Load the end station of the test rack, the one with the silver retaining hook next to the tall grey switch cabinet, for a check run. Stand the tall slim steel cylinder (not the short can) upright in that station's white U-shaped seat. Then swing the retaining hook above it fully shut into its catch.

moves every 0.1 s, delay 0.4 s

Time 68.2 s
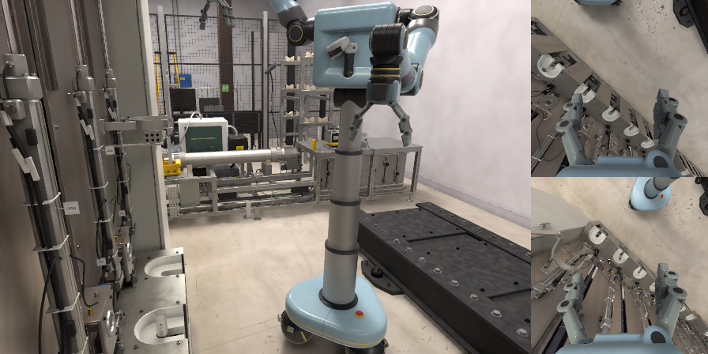C517 R457460574501600500587499450104e491386644 L569540446500600500586500450104e608504512

hold
R500501501 L500501500
R500504501e500505500 L500504500e500505500
R500509500e500510500 L500509501e500510500
R501514500e501515500 L501514501e500516500
R501518500e500518500 L500518500e500519500
R501522501e500522500 L500522500e500522500
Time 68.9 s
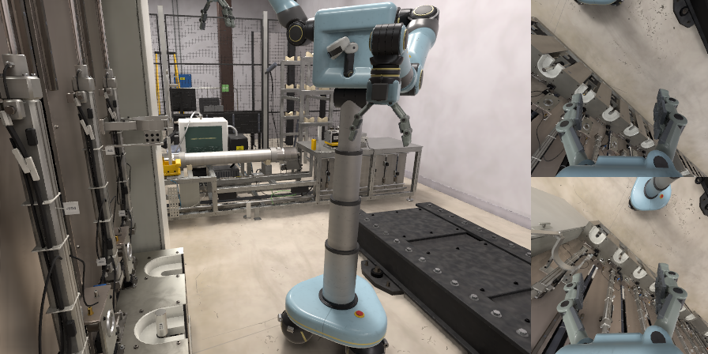C517 R457460574501600500587499450104e490386644 L569540445500600500586500450104e608504512

R500525500e498524500 L500526501e500524501
R500526500e498524500 L500527501e501524501
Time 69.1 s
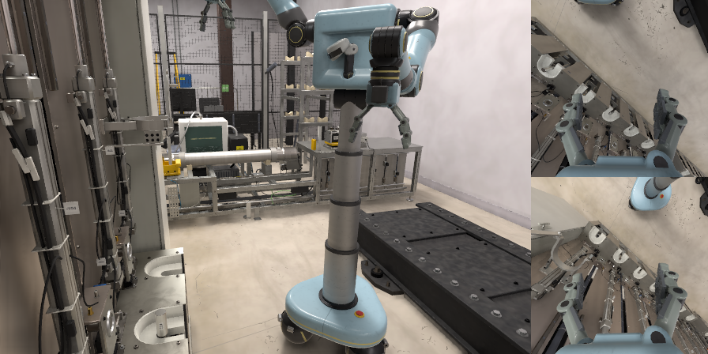C517 R457462574501600500587499450104e490388644 L569542446500600500586500450104e608506512

R500525500e498523500 L500525500e501523501
R500523501e499522500 L501522500e500522500
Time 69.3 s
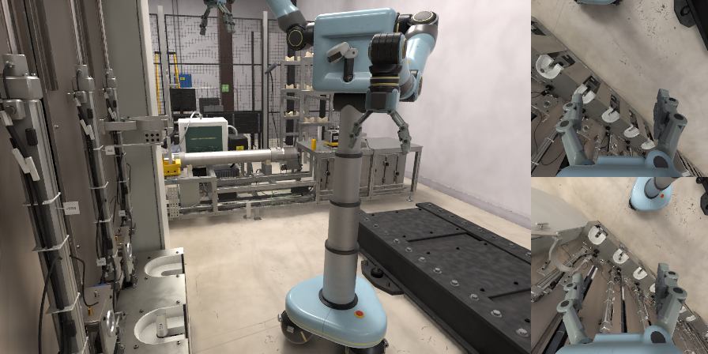C517 R457466574501600500587499450104e490391644 L569546445500600500586500450104e608510512

R501522501e499522500 L501521500e500522500
R501520501e501521500 L501520500e500522500
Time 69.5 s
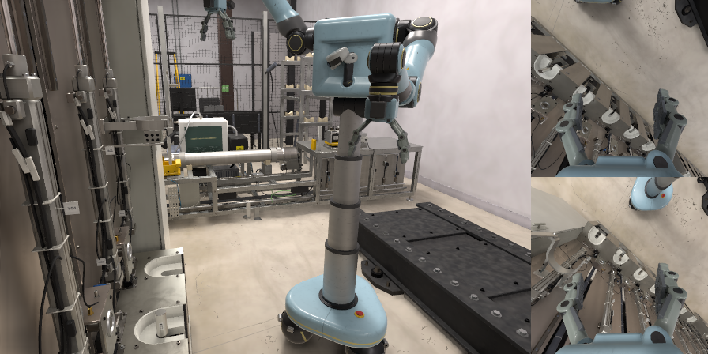C517 R457471574501600500587499450104e490396644 L569552446500600500586500450104e608515512

R501520500e500521500 L500521500e500522500
R500520500e500521500 L500520500e500522500
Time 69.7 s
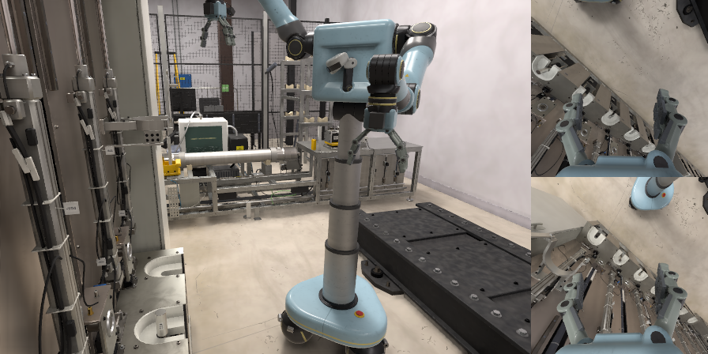C517 R457476574501600500587499450104e490401644 L569557446500600500586500450104e608519512

R500521500e500522500 L500521501e500522500
R500521500e500522500 L500521501e500522500
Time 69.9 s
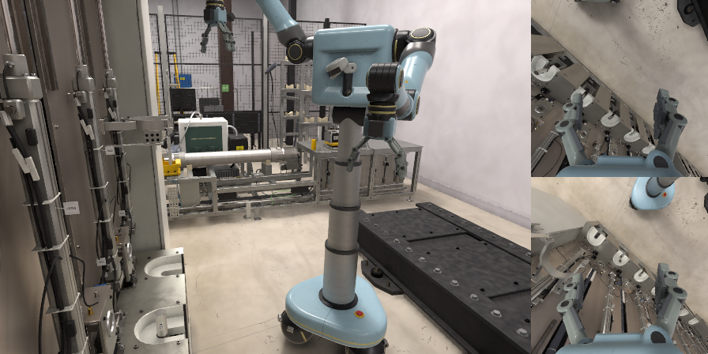C517 R457481574501600500587499450104e490406644 L569562446500600500586500450104e608524512

R501522501e500522500 L500522501e500522500
R501521501e500522500 L500521500e500522500
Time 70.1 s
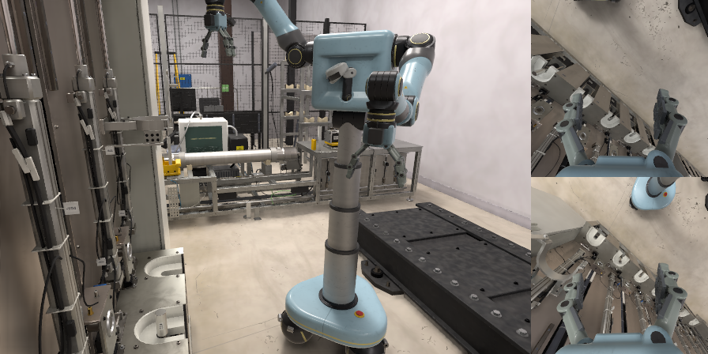C517 R457485574501600500587499450104e490410644 L569566445500600500586500450104e608529512

R500521500e500522500 L500521500e500522500
R500520500e500521500 L500520500e500522500
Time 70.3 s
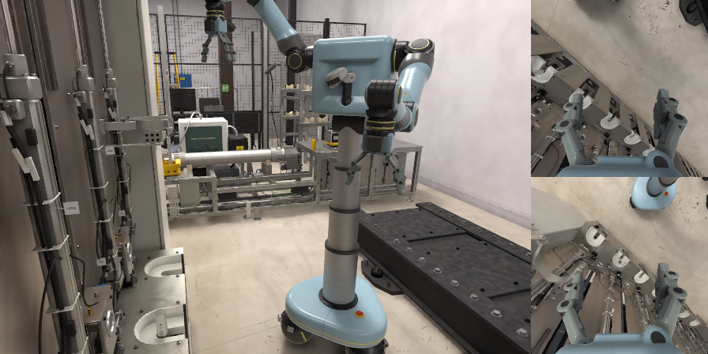C517 R457490574501600500587499450104e490415644 L569570445500600500586500450104e608533512

R500521500e499521500 L501521500e500522500
R501520501e500521500 L501520500e500522500
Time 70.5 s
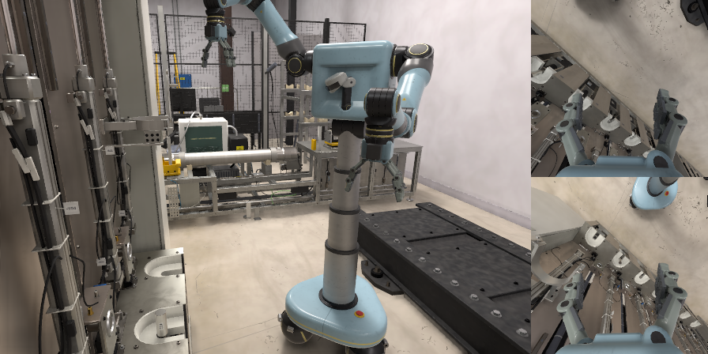C517 R457494574501600500587499450104e490419644 L569575446500600500586500450104e608538512

R501521501e499522500 L501521500e500523500
R500521500e500522500 L500521501e500523500
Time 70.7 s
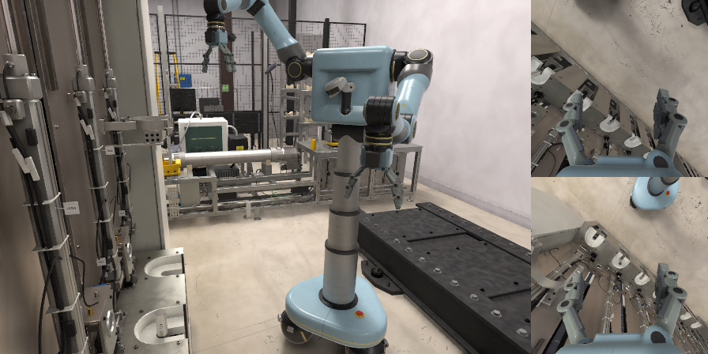C517 R457499574501600500587499450104e490424644 L569580446500600500586500450104e608542512

R500522500e499522500 L500522501e500523500
R500521500e499522500 L500521500e499522500
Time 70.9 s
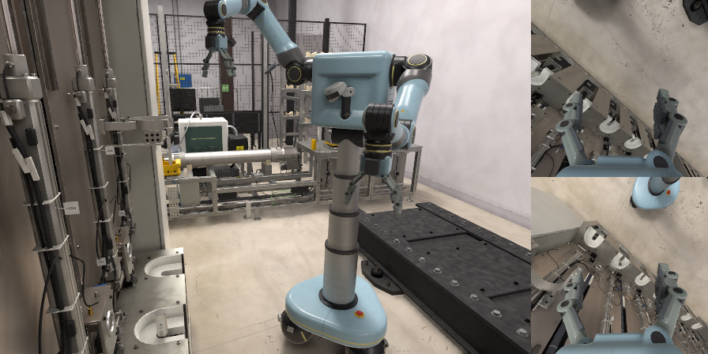C517 R457503574500600500587499450104e489428644 L569584446500600500586500450104e608547512

R501520501e500521500 L500520500e499522499
R500519501e500521500 L500520500e500522499
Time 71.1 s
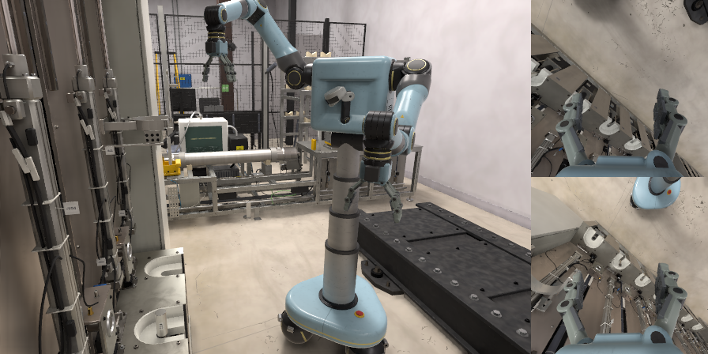C517 R457508574500600500587499450104e489433644 L569588445500600500586500450104e608552512

R500519500e500521500 L500520501e500523500
R500518500e500521500 L500518501e500522499
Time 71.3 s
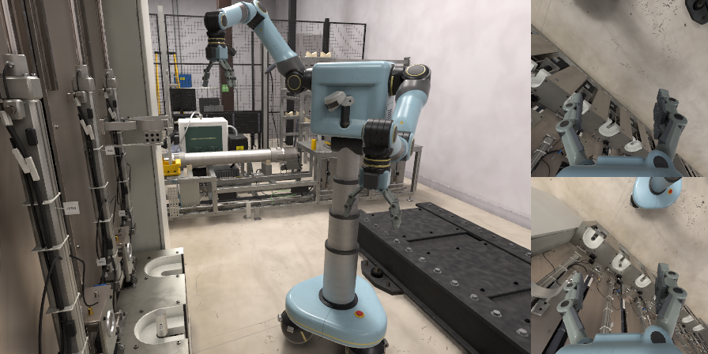C517 R457512574500600500587499450104e489437644 L569593446500600500586500450104e608557512

R501514500e502519500 L501513500e499521498
R501509501e502513501 L501508500e499514498
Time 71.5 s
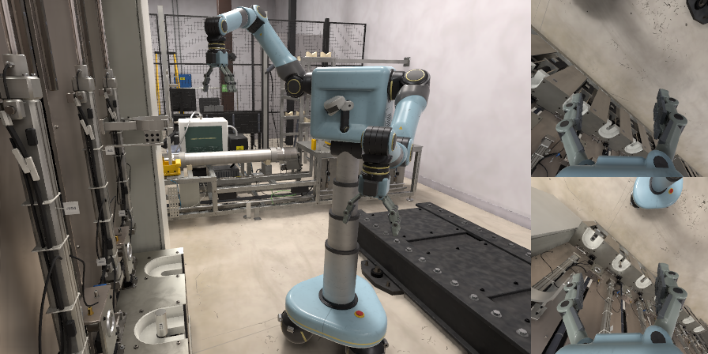C517 R457517574501600500587499450104e489442645 L569597445500600500586500450104e608561512

hold
hold
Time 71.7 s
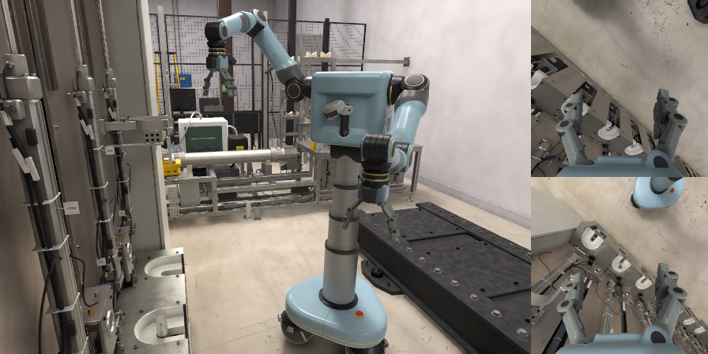C517 R457521574501600500587499450104e489446645 L569602446500600500586500450104e608566512

hold
L500501500
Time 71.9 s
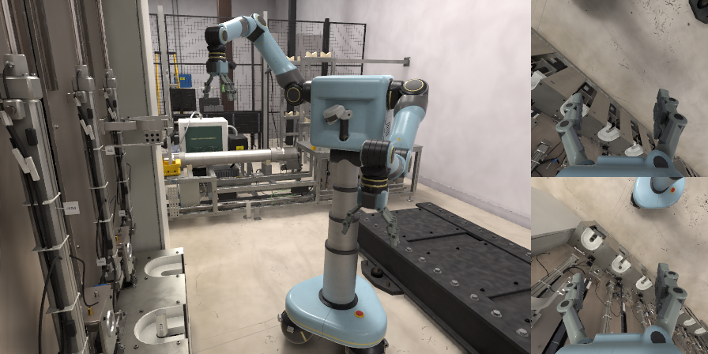C517 R457524574501600500587499450104e489450645 L569605446500600500586500450104e608570512

L500501500
hold
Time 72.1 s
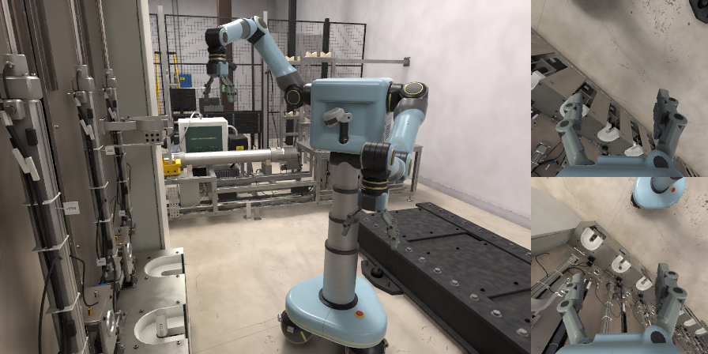C517 R457525574500600500587499450104e490452645 L569606446500600500586500450104e608572511

R500502500 L500502501
R500506500e500506500 L500506501e500507500
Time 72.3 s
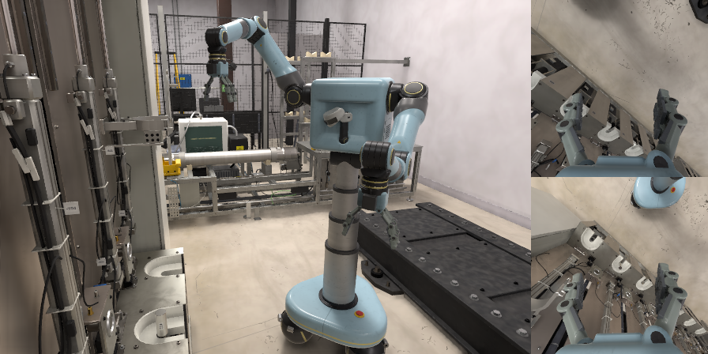C517 R457525574500600500587499450104e489451645 L569605446500600500586500450104e608572511

R500511500e500512500 L500511500e500513499
R500515500e500517500 L501516500e500518499
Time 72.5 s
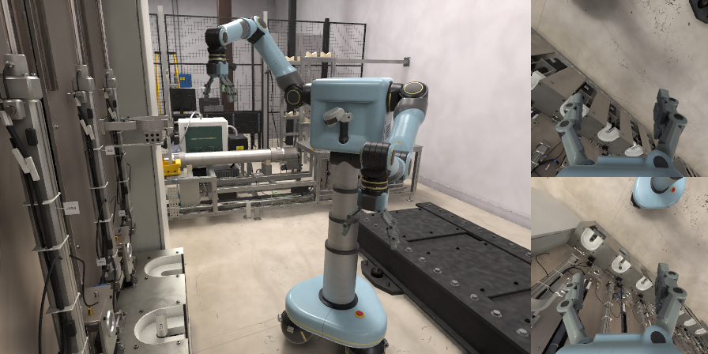C517 R457525574501600500587499450104e489452645 L569606445500600500586500450104e608572511

R500519500e499520500 L500519500e500521499
R501523501e498523501 L500524501e500524500
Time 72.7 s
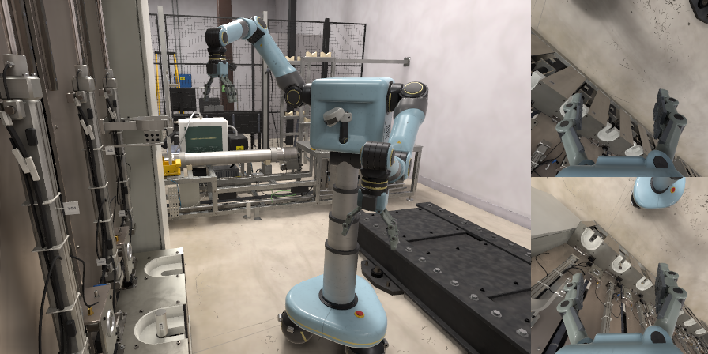C517 R457525574500600500587499450104e489452645 L569606446500600500586500450104e608572511

R501527500e496524501 L500528501e500526500
R500525500e497523500 L501525500e500524500
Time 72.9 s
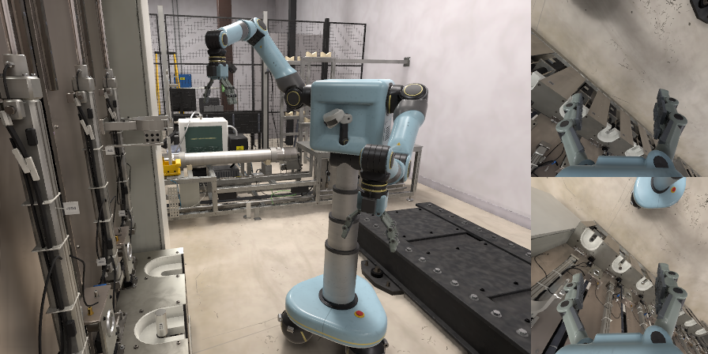C517 R457528574501600500587499450104e489454645 L569608446500600500586500450104e608574511

R500522500e498522500 L501522500e500523499
R500520501e498522500 L500520500500500500500e499523499
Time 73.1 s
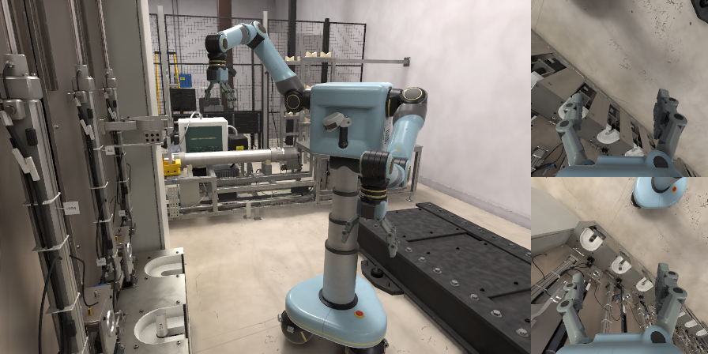C517 R457531574501600500587499450104e489458645 L569612446500600500586500450104e608579511

R500521501e498522500 L500521501e499524499
R500520500e499522500 L500520500e499523499
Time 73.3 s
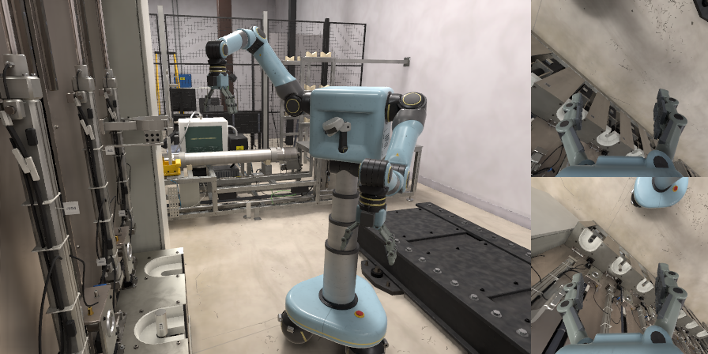C517 R457537574501600499587499450104e488463645 L569618446500600500586500450104e608584511

R500521500e498522499 L500521500e499524499
R501520500e498522500 L501521500e499524499
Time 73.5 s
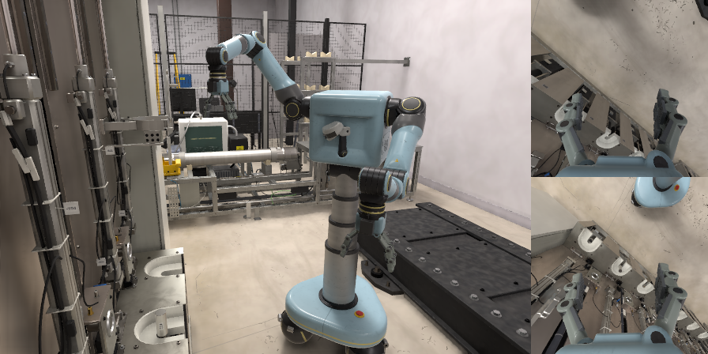C517 R457542574500600500587499450104e488468645 L569623446500600500586500450104e608589511

R501520500e498522500 L501522501501500500500e499524499
R500521500e498522500 L501526501501500499500e499524499
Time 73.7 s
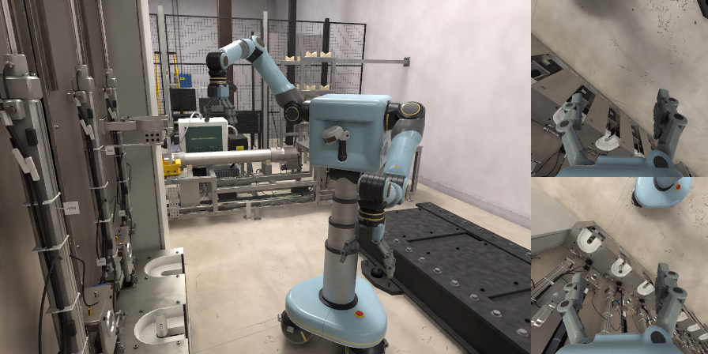C517 R457546574500600500587499450104e487472645 L569627446500600500586500450104e608594511

R500522500e497523500 L500529501501500499500e499525499
R500520501e498523500 L500529501501500499500e499525499
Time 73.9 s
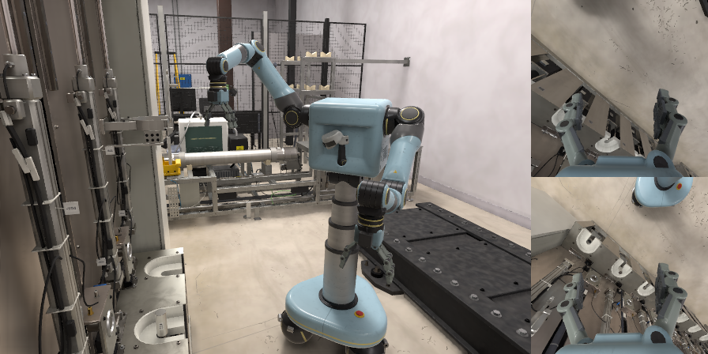C517 R457551574500600500587499450104e487477645 L569632446500600500586500450104e607599511

R500521501e497523500 L501529501502500499500e500526499
R500522500e497524500 L501532502e500527499
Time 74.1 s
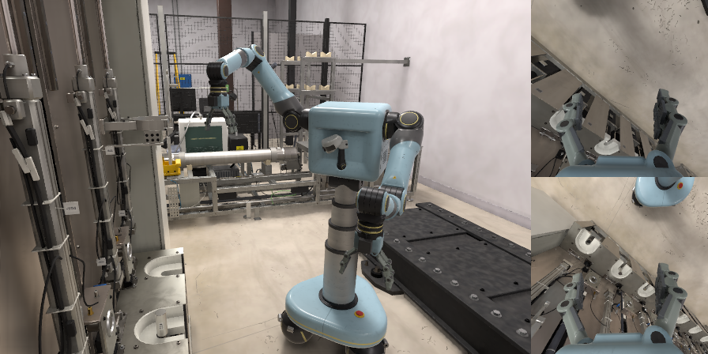C517 R457555574501600500587499450104e486481646 L569636446500600500586500450104e607604511

R500522500e497524500 L501531502502500499500e500527500
R501521501501500499500e498523500 L501531502e500527500
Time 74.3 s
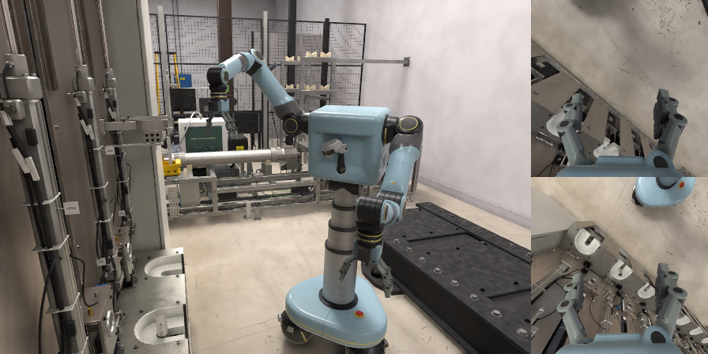C517 R457560574500600500587499450104e486486646 L569643446501600501586500450104e607609511

R501520501e497523500 L502531502502500499500e500526499
R501520500500500500500e497524501 L502532502502500499500e500527500
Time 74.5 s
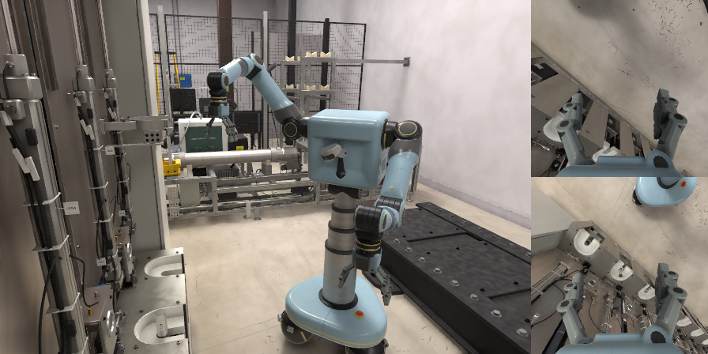C517 R457564574500600500587500450104e485491646 L569649446502600503586500450104e607614510

R500521500e497525502 L501532502502500499500e500527499
R500521501e497525502 L501532503502500499500e500528500
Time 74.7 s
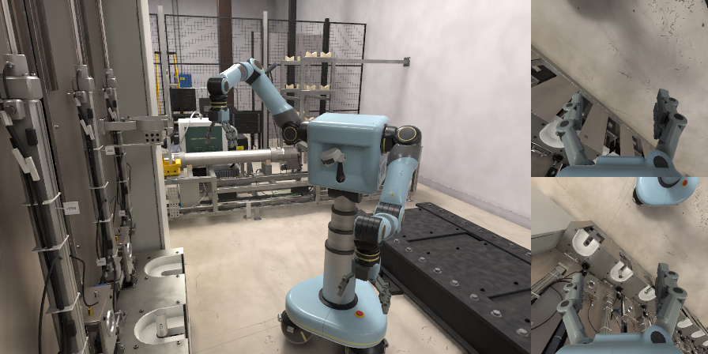C517 R457569573500600500587499450104e485496646 L569656447503600504586500450104e607620510

R500521501e496525502 L501533503502500499500e500528500
R501521500e496525502 L502534503502500499500e500528500
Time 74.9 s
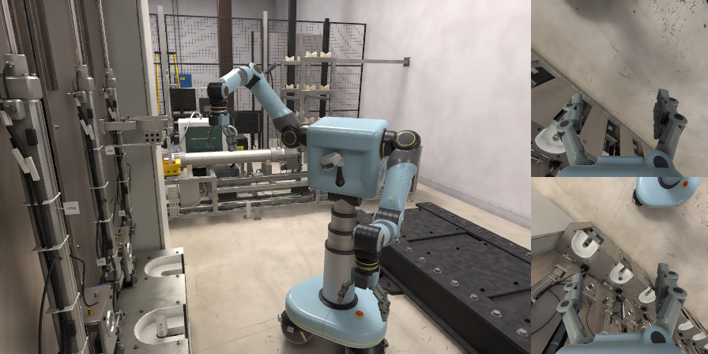C517 R457573574501600500587499450104e484501646 L570662447503600505586500450104e607625510

R501521500e497525502 L502534503502500499500e500527500
R500518501e498524502 L502530503502500499500e499527499
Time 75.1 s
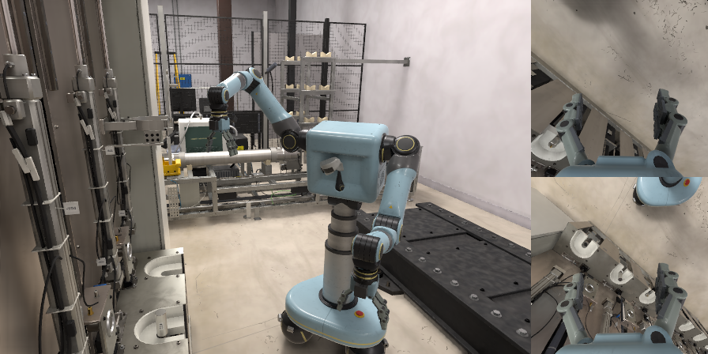C517 R457577574501600500587499450104e484506647 L570669447504600507586500450104e607631510

R500514501e500523502 L501523502501500499500e499526499
R501509501e500516502 L501515502501500499500e499518499
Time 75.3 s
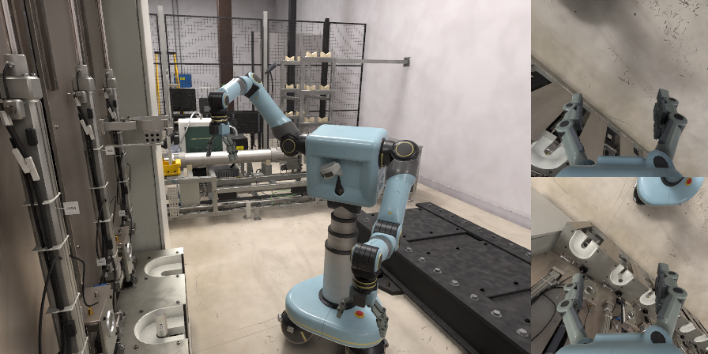C517 R457582574501600500587499450104e483512648 L570676448505600508586500450104e607637510

L501507501e499508499
L500501500
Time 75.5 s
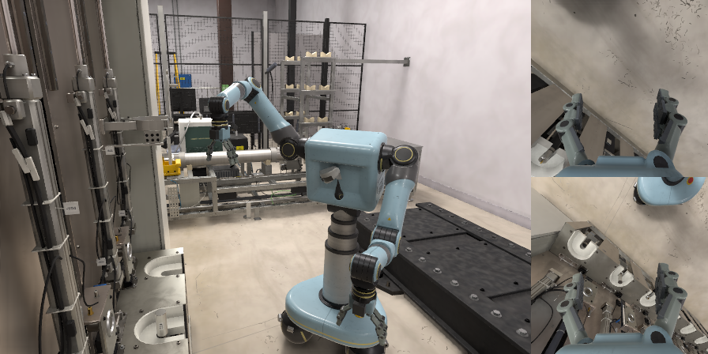C517 R457586574501600500587499450104e482517648 L570683448506599510586500450104e607642510

hold
hold
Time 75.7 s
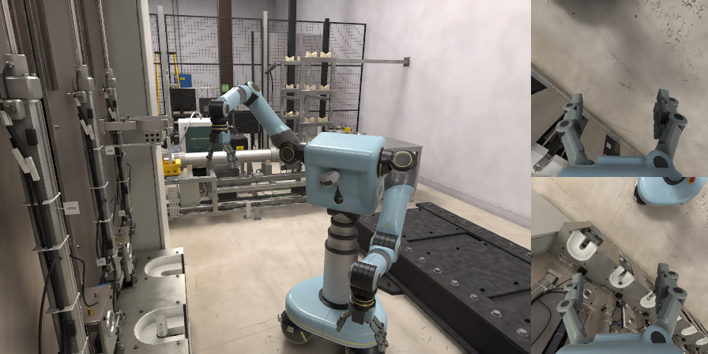C517 R457590574501600500587499450104e482522649 L571688449506599511587500450104e607648510

hold
hold
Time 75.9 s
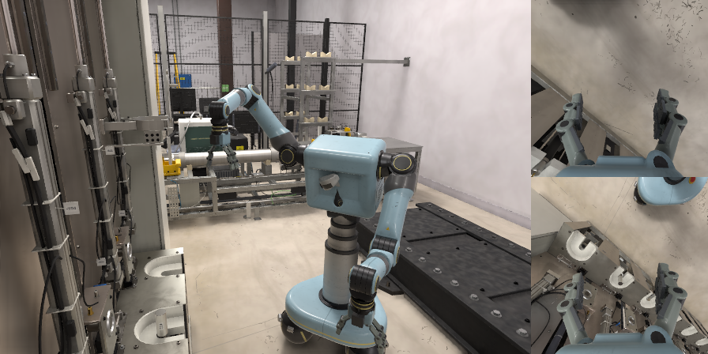C517 R457590574501600500587499450104e482523649 L571690449507599511586500450104e607650510

hold
hold
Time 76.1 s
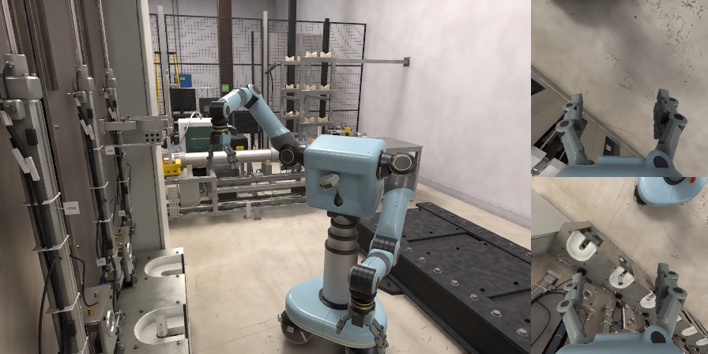C517 R457590574501600500587499450104e482523649 L571690449507599511586500450104e607650510

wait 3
R499502501499498500500
R497506502499496501500
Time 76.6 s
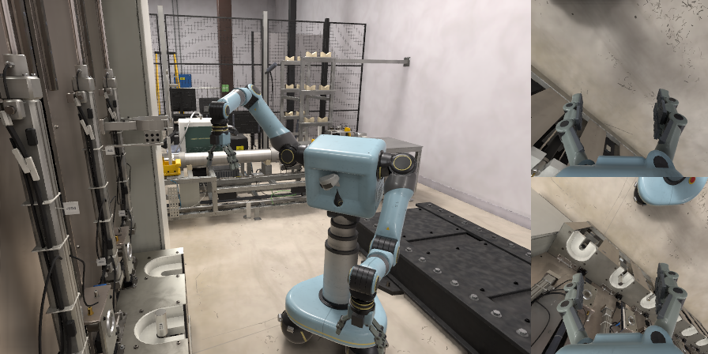C517 R457591574501600500587499450104e482523649 L571690449507599511586500450104e607650510

R494513503499493501500
R493519503498491501500
R491524502497487501500
R491528500497485501500
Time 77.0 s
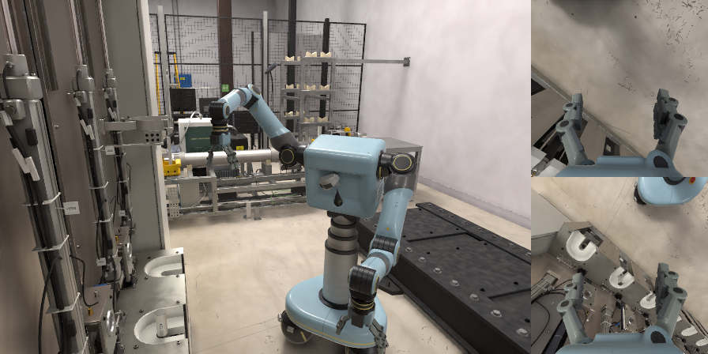C517 R457591574501600500587499451104e482524649 L571690449507599511586500450104e607650510

R492530498497484502500
R493530496496484502500
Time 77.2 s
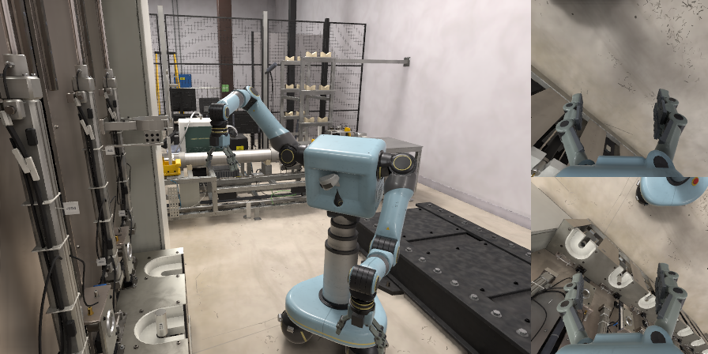C517 R456593575500600499589499455104e479526651 L571690449507599511586500450104e607650510

R495527495495485503500
R497524494495486503500
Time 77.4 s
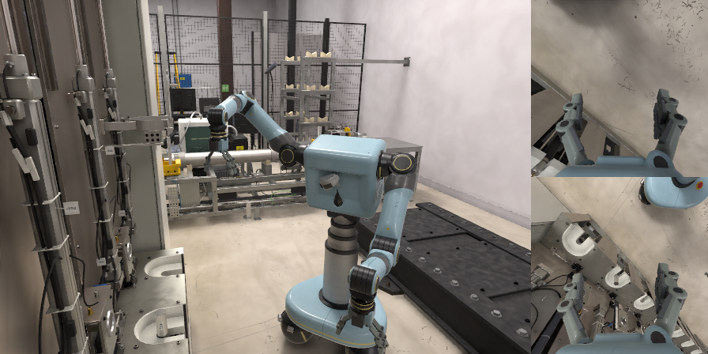C517 R454598575500600496593499463104e474532653 L571690449507599511586500450104e607650510

R499519493496488503500
R500515494496491502500
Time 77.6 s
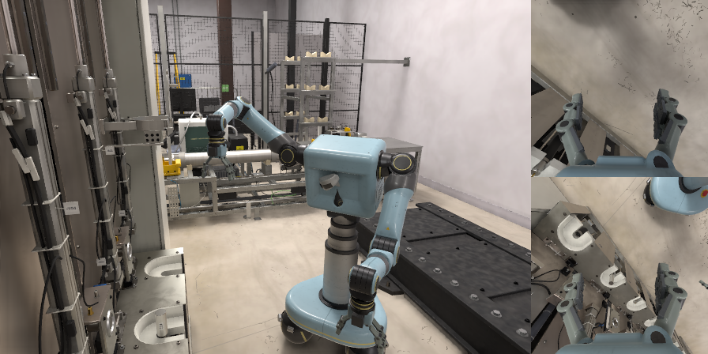C517 R452605574499600494597499474104e469539655 L571690449507599511586500450104e607650510

R501510495497494501500
R500507497498496501500
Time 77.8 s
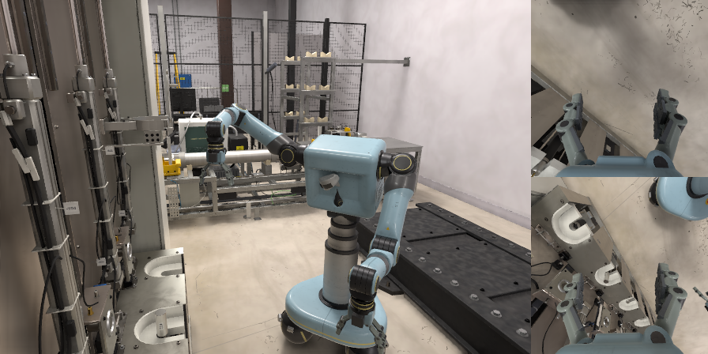C517 R451610573499600490599500485104e465548657 L571690449507599511586500450104e607650510

hold
R501501499
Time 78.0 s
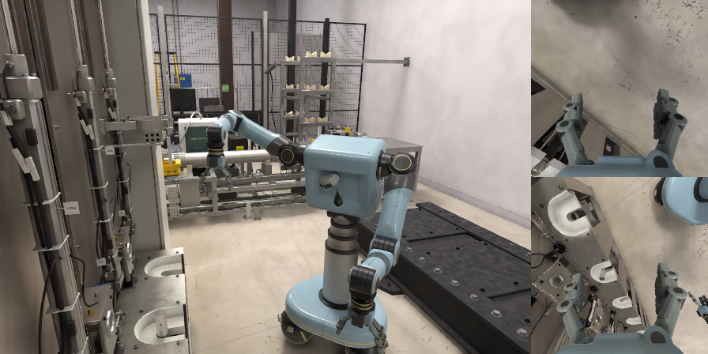C517 R450615572498599487600501495104e462554658 L571690449507599511586500450104e607650510

hold
hold
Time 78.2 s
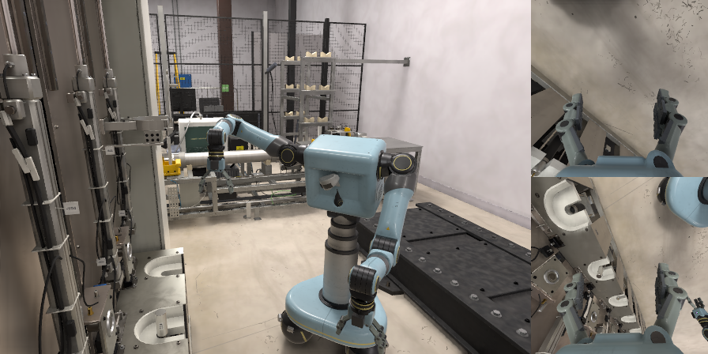C517 R450617571498599484600502499104e460559659 L571690449507599511586500450104e607650510

hold
R498500500499499500500
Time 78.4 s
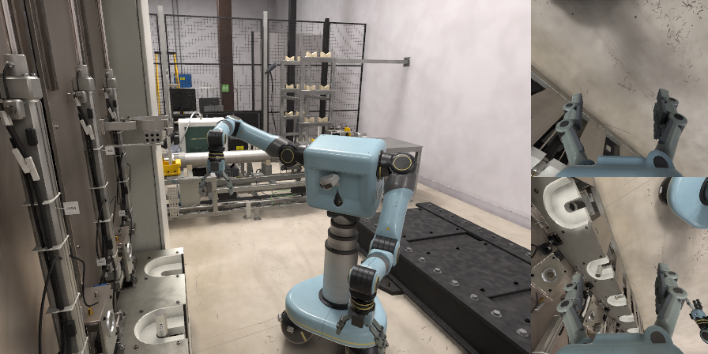C517 R450618570497599484600503501104e460560659 L571690449507599511586500450104e607650510

R495501497498497501500
R490503493496495503500
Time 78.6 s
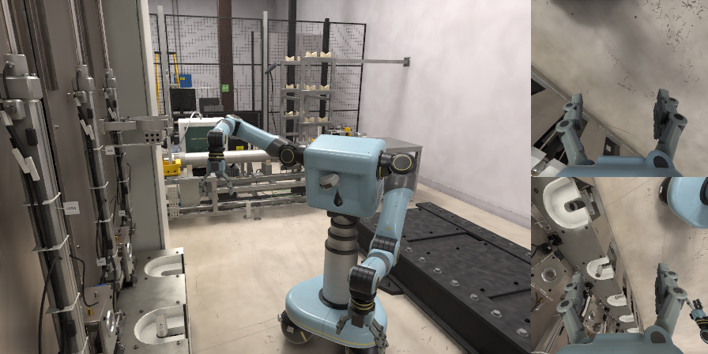C517 R451618570497599484600503501104e460559659 L571690449507599511586500450104e607650510

R484504489494492505500
R478505485492489507500
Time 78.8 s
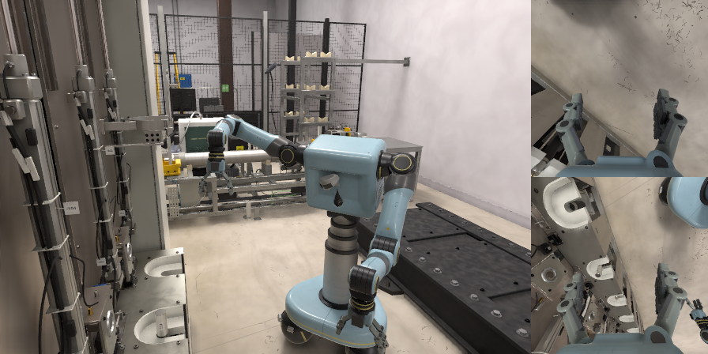C517 R451618570497599484600503501104e460559659 L571690449507599511586500450104e607650510

R473507482490487509500
R469509479489485512500
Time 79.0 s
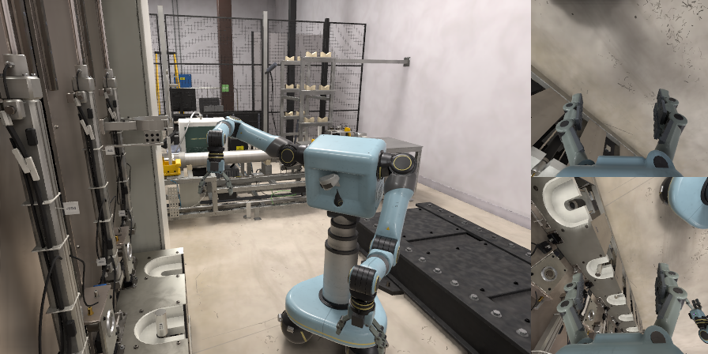C517 R450618570497598482600503503104e459561659 L571690449507599511586500450104e607650510

R464511477488484515500
R460513476489483518500
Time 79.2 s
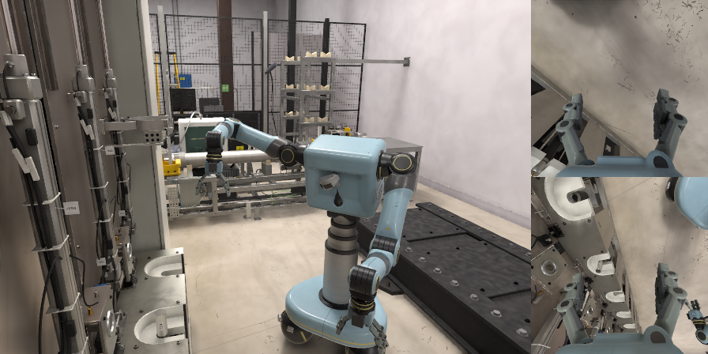C517 R447619567495597478599507508104e458564659 L571690449507599511586500450104e607650510

R458515475489482520500e494552493
R457518475491482523500
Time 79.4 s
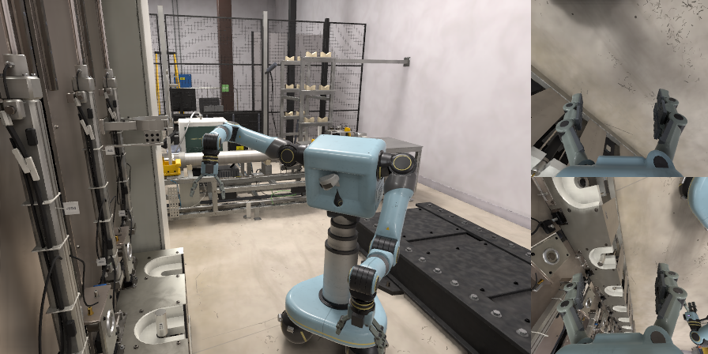C517 R441620564492595471598514517104e457569659 L571690449507599511586500450104e607650510

R457523475492483525500
R458527475495484527500
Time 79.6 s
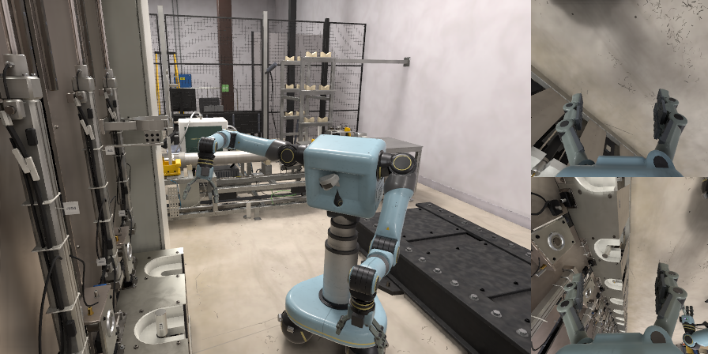C517 R434623559486592462593525526104e455579659 L571690449507599511586500450104e607650510

R461531477498485529500
R466535478501486530500
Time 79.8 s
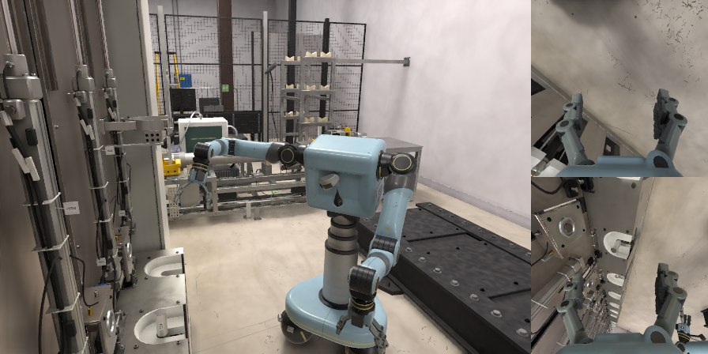C517 R425626554480586453585539536104e454589658 L571690449507599511586500450104e607650510

R472540479504486531500
R479543479507487531500
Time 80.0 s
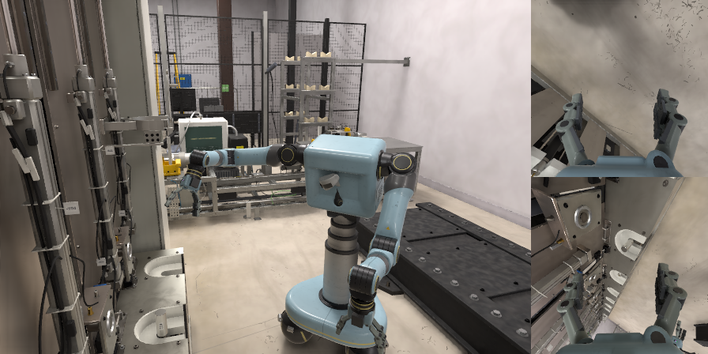C517 R416630549473579445572555543104e454602655 L571690449507599511586500450104e607650510

R486546478511487530500
R495547477514488529500
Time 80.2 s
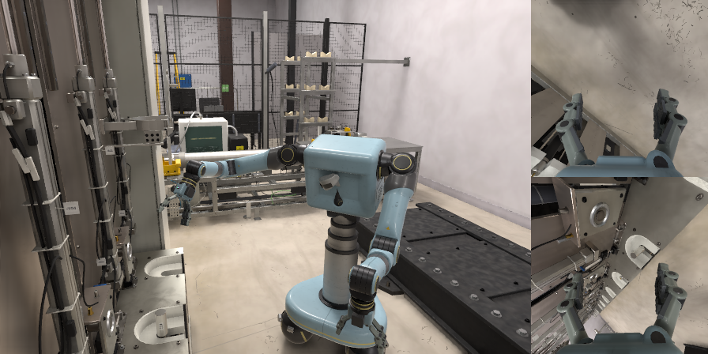C517 R408636544464571440554568549104e456616650 L571690449507599511586500450104e607650510

R503548475516488527500
R511547474517488526500
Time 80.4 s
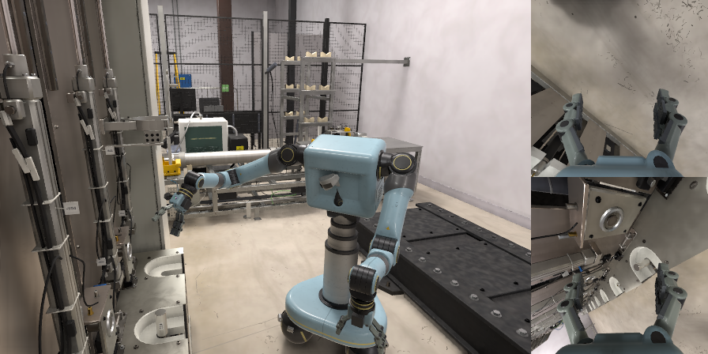C517 R401644540456564438533577555104e459627645 L571690449507599511586500450104e607650510

R518544472518487524500
R523540471519487523500
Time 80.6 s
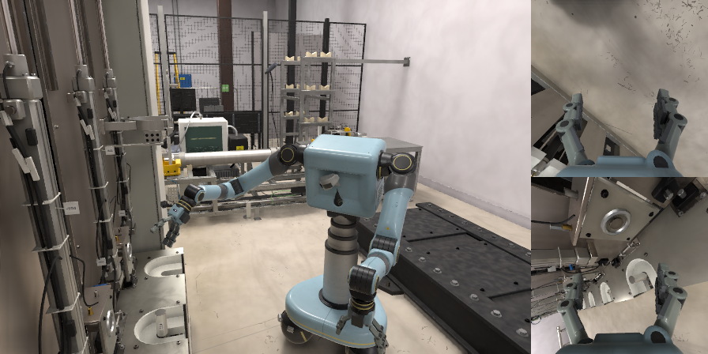C517 R398654535448558437511577563104e465639639 L571690449507599511586500450104e607650510

R526535471518488521500
R529530472517488518500
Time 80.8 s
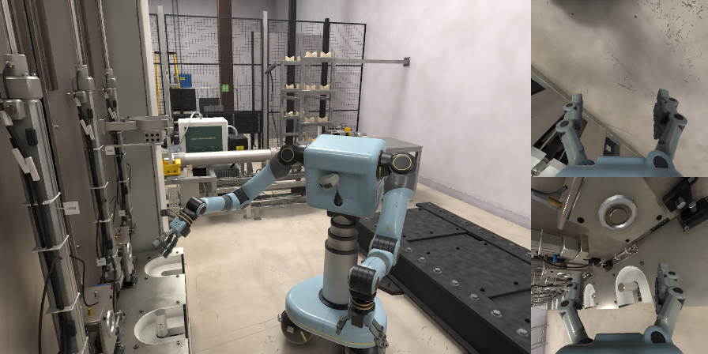C517 R398664530443555439490570571104e472648632 L571690449507599511586500450104e607650510

R530525474516489516500
R528521476514489514500
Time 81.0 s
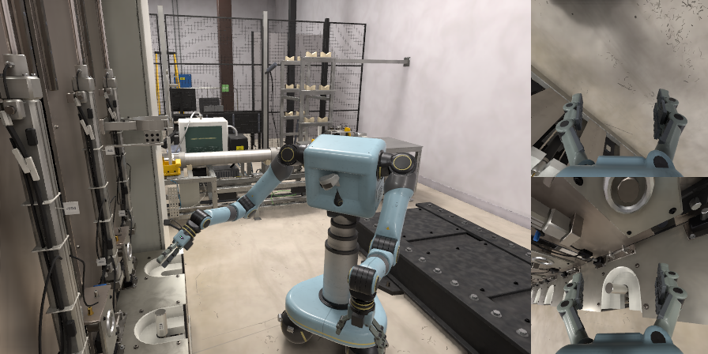C517 R401673524439552440472557578104e479656624 L571690449507599511586500450104e607650510

R525517479511491511500
R521512483509493509500
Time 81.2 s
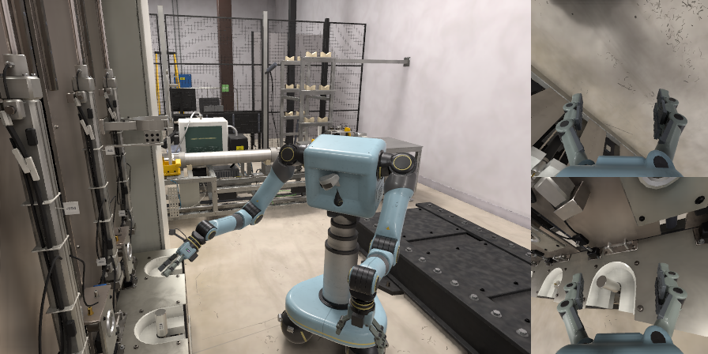C517 R406680518436550442458540581104e487661617 L571690449507599511586500450104e607650510

R516508488507495507500
R510504492504496504500
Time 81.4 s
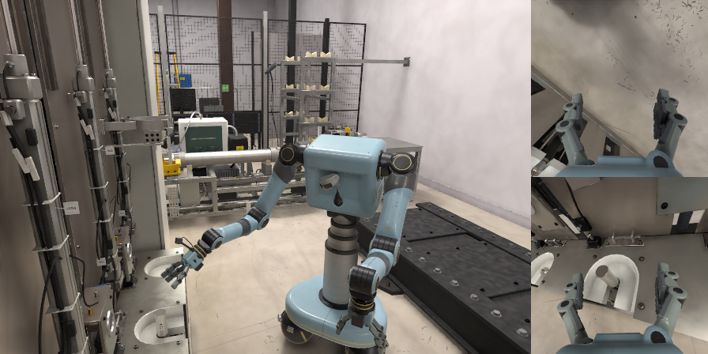C517 R411686513434549442447525581104e493664612 L571690449507599511586500450104e607650510

R505501496
hold
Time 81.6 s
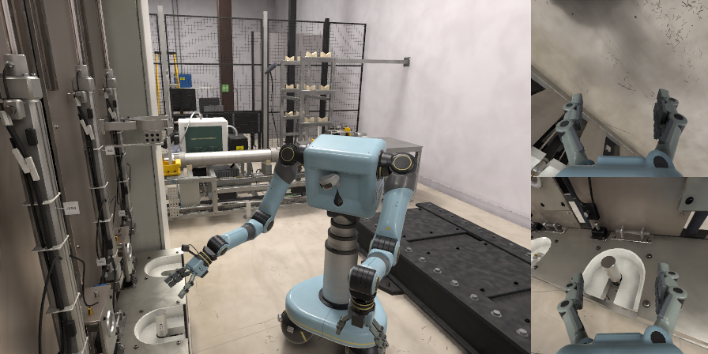C517 R417690508434548442440513579104e498666608 L571690449507599511586500450104e607650510

hold
hold
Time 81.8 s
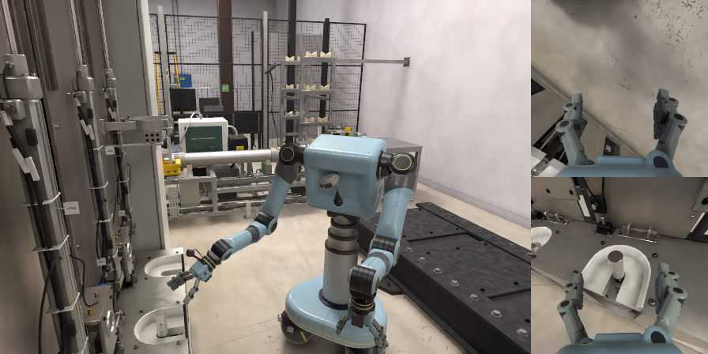C517 R420692505433548443437505577104e502667605 L571690449507599511586500450104e607650510

hold
hold
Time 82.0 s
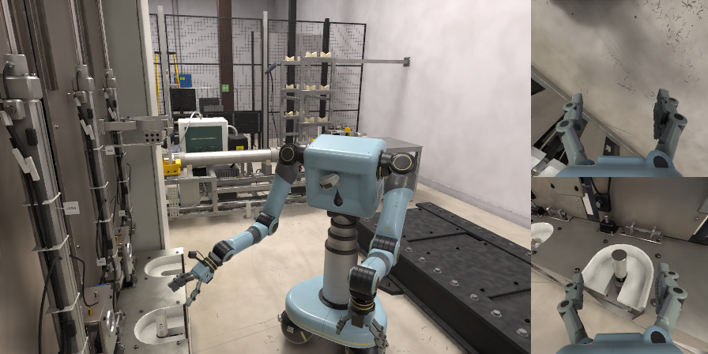C517 R421692504434548442436503576104e503667605 L571690449507599511586500450104e607650510

R500499501
hold
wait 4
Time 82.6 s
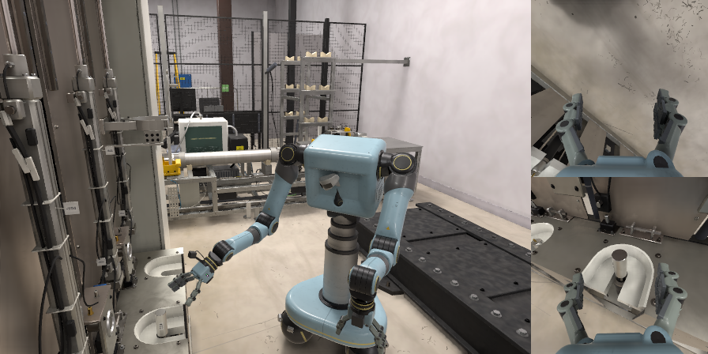C517 R421692504434548442436503576104e503667605 L571690449507599511586500450104e607650510

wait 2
R500500500500500500496
R497502497500500501500
R494506494501500502485
R489510489502500503500
R485514485502500504479
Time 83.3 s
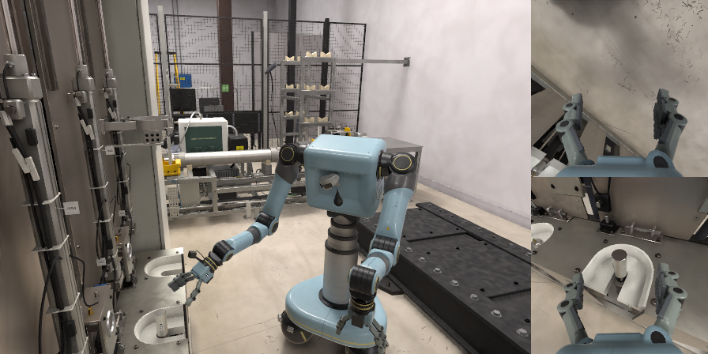C517 R421692505434548442436503576104e502667605 L571690449507599511586500450104e607650510

R481516482502500504500
R479518481502500503477
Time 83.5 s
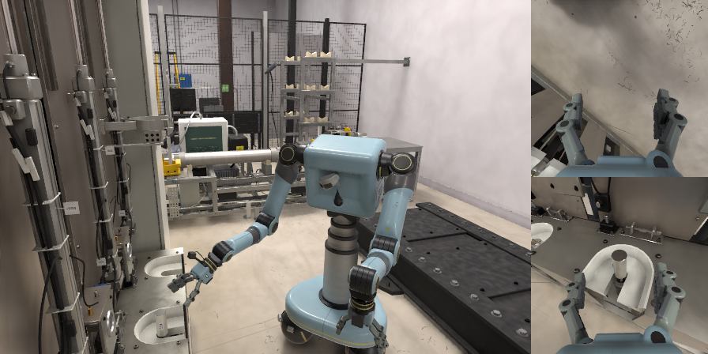C517 R420693504433547442436503576098e502667604 L571690449507599511586500450104e607650510

R480516482501500502500
R482513484500500501486
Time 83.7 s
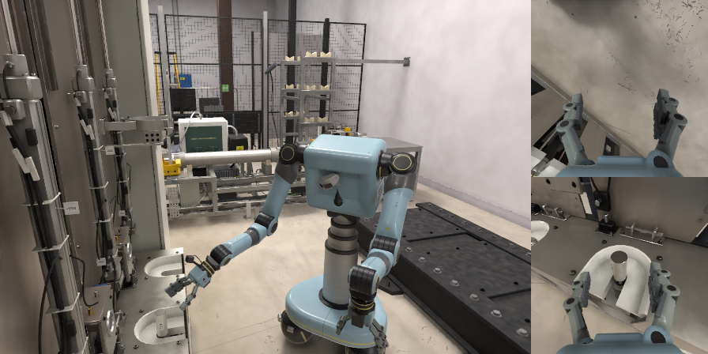C517 R417695501432546443436500576087e501666601 L571690449507599511586500450104e607650510

R486510488
R489506491500500500496
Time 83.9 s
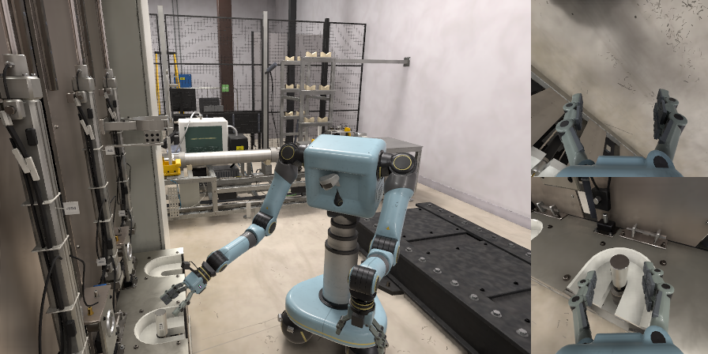C517 R413699497431545444436497576071e499663595 L571690449507599511586500450104e607650510

R493504494
R496502496
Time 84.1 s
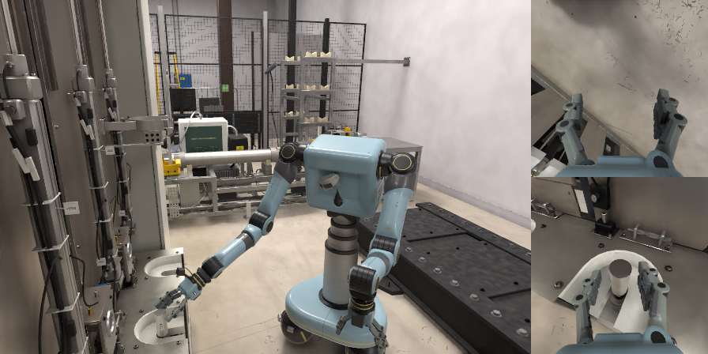C517 R409703493430545444436496576058e496659589 L571690449507599511586500450104e607650510

hold
hold
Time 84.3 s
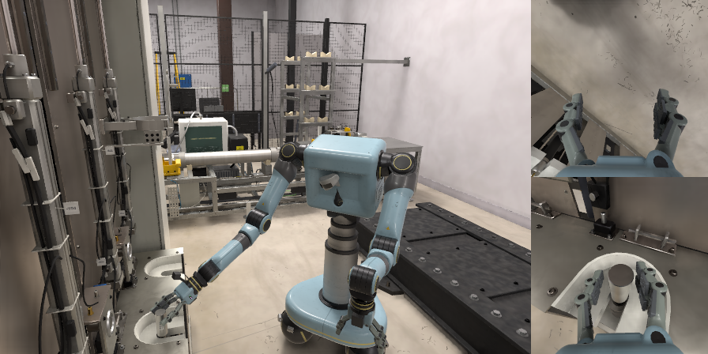C517 R406705491430544444436496576051e493654583 L571690449507599511586500450104e607650510

R500500500
R500500500500500500460
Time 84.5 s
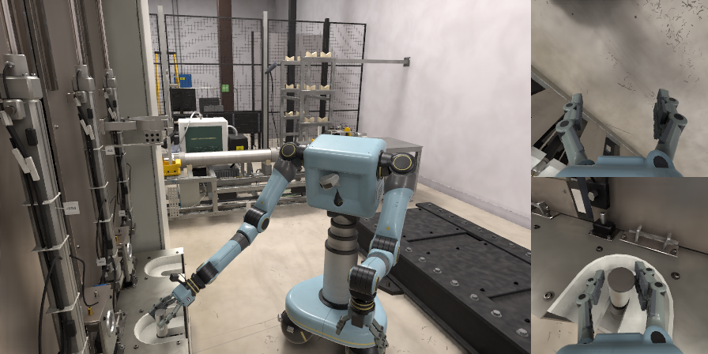C517 R404705490430544444436496576050e491651580 L571690449507599511586500450104e607650510

R500499500500500500460
R500499501500500500460
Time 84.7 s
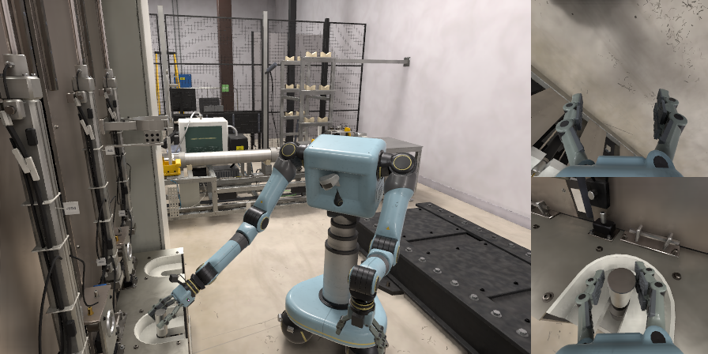C517 R404706489430545444436496576050e491650579 L571690449507599511586500450104e607650510

R500500501500500500460
hold
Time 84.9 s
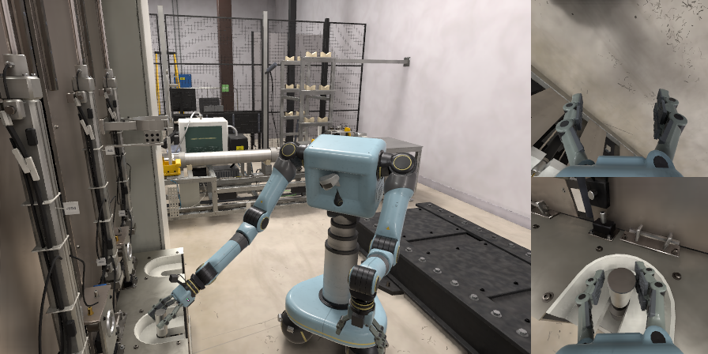C517 R404706489430545444436496576050e491650579 L571690449507599511586500450104e607650510

hold
hold
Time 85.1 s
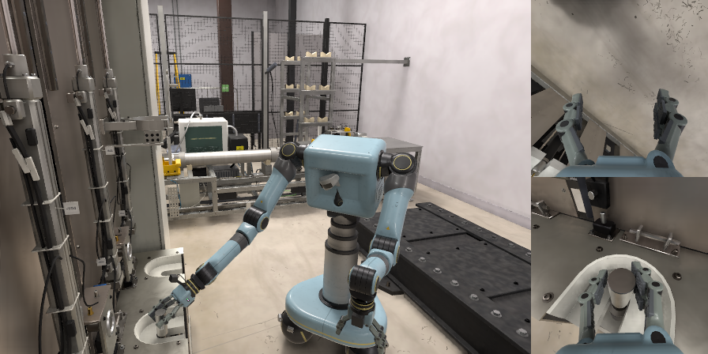C517 R404706489430545444436496576034e491650579 L571690449507599511586500450104e607650510

hold
R500495500
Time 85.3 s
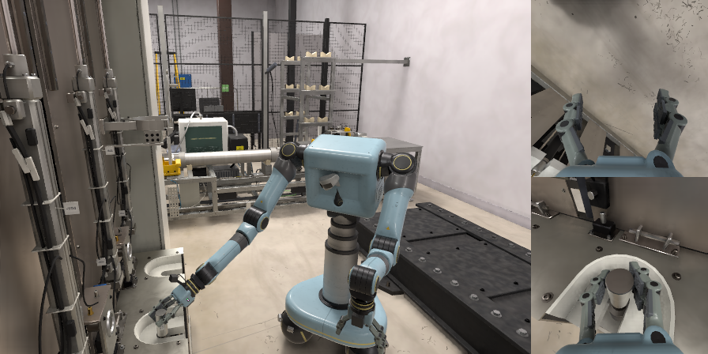C517 R404706489430545444436496576033e491650579 L571690449507599511586500450104e607650510

R500489500
R499479499500500500500
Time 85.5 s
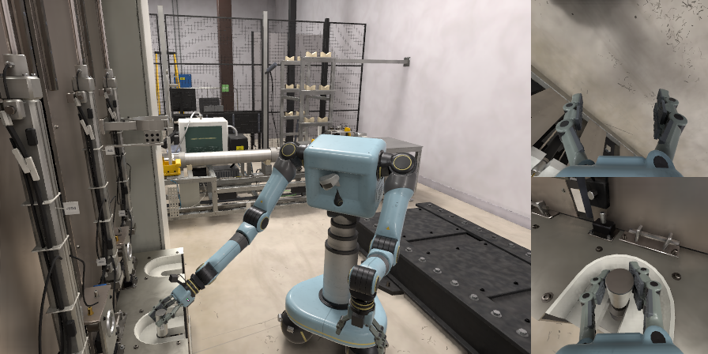C517 R404706489430544444436496576033e491650579 L571690449507599511586500450104e607650510

R499471500
R499462501
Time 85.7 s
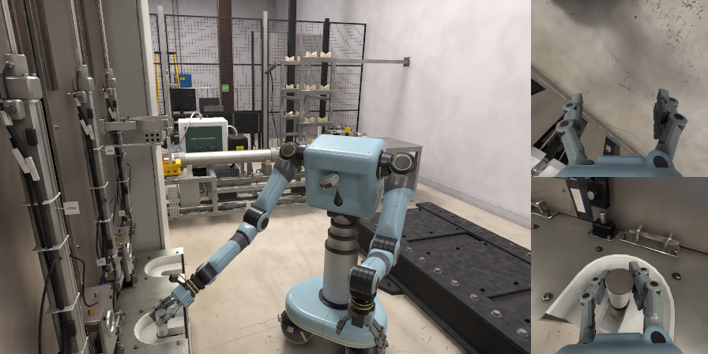C517 R404706489430545444436496576033e491650579 L571690449507599511586500450104e607650510

R499456503
R496454511
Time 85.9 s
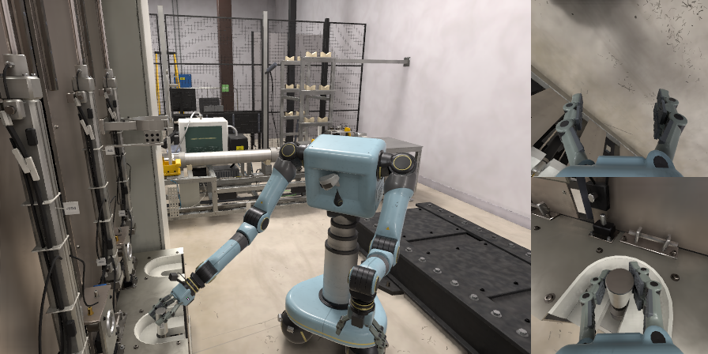C517 R404703489430545444436496576033e491651580 L571690449507599512586500450104e607650510

R493457521
R488466536499504500500
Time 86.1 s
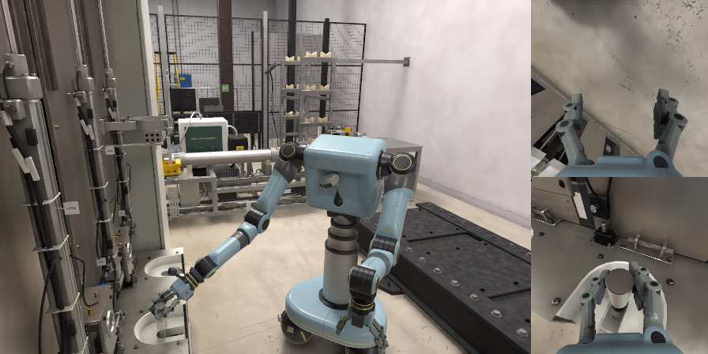C517 R404697490430545444436495577033e492653582 L571690449507599512586500450104e607650510

R486476547499508500500
R484487554500509500500
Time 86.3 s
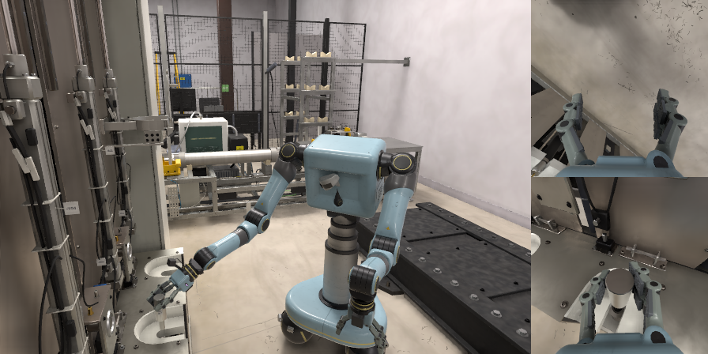C517 R404688490431545444436496576033e492655585 L571690449507599512586500450104e607650510

R482494557500509501500
R482498558500509501500
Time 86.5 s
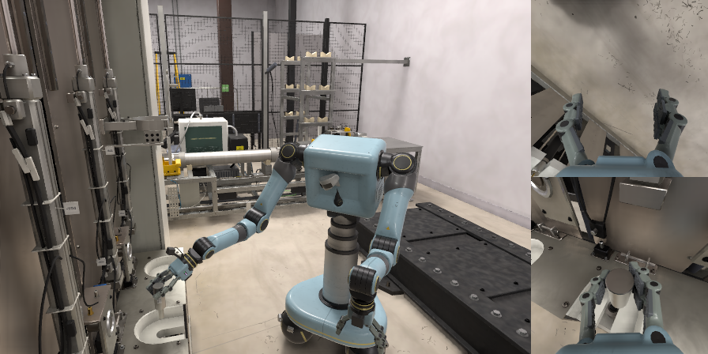C517 R403679496430545444436496577033e491656590 L571690449507599512586500450104e607650510

R482499558500509500500
R482498558500508500500
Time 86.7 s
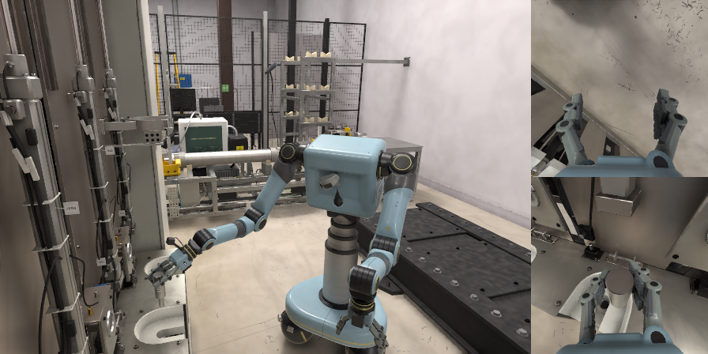C517 R400676506427545448440496580033e489658598 L571690449507599512586500450104e607650510

R482498559499508500500
R483498559499508501500
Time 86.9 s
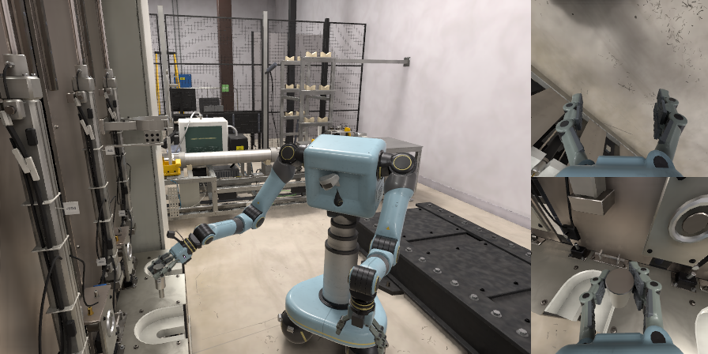C517 R397675518425545453445496584033e486659607 L571690449507599512586500450104e607650510

R483497558500508501500
R482497558500509500500
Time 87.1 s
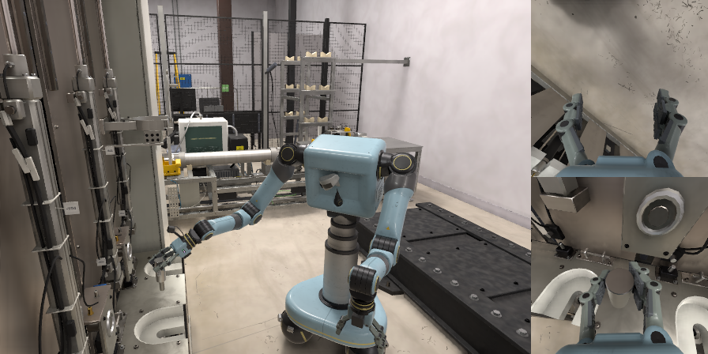C517 R393675529422546457450496586033e484659617 L571690449507599512586500450104e607650510

R482497558500509500500
R483498557500511500500
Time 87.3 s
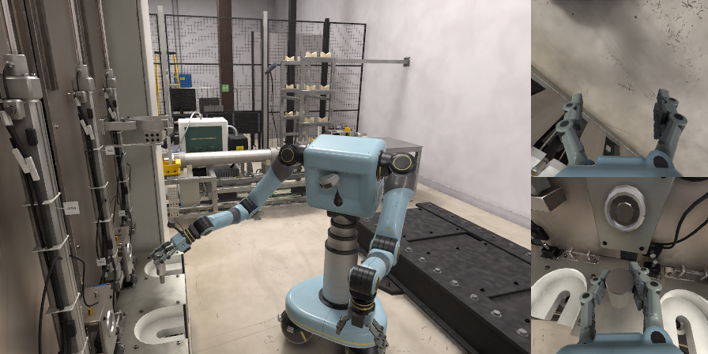C517 R390675541420546460454497589033e480657628 L571690449507599512586500450104e607650510

R484501555500512500500
R485510551500509501500
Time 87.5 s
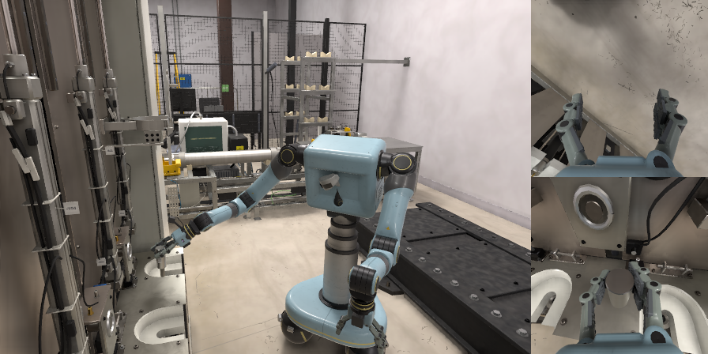C517 R387675553418546465459497591033e477652638 L571690449507599512586500450104e607650510

R487519545
R491528533
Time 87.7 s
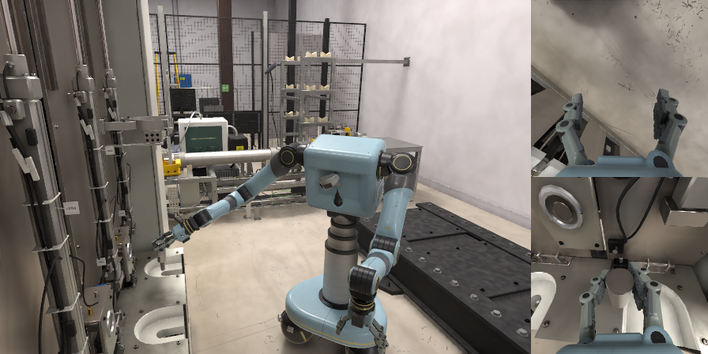C517 R384675565417546470464497593033e474646648 L571690449507599512586500450104e607650510

R495532520
R499530510
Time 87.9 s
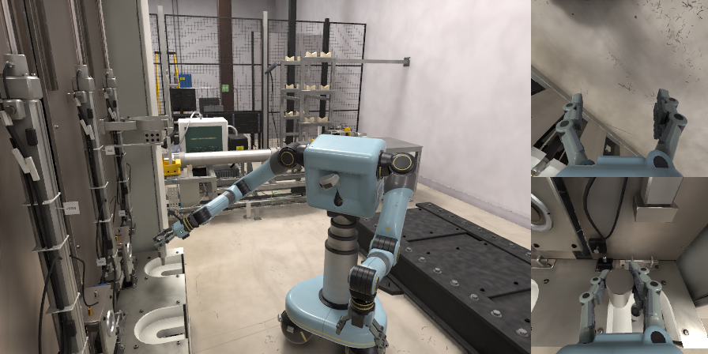C517 R381676575415546476472497596033e471639655 L571690449507599512586500450104e607650510

R500523504
R501515501
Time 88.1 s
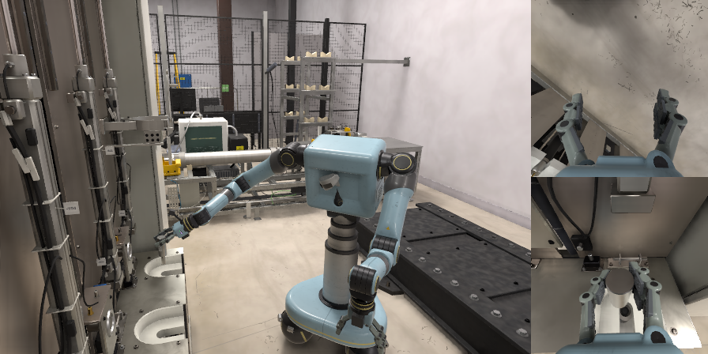C517 R378681584414546478474497596033e471635660 L571690449507599512586500450104e607650510

R501510501
R501504500
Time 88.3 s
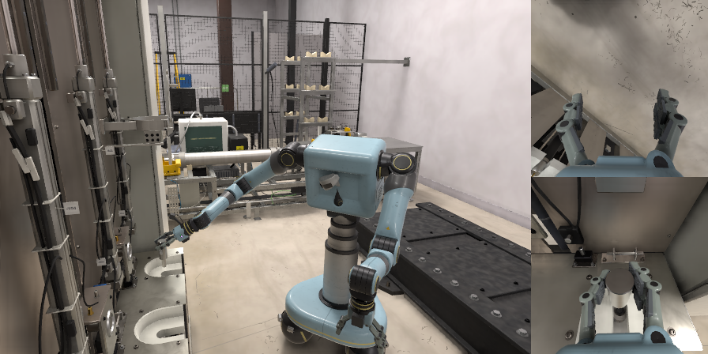C517 R377688587414546478474497596033e473637660 L571690449507599511586500450104e607650510

hold
hold
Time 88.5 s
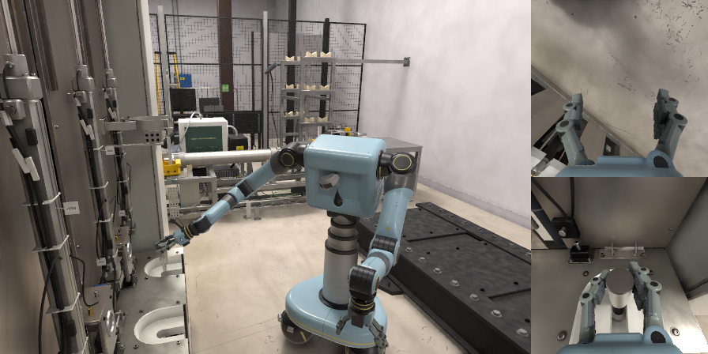C517 R377693588414546478474497597033e475641659 L571690449507599511586500450104e607650510

hold
hold
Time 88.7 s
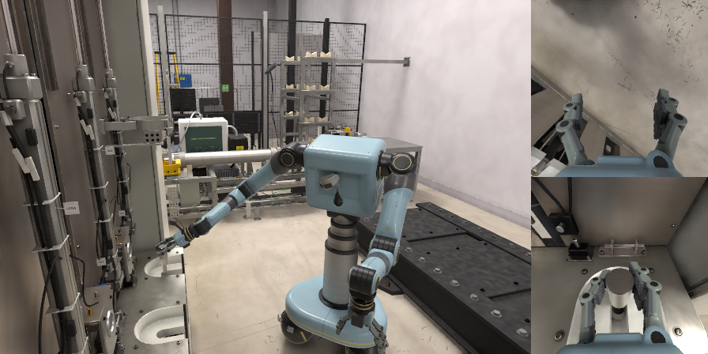C517 R377695588414546478474497597033e476642658 L571690449507599511586500450104e607650510

R500502500
R501506500
R501511500500500499500
R501514499
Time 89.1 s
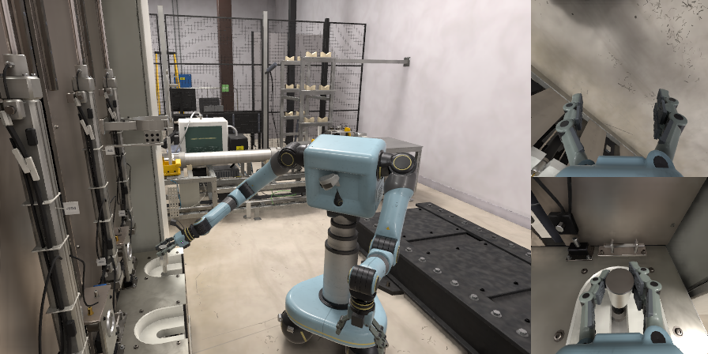C517 R377695588414546478474497597033e476643657 L571690449507599511586500450104e607650510

R501515499
R502515499501500500500
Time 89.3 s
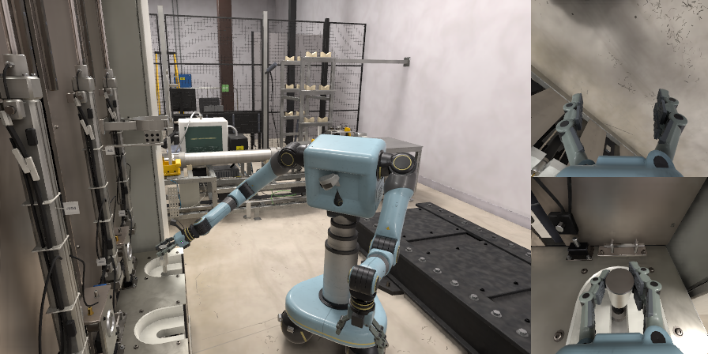C517 R377695588414546478474497597033e476643657 L571690449507599511586500450104e607650510

R502512500
R501510500
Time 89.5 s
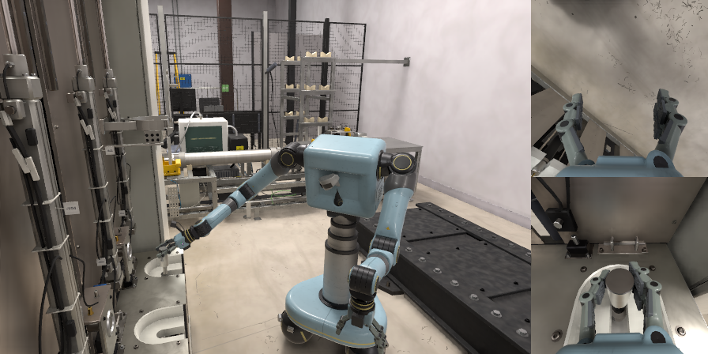C517 R378697587414546478474497597033e477645656 L571690449507599511586500450104e607650510

R501508500
R501506500
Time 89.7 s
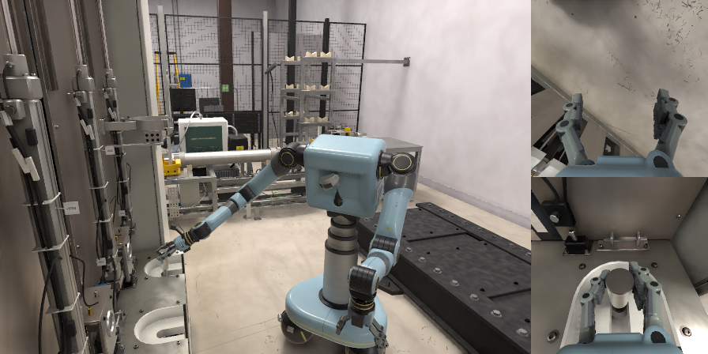C517 R377701587414546478474497597033e478647654 L571690449507599511586500450104e607650510

R500503500
R500501500
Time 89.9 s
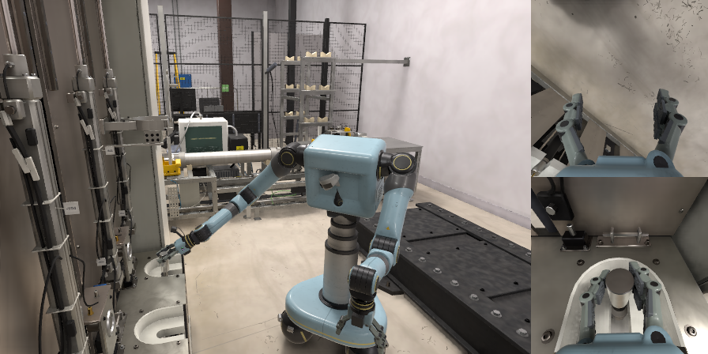C517 R378704587414546479474497597033e480649652 L571690449507599511586500450104e607650510

hold
hold
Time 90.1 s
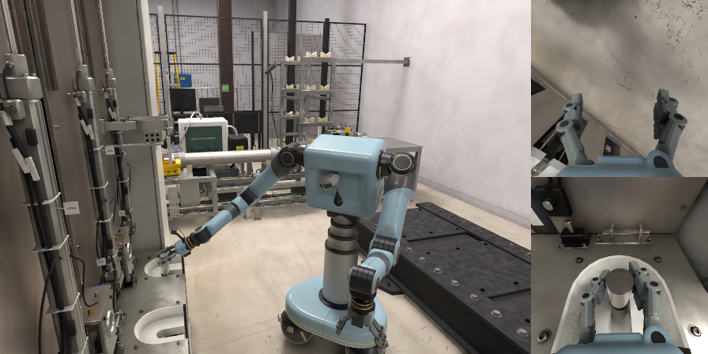C517 R378706587414547479474497597033e480650651 L571690449507599511586500450104e607650510

hold
R500499500
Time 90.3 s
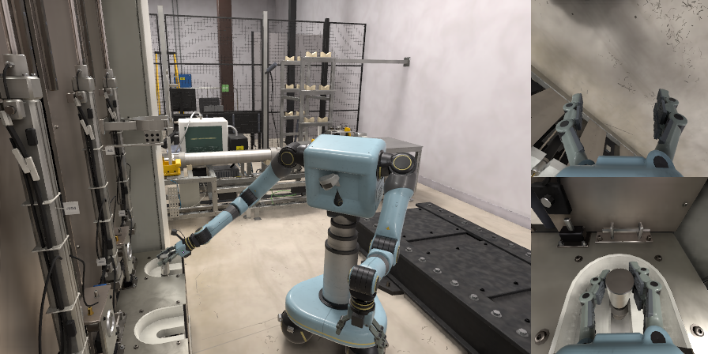C517 R378707587414547479474497597033e481651651 L571690449507599511586500450104e607650510

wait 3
R500500500500500500528
hold
hold
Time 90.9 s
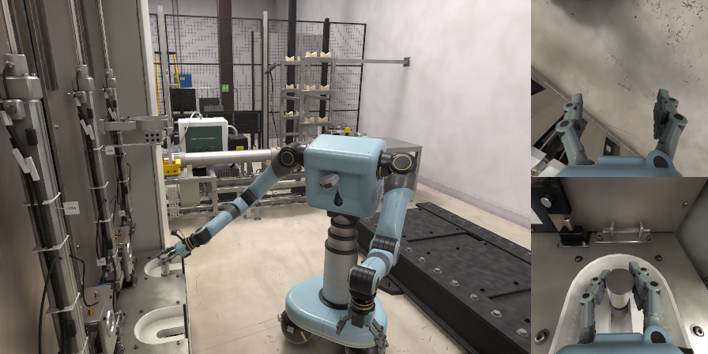C517 R378707587414547479474497597033e481651651 L571690449507599511586500450104e607650510

hold
hold
hold
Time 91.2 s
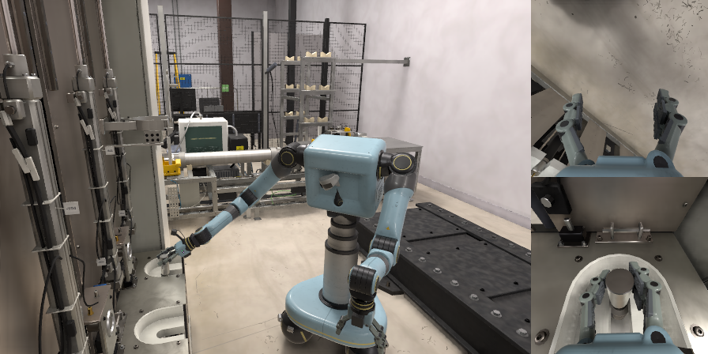C517 R378707587414547479474496597033e481651650 L571690449507599511586500450104e607650510

hold
hold
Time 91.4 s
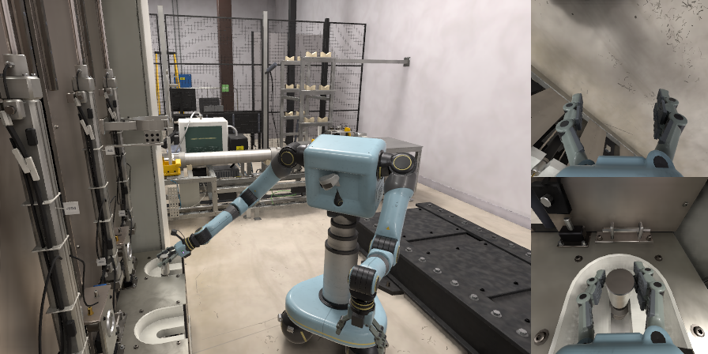C517 R378707587414547479474496597053e481651650 L571690449507599511586500450104e607650510

R505496502
R510491504
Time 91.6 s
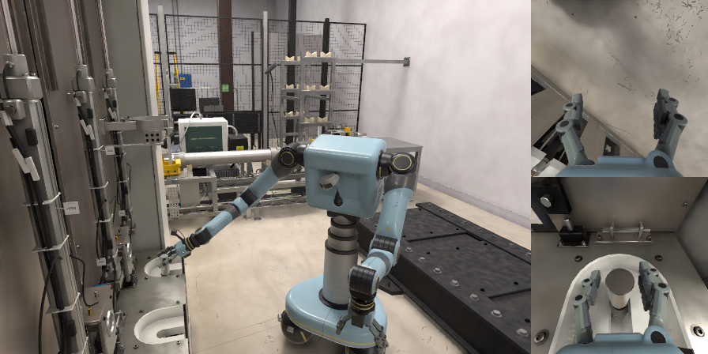C517 R378707587414547479474497597062e481651650 L571690449507599511586500450104e607650510

R517482507500501501500
R522474506499502502500
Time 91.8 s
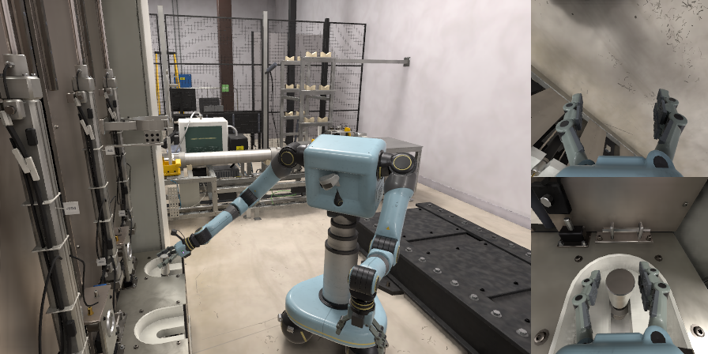C517 R378707587414547479474497597062e481651650 L571690449507599511586500450104e607650510

R527464502497503503500
R527456496495505504500
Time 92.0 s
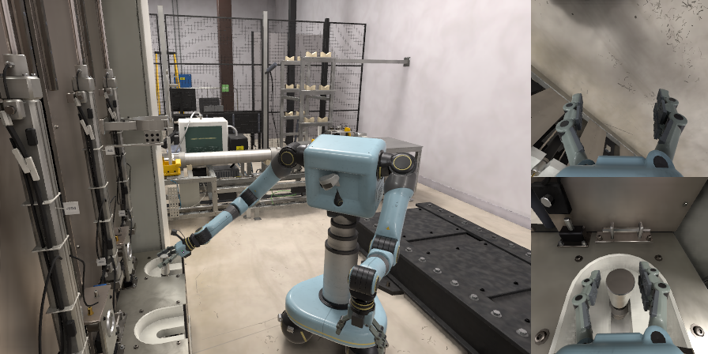C517 R378706587414547479474497597062e481650651 L571690449507599511586500450104e607650510

R523450490493507505500
R517447486491509506500
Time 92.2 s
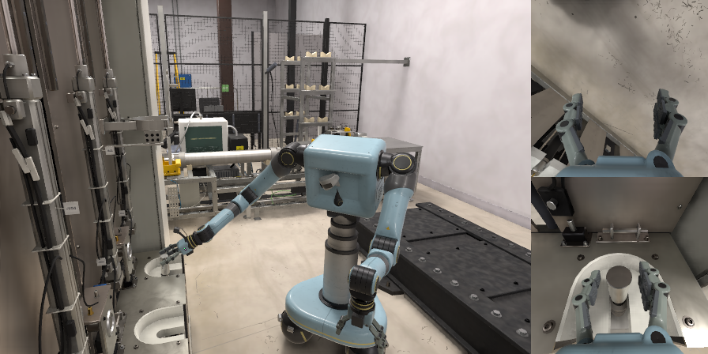C517 R382703588414546479475496597062e481648656 L571690449507599512586500450104e607650510

R513445486489511508500
R512444486488512508503
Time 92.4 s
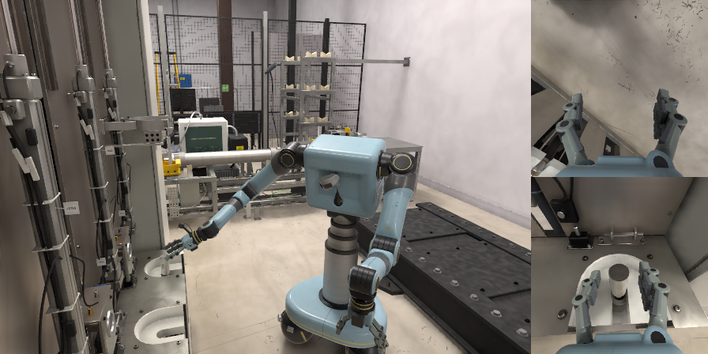C517 R387696589413544480477498597062e480643662 L571690449507599512586500450104e607650510

R511443488487511509500
R511442490486511509497
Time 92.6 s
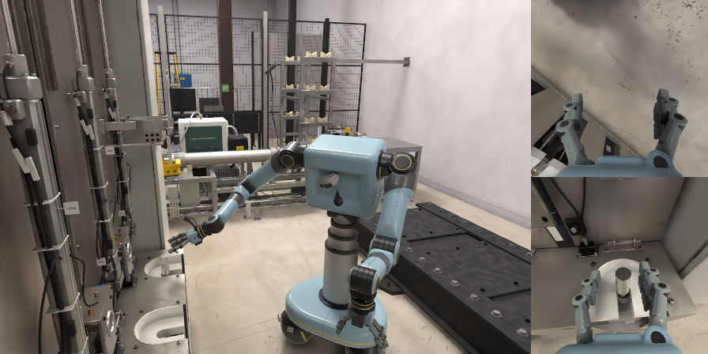C517 R393686587411541482481502598062e478639666 L571690449507599512587500450104e607650510

R512442493486511509500
R513442495486511509493
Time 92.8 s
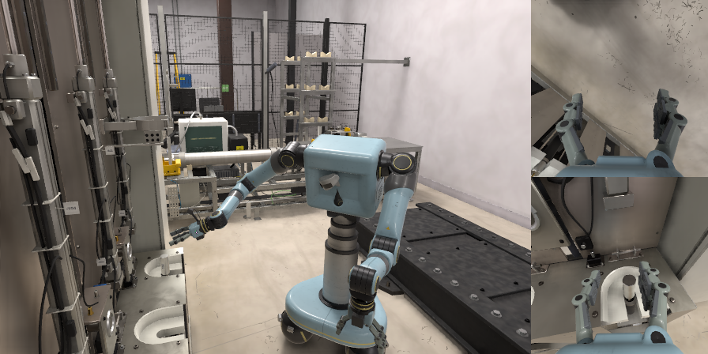C517 R396676584408535486488508599062e476637665 L571690449507599512586500450104e607650510

R513443497486511509500
R514442499485510509500
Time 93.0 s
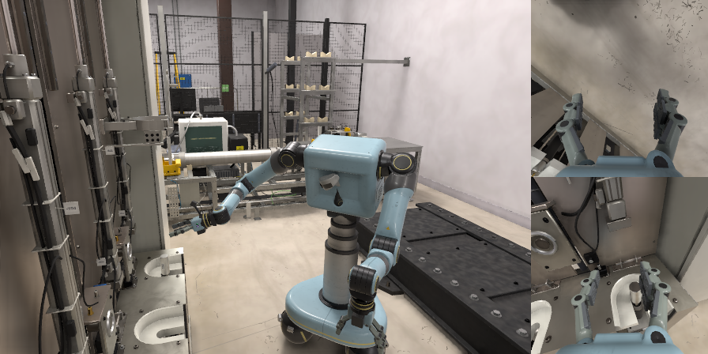C517 R398664582405529490495517598065e475637663 L571690449507599511586500450104e607650510

R515442500485510509500
R516442502486509509497
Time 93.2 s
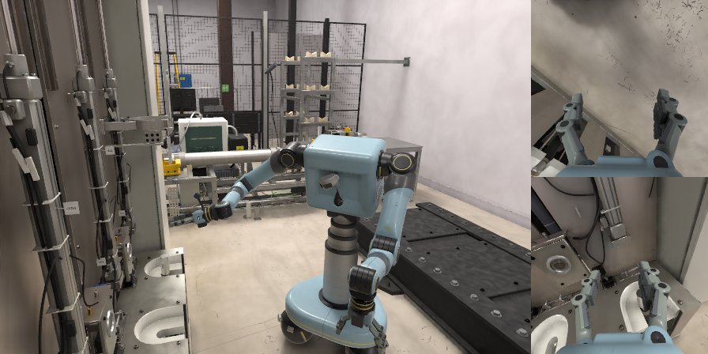C517 R401652580403523495501526597059e474637661 L571690449507599511586500450104e607650510

R516443503486508510500
R516443505487507510500
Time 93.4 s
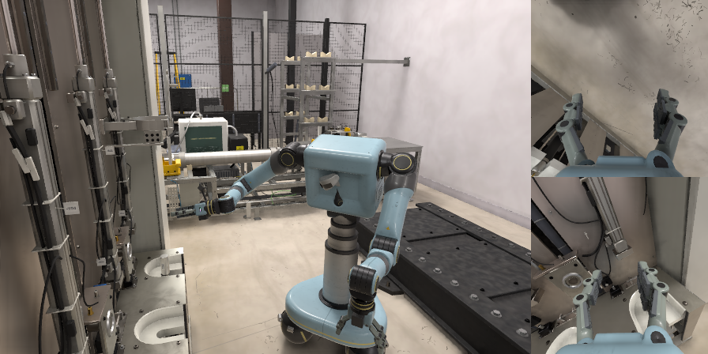C517 R404641580401517500506536593058e472638658 L571690449507599511586500450104e607650510

R515443506487507510500
R515443507488507510497
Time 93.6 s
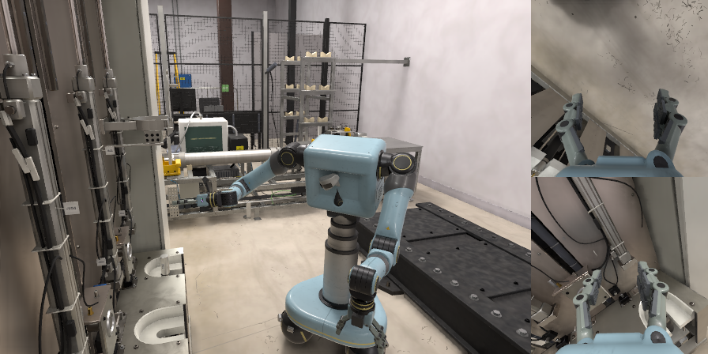C517 R407629580401512505510546588058e471639654 L571690449507599511586500450104e607650510

R514443509488506510500
R513443510489506510500
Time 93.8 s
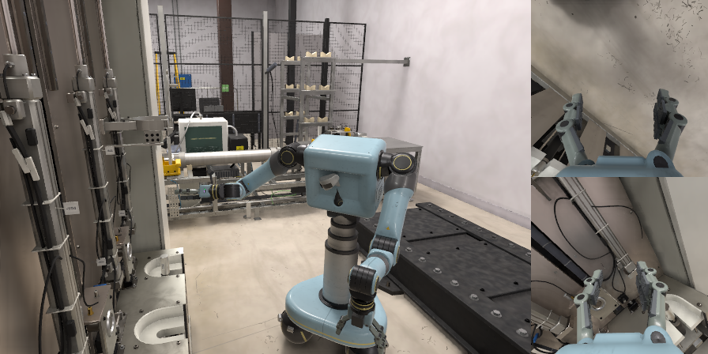C517 R410617580401506510512555583055e470640650 L571690449507599511586500450104e607650510

R512443512489506510500
R510444513489507510497
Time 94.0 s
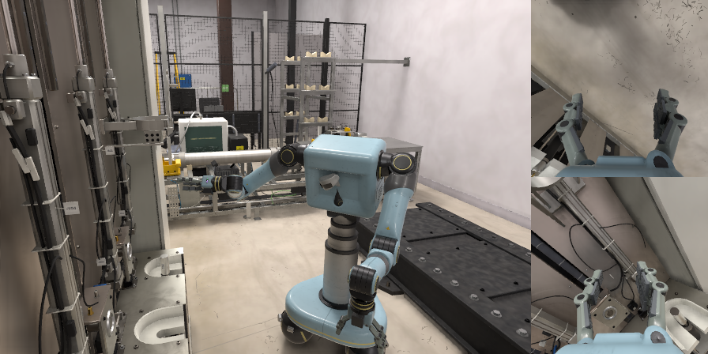C517 R413606582401501514511563577055e468640645 L571690449507599511586500450104e607650510

R508443515488507509500
R506444516487507508500
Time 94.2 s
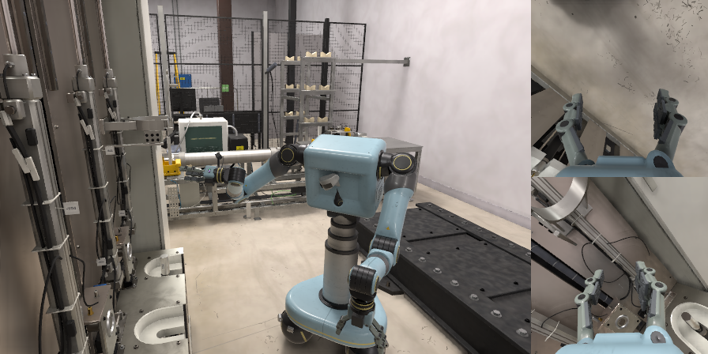C517 R416594583402496518510570571052e466640639 L571690449507599511586500450104e607650510

R505444518487506507500
R503445520487506506497
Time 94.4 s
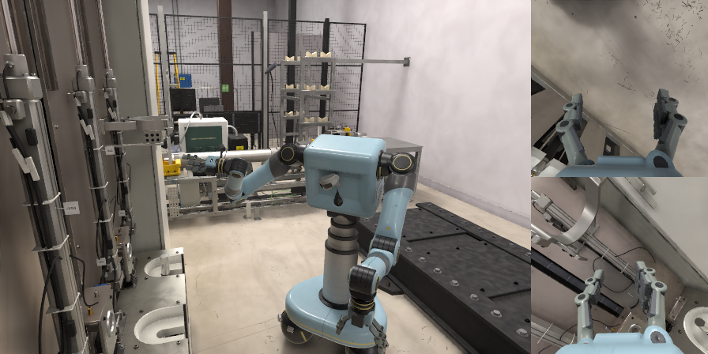C517 R419583586403491523508576565052e464639632 L571690449507599511586500450104e607650510

R501446521486505505507
R499447522485505504500
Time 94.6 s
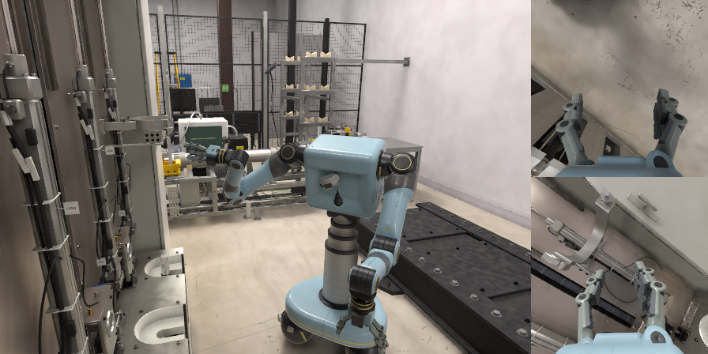C517 R421571589405487528506581558049e462637625 L571690449507599511586500450104e607650510

R497447524485504503500
R496448526485503503500
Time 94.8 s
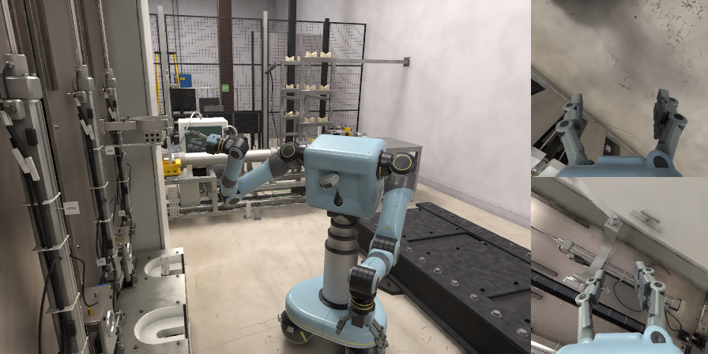C517 R422560592407486533505587550049e459633616 L571690449507599511586500450104e607650510

R495449528485501503500
R494451530486500502503
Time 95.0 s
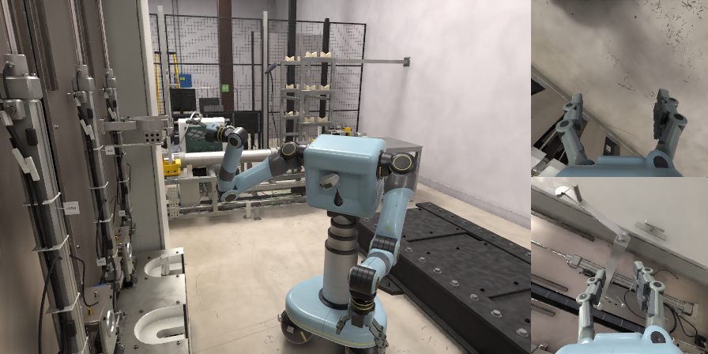C517 R422549597409487538504591540046e456626609 L571690449507599511586500450104e607650510

R491455531487500502503
R489459531489500502496
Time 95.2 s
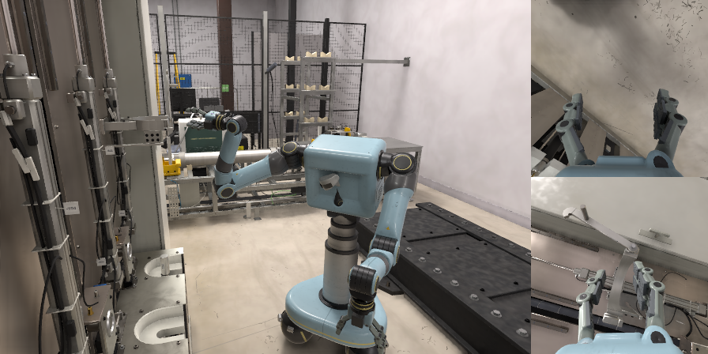C517 R421538601410490542503595530046e454617602 L571690449507599511586500450104e607650510

R486468528492499502500
R486476524494499501500
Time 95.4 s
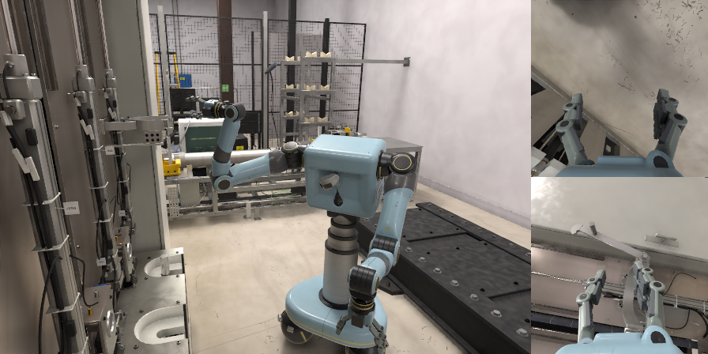C517 R420528607411493544502598519046e452607598 L571690449507599511586500450104e607650510

R487485517
R491491511
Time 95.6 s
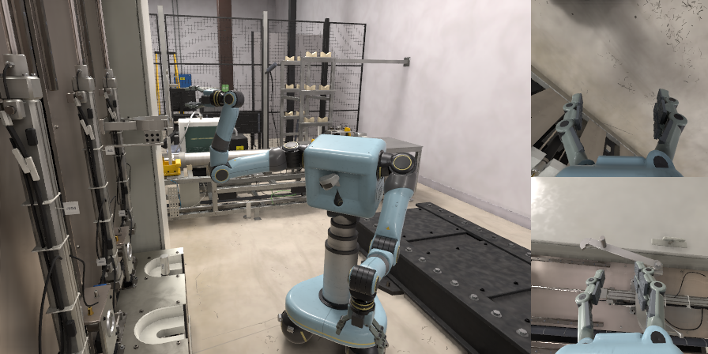C517 R418518614411497545501600510049e450597596 L571690449507599511586500450104e607650510

R495496505500500501500
hold
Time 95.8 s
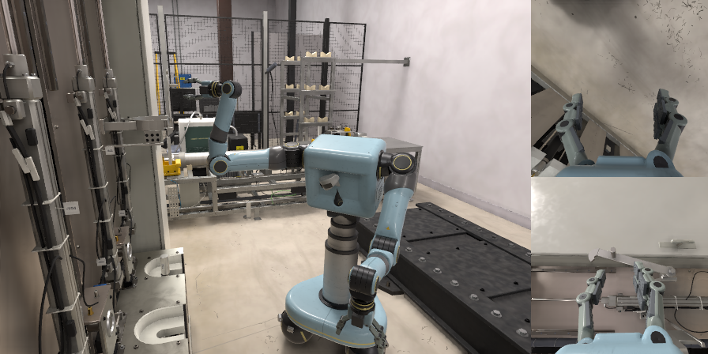C517 R416512619410499544501600503045e450590597 L571690449507599512586500450104e607650510

R500499500
hold
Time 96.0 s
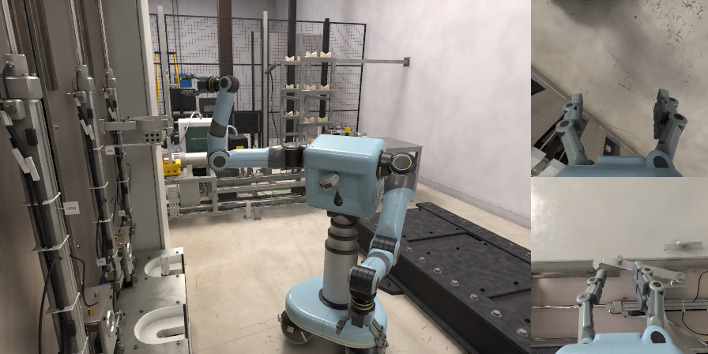C517 R413508624410500544501600500045e449586599 L571690449507599511586500450104e607650510

hold
hold
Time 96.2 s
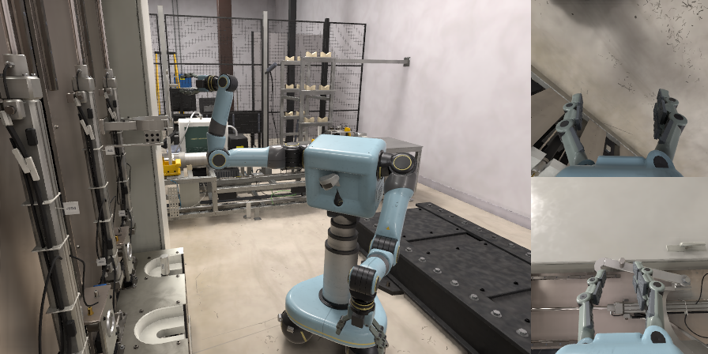C517 R411507625410500544500600500045e449586601 L571690449507599511586500450104e607650510

R497500503500500500503
R493501506500500500491
R488502509
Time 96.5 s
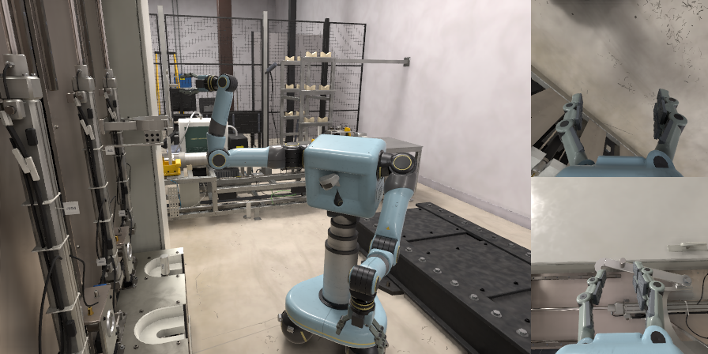C517 R411507625410500544500600500045e449586601 L571690449507599511586500450104e607650510

R484503511499499499486
R483502512
R485502511500500500481
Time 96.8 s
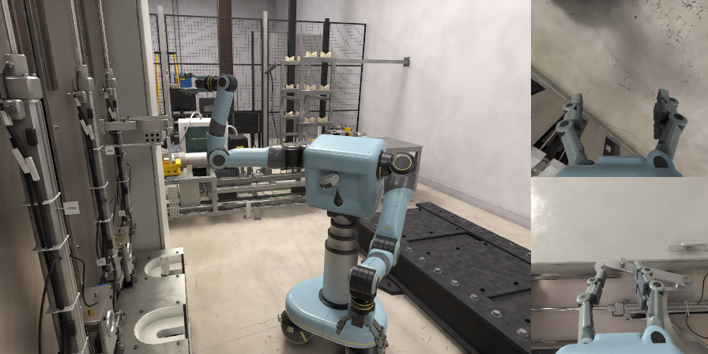C517 R411507625410500544500600500045e448586602 L571690449507599512586500450104e607650510

R488501508
R491500505
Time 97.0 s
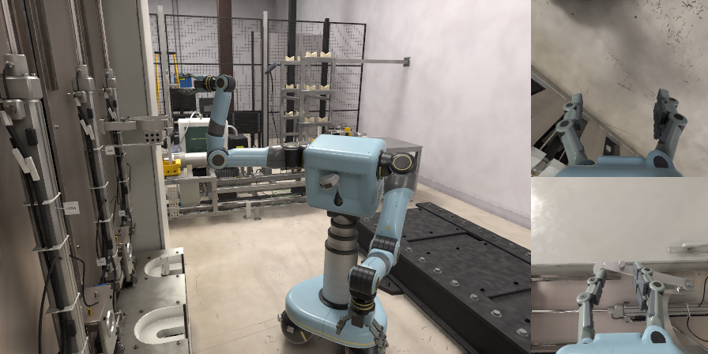C517 R409508626410500544500600500045e448587605 L571690449507599511586500450104e607650510

R494499503
R497499502
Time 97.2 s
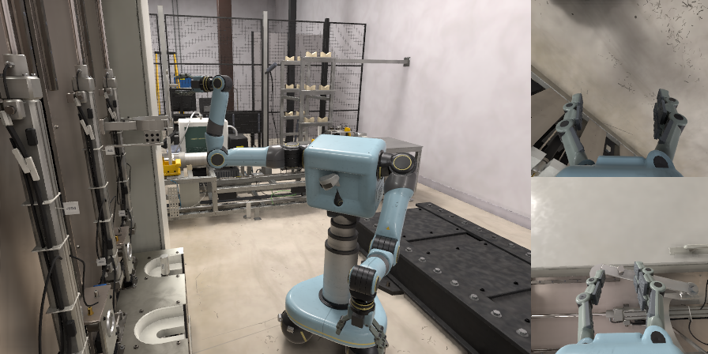C517 R405508629410501544501600500045e447587610 L571690449507599511586500450104e607650510

R499500501
R500500501
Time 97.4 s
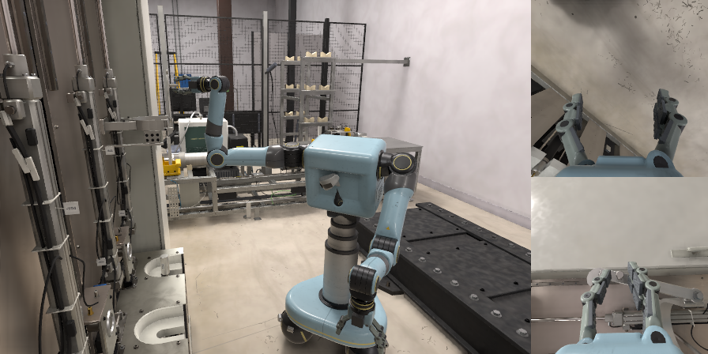C517 R402509630410500544500600500029e446587614 L571690449507599511586500450104e607650510

hold
R500499501500500500481
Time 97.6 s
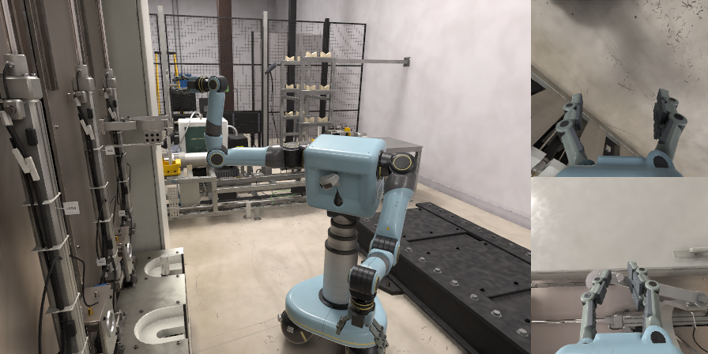C517 R400509631410500544500600500029e446587615 L571690449507599511586500450104e607650510

hold
hold
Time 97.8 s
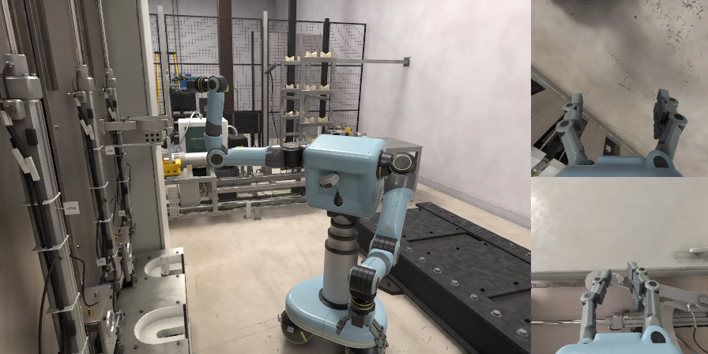C517 R400509631410500544500600500029e446587615 L571690449507599511586500450104e607650510

hold
R501499500499500500495
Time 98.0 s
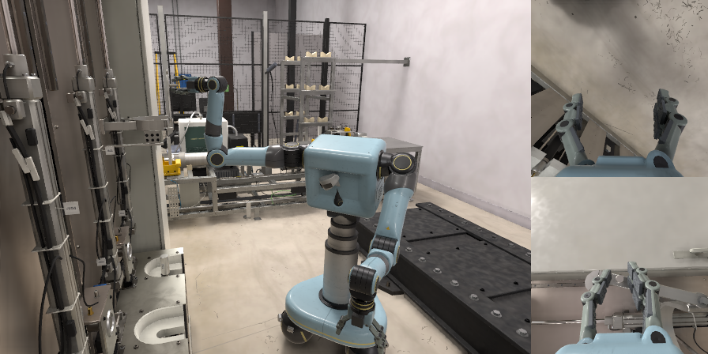C517 R400509631410500544500600500029e446588616 L571690449507599511586500450104e607650510

hold
R501498500500500501500
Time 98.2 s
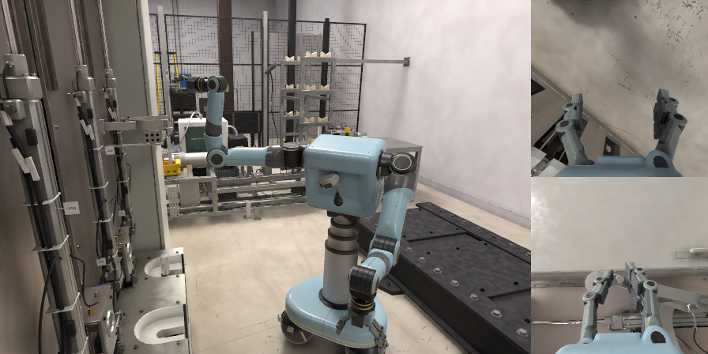C517 R400509632410500544500600500016e446587616 L571690449507599511586500450104e607650510

hold
R501499501
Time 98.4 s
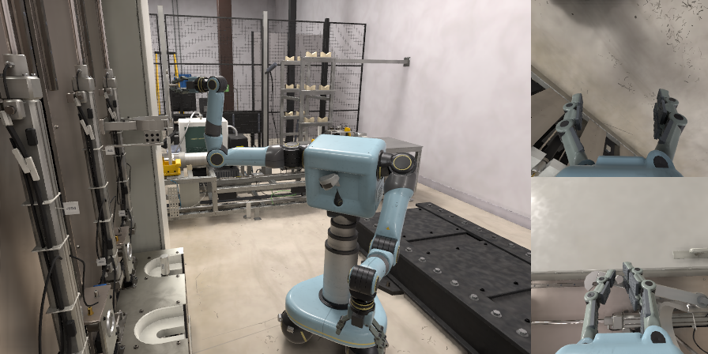C517 R400509631410501544501600500013e446587616 L571690449507599511586500450104e607650510

hold
hold
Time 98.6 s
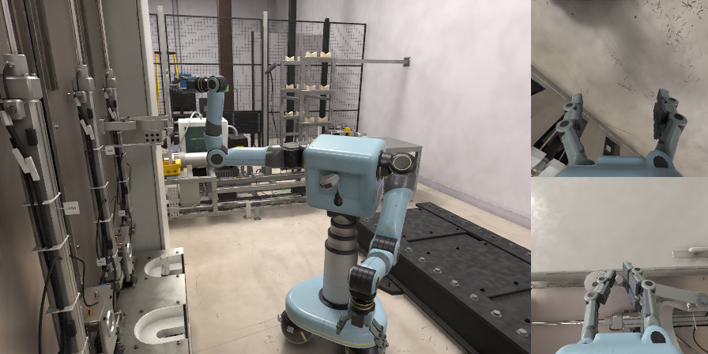C517 R400509631410501544501600499013e446587615 L571690449507599511586500450104e607650510

hold
hold
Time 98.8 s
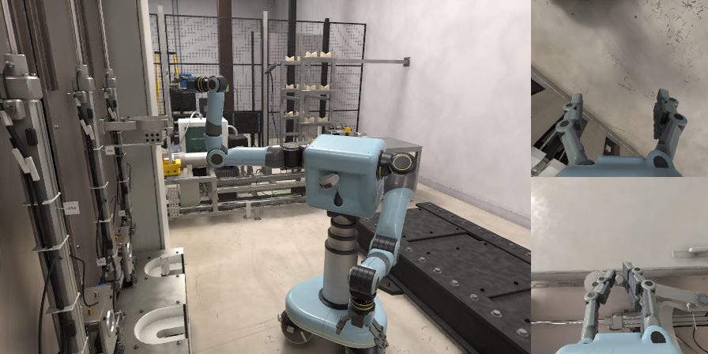C517 R400509631410501544501600500013e446587615 L571690449507599511586500450104e607650510

R501498501
hold
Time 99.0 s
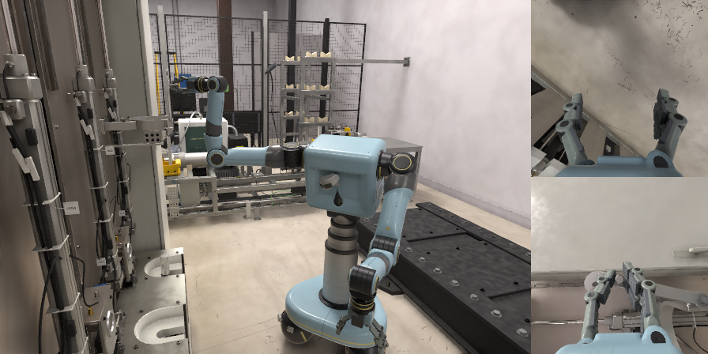C517 R400509631410501544501600500013e446587615 L571690449507599511586500450104e607650510

hold
R503497497
R505496491
R507495481
R509495473
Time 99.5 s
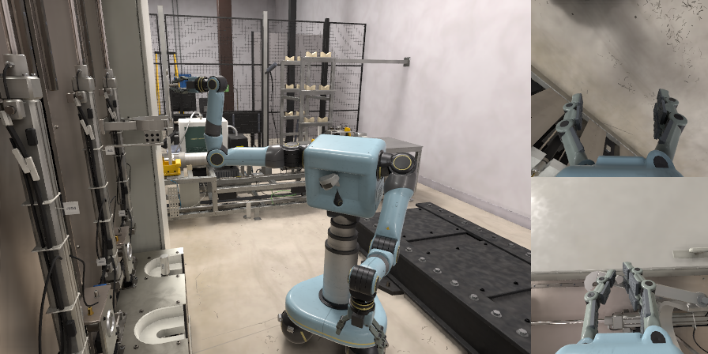C517 R400509631410501544501600500013e446587615 L571690449507599511586500450104e607650510

R511498464
R513502458
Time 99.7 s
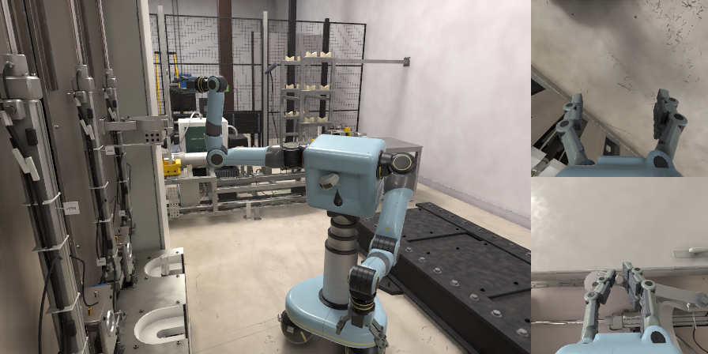C517 R400509631410501544501600500013e446587614 L571690449507599511586500450104e607650510

R514508456
R513513457500499501506
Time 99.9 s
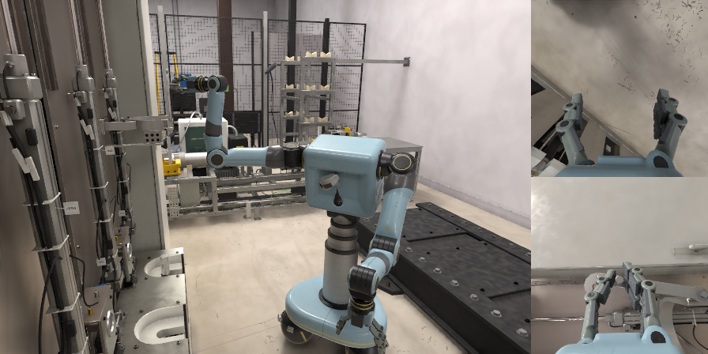C517 R401508628410501544501600500012e447587609 L571690449507599511586500450104e607650510

R513518459500499501505
R513523461
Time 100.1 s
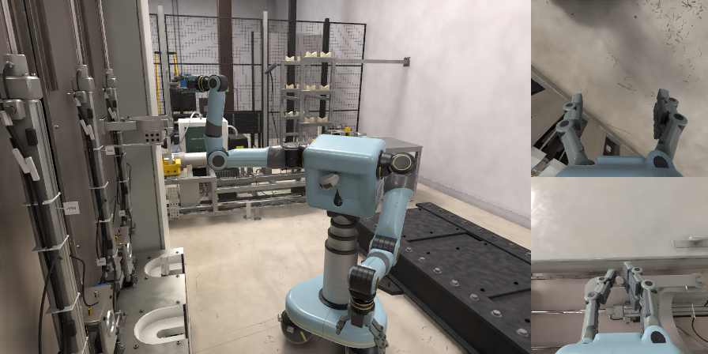C517 R403508621410500544500600500012e449587600 L571690449507599511586500450104e607650510

R512528463
R511532467
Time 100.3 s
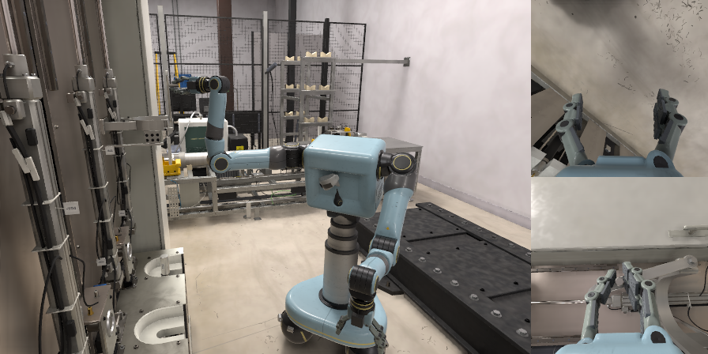C517 R405510612410501544501600500011e452589591 L571690449507599511586500450104e607650510

R510534472
R508535477499499501500
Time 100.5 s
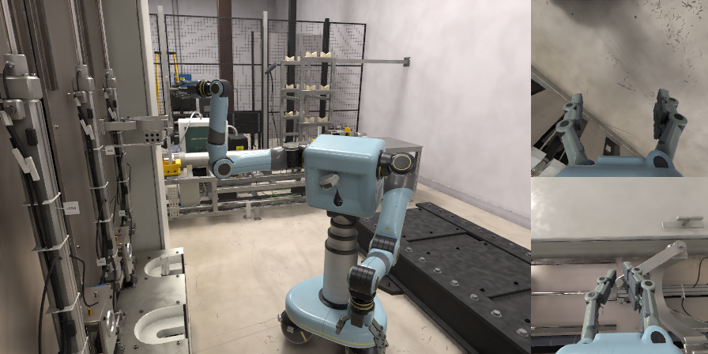C517 R407514604410501544501600500011e455593584 L570690449507599511586500450104e607650510

R506532483
R505528488
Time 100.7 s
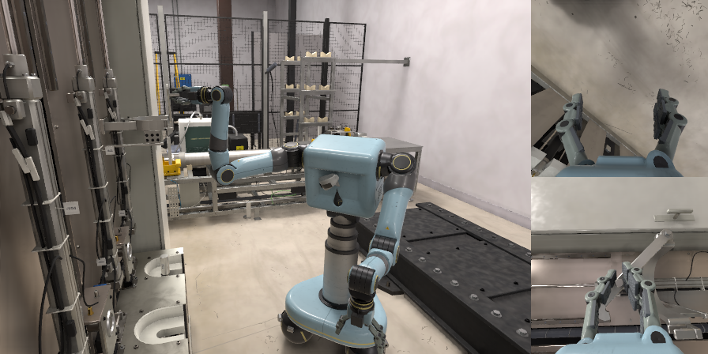C517 R409520597411501545502600501011e458599580 L570690449507599511586500450104e607650510

R504523492
R503518495
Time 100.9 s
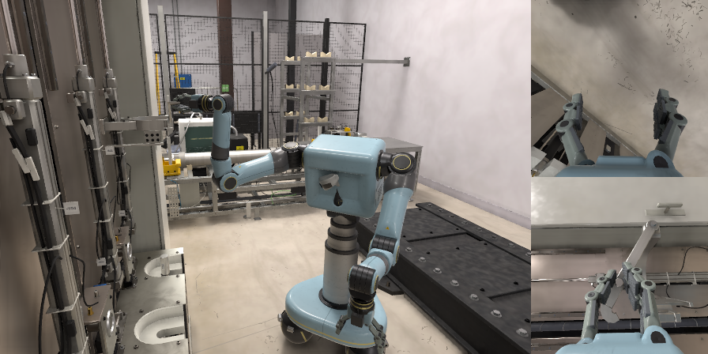C517 R411528591410501545501600500011e460606579 L571690449507599511586500450104e607650510

R503512496
R503508497
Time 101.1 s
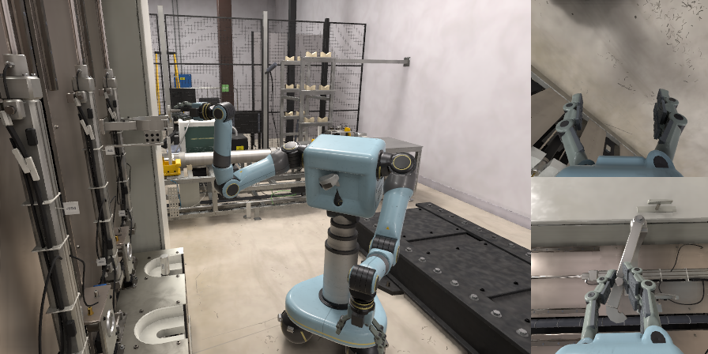C517 R411535588411500545501600500011e461612579 L571690449507599511587500450104e607650510

R502505497
R502504497
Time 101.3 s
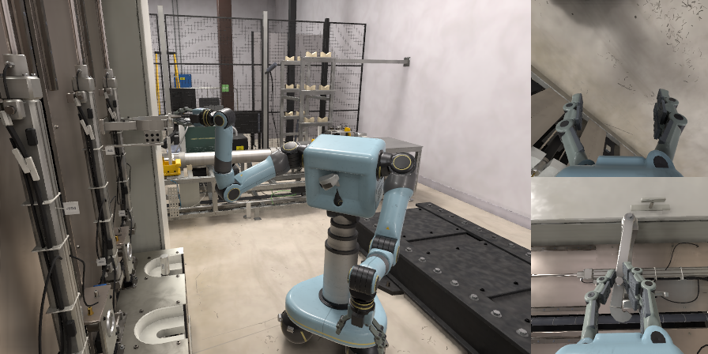C517 R412540587410500544500600500012e462617581 L571690449507599511587500450104e607650510

hold
R502501498
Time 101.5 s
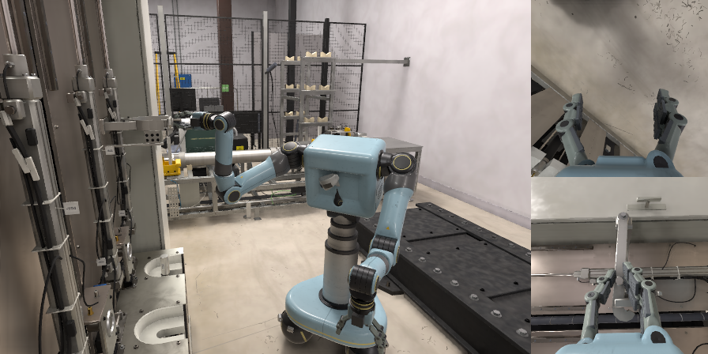C517 R412543586410500544501600500012e462619583 L571690449507599511587500450104e607650510

R502501498
R502502498
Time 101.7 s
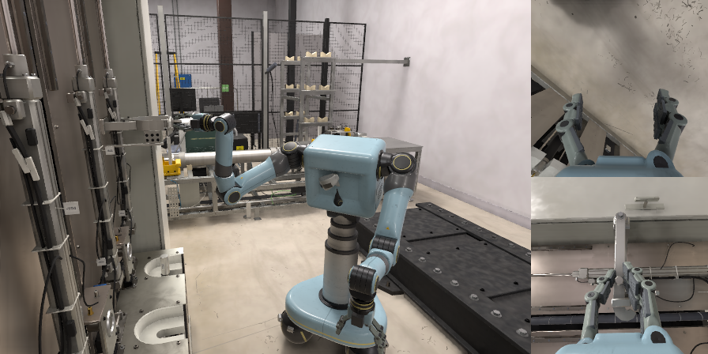C517 R412544586410501544501600500012e462620583 L571690449507599511586500450104e607650510

hold
R502501498
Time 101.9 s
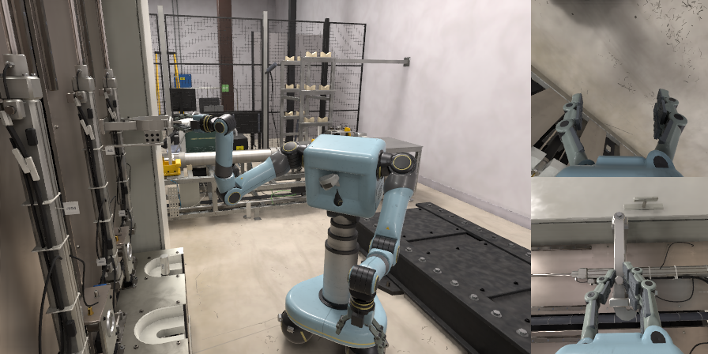C517 R412545586410501544501600500012e462621584 L571690449507599511586500450104e607650510

R502501498
R502501498
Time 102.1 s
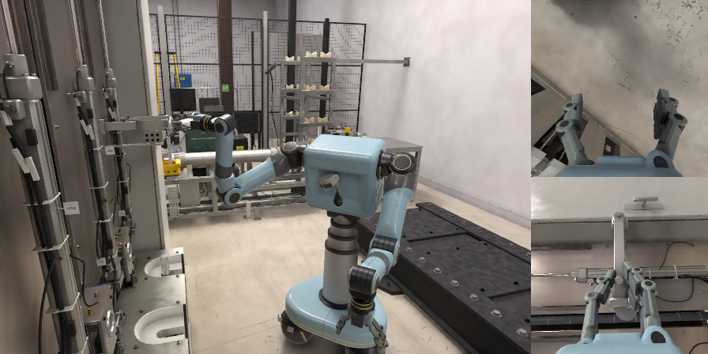C517 R412545586410501544501600500012e462621584 L571690449507599511586500450104e607650510

hold
hold
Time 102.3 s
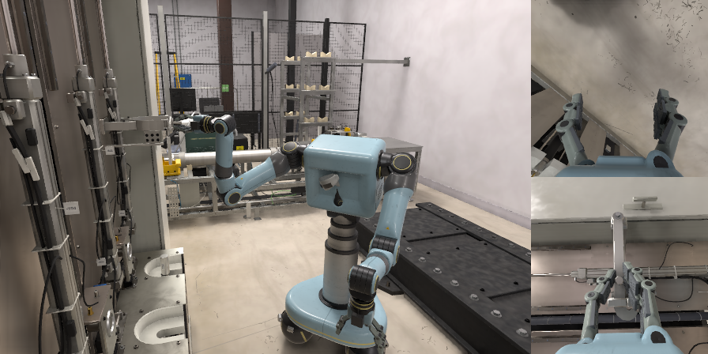C517 R412545586410501544501600500012e462621584 L571690449507599511586500450104e607650510

R501499500500500500500
hold
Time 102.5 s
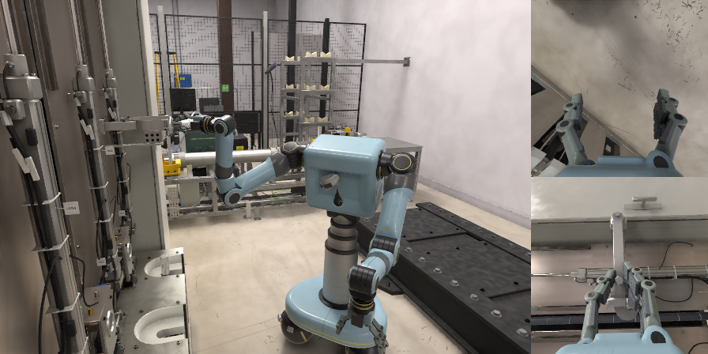C517 R412546586410500544501600500012e462621585 L571690449507599511586500450104e607650510

hold
hold
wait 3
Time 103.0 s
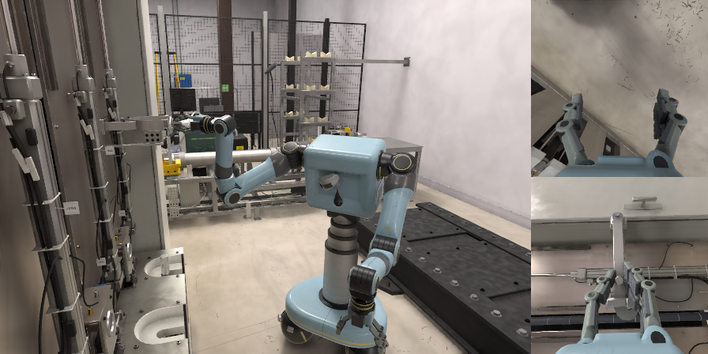C517 R412546586410501544501600500012e462621585 L571690449507599511587500450104e607650510

hold
R501499500500500500518
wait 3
R501500501500500500505
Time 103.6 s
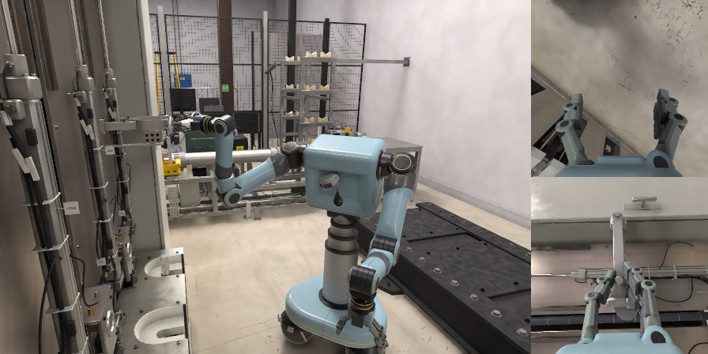C517 R412546586410501544501600500012e462621585 L571690449507599511586500450104e607650510

R505501501
R510502501500499500512
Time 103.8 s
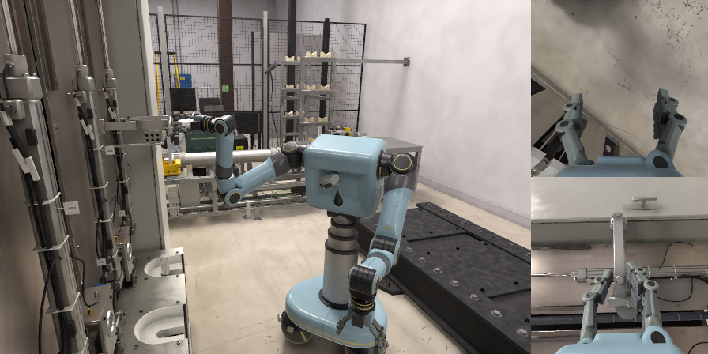C517 R412545586410501544501600500029e462621584 L571690449507599511587500450104e607650510

R517501503
R524499506500500500514
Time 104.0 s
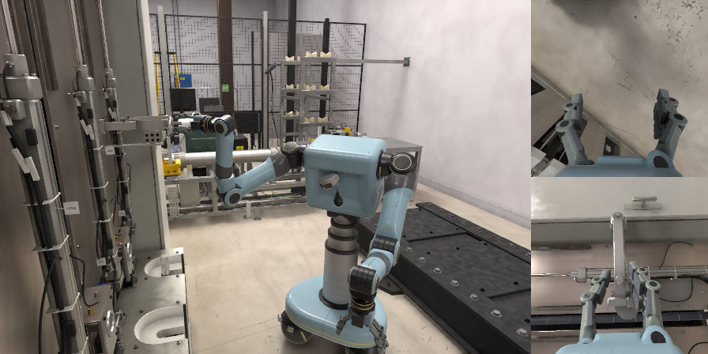C517 R412546586410501544501600500032e462621584 L571690449507599511586500450104e607650510

R531498508
R534499509
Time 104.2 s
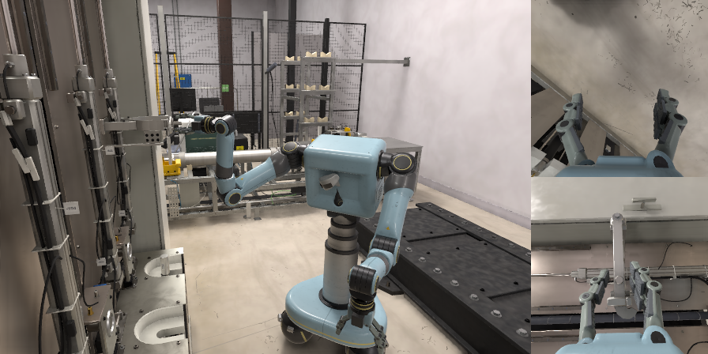C517 R413546586410501544501600500037e462622584 L571690449507599511586500450104e607650510

R531499509
R525499508
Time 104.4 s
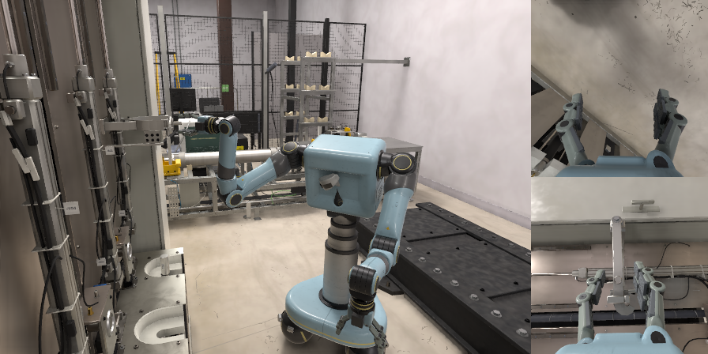C517 R417546587410501543501600500049e463623583 L571690449507599511586500450104e607650510

R517499505
R511500503
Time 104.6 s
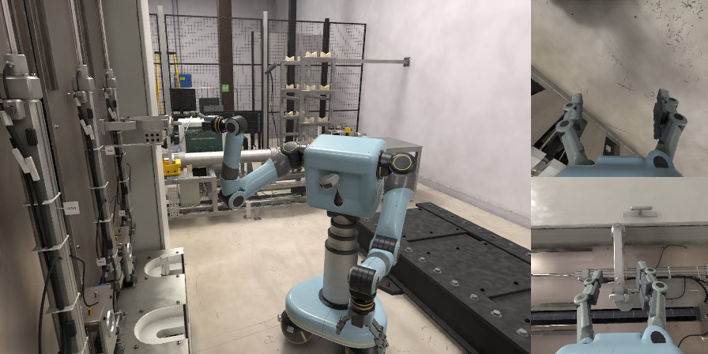C517 R424546589410500544501600500055e466623580 L571690449507599511586500450104e607650510

R506500502
hold
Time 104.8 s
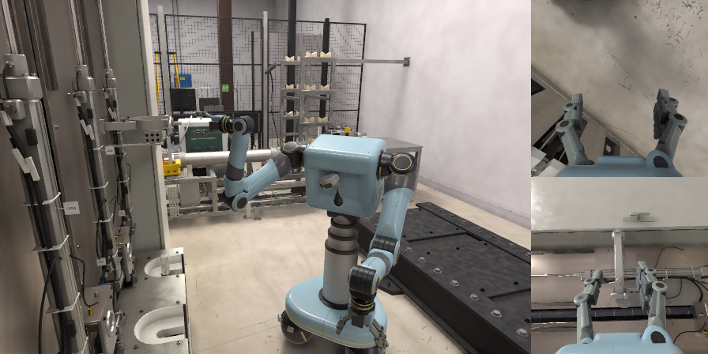C517 R430546590410501543501600500055e469624576 L571690449507599511586500450104e607650510

hold
R500499501
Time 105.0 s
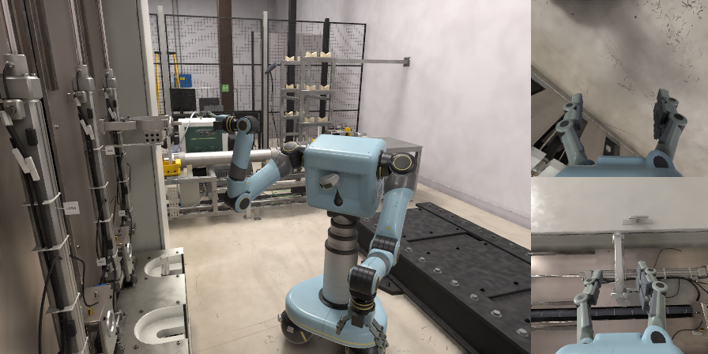C517 R433546591410501544501600500055e472624572 L571690449507599511586500450104e607650510

hold
hold
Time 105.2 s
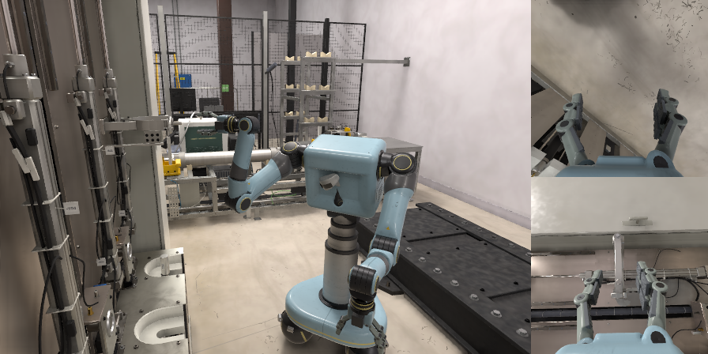C517 R434546591410501544501600500055e473624571 L571690449507599511586500450104e607650510

hold
hold
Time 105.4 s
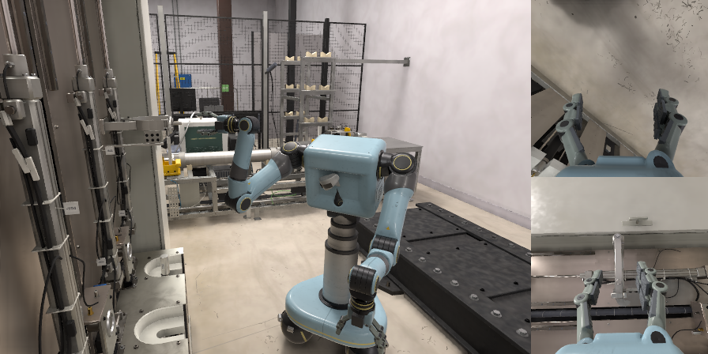C517 R434546591410501544501600500055e473624571 L571690449507599511586500450104e607650510

hold
hold
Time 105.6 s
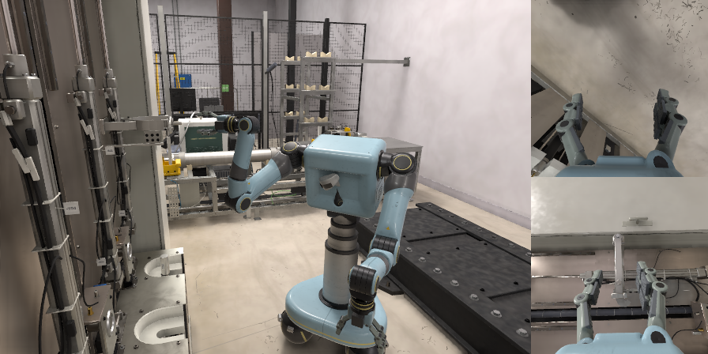C517 R434546591410501544501600500055e473624571 L571690449507599511586500450104e607650510

hold
hold
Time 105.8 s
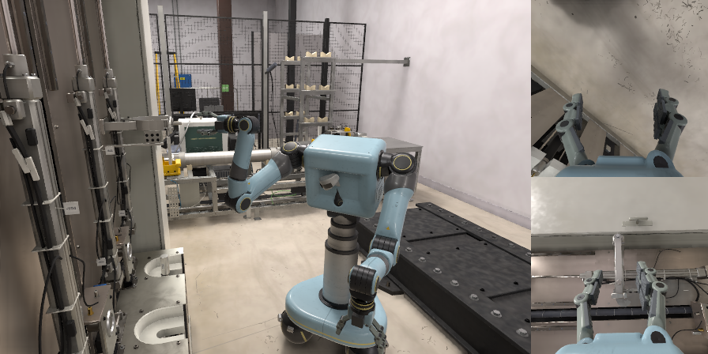C517 R434546591410501544501600500055e473624571 L571690449507599511586500450104e607650510

hold
hold
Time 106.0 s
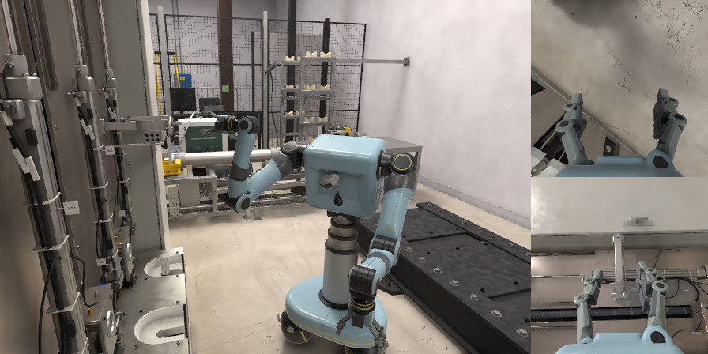C517 R434546591410501544501600500055e473624571 L571690449507599511586500450104e607650510

done
